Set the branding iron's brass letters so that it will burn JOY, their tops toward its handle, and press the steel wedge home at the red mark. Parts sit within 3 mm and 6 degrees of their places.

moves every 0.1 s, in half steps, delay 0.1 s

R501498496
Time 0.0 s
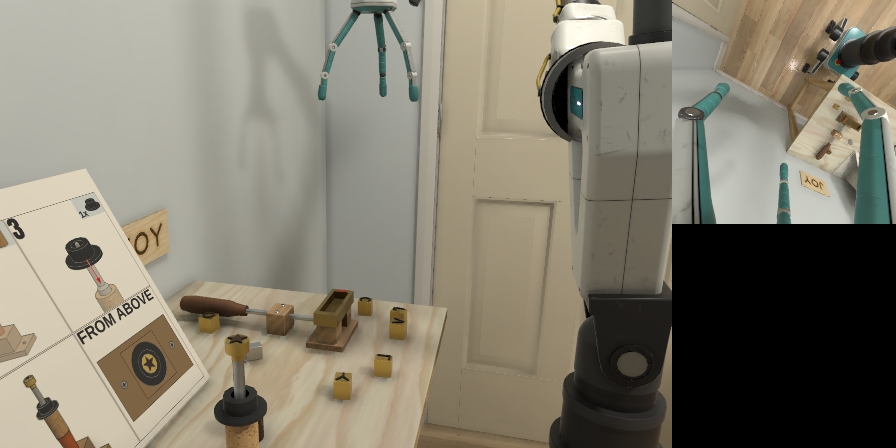C516 R517515522500600500473500404175t500404700i583548700m417548700e606446535

B495500500
B482500500
B466500500
R510494495 B453500501
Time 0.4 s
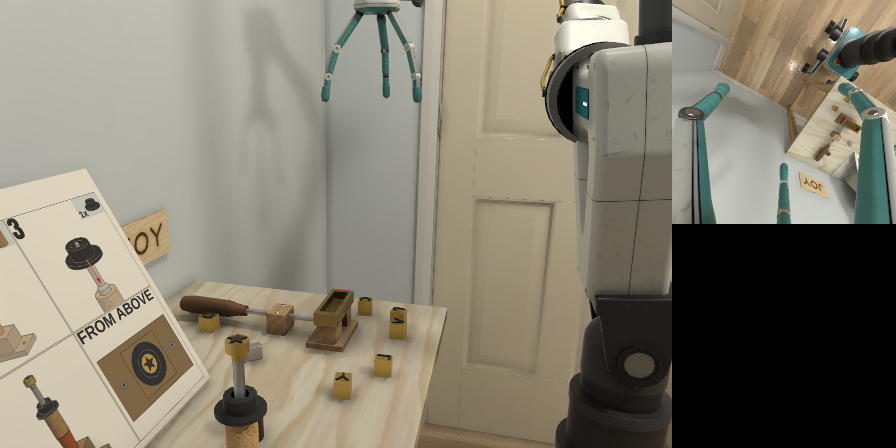C516 R521515521501600500473500404175t500404700i583548700m417548700e608446535

B447500501
B447500500
B456500500
B471500500
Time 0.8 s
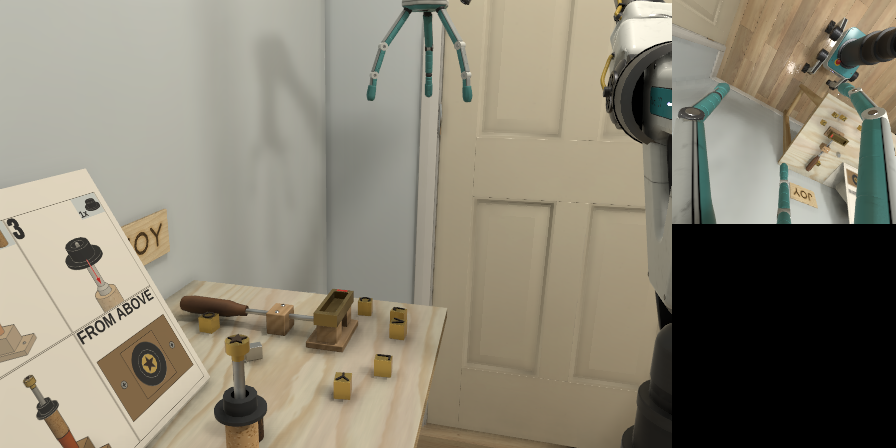C516 R542515515500600500473500404175t500404700i583548700m417548700e627446529

hold
hold
hold
hold
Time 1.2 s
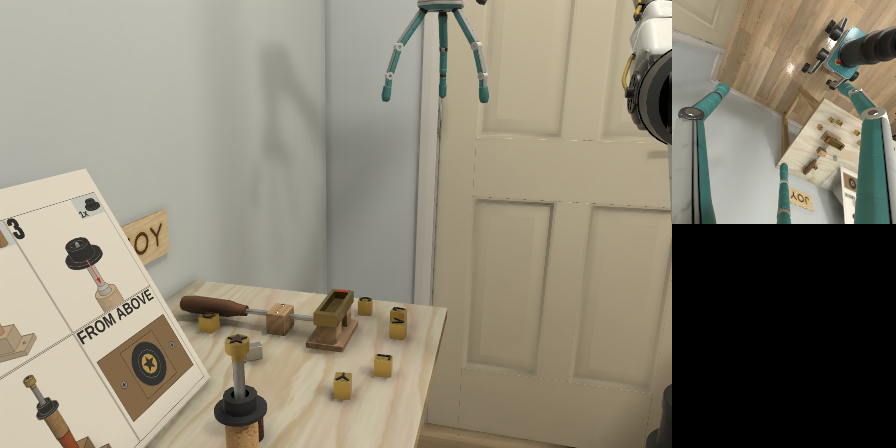C516 R546515514500600500473500404175t500404700i583548700m417548700e634446527

hold
hold
hold
R508502507497498501500t500504500i497498500m503498500
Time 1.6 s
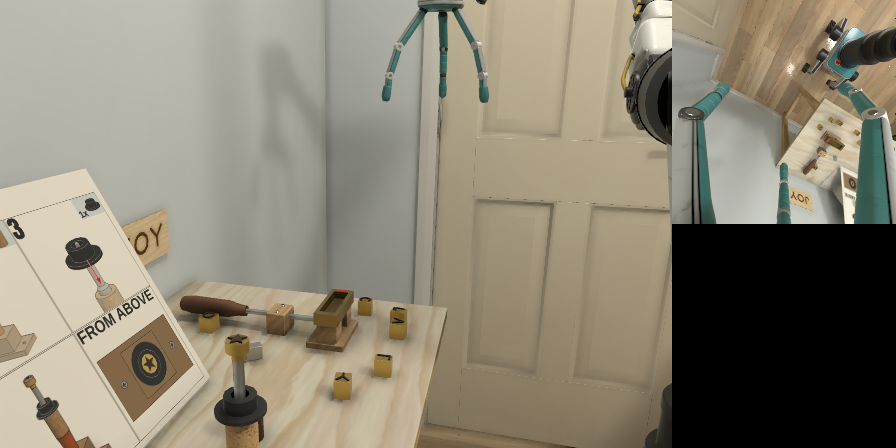C516 R546515514500600500473500404175t500404700i583548700m417548700e634446527

R516506521494494504500t500509500i492495500m508495500
R523516536488488508500t500512500i490494500m510494500
R527526547484482513500t500511500i490495500m510495500
R531544548479476516500t500511500i490495500m510495500
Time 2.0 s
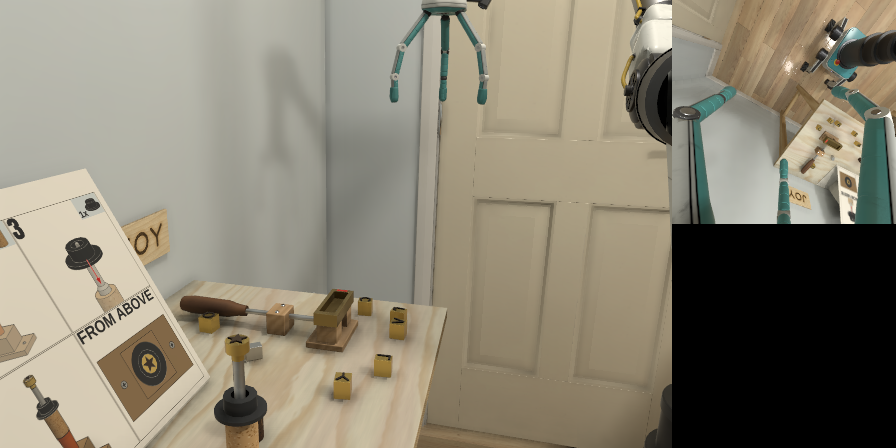C516 R548516517498600496477495403156t500416700i573542700m427542700e637450530

R530560546476470519500t500511500i490495500m510495500
R521572534473462520500t500511500i491494500m509494500
R511580521474458522500t500511500i491494500m509494500
R499584502474452522500t500511500i491494500m509494500
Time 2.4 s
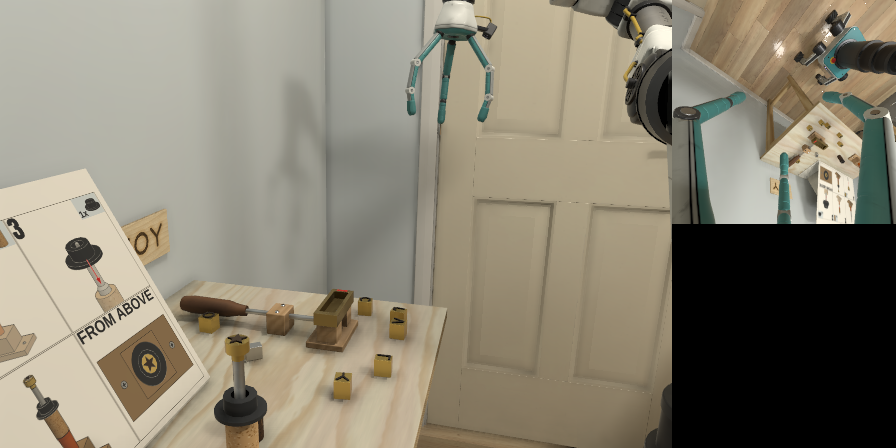C516 R552526524489597481495480402127t500430700i561535700m439535700e646472542

R487588484476448523500t500511500i490495500m510495500e498648538
R474586462480444524500t500511500i490495500m510495500e487606523
R460584446482440525500t500511500i490494500m510494500e477578517
R450576428483438528500t500511500i490494500m510494500e452592518
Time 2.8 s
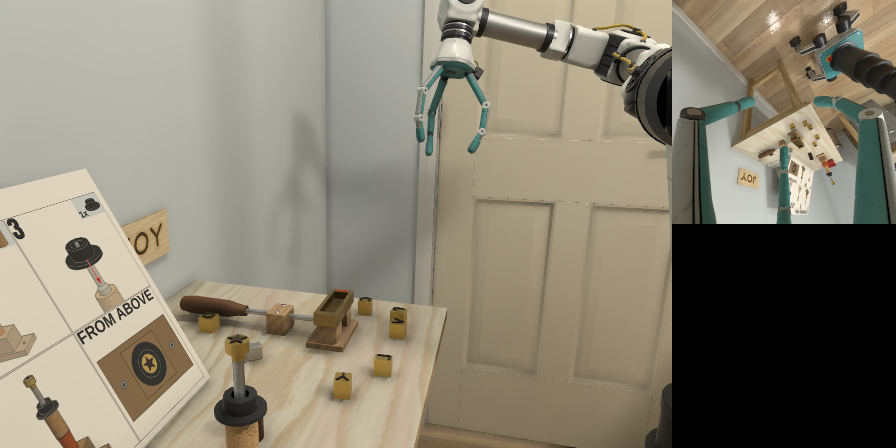C516 R549540521484592463527468409098t500445700i548528700m452528700e647497549

R440570415485434528500t500512500i490494500m510494500e425620518
R433562402486430531500t500502500i498499500m502499500
R426554391490428532500t500508499i490495499m510494499
R426546374492424533500t500503500i496498500m504498500
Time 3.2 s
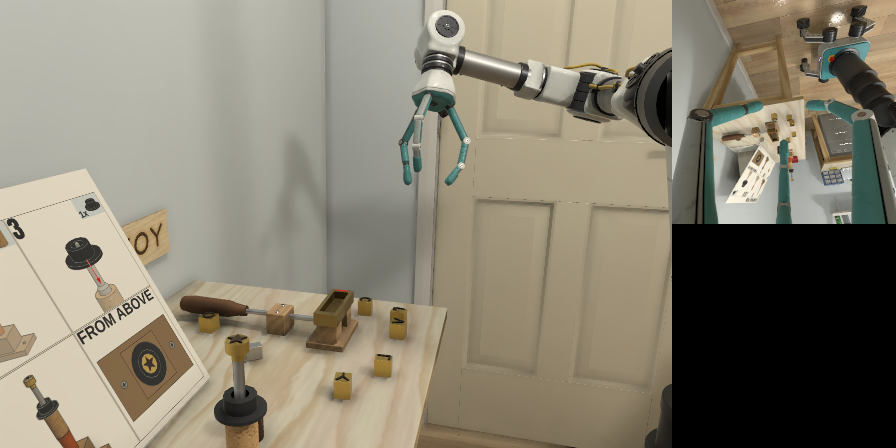C516 R540552506486585450563469429077t500456700i539523700m461522700e635517553

R428538362495422535500t500506499i494496499m506496499
R433526349498420533500t500499500i501500500m499501500
R438514342502418535500t500499500
R450504340504416536500e344550443
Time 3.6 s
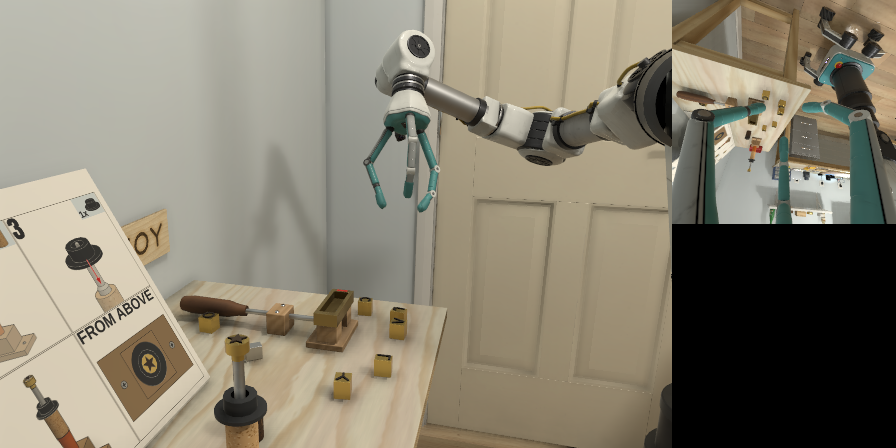C516 R528558484494582443592482465065t500461699i533519699m467519699e611538549

R458498341507414539500e356514445
R469496340511412538500e361494443
R475498341513412539500e364472442
R482498344517410539500e363460433
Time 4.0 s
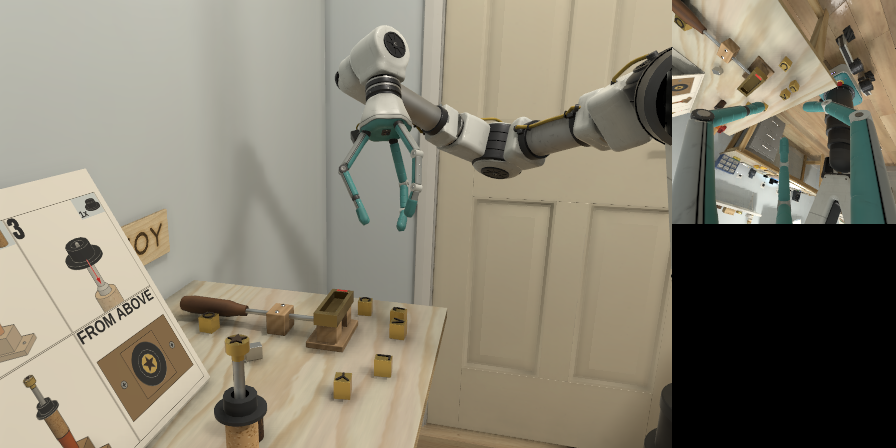C516 R522558459505584447599503513067t500460699i534520699m466520699e585543540

R489498348520408538500e367444428
R500498354524408537500e372426421
R506500361529408537500e380406416
R510504371531408535500e389398409
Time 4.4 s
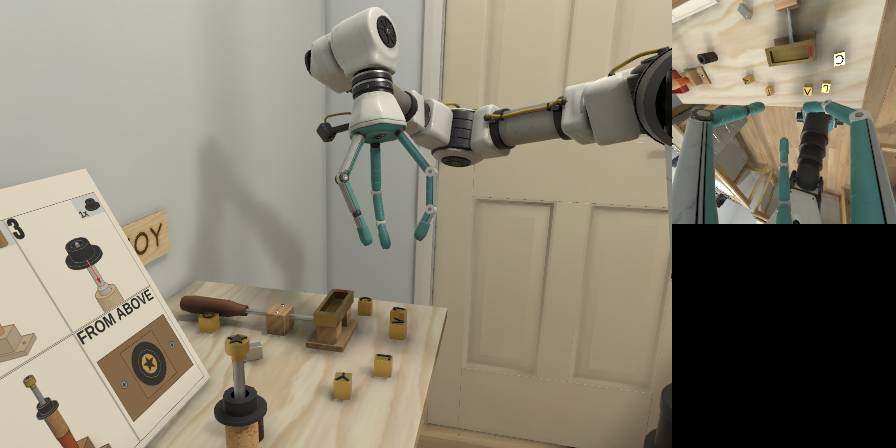C516 R520559438511591459581516556067t500460699i534520699m466520699e561535528

R514508385534408534500e400388402
R515512403535416531500e417396402
R514514424535426526500e435396411
R512512447531442520500e455418427
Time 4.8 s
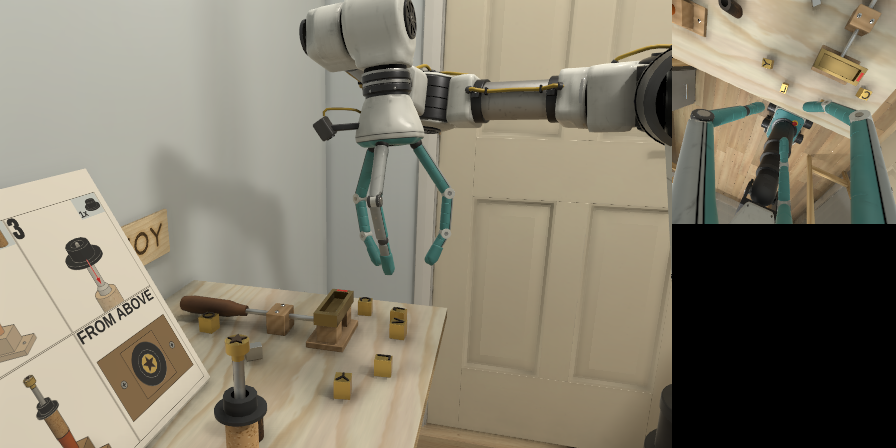C516 R521561419507599486534511593067t500460699i534520699m466520699e543518512

R509508465524456516500e470444444
R505504481514474509500e484472468
hold
R503500497502496501500
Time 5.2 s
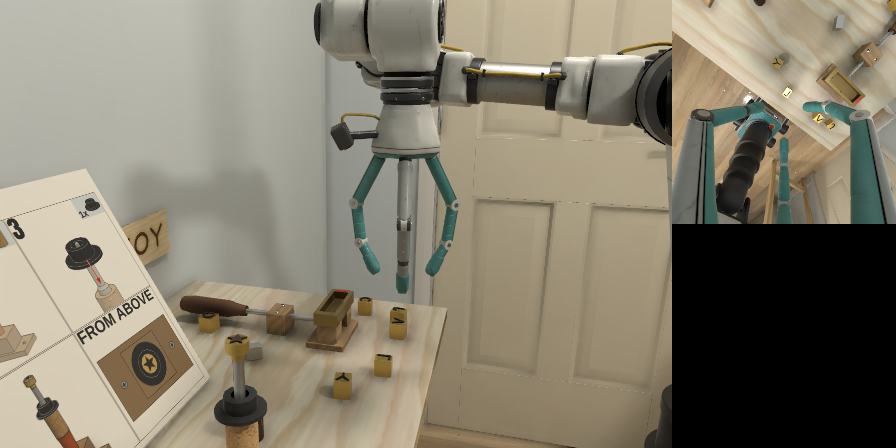C516 R521563414500600500510500599067t500460699i534520699m466520699e536506501

hold
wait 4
R502498494
R502496494
hold
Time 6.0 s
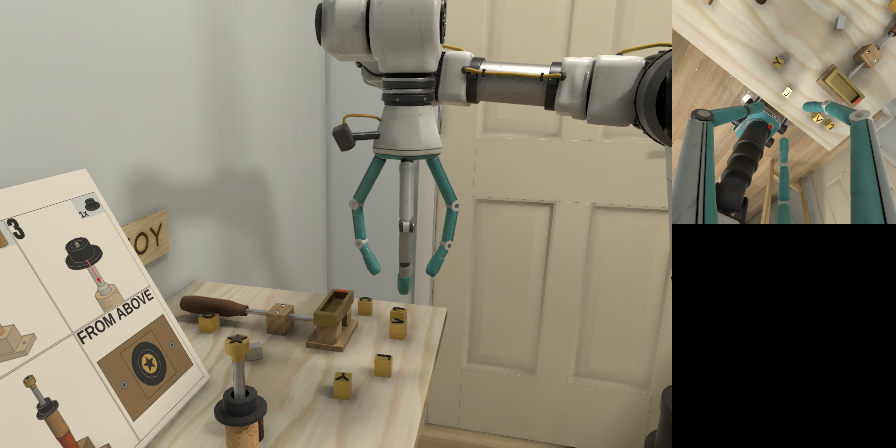C516 R522563414500600500509500600067t500460699i534520699m466520699e536506500

hold
R503498497
hold
hold
R494506493
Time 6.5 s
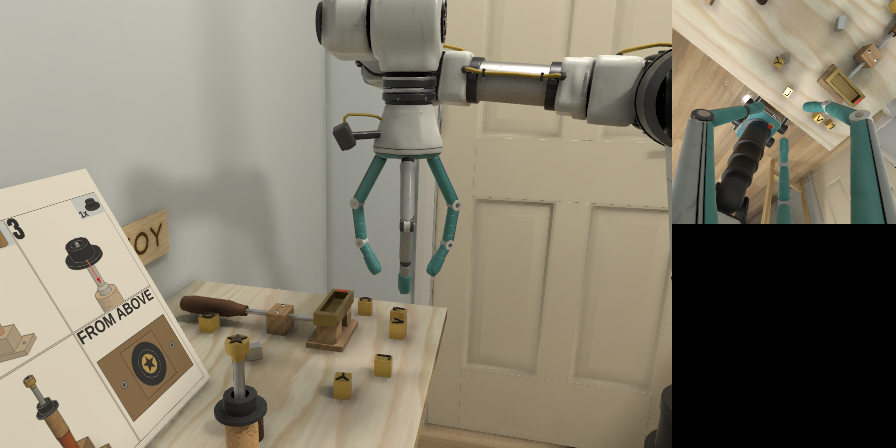C516 R522563414500600500509500600067t500460699i534520699m466520699e536506500

R483516489
R468532482500502500500
R456544475
R445558471
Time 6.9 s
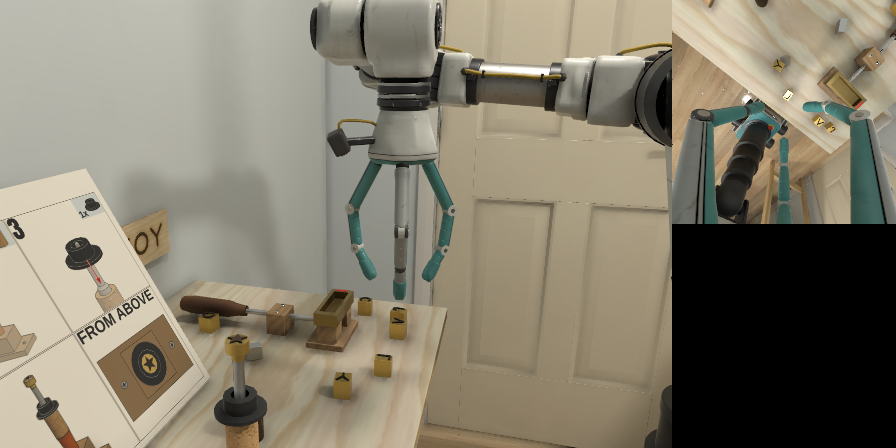C516 R520565413501600500510500600067t500460699i534520699m466520699e535507498

R439568468500502500500
R439572468499504502500
R447570471
R459564478
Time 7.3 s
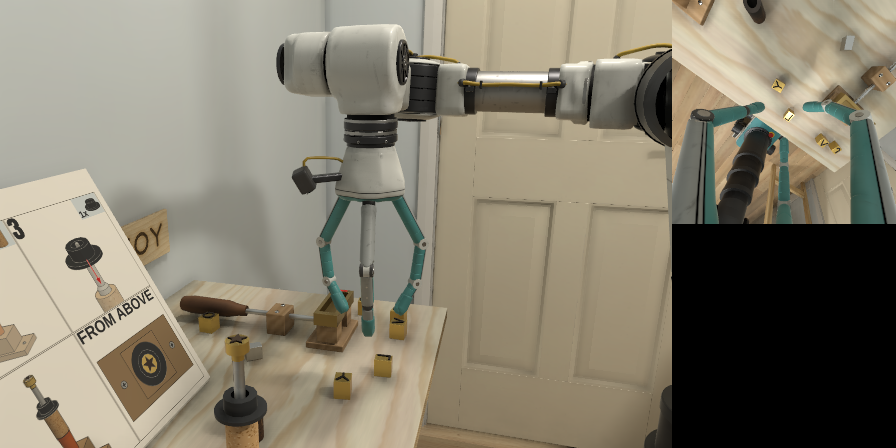C516 R510575408501600500511500599067t500460699i534520699m466520699e532512493

R472552483501502503500
R486538491
R494522493
R499512497
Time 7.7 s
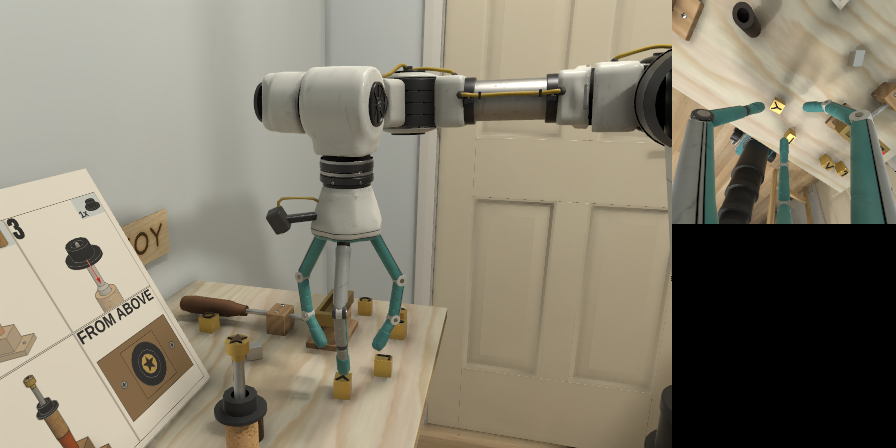C516 R504585406501600500512500599067t500460699i534520699m466520699e531517489

hold
hold
hold
hold
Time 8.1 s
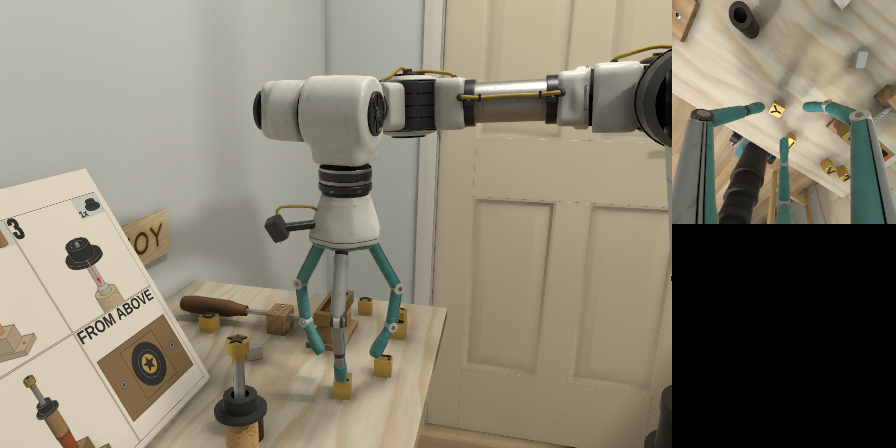C516 R504587405500600500513500599067t500460699i534520699m466520699e531517490

Ri495498501m504497501
Ri496498502m504498502
Ri496498502m504498502
Ri496497501m504497501
Ri494496500m506496500
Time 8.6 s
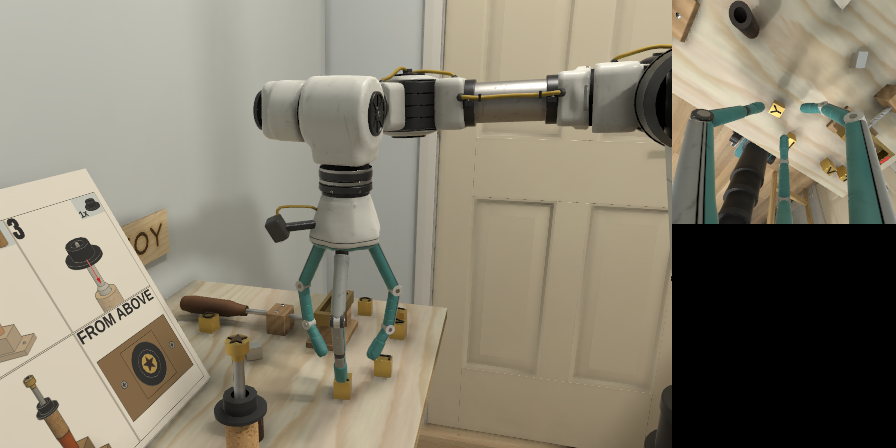C516 R504587405500600500513500599061t500460699i530518701m470518701e531518490

Ri494496500m506496500
Ri494496500m506497500
Ri494497500m506497500
Ri493497500m506496500
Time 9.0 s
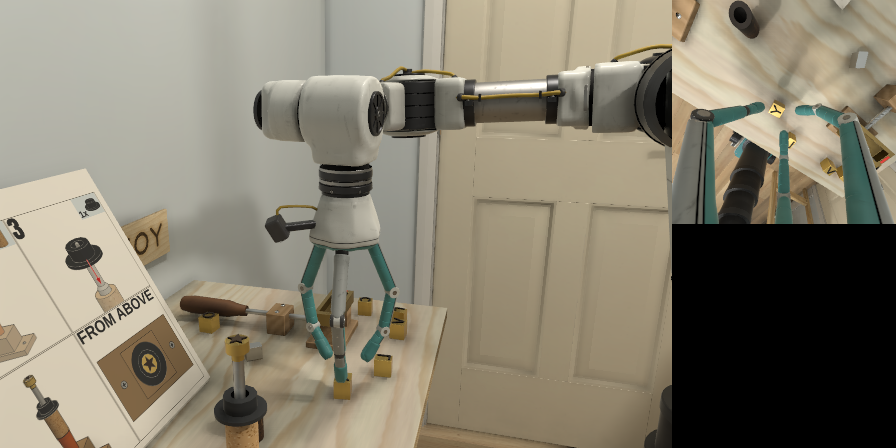C516 R504587406500600500513500599050t500460699i523513701m476513701e531518490

Ri493496500m506496500
Ri493496499m507496499
Ri493496499m507496499
Ri493496499m507496499
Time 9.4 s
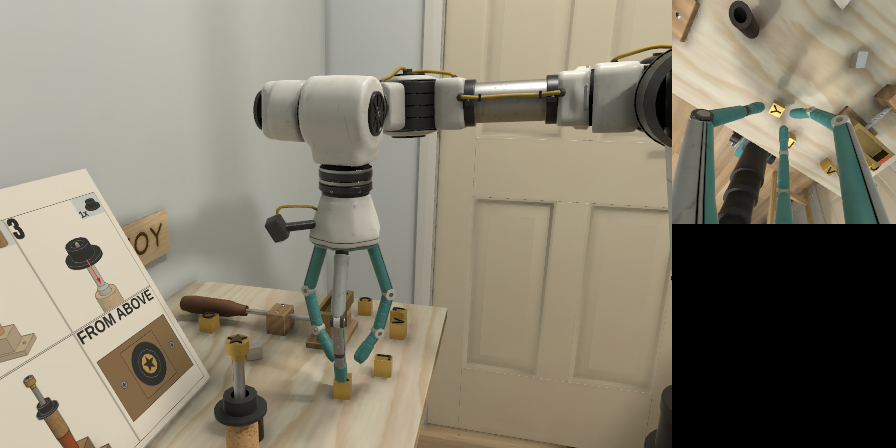C516 R504587405500600500513500599037t500460699i515509701m484509701e531517490

Ri493496499m507496499
Rm506497499
hold
hold
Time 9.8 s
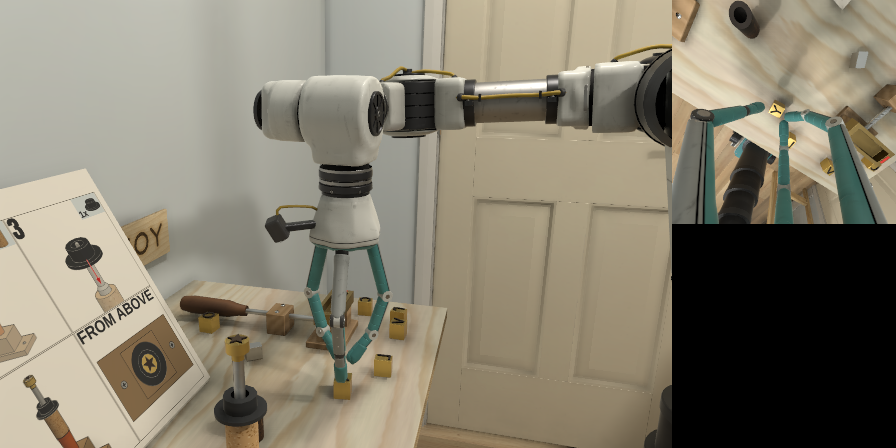C516 R504587405500600500513500599023t500460699i506504700m494503699e531517490

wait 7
R500504500500498500500
R499512502
R501524503
R502530501
R503526499
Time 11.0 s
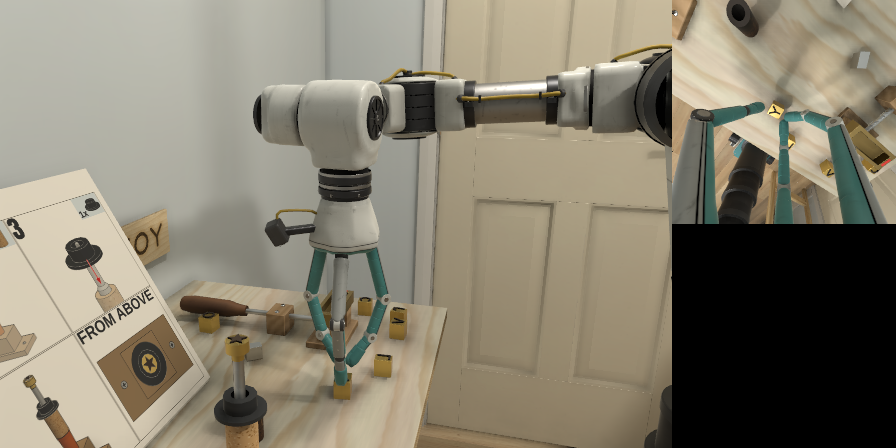C516 R504588406500600500512500599023t500460699i506504700m494503699e532518490

R501518498
hold
hold
hold
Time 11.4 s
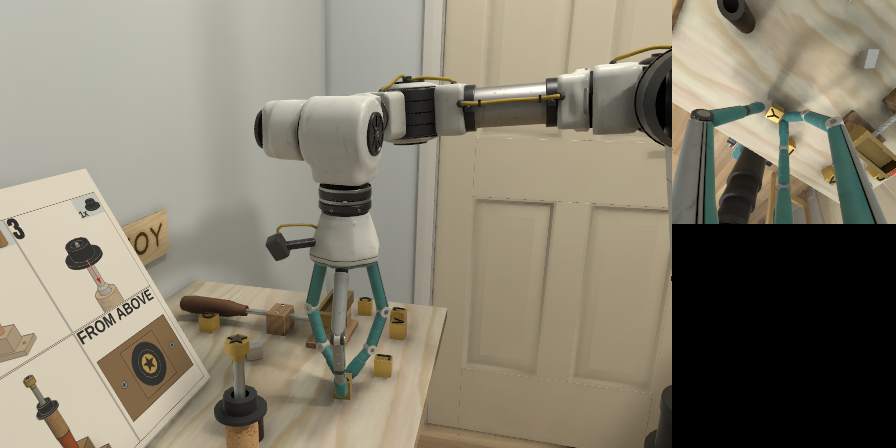C516 R504592406500600500512500599023t500460699i506504700m494503699e532520490

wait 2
Rt500505501
Rt500503502
Rt500503502
Rt500505501
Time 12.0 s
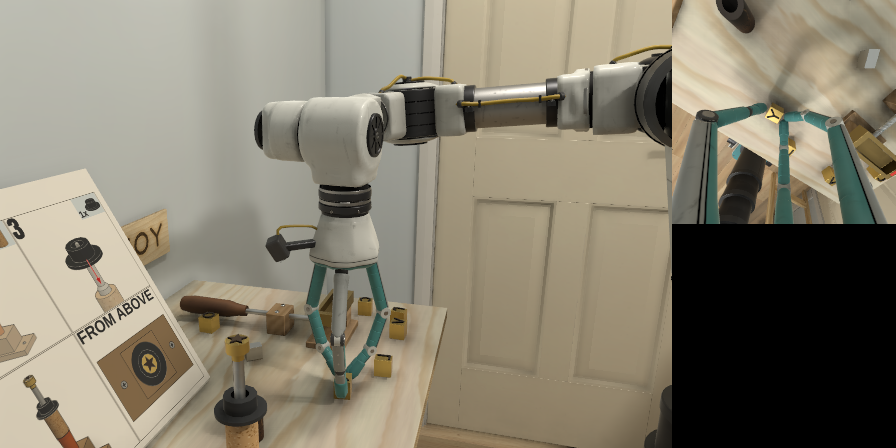C516 R504592406500600500512500599021t500463701i506504700m494503699e532521490

Rt500506501
Rt500507500
Rt500507500
Rt500508499
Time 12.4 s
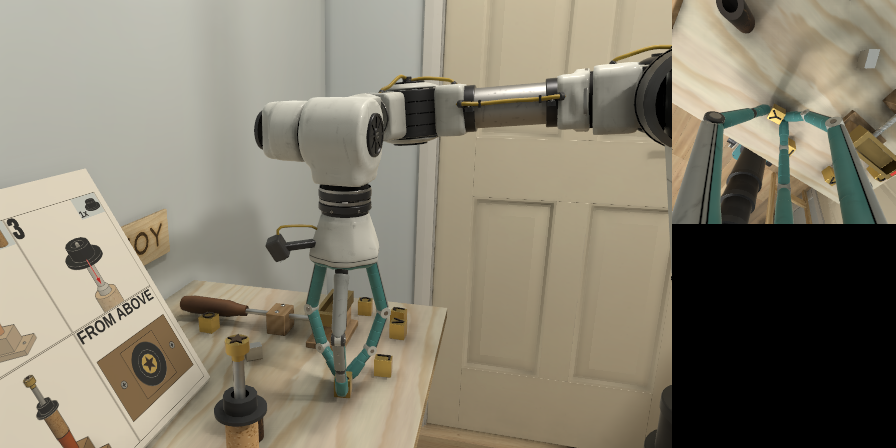C516 R504592406500600500512500599016t500470702i506504700m494503699e532521490

Rt500508499
Rt500507499i499498499m500498500
Ri498496499m501496500
Ri498494498m501495499
Ri498493498m501493498
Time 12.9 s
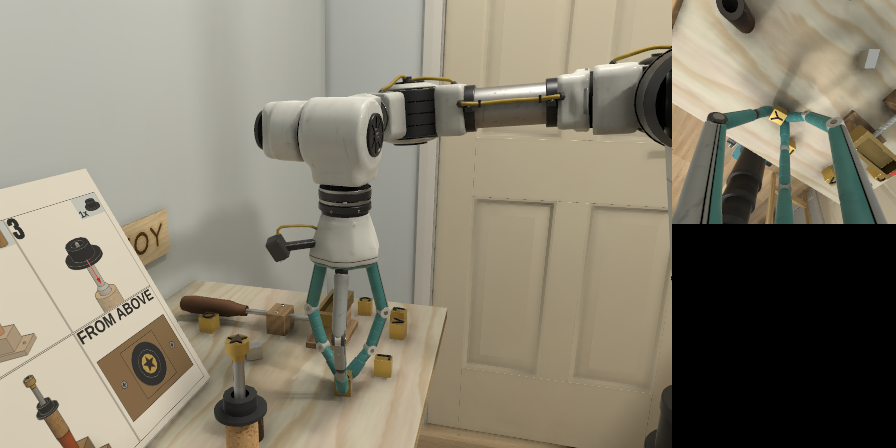C516 R504592406500600500512500599015t500474702i506505700m494505700e532521490

Ri497492498m501492498
R503494499
R503488497
R503480499499508502500
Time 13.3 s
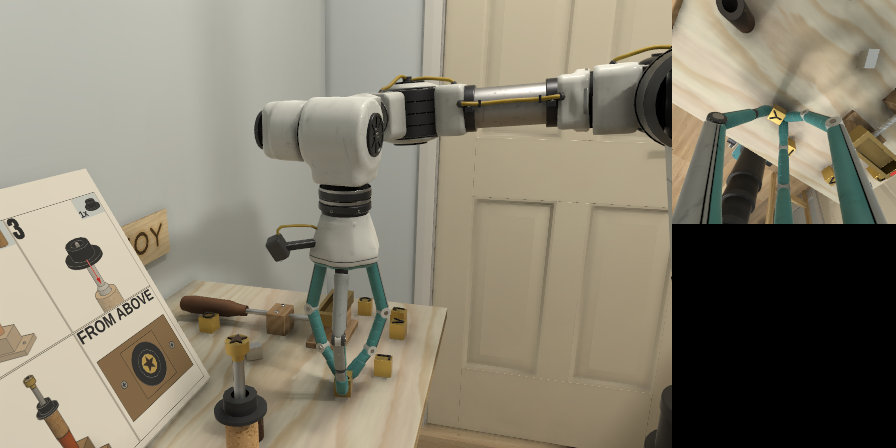C516 R504592406500600500512500599014t500472702i505503699m494502699e532520490

R501470503499526502500
R501462513500548504500
R500456528502572507500
R500452540500588511500
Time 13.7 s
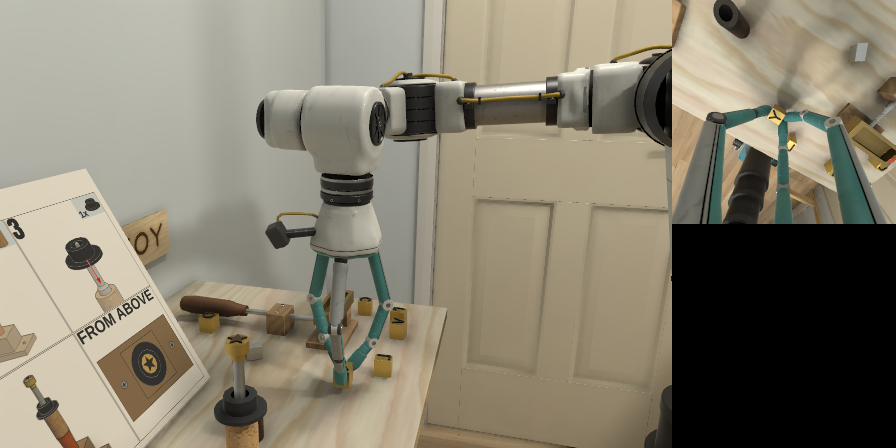C516 R504589407499600500523500597015t500471702i505502699m493502699e532519491

R500450551499596513500
R500450556498598512500
R499452559496598511500
R499454559494600511500
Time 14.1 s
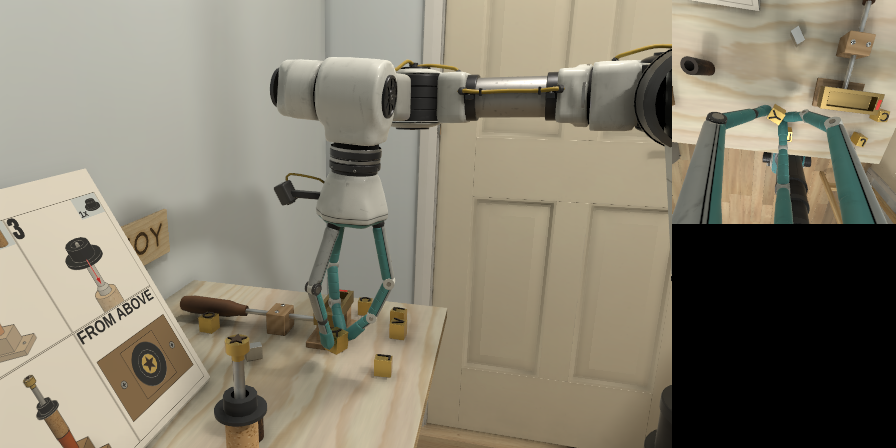C516 R503581415493600501567504574015t500471702i505502699m493502699e535514498

R498458561493600512500
R501462560493600512500
R501468558491598514500
R504478553491590512500
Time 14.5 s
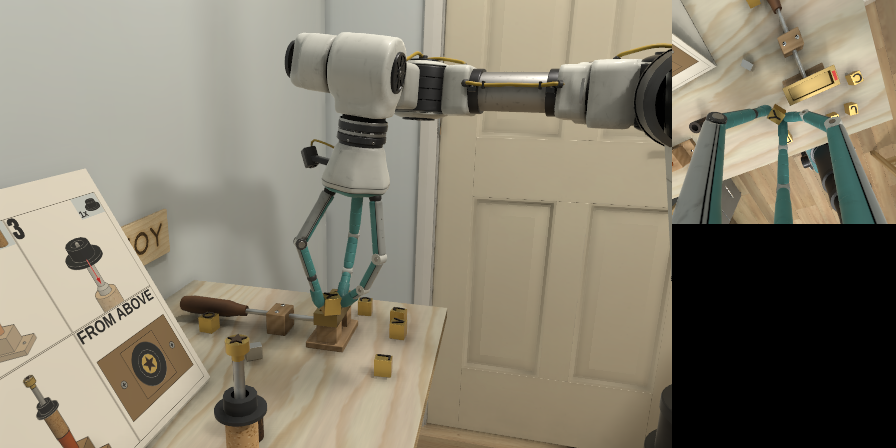C516 R503575424488599503594510533015t500471702i505502699m493502699e539512507

R503492544491578512500
R504502529495556509500
R501506513496532505500
R500504504
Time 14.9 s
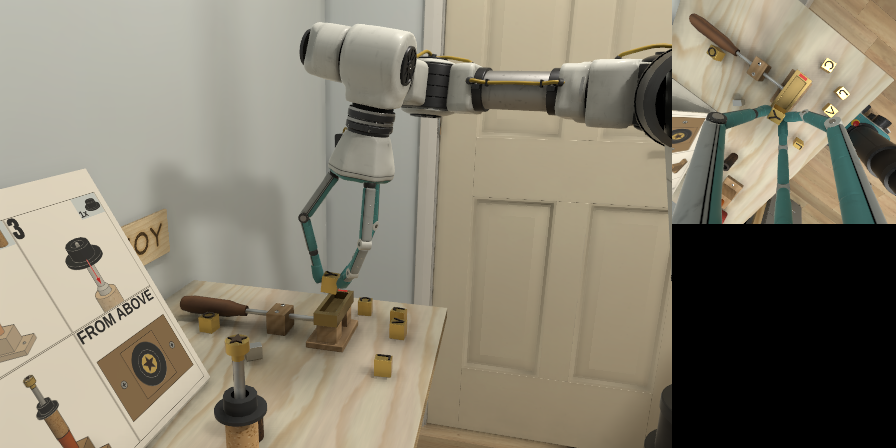C516 R503572433483598505597518481015t500471702i505502699m493502699e543511513

R501502498500504500500
hold
hold
hold
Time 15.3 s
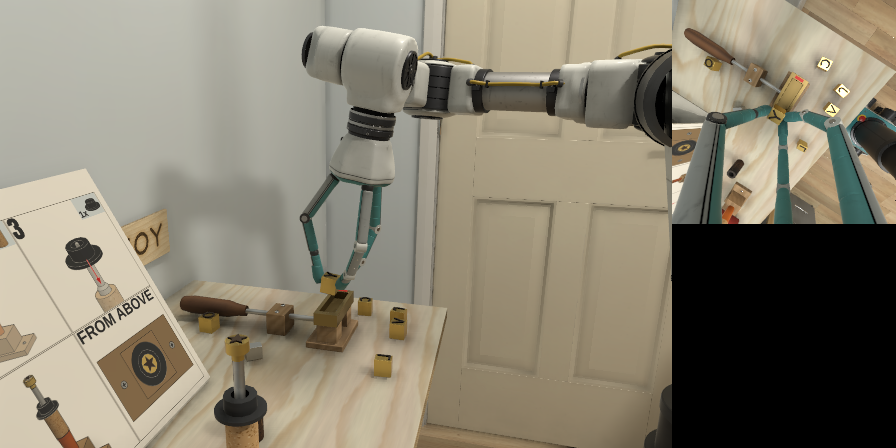C516 R502573434482598505595518475015t500471702i505502699m493502699e544512514

R503496499
hold
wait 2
R499510497501498503500
R499522497503496503500
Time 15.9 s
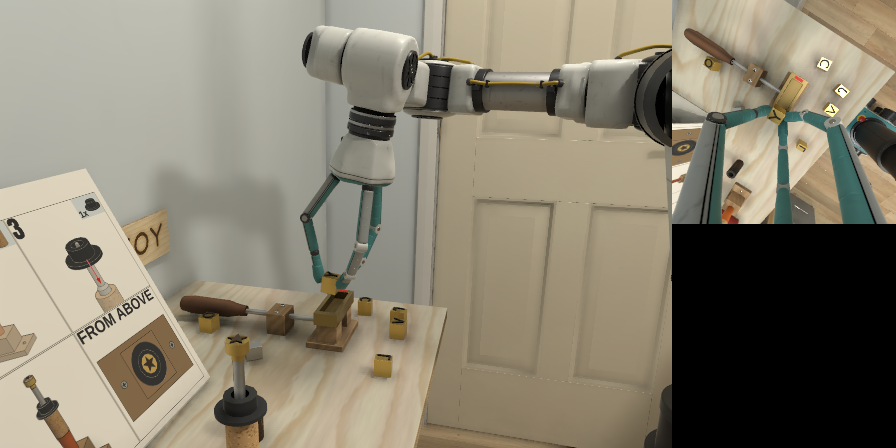C516 R503573434482598505595518475015t500471702i505502699m493502699e544512514

R498528499
R500526500501498503500
R501522498
R503516497
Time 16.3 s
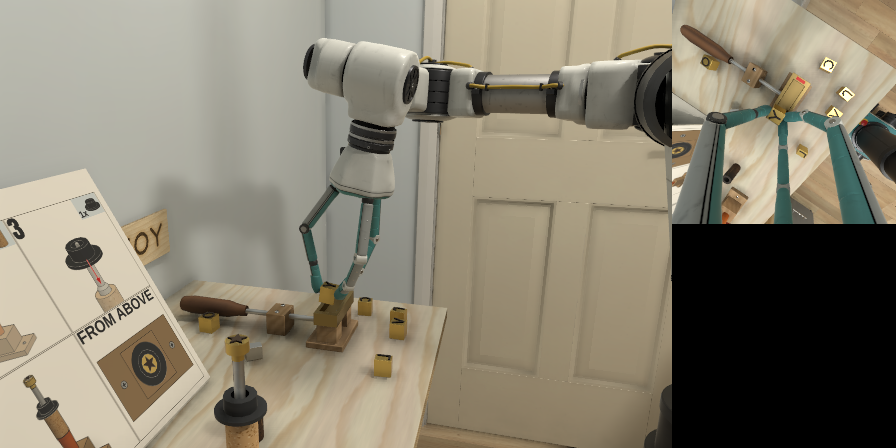C516 R502577434481598506595520477015t500471702i505502699m493502699e544513514

R504510495
R506502496
R506500496501500498500
R506498496500500496500
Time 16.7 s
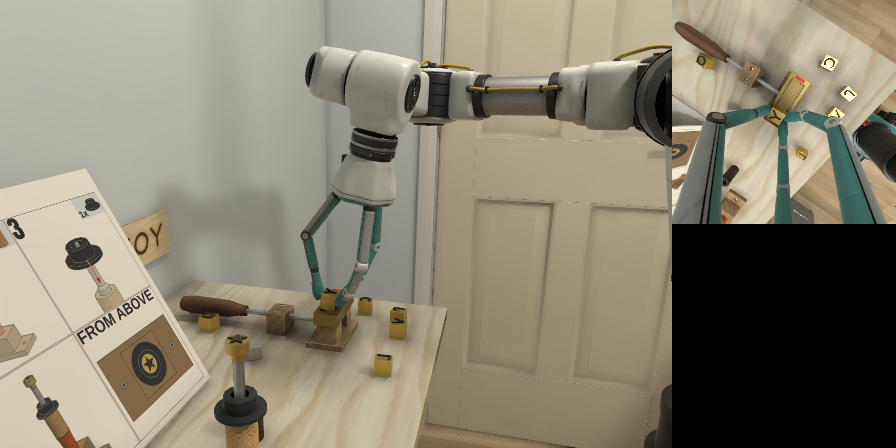C516 R502579434480598506595520477015t500471702i505502699m493502699e544515514

R499498497497500490500
R494498498496500488500
R491498501495500485500
R491500501495500485500
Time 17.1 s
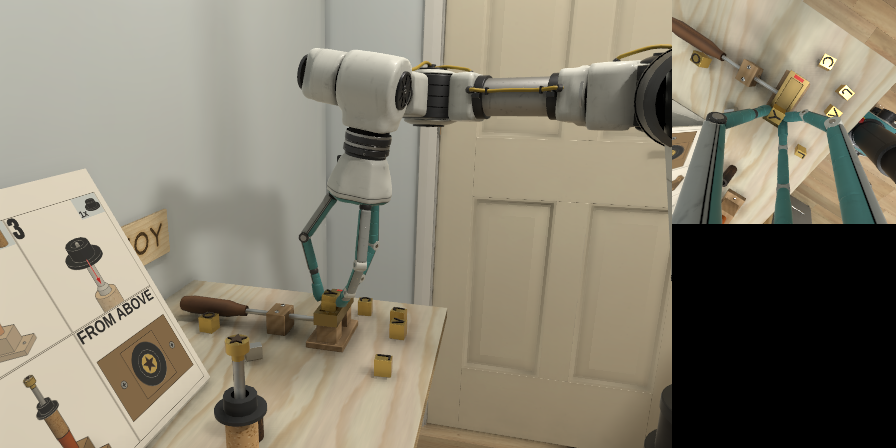C516 R503580434486599504596515476015t500471702i505502699m493502699e544516514

R492502499497500486500
R493504497498500489500
R496504494
R497504492500500496500
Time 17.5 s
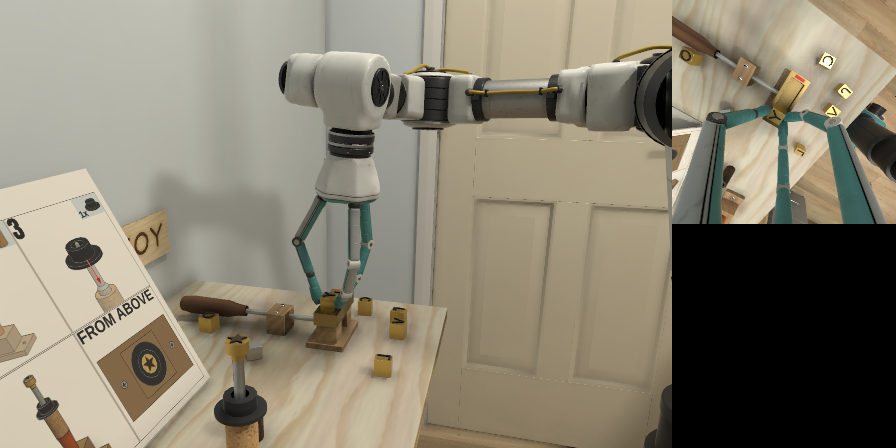C516 R502580434494600502597507476014t500472702i505502699m494502699e543517513

R499502491
R499500491
R499498491
hold
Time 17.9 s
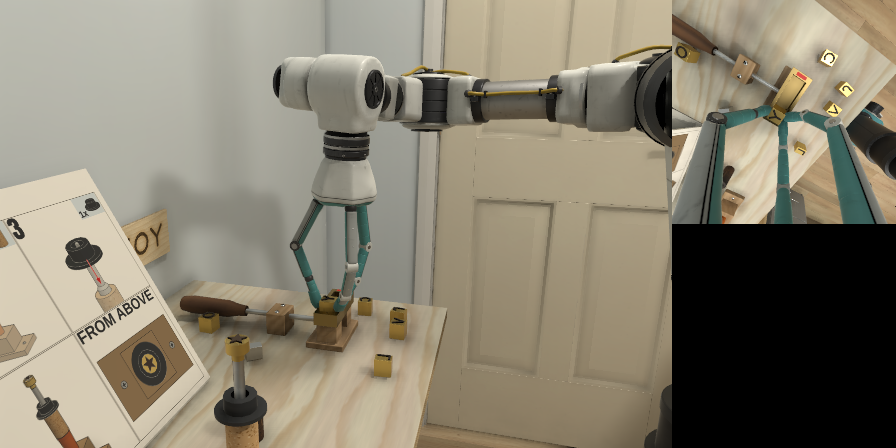C516 R502581433495600502597505476014t500472702i505502699m494502699e543517512

hold
hold
hold
Rt500493500i501502500m502502500
Rm502503500
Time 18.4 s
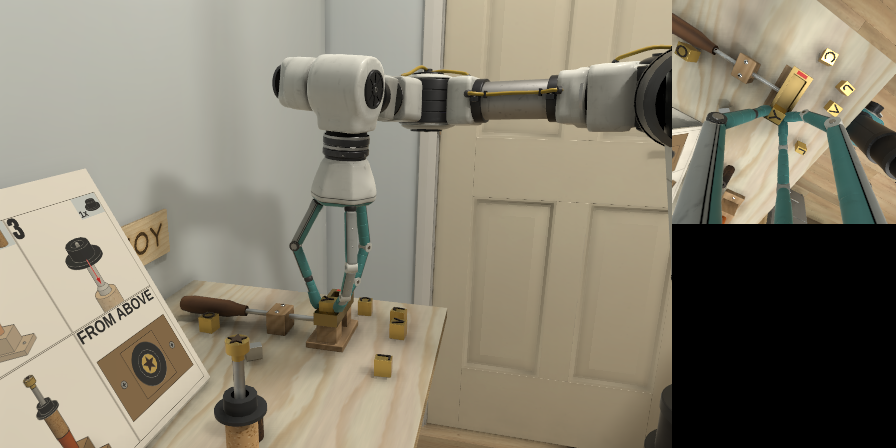C516 R501581433495600502597505476015t500471702i505502699m494502699e542517511

R501498498t500493500i501503501m503504500
Rt500494499i500501500m501501500
Rt500496498i499499500m500499500
Rt500497498i499498499m499498500
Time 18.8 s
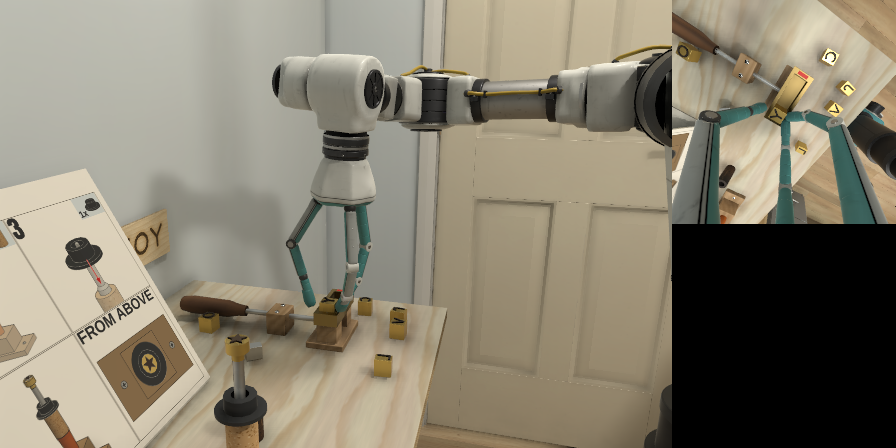C516 R501581433495600502597506476023t500462702i507505700m495505700e542517511

Rt500498499
Ri498498499
Ri498497500m500499500
Ri497496500
Ri496496499
Ri496496498
hold
Ri498497498
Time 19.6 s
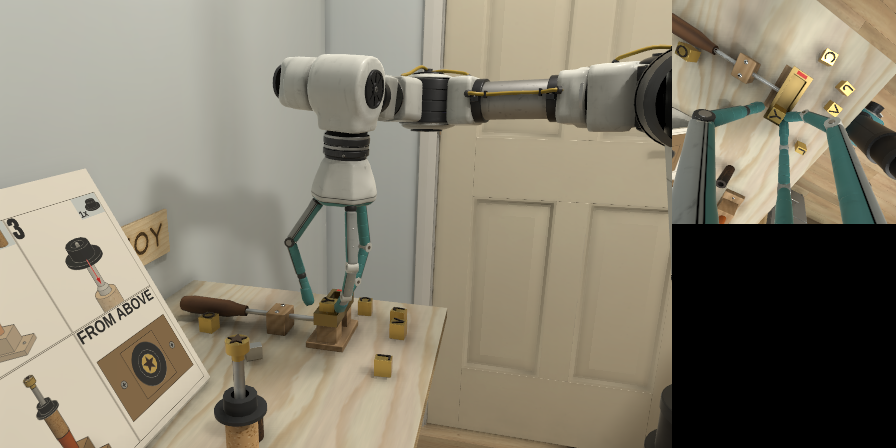C516 R502581433495600502597505476023t500459700i505503700m494504700e542517511

R501494496i499498498
R504488495i500498498
R501474496500502500500i500499499
R494456500500506500500
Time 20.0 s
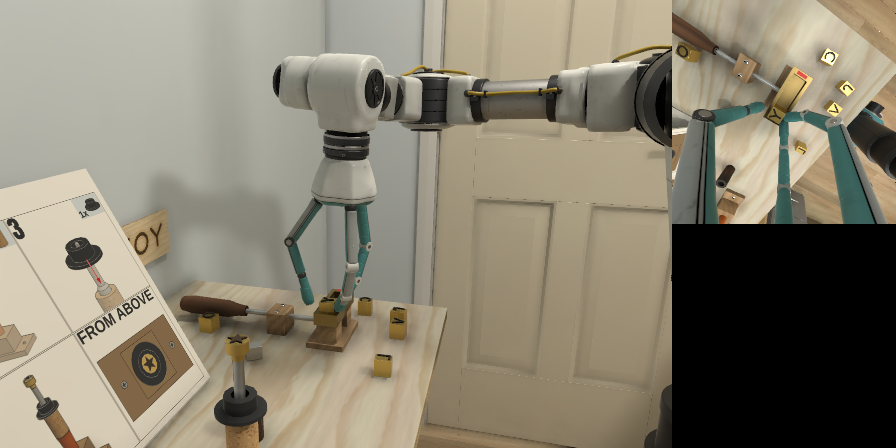C516 R502580433495600502597505476023t500459700i505503699m494503700e542517511

R469450508499512497500i500501501
R434456516499518497500t500500499
R400472522499524497500
R377488526499526497500
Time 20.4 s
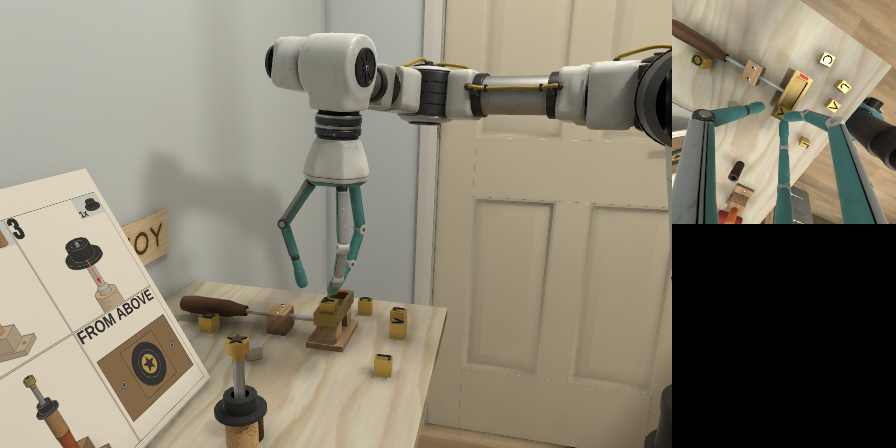C516 R498574434496600501596505471023t500459700i506503699m494503700e541514510

R367504529499526497500
R366516531499526497500
R371526530499526497500
R377534530498526499500
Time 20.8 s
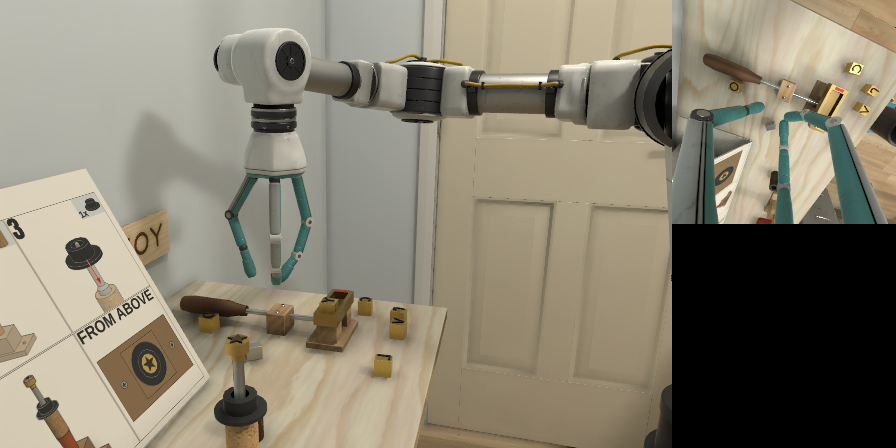C516 R477573439499600501591502458023t500459699i506503699m494503700e537513503

R394538526500524500500
R418538520500520500500
R446534512502514501500
R470528506501508503500
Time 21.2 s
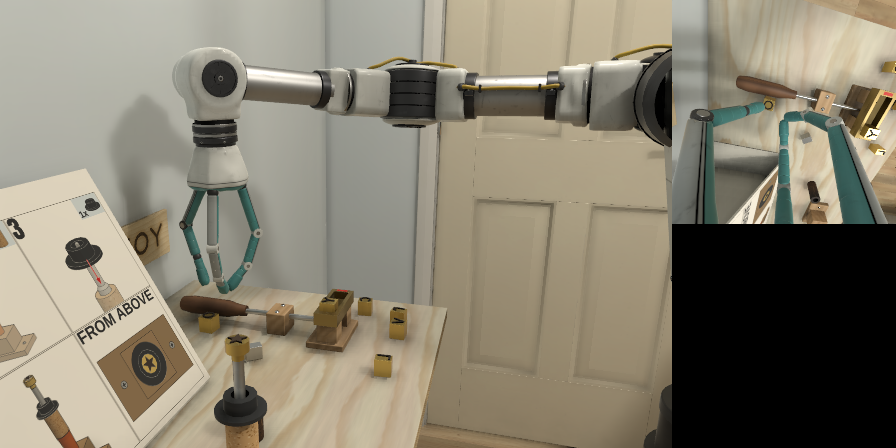C516 R459579443501600500584499446023t500459699i506503699m494503700e532514493

R487518501
hold
hold
hold
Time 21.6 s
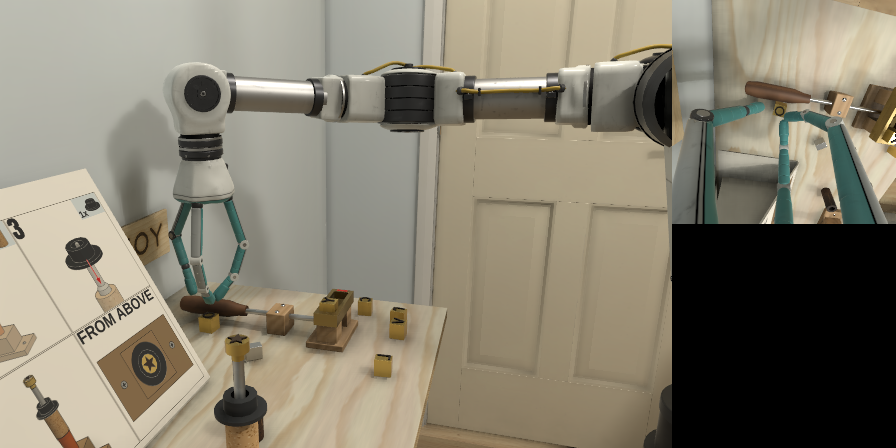C516 R455583445500600500582500443023t500459699i506503699m494503700e531515490

hold
hold
R503504493507492494500
R504510489511482489500
R504514484517472483500
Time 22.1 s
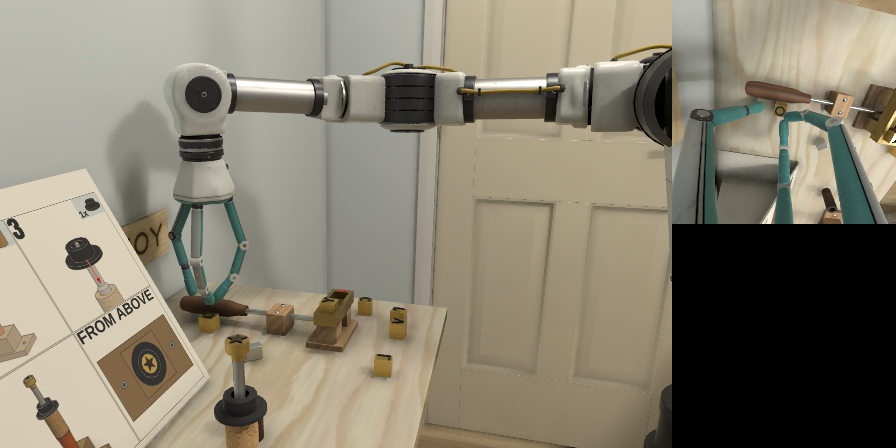C516 R455583445501600501582500443023t500459699i506503699m494503700e531515490

R502514484517470483500
R503514486520468482500
R502514488517472483500
R505516491513478488500
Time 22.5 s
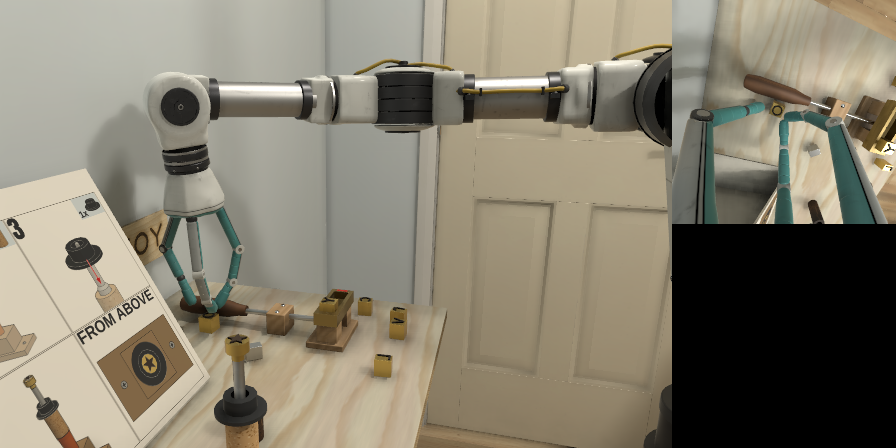C516 R455586443509599510590496457023t500459699i506503699m494503700e528514478

R506516496
R507522503
R506524507
R504522506
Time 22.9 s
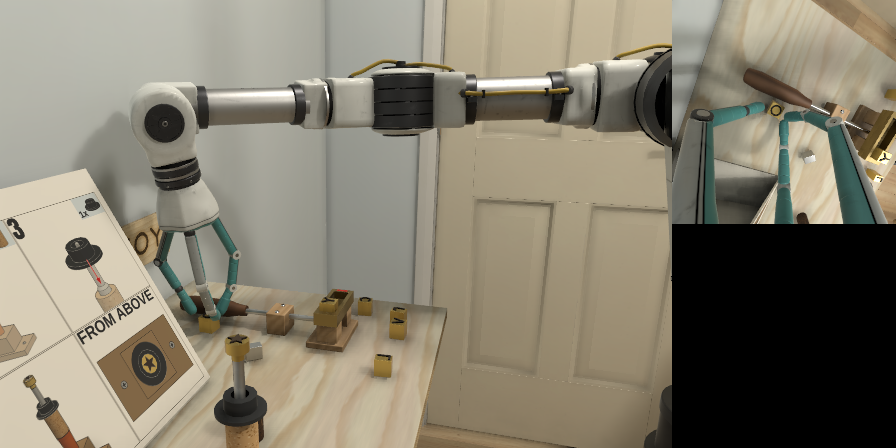C516 R456588443514598517593493465023t500459699i506503699m494503700e527515471

R503514503
hold
hold
hold
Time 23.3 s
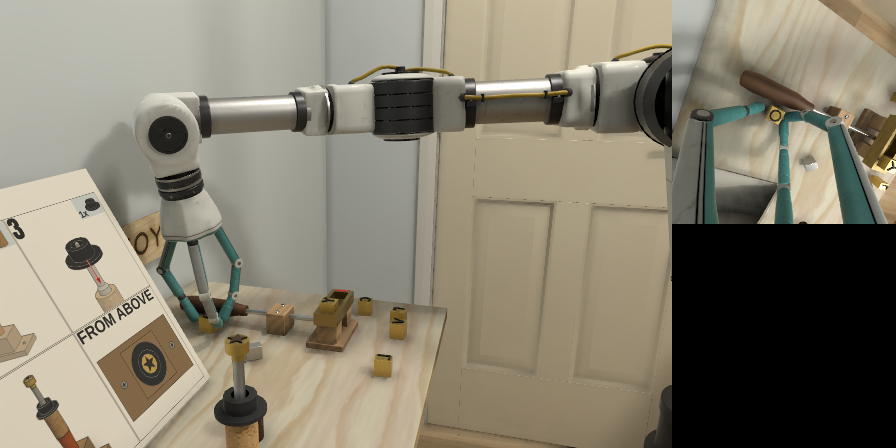C516 R457592444513598517593493465023t500459699i506503699m494503700e527517472

R503498497
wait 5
R503496499
hold
hold
Rt500505501
Rt500503502
Rt500503502
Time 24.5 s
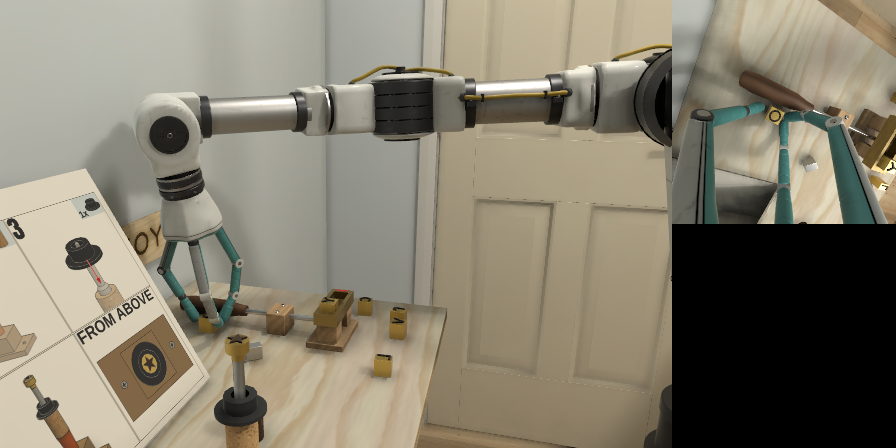C516 R457592444513598517593493465023t500461700i506503699m494503700e527517472

Rt500504501
Rt500506500
Rt500507500
Rt500507500
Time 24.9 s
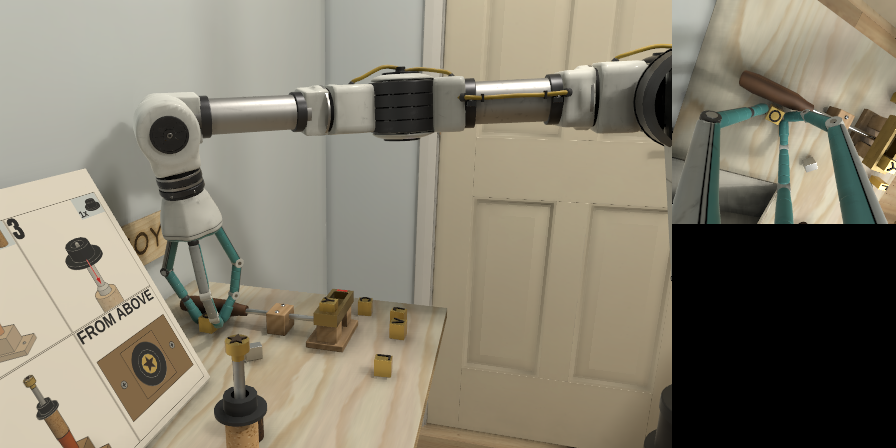C516 R457592444513598517593493465019t500467701i506503699m494503700e527517472

R503498497t500506500
Rt500506500
Rt500507500m501499499
Ri499497500m501498498
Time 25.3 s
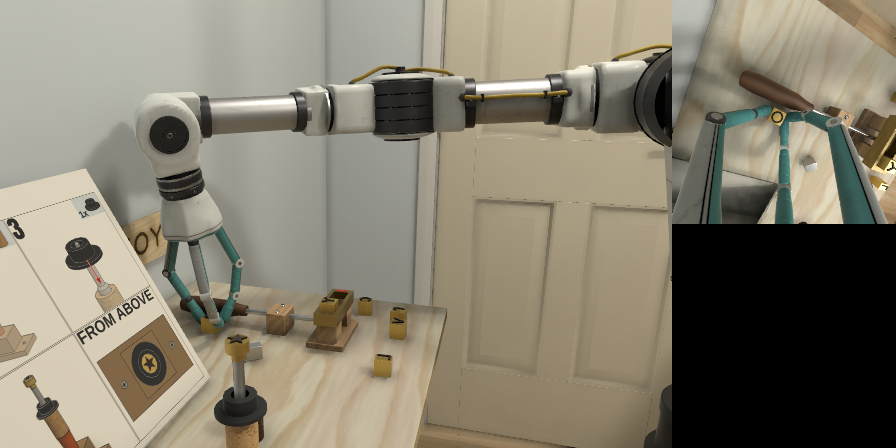C516 R457592444513598517593493465016t500472702i506504700m494504700e527517472

Ri498496500m502496498
Ri498494499m502494498
Ri497493498m503493498
R501494498
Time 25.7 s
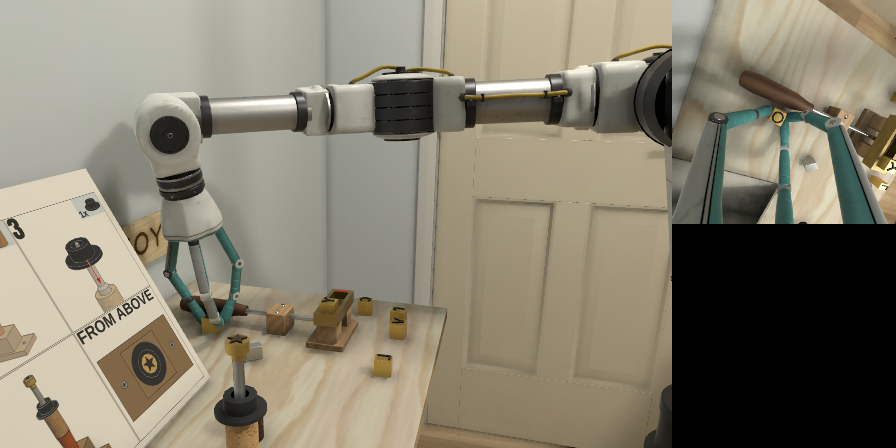C516 R457592444513598517593493465015t500473703i506504700m494504699e527516473

R500486496
R502470494502500501500
R505452491501500503500
R516426491502498505500
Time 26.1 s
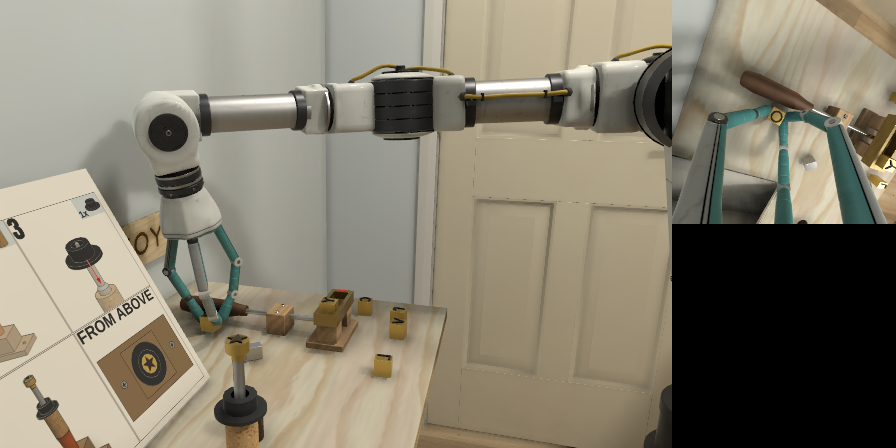C516 R456591444513598517593493465015t500472703i505503700m494503699e527516472

R526404493502496507500
R543390493502496507500
R561388491502496507500
R579396489503496508500e525432569
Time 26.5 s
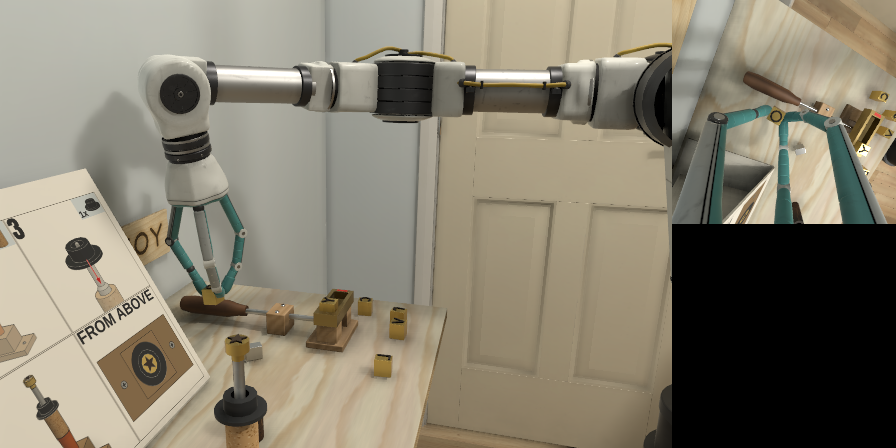C516 R459578443510598518594497467014t500472703i505503700m494502699e528509478

R595410491503494508500e532420574
R612426491503494508500e539412577
R625448492502496505500e543422574
R631472492502496505500
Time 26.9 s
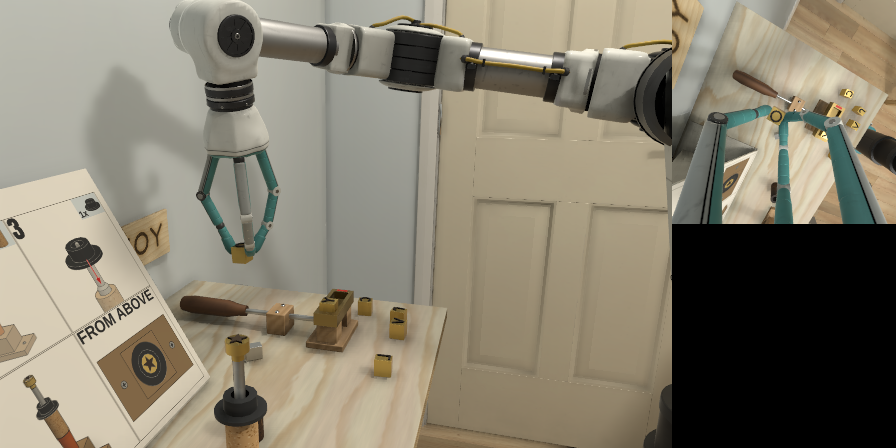C516 R473562441503598520595503470014t500472703i505503700m494502699e533497490

R632496490502496505500
R621522490502496505500
R602546490502496505500
R574560492502496505500
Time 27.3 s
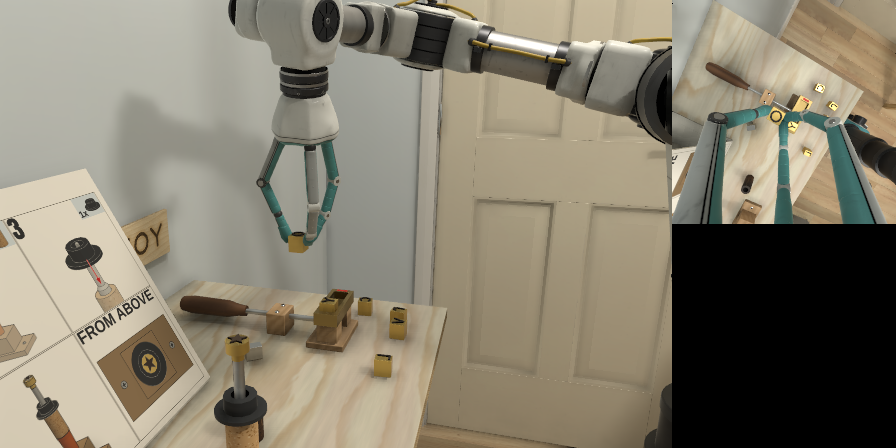C516 R493560440498598522596508472014t500472703i505502700m494502699e539490501

R548564492502496505500
R526554495
R511536498
R505520498
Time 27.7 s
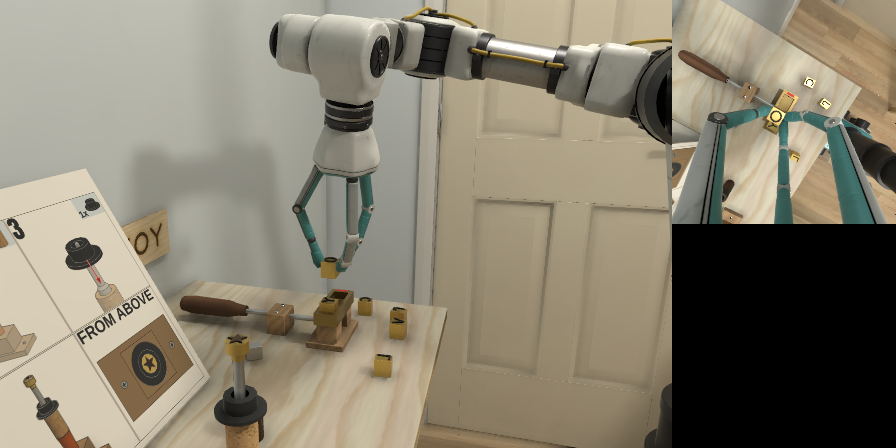C516 R503570440495597523596511475014t500472703i505502700m494502699e540494505

R501508498
hold
hold
hold
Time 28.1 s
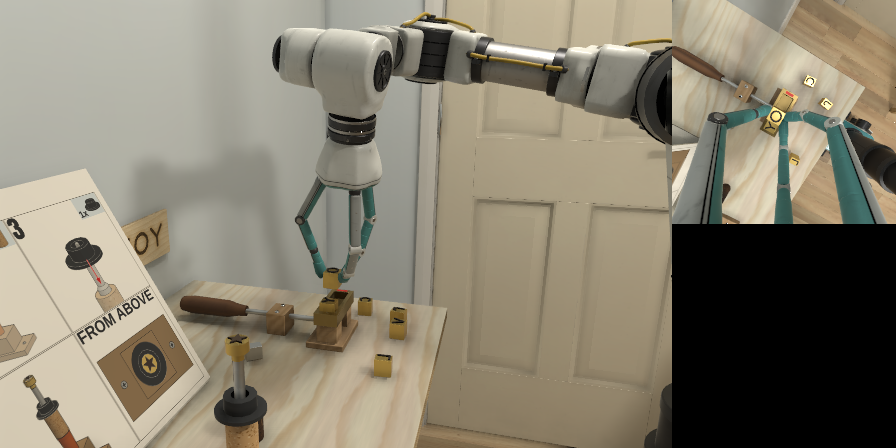C516 R503573440495597523596511475014t500472703i505502700m494502699e540495505

hold
R504514495502498505500
R507530492505498508500
R509536493505498508500
R507530494
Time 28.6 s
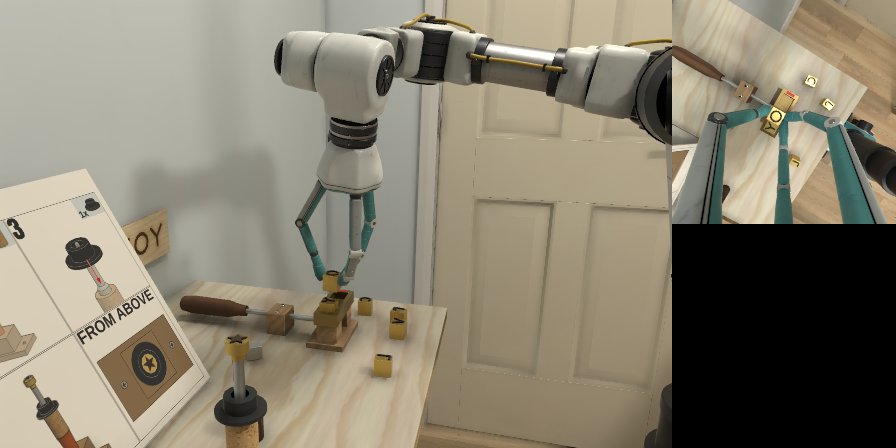C516 R503574440493597523596512475014t500472703i505502700m494502699e540496505

R504520495
R503516497
R505508498
R507506498
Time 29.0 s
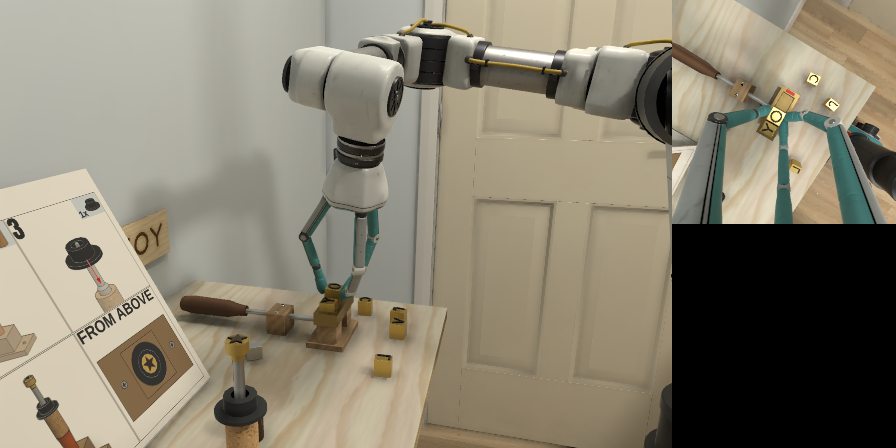C516 R503579439491596525596516476014t500472703i505503700m494502699e539498504

R507504498
R506502496500500496500
R501502496497500490500
R497498497497500486500
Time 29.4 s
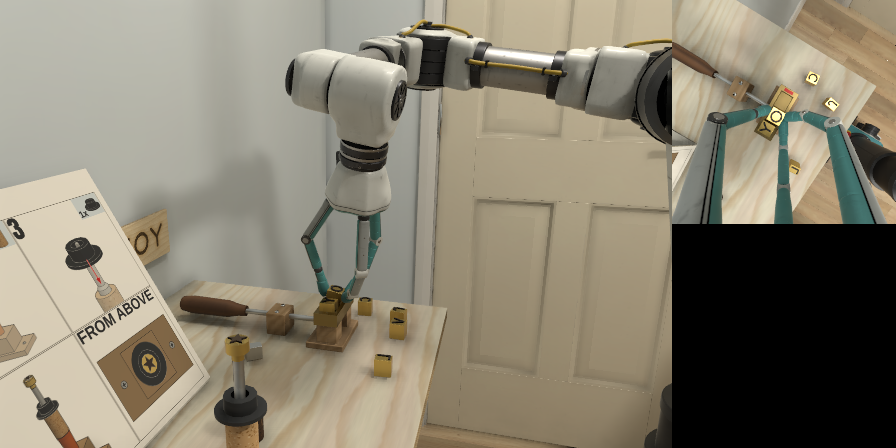C516 R504580439490596525596516476014t500471703i505502700m494502699e539498504

R494500498496500483500
R494500500495500485500i500502500m500503501
R494502498497500486500i500504500m500504502
R495502496497500490500i500504499m500505502
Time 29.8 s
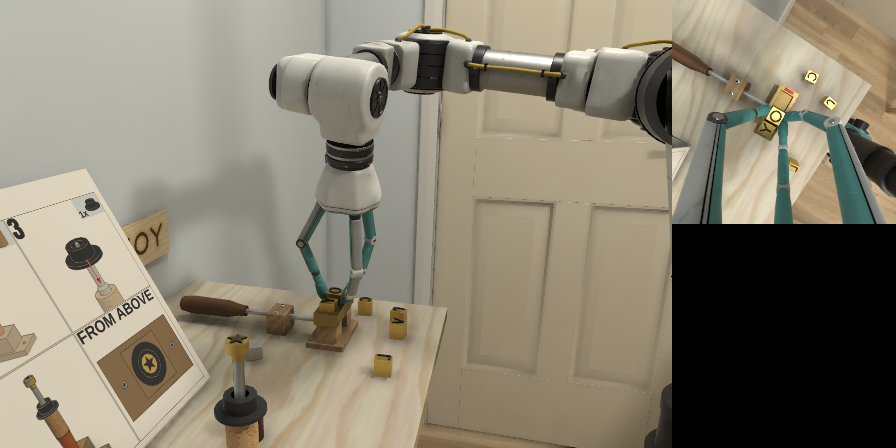C516 R504580439499597523597507476015t500471703i505502700m494502699e538500504

R499502491498500493500m500501501
R500504489500500496500i500499500m500499500
R502504488i499497500m499497499
R502504488m497495499
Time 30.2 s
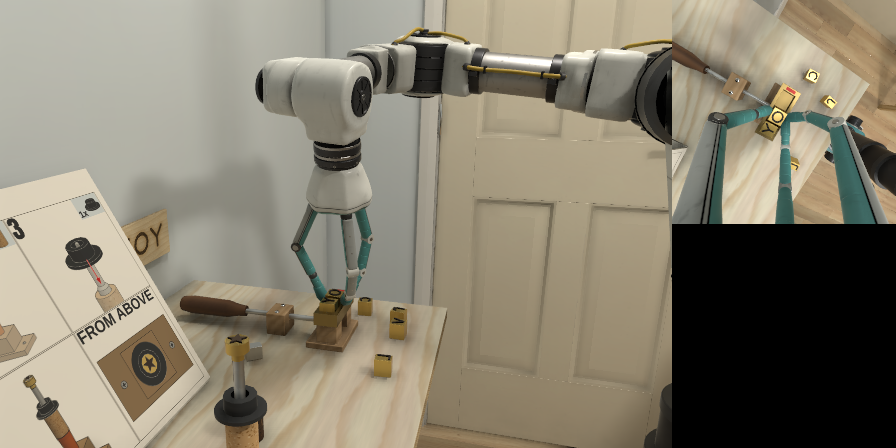C516 R503581438503598521597502475016t500472703i507506699m496505700e538501503

R502502488m495494499
Rm494495500
Ri498498500
Ri497497499m496496501
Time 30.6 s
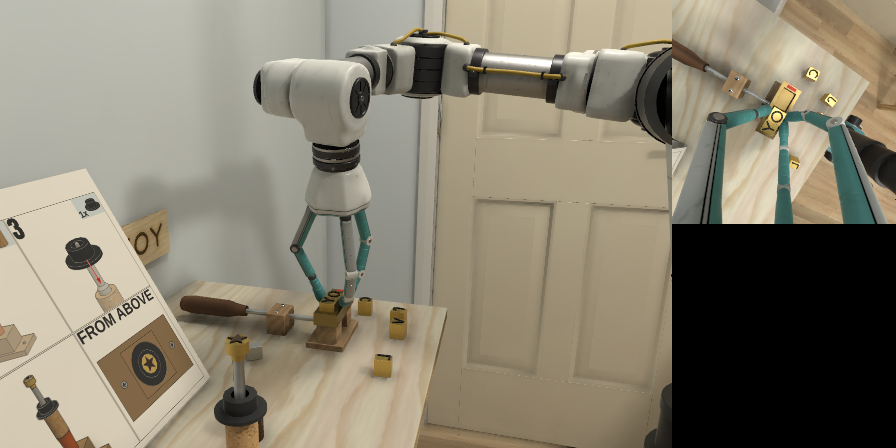C516 R503581438503598522597502475016t500472703i506504700m494503699e537501502

Ri497496499m496496502
Ri497496499m498496502
Rm499497502
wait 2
R501504496
Rt500493500i499501499m498502500
Ri499501498m497504499
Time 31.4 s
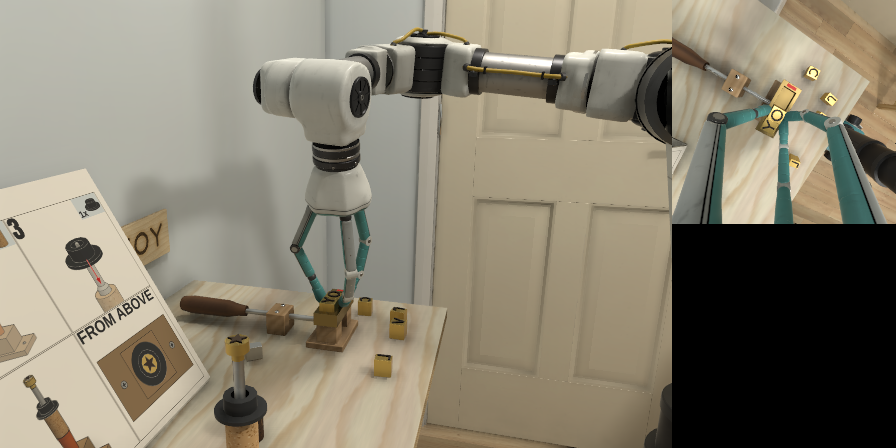C516 R503581437504598522597502475014t500471703i506503700m495502700e537501501

Rt500493499
Rt500492500i499500500m497505500
Rt500492500m496504503
Rt500491500m498502502
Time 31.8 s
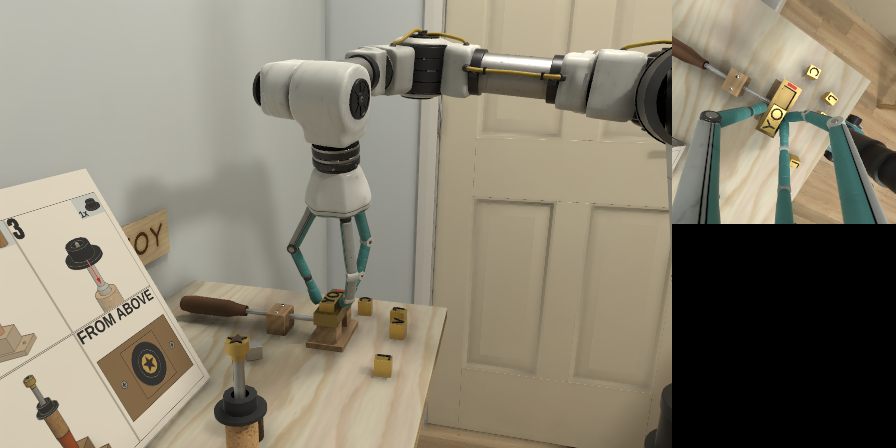C516 R503581437504598522597502475020t500463702i506504699m495503698e537502501

Rt500493500m500500502
Rm501499502
Rm501498502
hold
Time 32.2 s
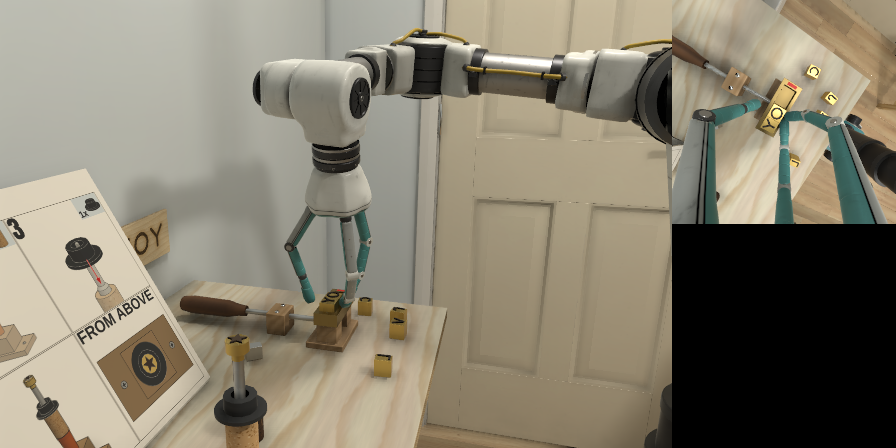C516 R503581437504598521597502476027t500452703i507504700m497503699e537502501

Rm498499502
Rm495500502
Rm493501502
Rm492502501
R500502500500500500500
R503496499m492503502
R506486496m492503503
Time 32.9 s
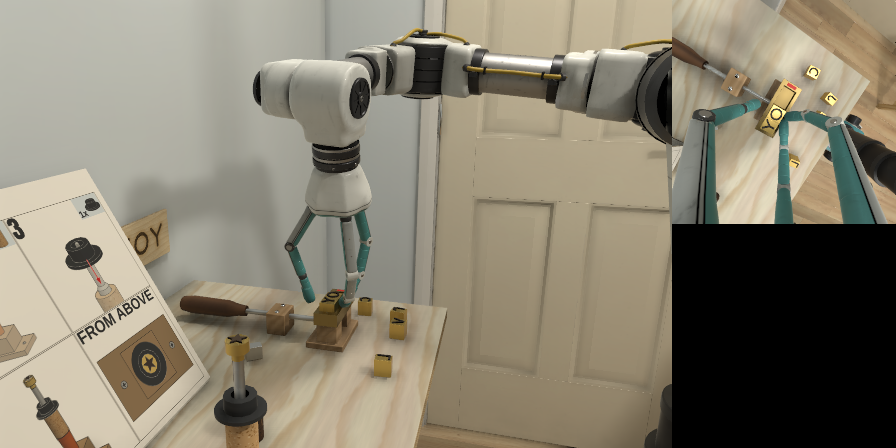C516 R503581437504598521597501476028t500452703i507504700m495502698e537502502

R510468497497502501500
R515456501495506502500m497503503
R537456516490510505500t500503499m504500500
R561472532485512505500m506498498e547492578
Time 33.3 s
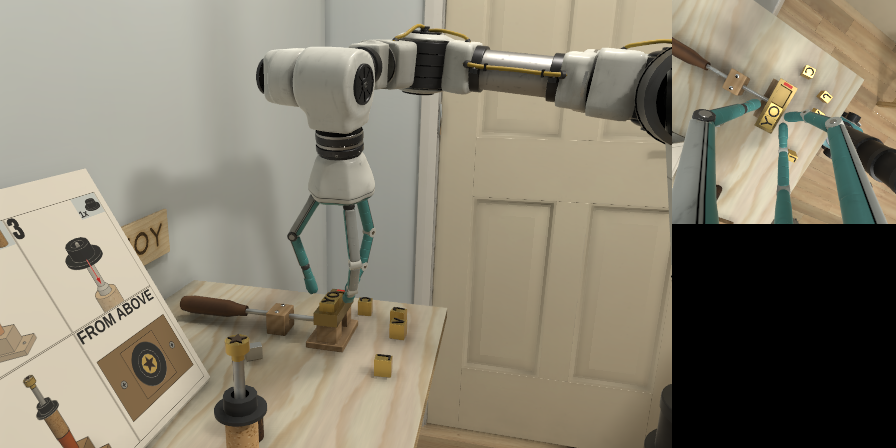C516 R505577437504598519597502474032t500452703i506504700m488506702e538500503

R581498546483514504500t500503499e563508599
R590520551481514504500t500503499e574522605
R588536550481514504500t500503499
R582544544482514502500t500503499m501499500
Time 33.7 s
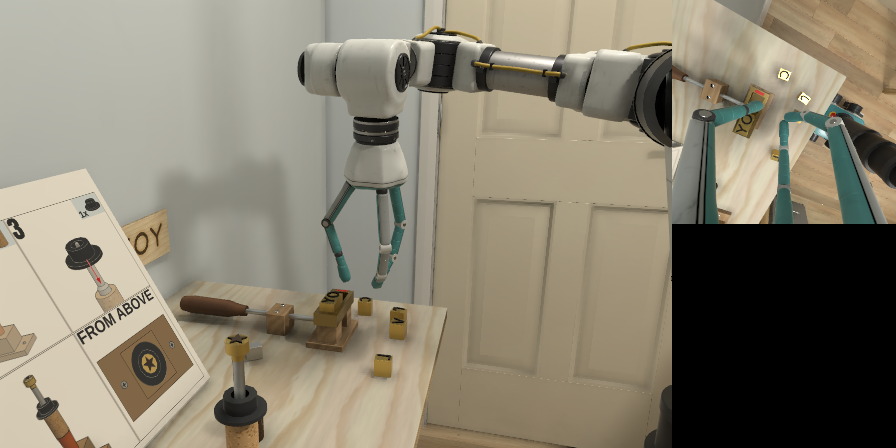C516 R517577444501600510594502467025t500457701i506504700m493504700e547500517

R566546534485512501500t500502499
R547542522487510501500
R528532511
R514520503
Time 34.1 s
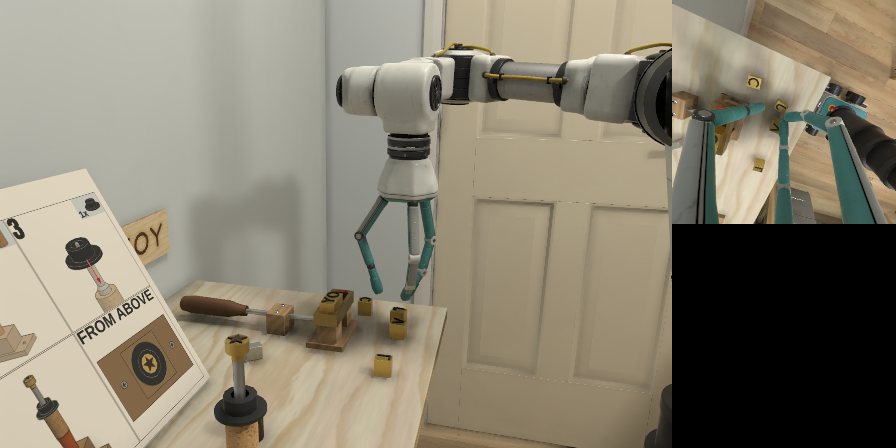C516 R527584449500600501592500460023t500460700i506503700m494503700e558506529

hold
R501504498
R501500498
hold
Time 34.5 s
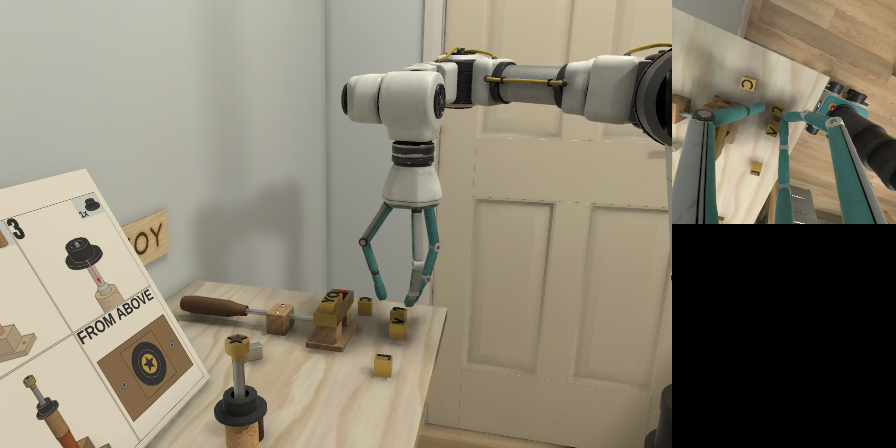C516 R528586449500600500592500460023t500460700i506503700m494503700e560508531

hold
R503506497
R506516496502502501500
R508528497
R506532496
R503528497
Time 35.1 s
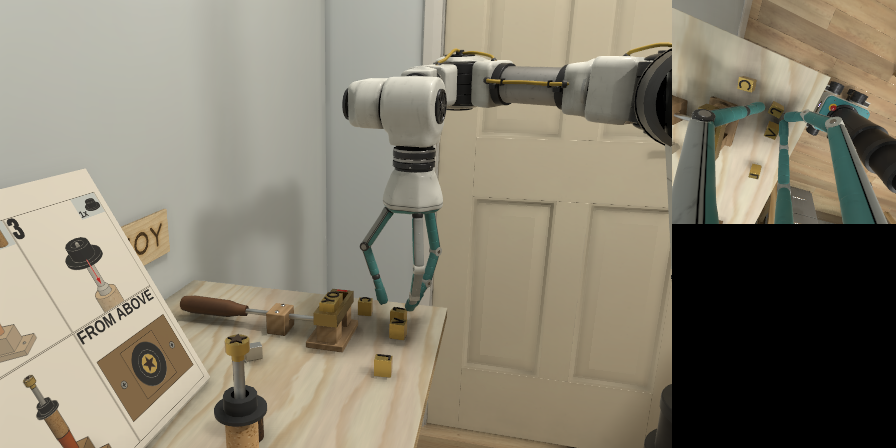C516 R528588449500600500591500459023t500460700i506503700m494503700e560509531

R503518497
R503508497
hold
hold
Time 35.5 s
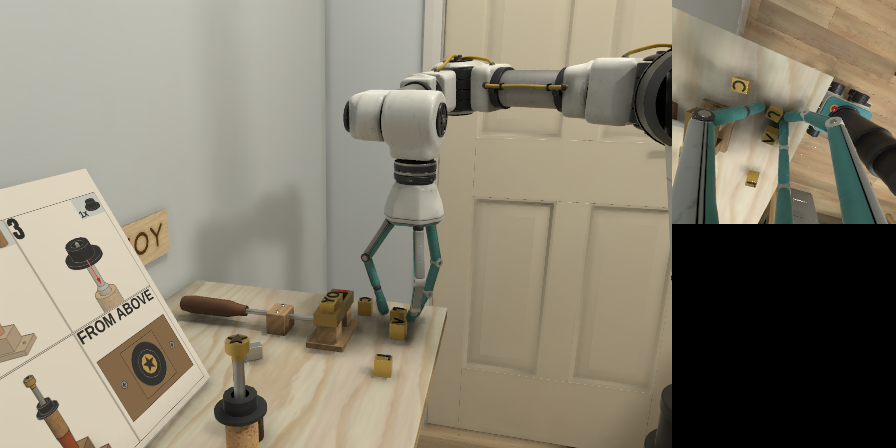C516 R529592449500600501591500459023t500460700i506503700m494503700e560511531

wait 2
R501498498t500506501
Rt500503502
Rt500504502
Rt500506501
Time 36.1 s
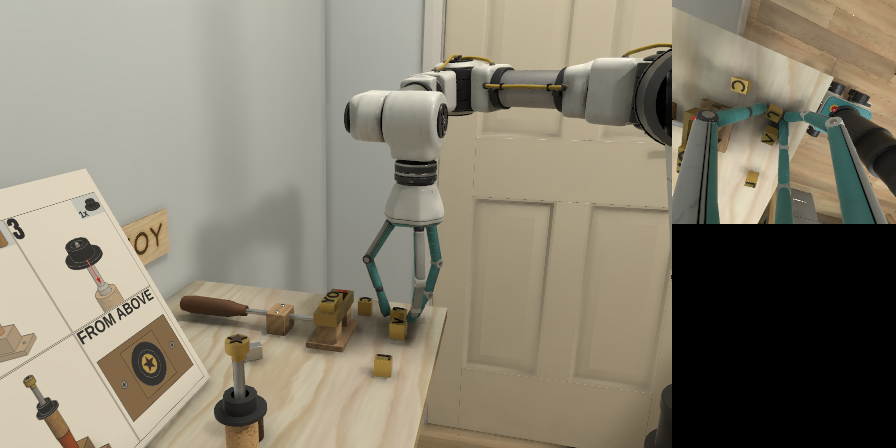C516 R529593449500600501591500459020t500464701i506503700m494503700e560511531

Rt500508500
Rt500509500
Rt500508500
Rt500509499i500499500m501500499
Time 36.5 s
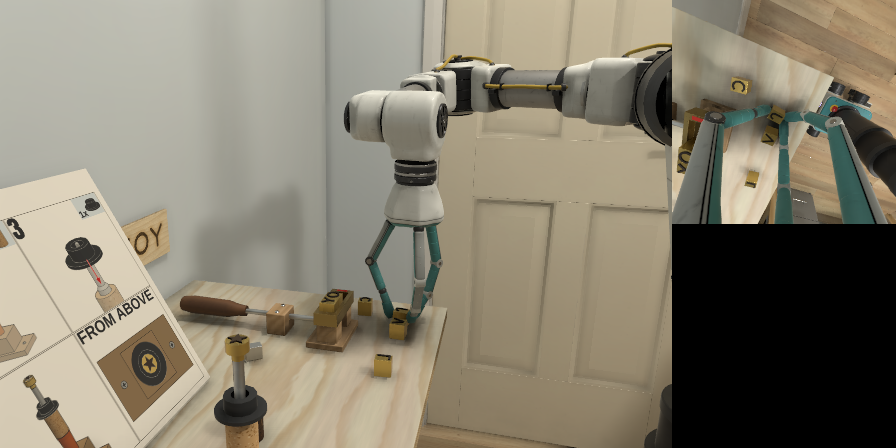C516 R529593449500600501591500459016t500471702i506504700m494504700e560511531

Rm502498498
Ri499496499m502496498
Ri499494499m502494498
Ri498492498m503492498
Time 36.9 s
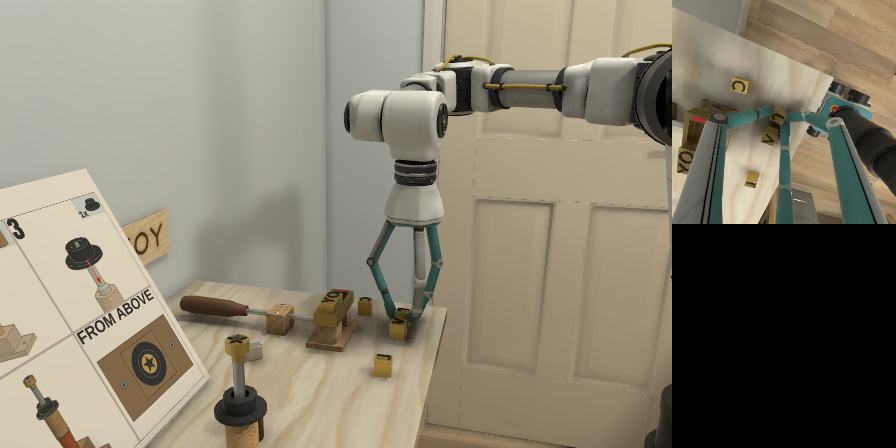C516 R529593449500600501591500459015t500474702i506505700m494505699e560511531

Ri498491498m503491498
hold
hold
R501494498
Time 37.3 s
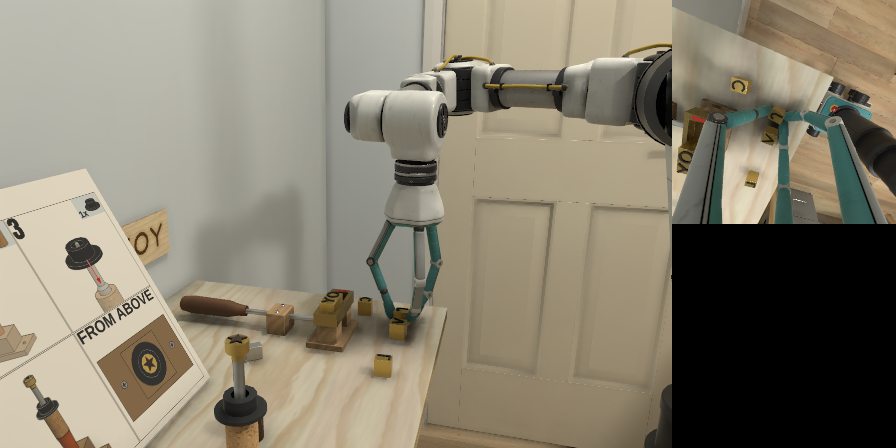C516 R529592449500600501591500459014t500472703i506502700m495502699e560511531

R501490498
R503482499
R501476498501490498500
R497468497499476497500
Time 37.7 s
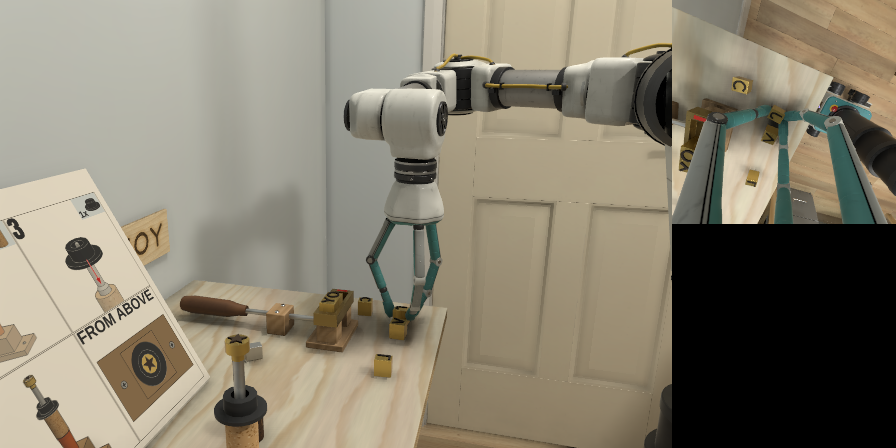C516 R529592449500600501591500459014t500471703i506502700m495502699e560511531

R491466496499452497500
R484464496497430497500e499482497
R481466495498414495500e497484497
R478466496498408495500e496486494
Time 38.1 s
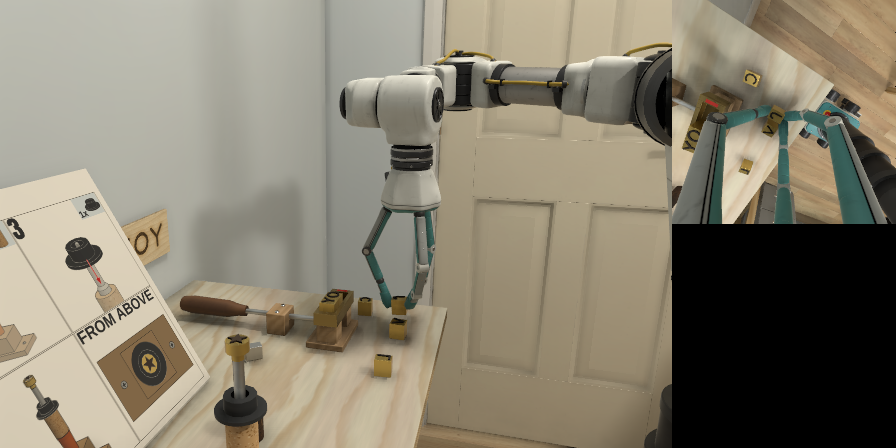C516 R528587449501600500598499479014t500471703i506502700m495502699e560509531

R474468495495404496500e494494493
R472472496495404496500e492498493
R467476496493402495500e490500492
R465476495493404497500
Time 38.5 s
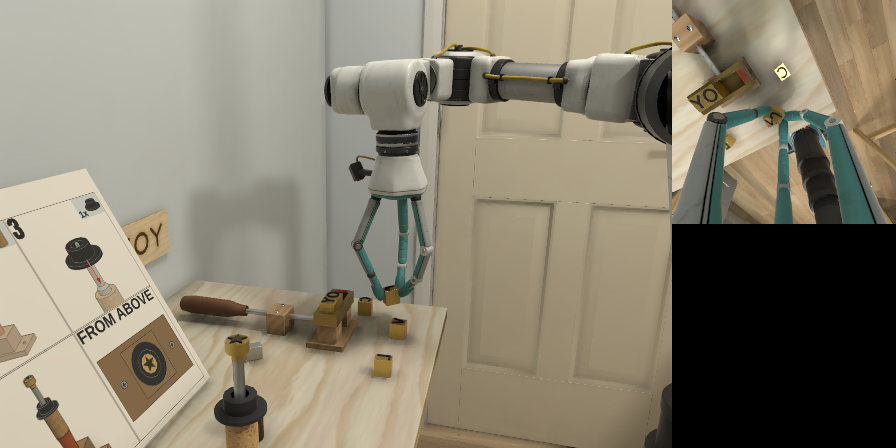C516 R524582448504600499595496531014t500471703i506502700m495502699e558507529

R470476495493404497500
R470476495493404497500
R468478494491402496500
R466478494490402498500
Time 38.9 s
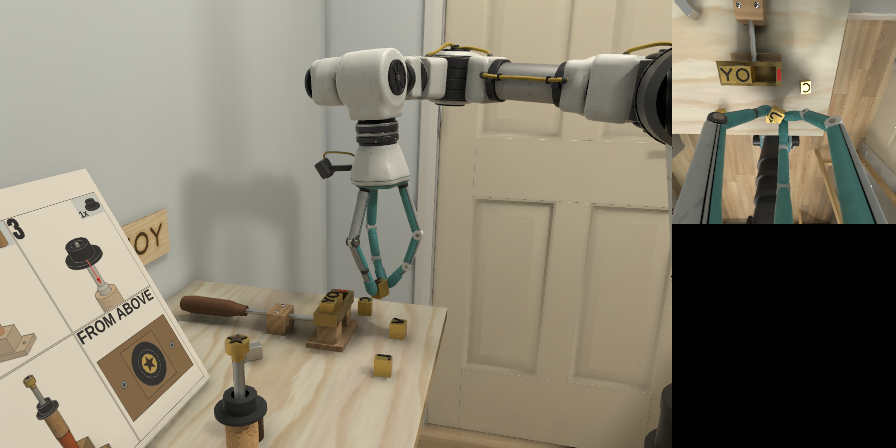C516 R519579448507600498570496571014t500471703i506502700m495502699e556507527

R468478494488402498500
R469480492490404498500
R469480492488404498500e483500483
R467484492487404499500e483500483
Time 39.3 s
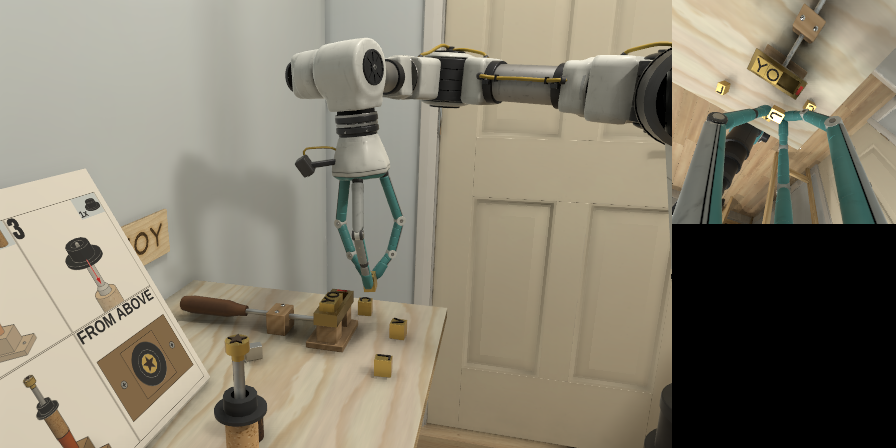C516 R513575447511599497516501599014t500471703i506502700m495502699e553508524

R465484495485404499500e485502484
R464486495485404499500e484506481
R461486496485404499500e483506478
R460490493485404501500
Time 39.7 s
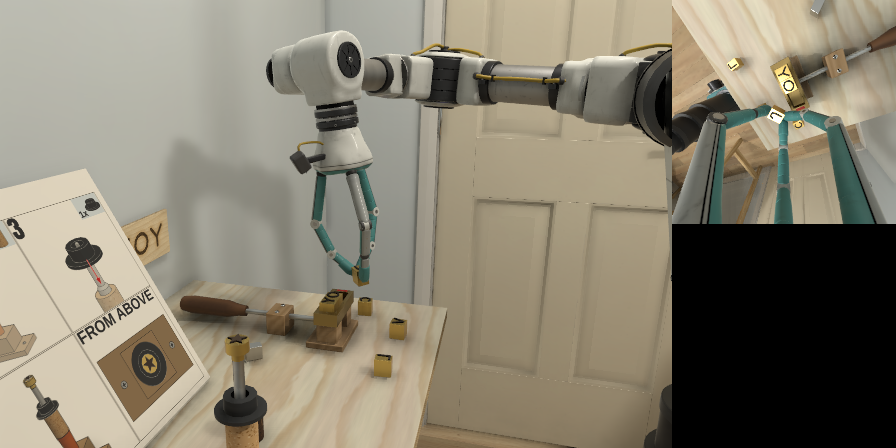C516 R507573447514599496463509592014t500471703i506502700m495502699e550508521

R462494494483404500500
R464500493483404500500
R472504494485410501500
R481508493487424501500
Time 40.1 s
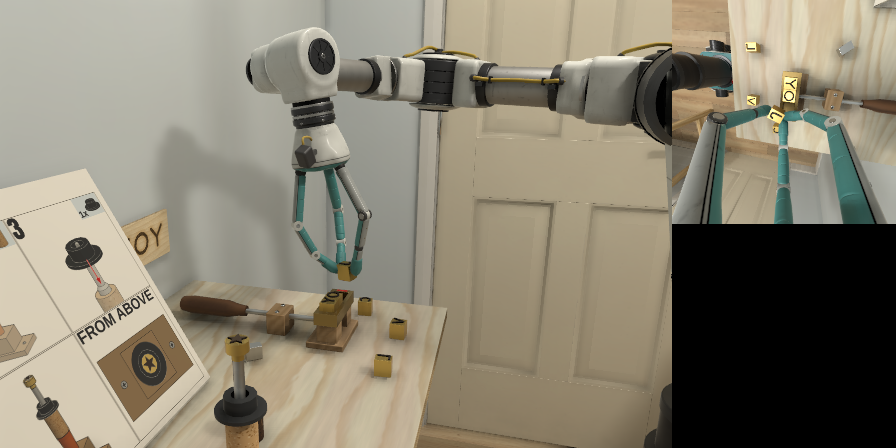C516 R501572446517598495421517559014t500471703i506502700m495502699e546509517

R489508494489446500500
R495506496494470500500
R499504497
R501500498500496500500
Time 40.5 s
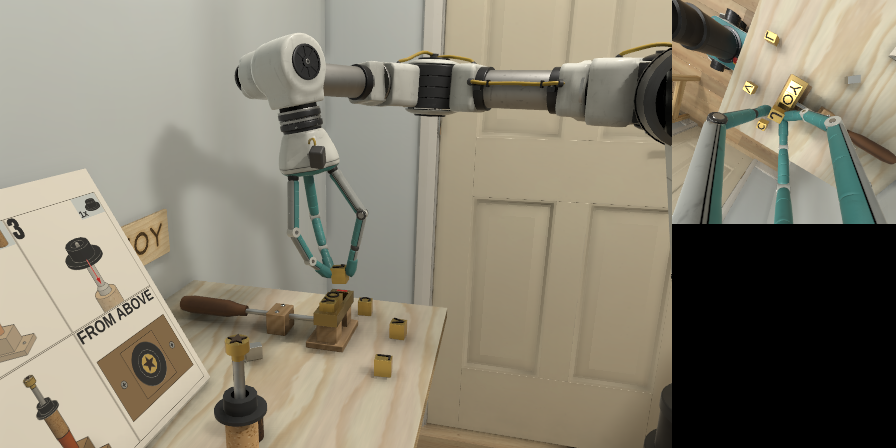C516 R498574446519598494406519527014t500471703i506502700m495502699e545511515

hold
hold
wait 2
R500510500498502499500
R499520502497506497500
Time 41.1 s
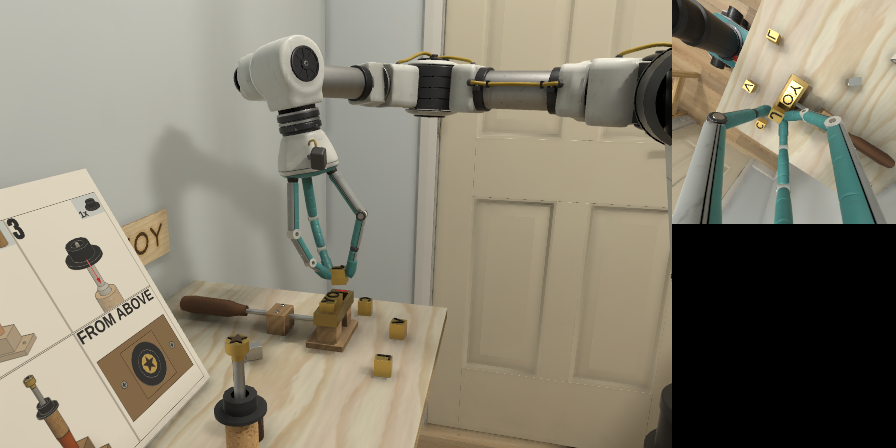C516 R498574446519598495405520525014t500471703i506502700m495502699e545511515

R499526502
R499522502
R501518498
R503514499
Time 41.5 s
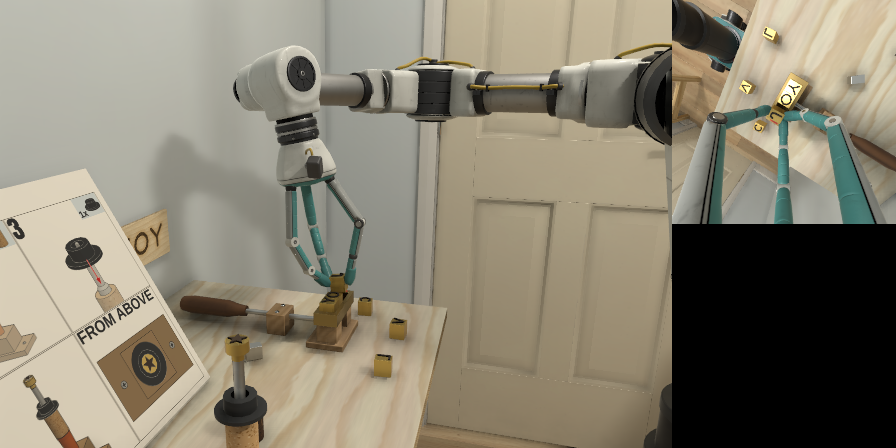C516 R498577446520598493406521527014t500471703i506502700m495502699e545514515

R501508498
R498504499
R496500499499500502500
R498500499500500504500
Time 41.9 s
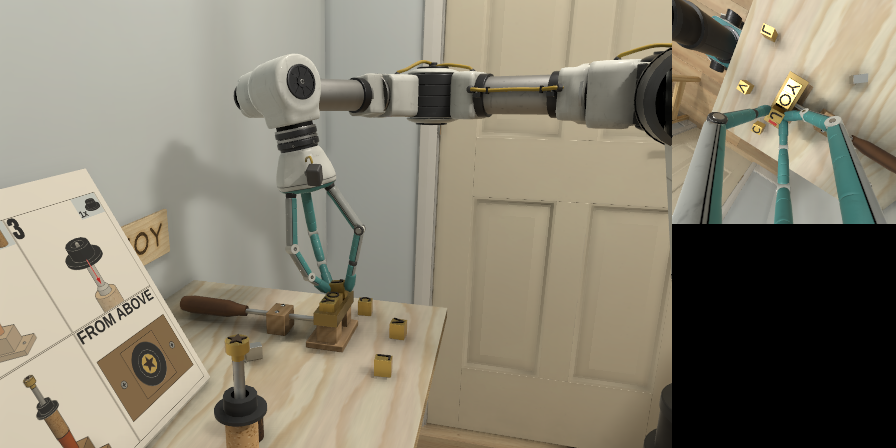C516 R498580446520598493406521527014t500471703i506502700m495502699e545515515

R503500499501500509500
R508500497503500514500
R508498495504500517500
R509498493504500517500
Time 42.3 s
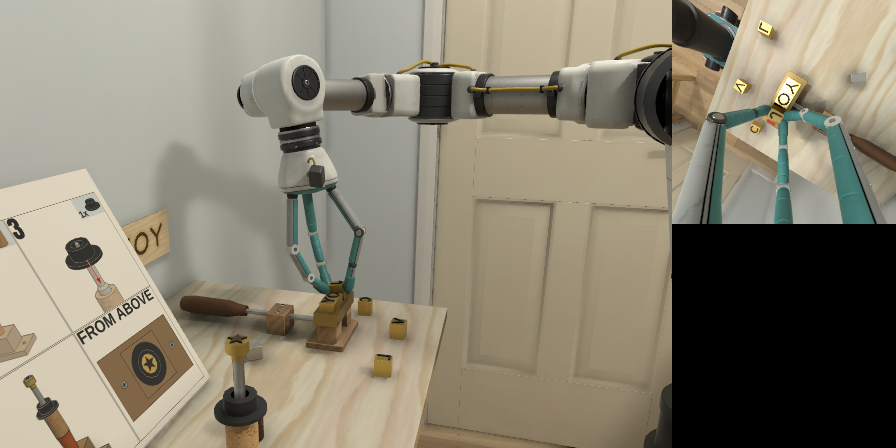C516 R498580446516598493405518527015t500471703i506501699m495501699e546515516

R509500493503500514500
R507502492503500510500
R504502491502500507500
R501502487
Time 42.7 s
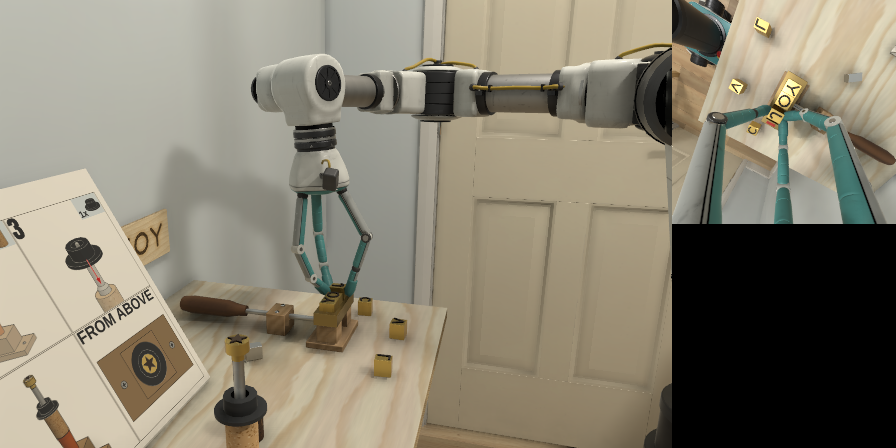C516 R498581446508600495404509528014t500471703i506501699m495502699e548514519

R501502487501500503500
R501500487
hold
Ri499503500m500503501
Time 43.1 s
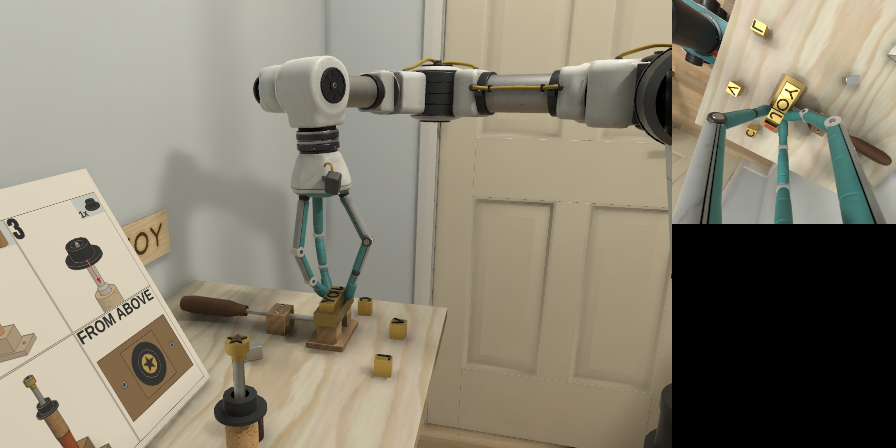C516 R498581445506600496404507528014t500471703i506501699m495501699e547514518

Ri500505500m500505501
Ri500506500m500505501
Ri500502501
R497502497i499498500m500499501
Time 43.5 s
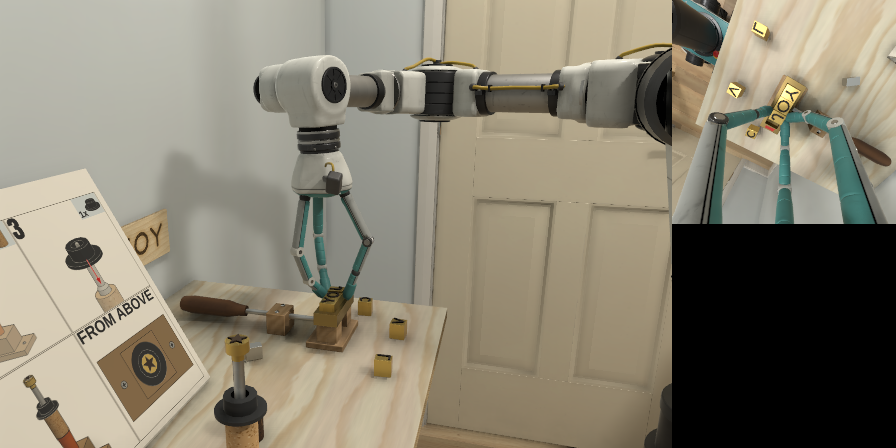C516 R498581444506600496404507528016t500474702i506507700m494506700e547514518

Ri499496500m500497500
Ri499493499m501494500
R499500497m501493499
Ri499494499m502491499
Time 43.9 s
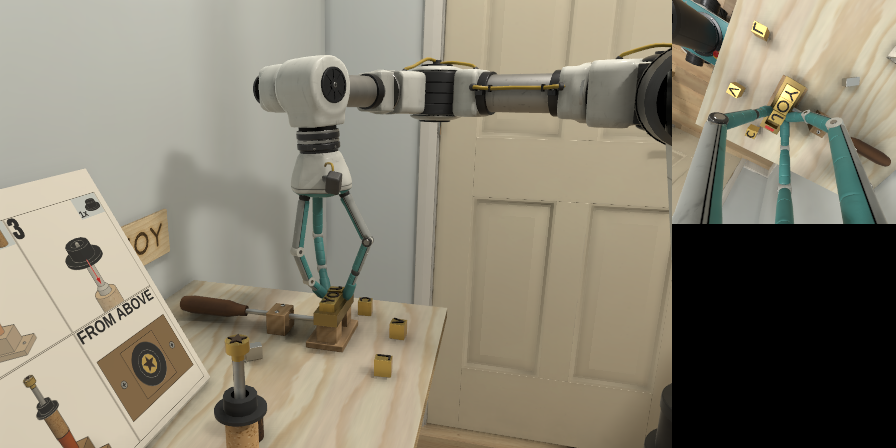C516 R498581444506600496404507528015t500473702i506505700m494505700e547514517

Rt500494499i499494498
hold
Rt500495499i498495497
Rt500492500i498499499
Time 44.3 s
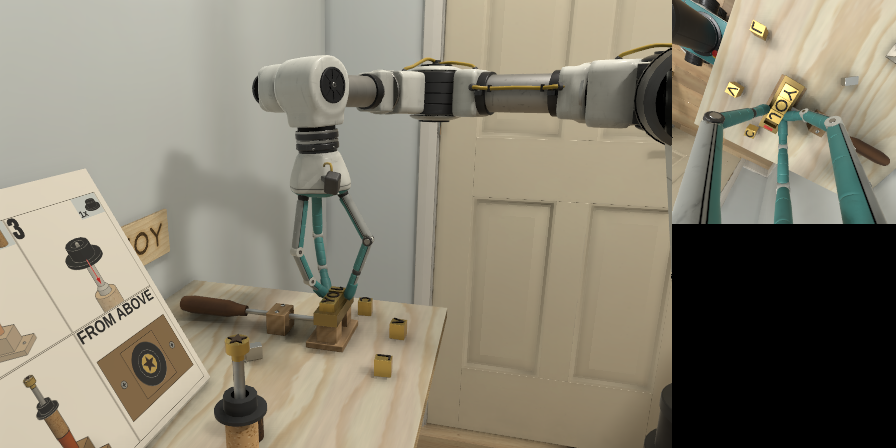C516 R497581444506600496404507528017t500468702i506501699m494501700e547514517

Rt500491500i498502500
Rt500491500i498505501
R503502497t500492500i500503501m502496498
Rt500495500
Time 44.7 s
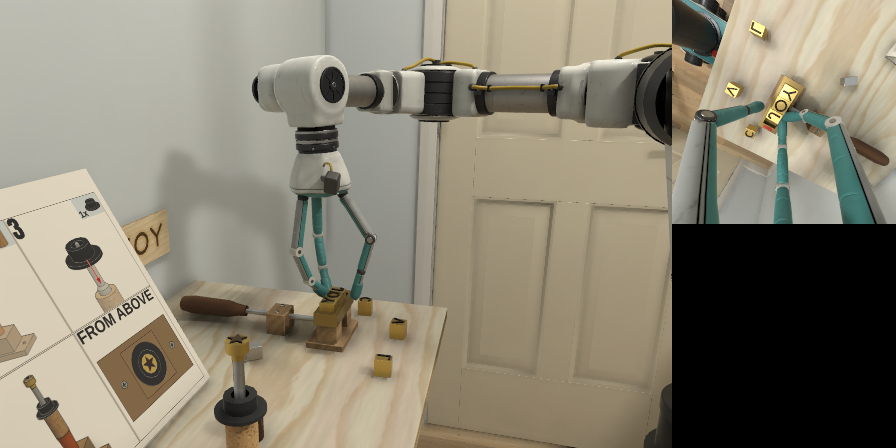C516 R497581444506600496404507528022t500459702i505501699m494500700e547514517

Ri501499500
Rm502496499
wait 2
R501492498i500499501
R497482497500498500500
R492464493500490500500
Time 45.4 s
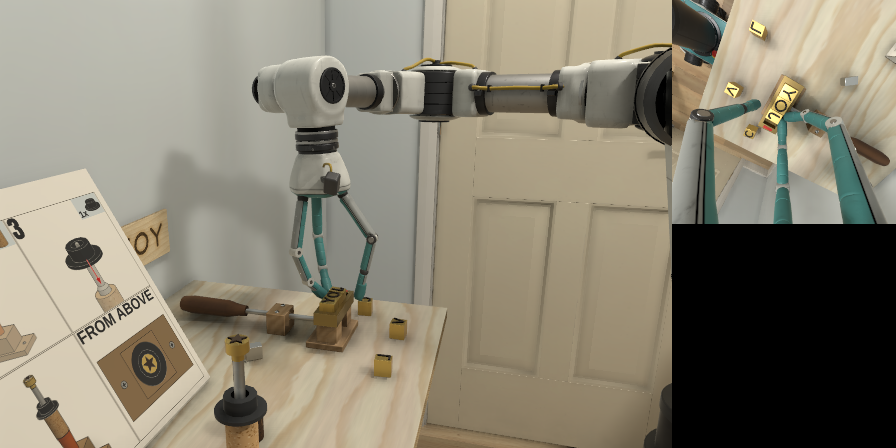C516 R497581444506600496404507528027t500453702i506503700m494500699e547514517

R482450485501480503500
R459456461500466504500i500501499
R434476437502454507500t500503499
R413504418502446507500t500505499
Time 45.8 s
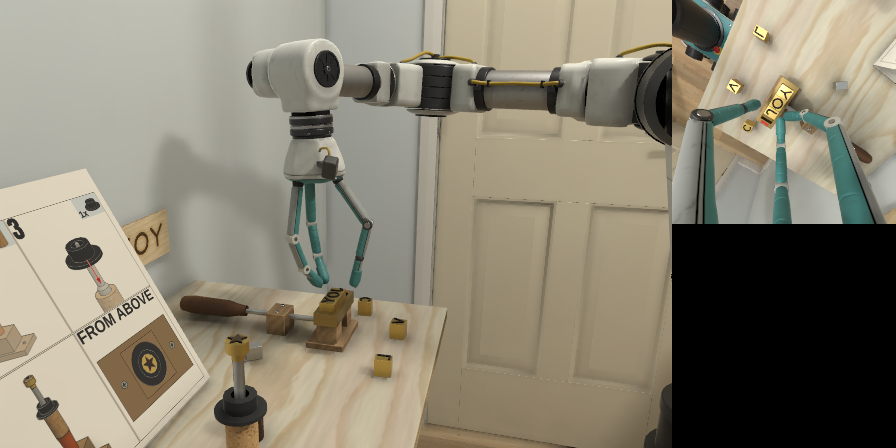C516 R495576443506600496403506522027t500453702i506503700m495497699e545510515

R402526414502444507500t500505499
R406540420502444507500t500503499
R417550430502444507500t500502499
R435552445502450507500
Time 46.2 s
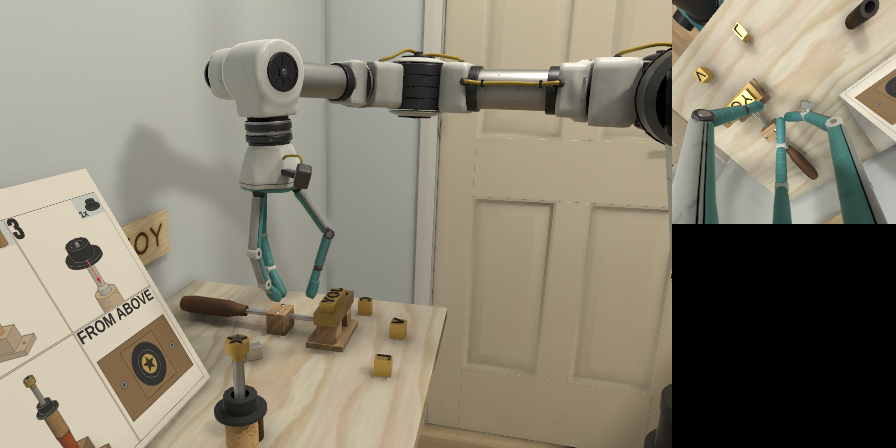C516 R479577429503600498401503489023t500458700i506503699m495496698e535511498

R452550458502460505500
R473538475502476505500
R489526485501488503500
hold
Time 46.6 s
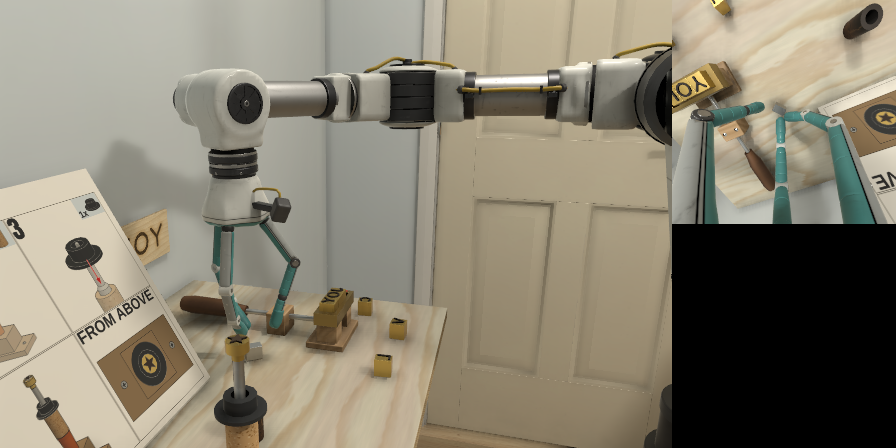C516 R470586422501600500406501465023t500460700i506503699m496496698e530514487

hold
hold
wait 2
Rm499504501
Rm499506501
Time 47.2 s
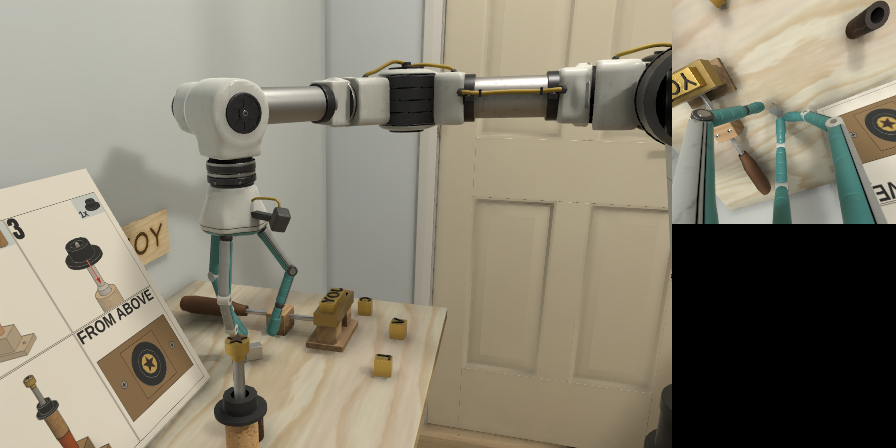C516 R469588422501600500407501463023t500460700i506503699m496496698e530515486

hold
Rm500503500
hold
Rm500501500
hold
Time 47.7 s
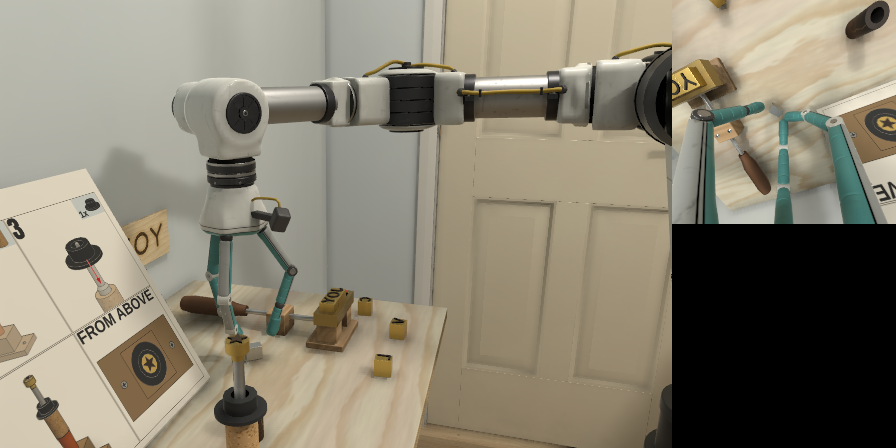C516 R469588422501600500407501463023t500460700i506504699m494503699e530515486

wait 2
R501504498499502502500
R500510500
R501520498
R503526499
R503524497
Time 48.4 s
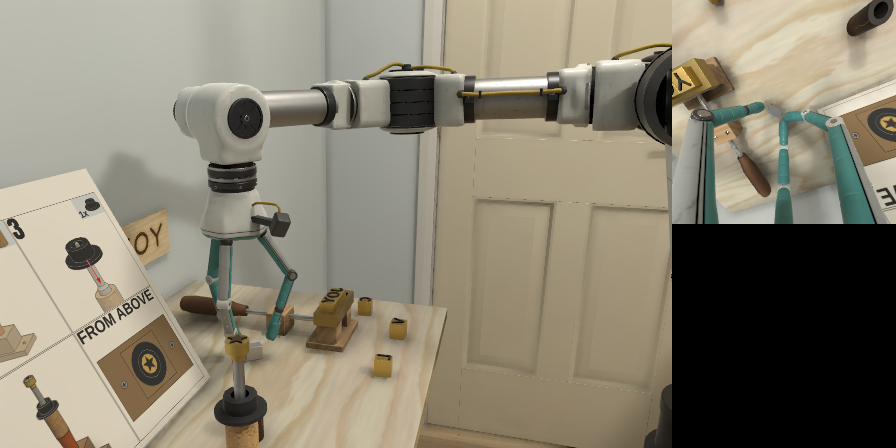C516 R469590422500600500407500464023t500460700i506504699m494503699e530516487

R503518499
hold
hold
hold
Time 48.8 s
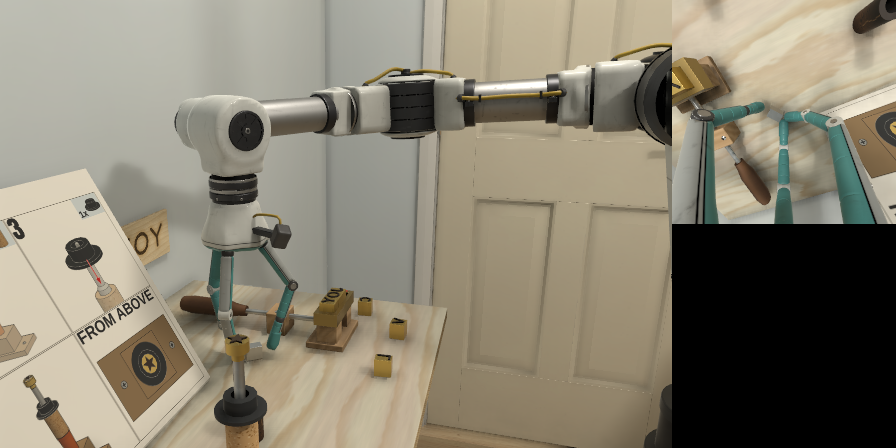C516 R469593422500600500407500464023t500460700i506504699m494503699e531517487

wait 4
R501500498
R501502498
hold
hold
hold
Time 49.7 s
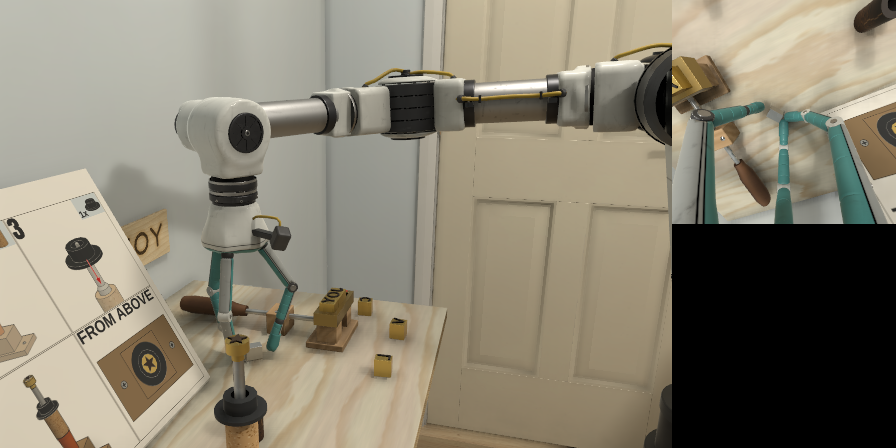C516 R469593422500600500407500464023t500460700i506504699m494503699e531518487

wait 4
Rt500505501
Rt500503502
Rt500503502
Rt500505501
Rt500507500
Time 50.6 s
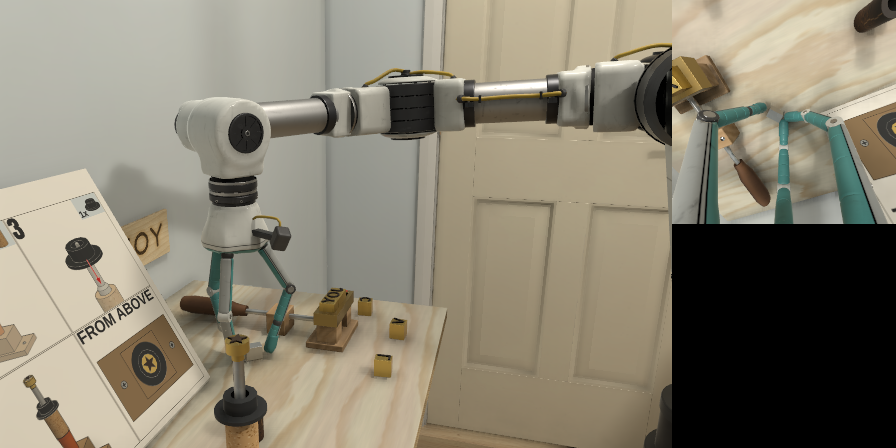C516 R469593422500600500407500464021t500463701i506504699m494503699e531518487

Rt500508500
Rt500507500
Rt500507500
Rt500508499i499499500
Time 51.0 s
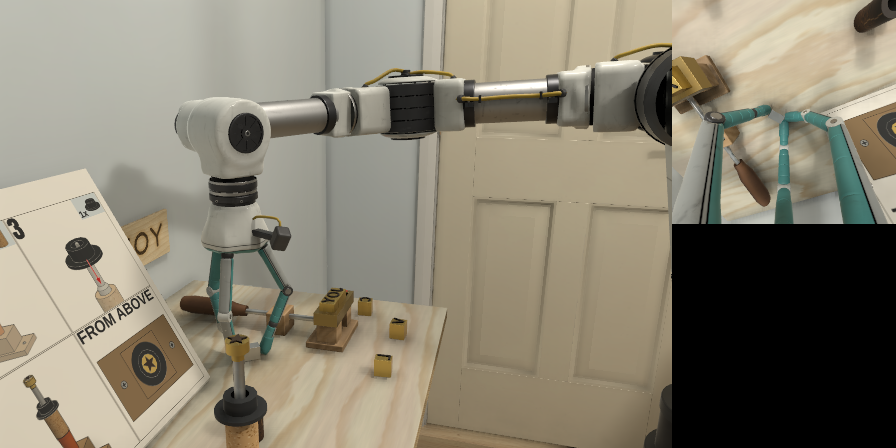C516 R469593422500600500407500464016t500471702i506504700m494504700e531518487

Ri498497500m501498500
Ri497496499m501496499
Ri497494499m502495499
Ri497493498m502493498
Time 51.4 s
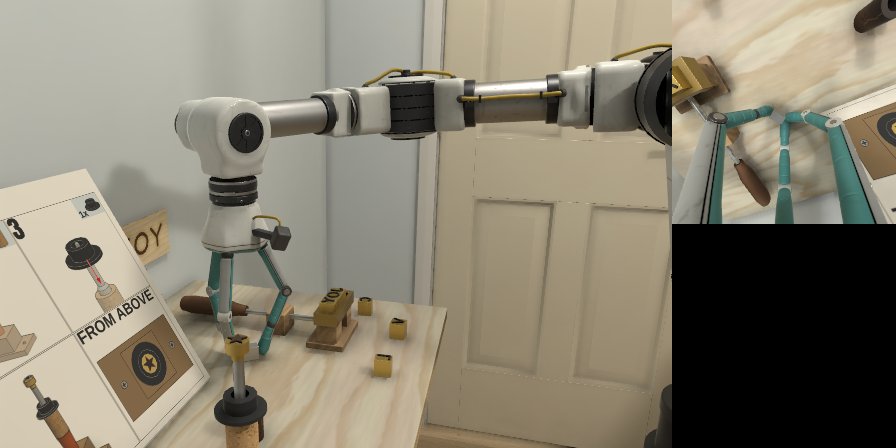C516 R469593422500600500407500464015t500473702i506505700m494505700e531518487

hold
R503494499
R503486499
R504470501500504500500
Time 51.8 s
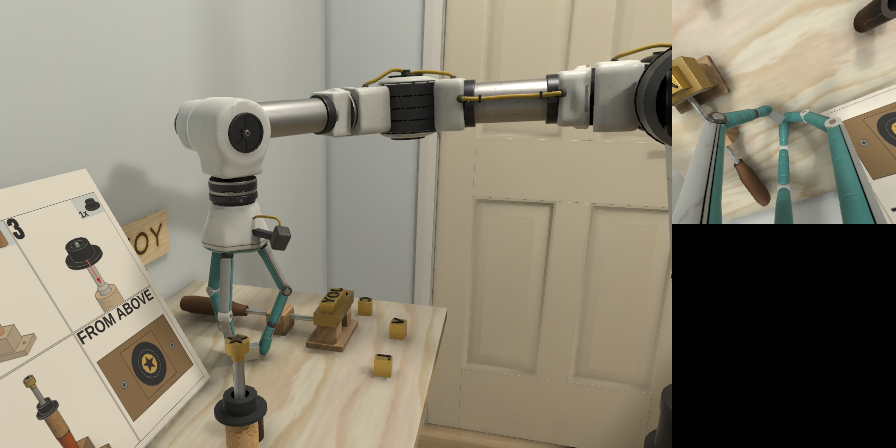C516 R469593422500600500407500464015t500472702i505503700m494503700e531518487

R509452505499512497500
R521436519498522493500
R538426534498532489500
R556424551499538487500
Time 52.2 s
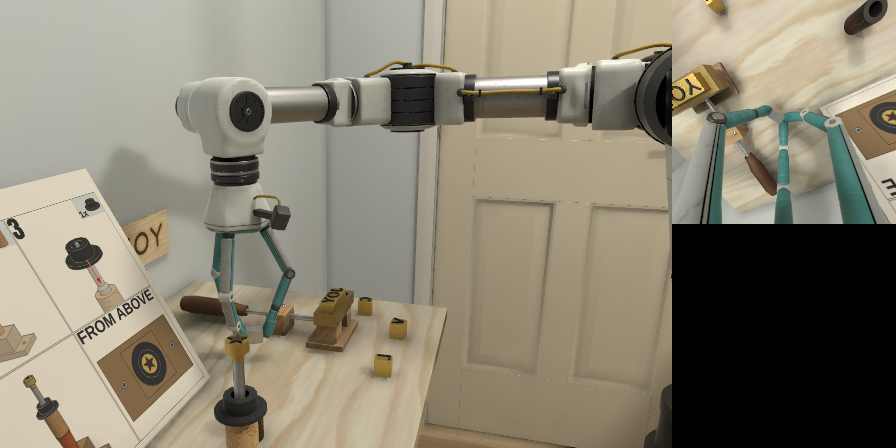C516 R471586424502600499404501471015t500472702i505503700m494503700e531515488

R570432563499542487500
R581442574501542485500
R587450576501542485500e546482588
R587462574502542484500
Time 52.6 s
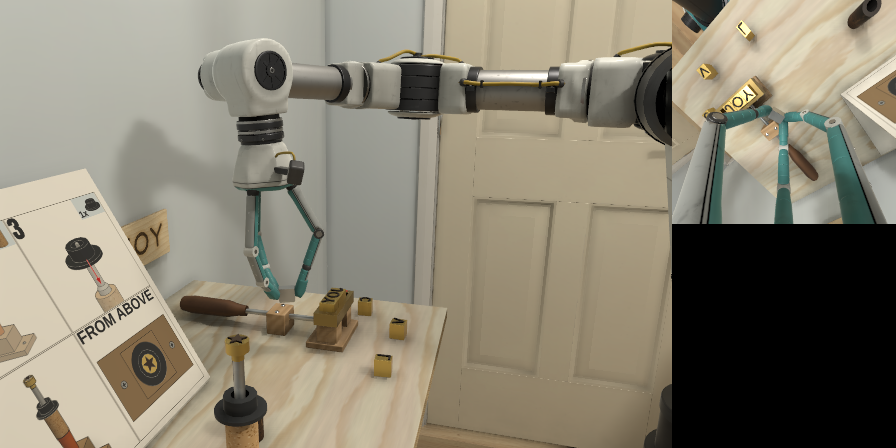C516 R482575434508600497401508494015t500472702i505503700m494503700e536511500

R583476570502542484500
R571492561504540484500
R556504549503534486500
R539510532504524491500
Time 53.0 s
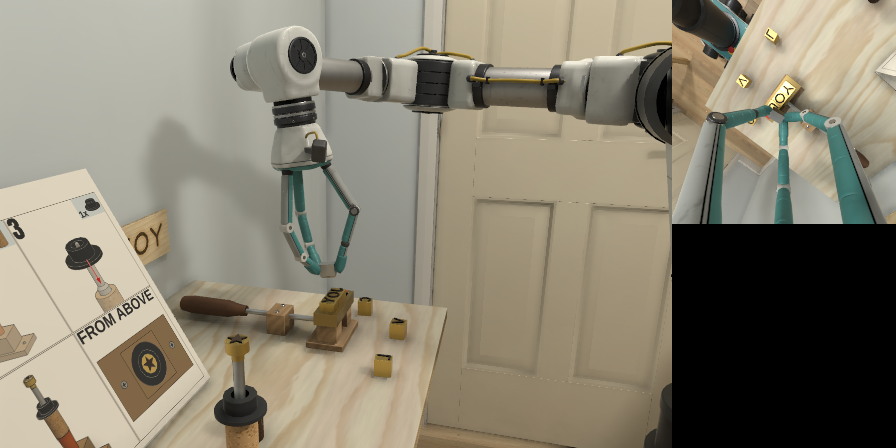C516 R496572445515599495403516517014t500472702i505503700m494503700e544509513

R523512517
R511508506501506496500
R504504500
hold
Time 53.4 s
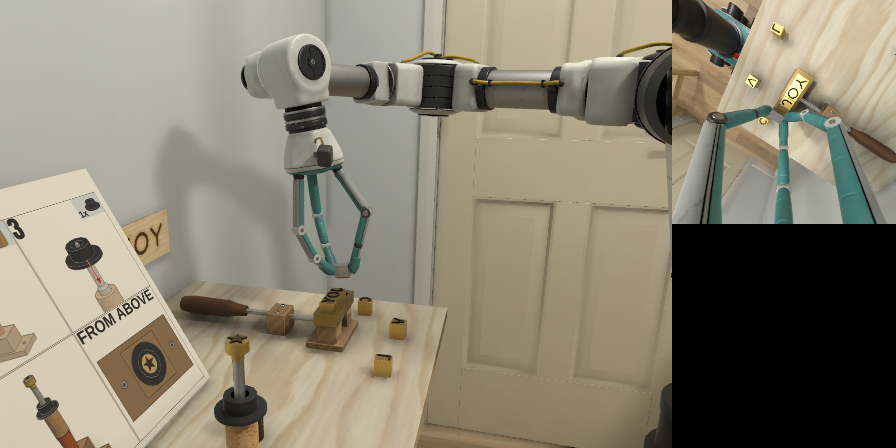C516 R500574449518598495405519525014t500472702i505503700m494503700e547511517

hold
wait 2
R501510498
R498522499
R498530499
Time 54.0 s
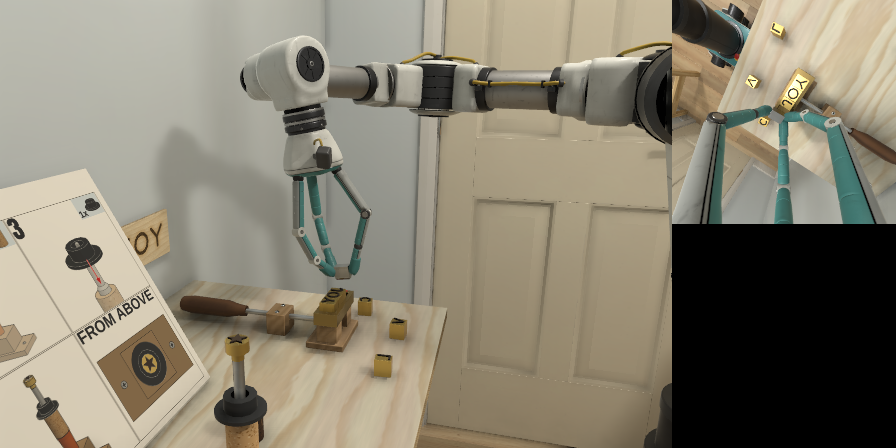C516 R500575449519598495405519525014t500472702i505503700m494503700e547511517

R497526497
R498520495
R500516496
R499510497
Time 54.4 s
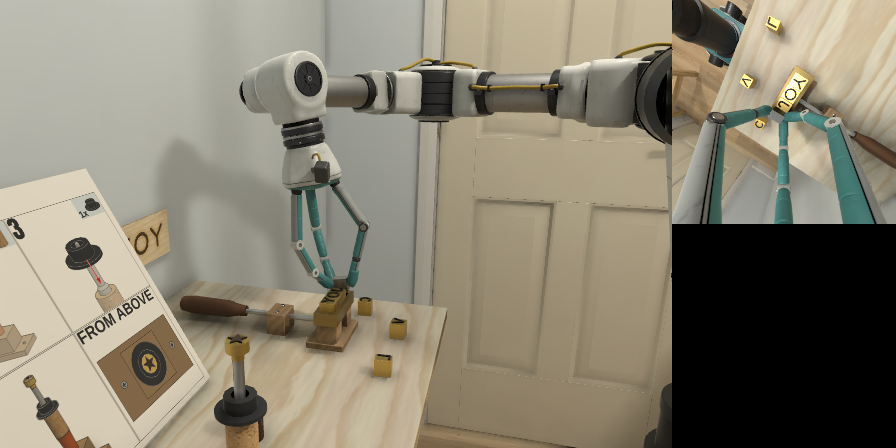C516 R499579449519598495405519525014t500472702i505503700m494503700e547514517

R496506499
R496500499499500502500
R496500499500500506500
R503500499502500511500
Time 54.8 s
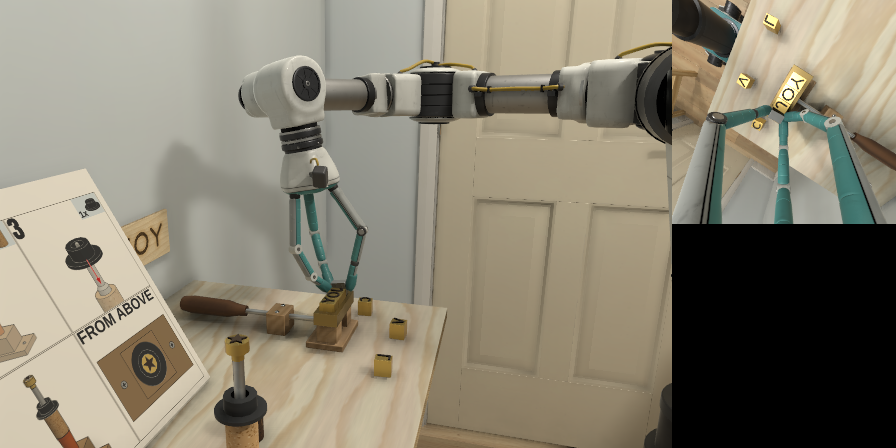C516 R498580449519598495405519525014t500472702i505503700m494503699e546514517

R508498497505500515500
R508498497504500517500
R508500497505500515500
R508500497503500514500
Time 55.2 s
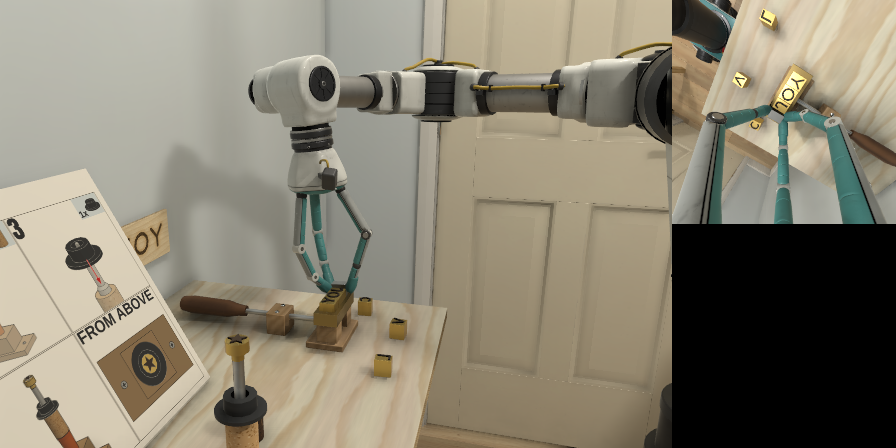C516 R499581449512599496404512525014t500471702i505502700m494502699e548514519

R506500496504500512500
hold
R503498497
hold
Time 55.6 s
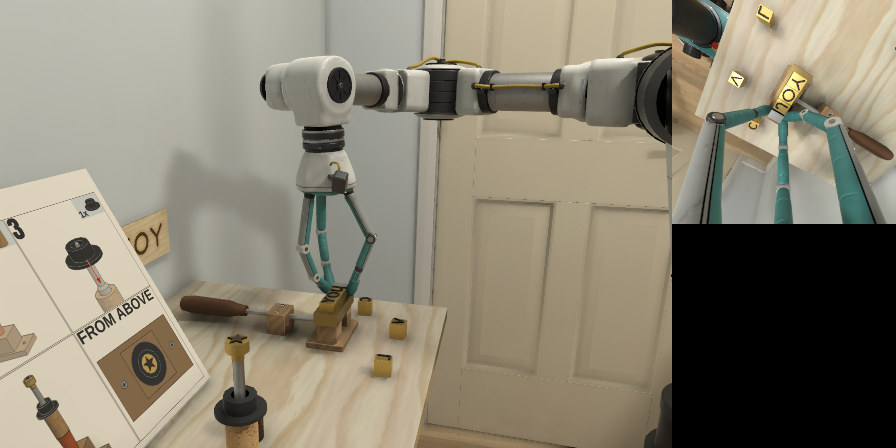C516 R499581448504600498403505526014t500471702i505502700m494502699e549513520

hold
hold
Rt500493500i501502500m501502500
Ri501503500m501503501
Rt500493500i501503500m502504501
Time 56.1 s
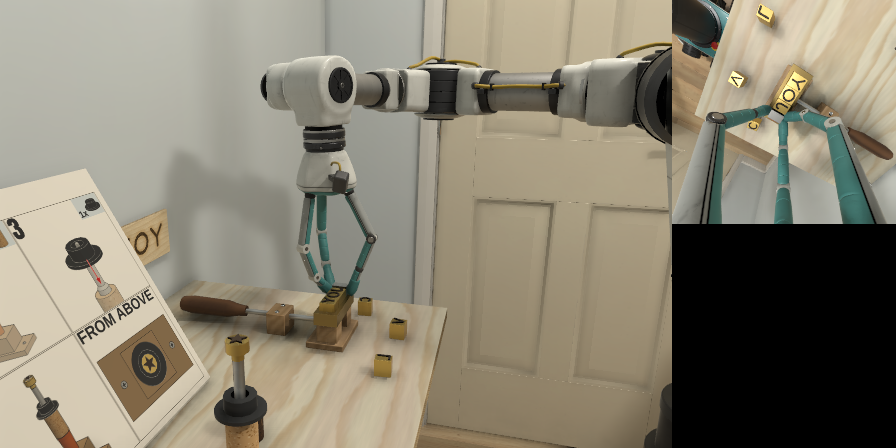C516 R499581448504600498403505526016t500470702i506502700m494502699e549513520

Rt500495499i500501500m501501500
Rt500495499i499499500m500499499
Rt500494499i499498500m499497499
Rt500496499
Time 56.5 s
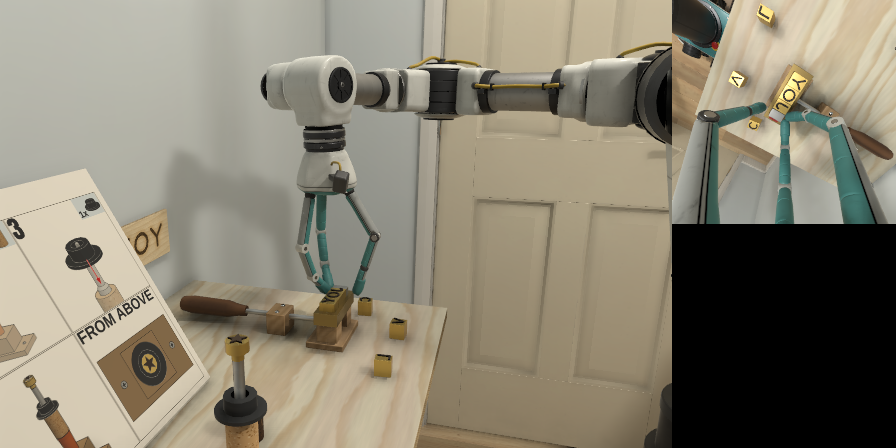C516 R499581448504600498403505525023t500461702i507505700m495505700e549513520

Ri498498499m500499500
Rm501500500
Rm501501500
Rt500501499i499500500
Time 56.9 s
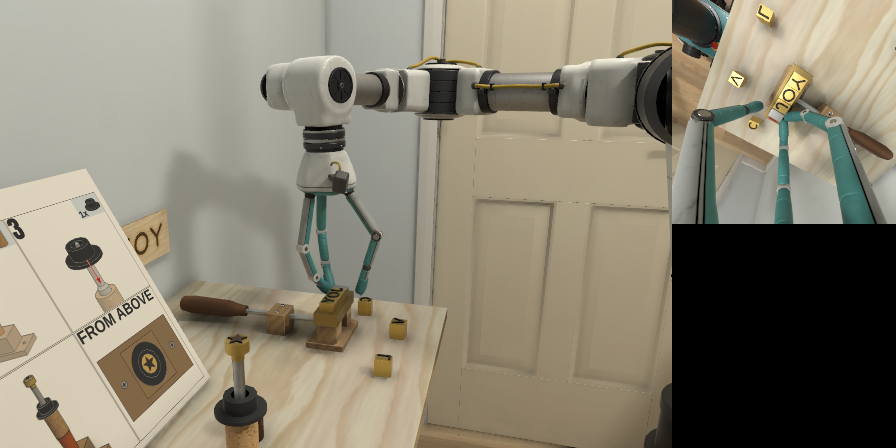C516 R499581448504600498403505525025t500457701i506503699m494503699e549513520

Rt500502499
hold
Rt500501500
R501496498
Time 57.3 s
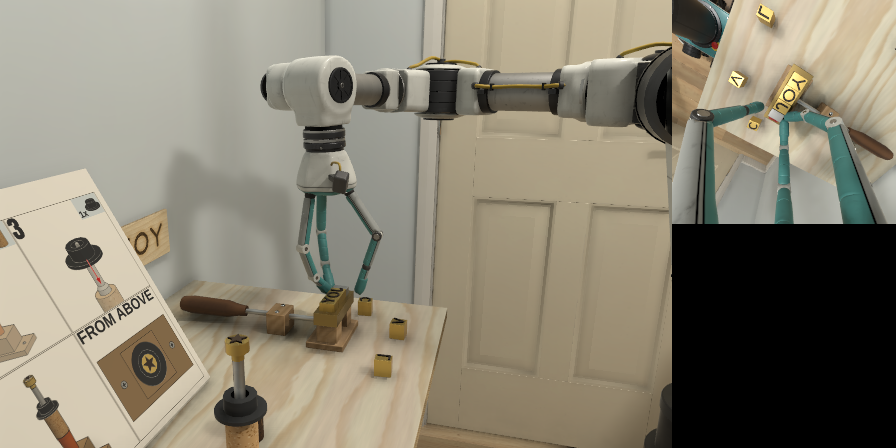C516 R499581448504600498403505525024t500459700i506504700m494504699e549513520

R496490499501500503500
R496482499
R496474500502502505500
R496472500502502505500
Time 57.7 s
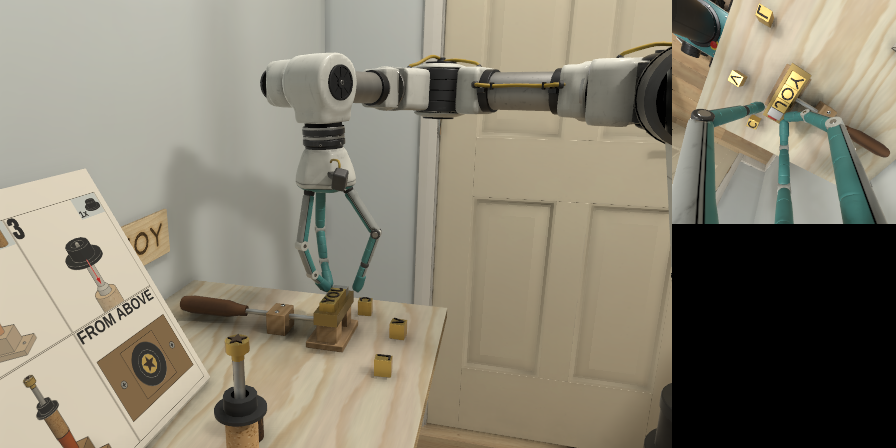C516 R498580449503600499403504526023t500459700i506503700m494504699e549512520

R489474502502502505500
R481482504
R475494503500500504500
R478506502
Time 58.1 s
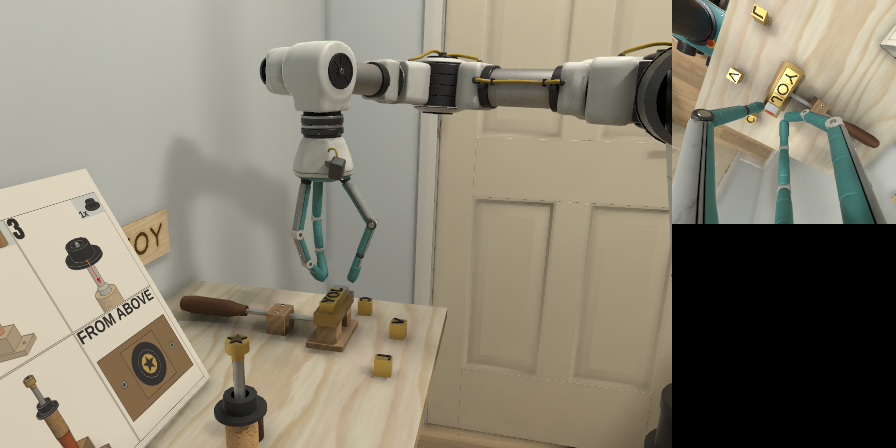C516 R496576449501600500404501527023t500459700i506503700m494504699e549510520

R485512501501500503500
R492514499
R496516499
R498518499
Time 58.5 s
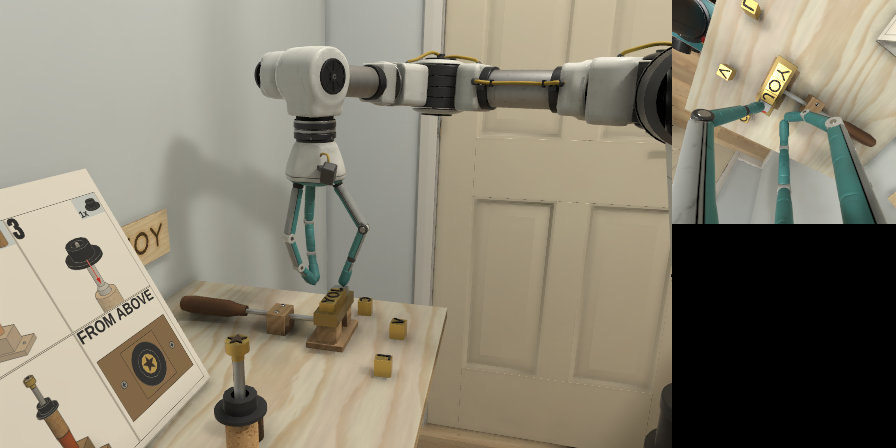C516 R493578450500600500404500526023t500459700i506503700m494504699e549511519

R498520499
R498522499t500501500
R499528497
R501530498
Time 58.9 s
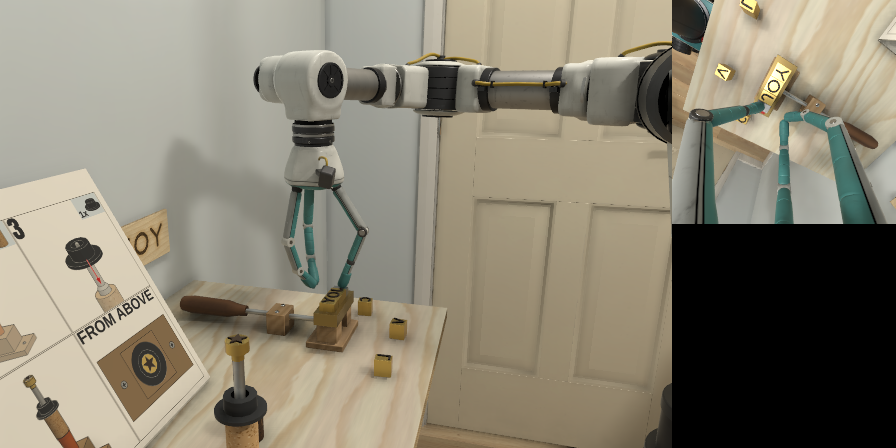C516 R493579450501600499404501526023t500460699i506503700m494504699e548512519

hold
hold
hold
hold
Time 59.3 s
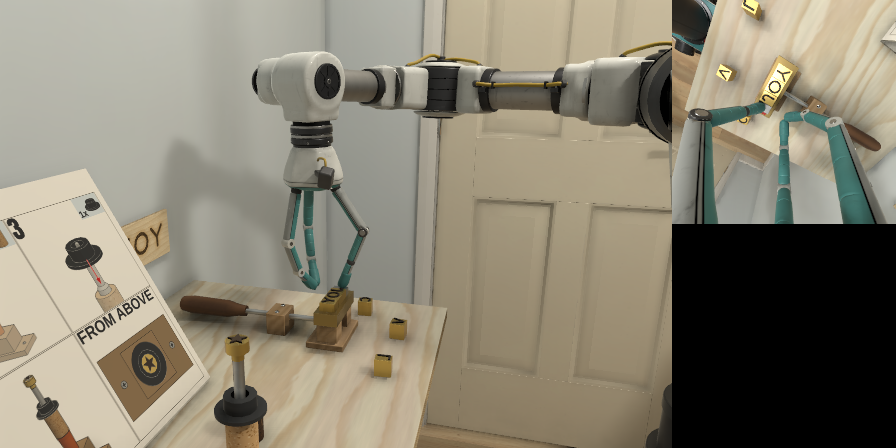C516 R493580450502600499403503526022t500461698i506503700m494504699e548512519

hold
R498518499t500512502i520511500m480511500
R498506499t500508502i524514500m475514500
R496488499t500501503i525514500m475514500
R496464500t500499502i514508500m486508500
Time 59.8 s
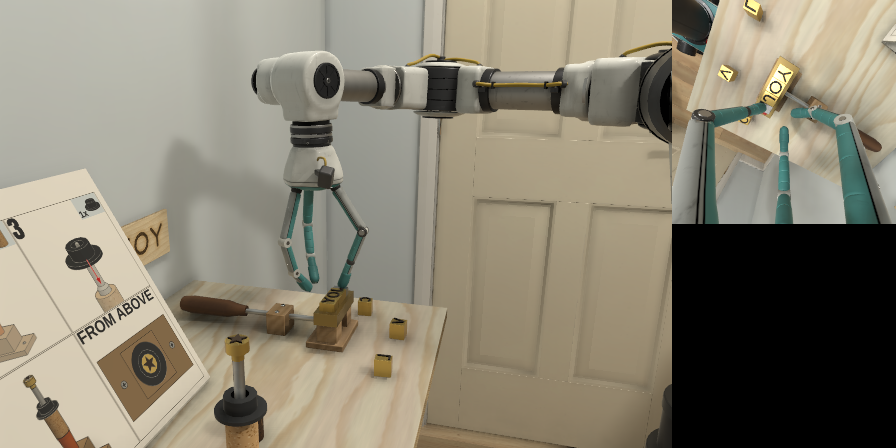C516 R494579450503600499403503526046t500463699i522513700m478513700e548512518

R498430499t500499501
R503396499t500498499e504444501
R505390498t500497499e503442499
R503402497500500500500t500498499e501448496
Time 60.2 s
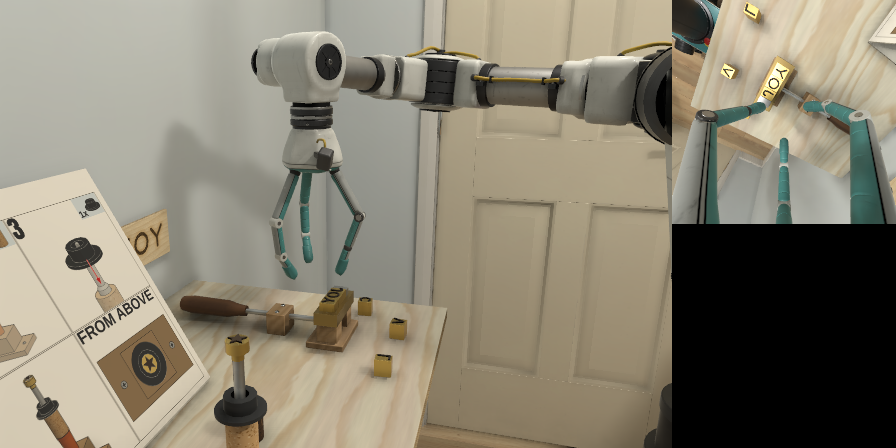C516 R493571450500600500404500526068t500461701i535520700m465521700e548508519

R503424497
R501444496
R503466497
hold
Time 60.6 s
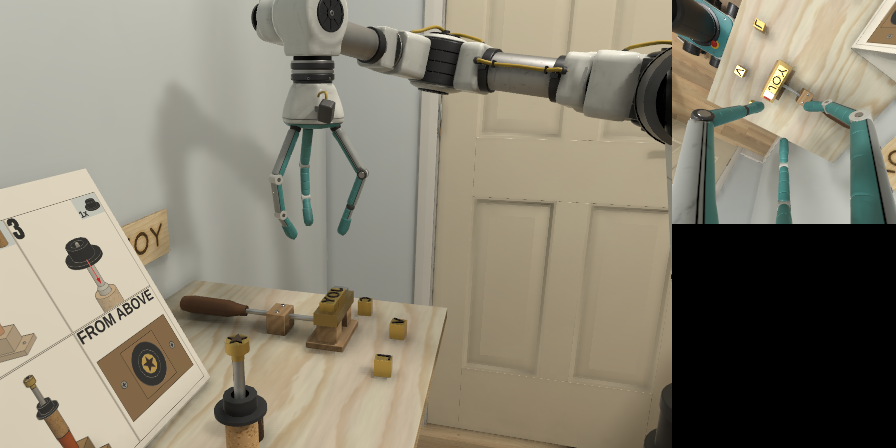C516 R493557450500600500404500526069t500459700i535520700m464521700e548500518

hold
hold
hold
hold
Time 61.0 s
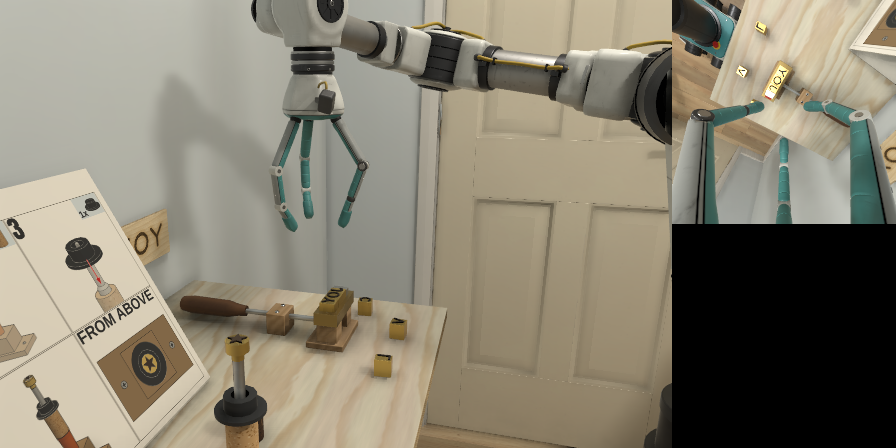C516 R493555450500600500404500526069t500459700i535520700m464521700e548499518

hold
hold
hold
hold
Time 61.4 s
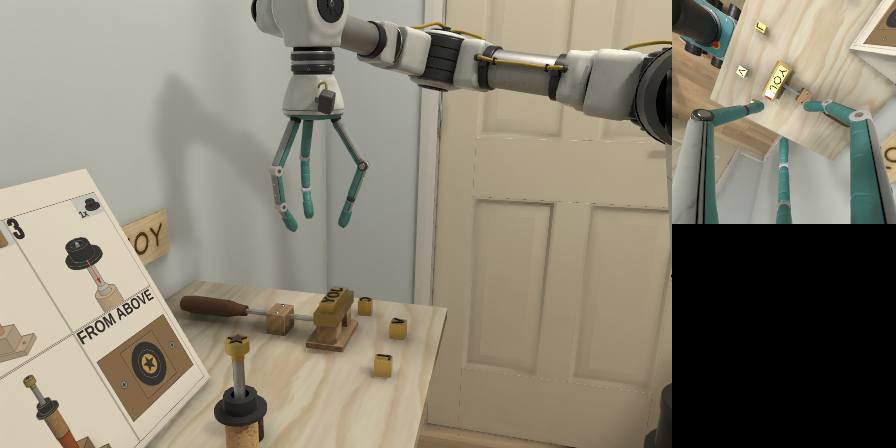C516 R493555450500600500404500526069t500459700i535520700m464521700e548499518

hold
hold
hold
hold
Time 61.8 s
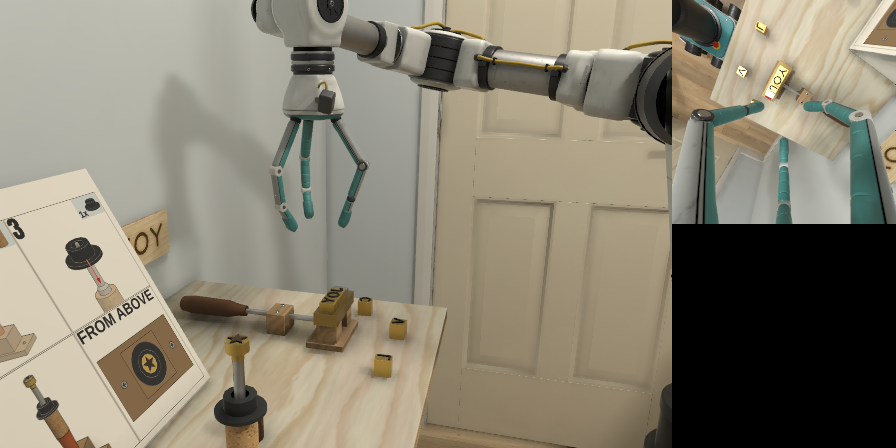C516 R493555450500600500404500526069t500459700i535520700m464521700e548499518

done
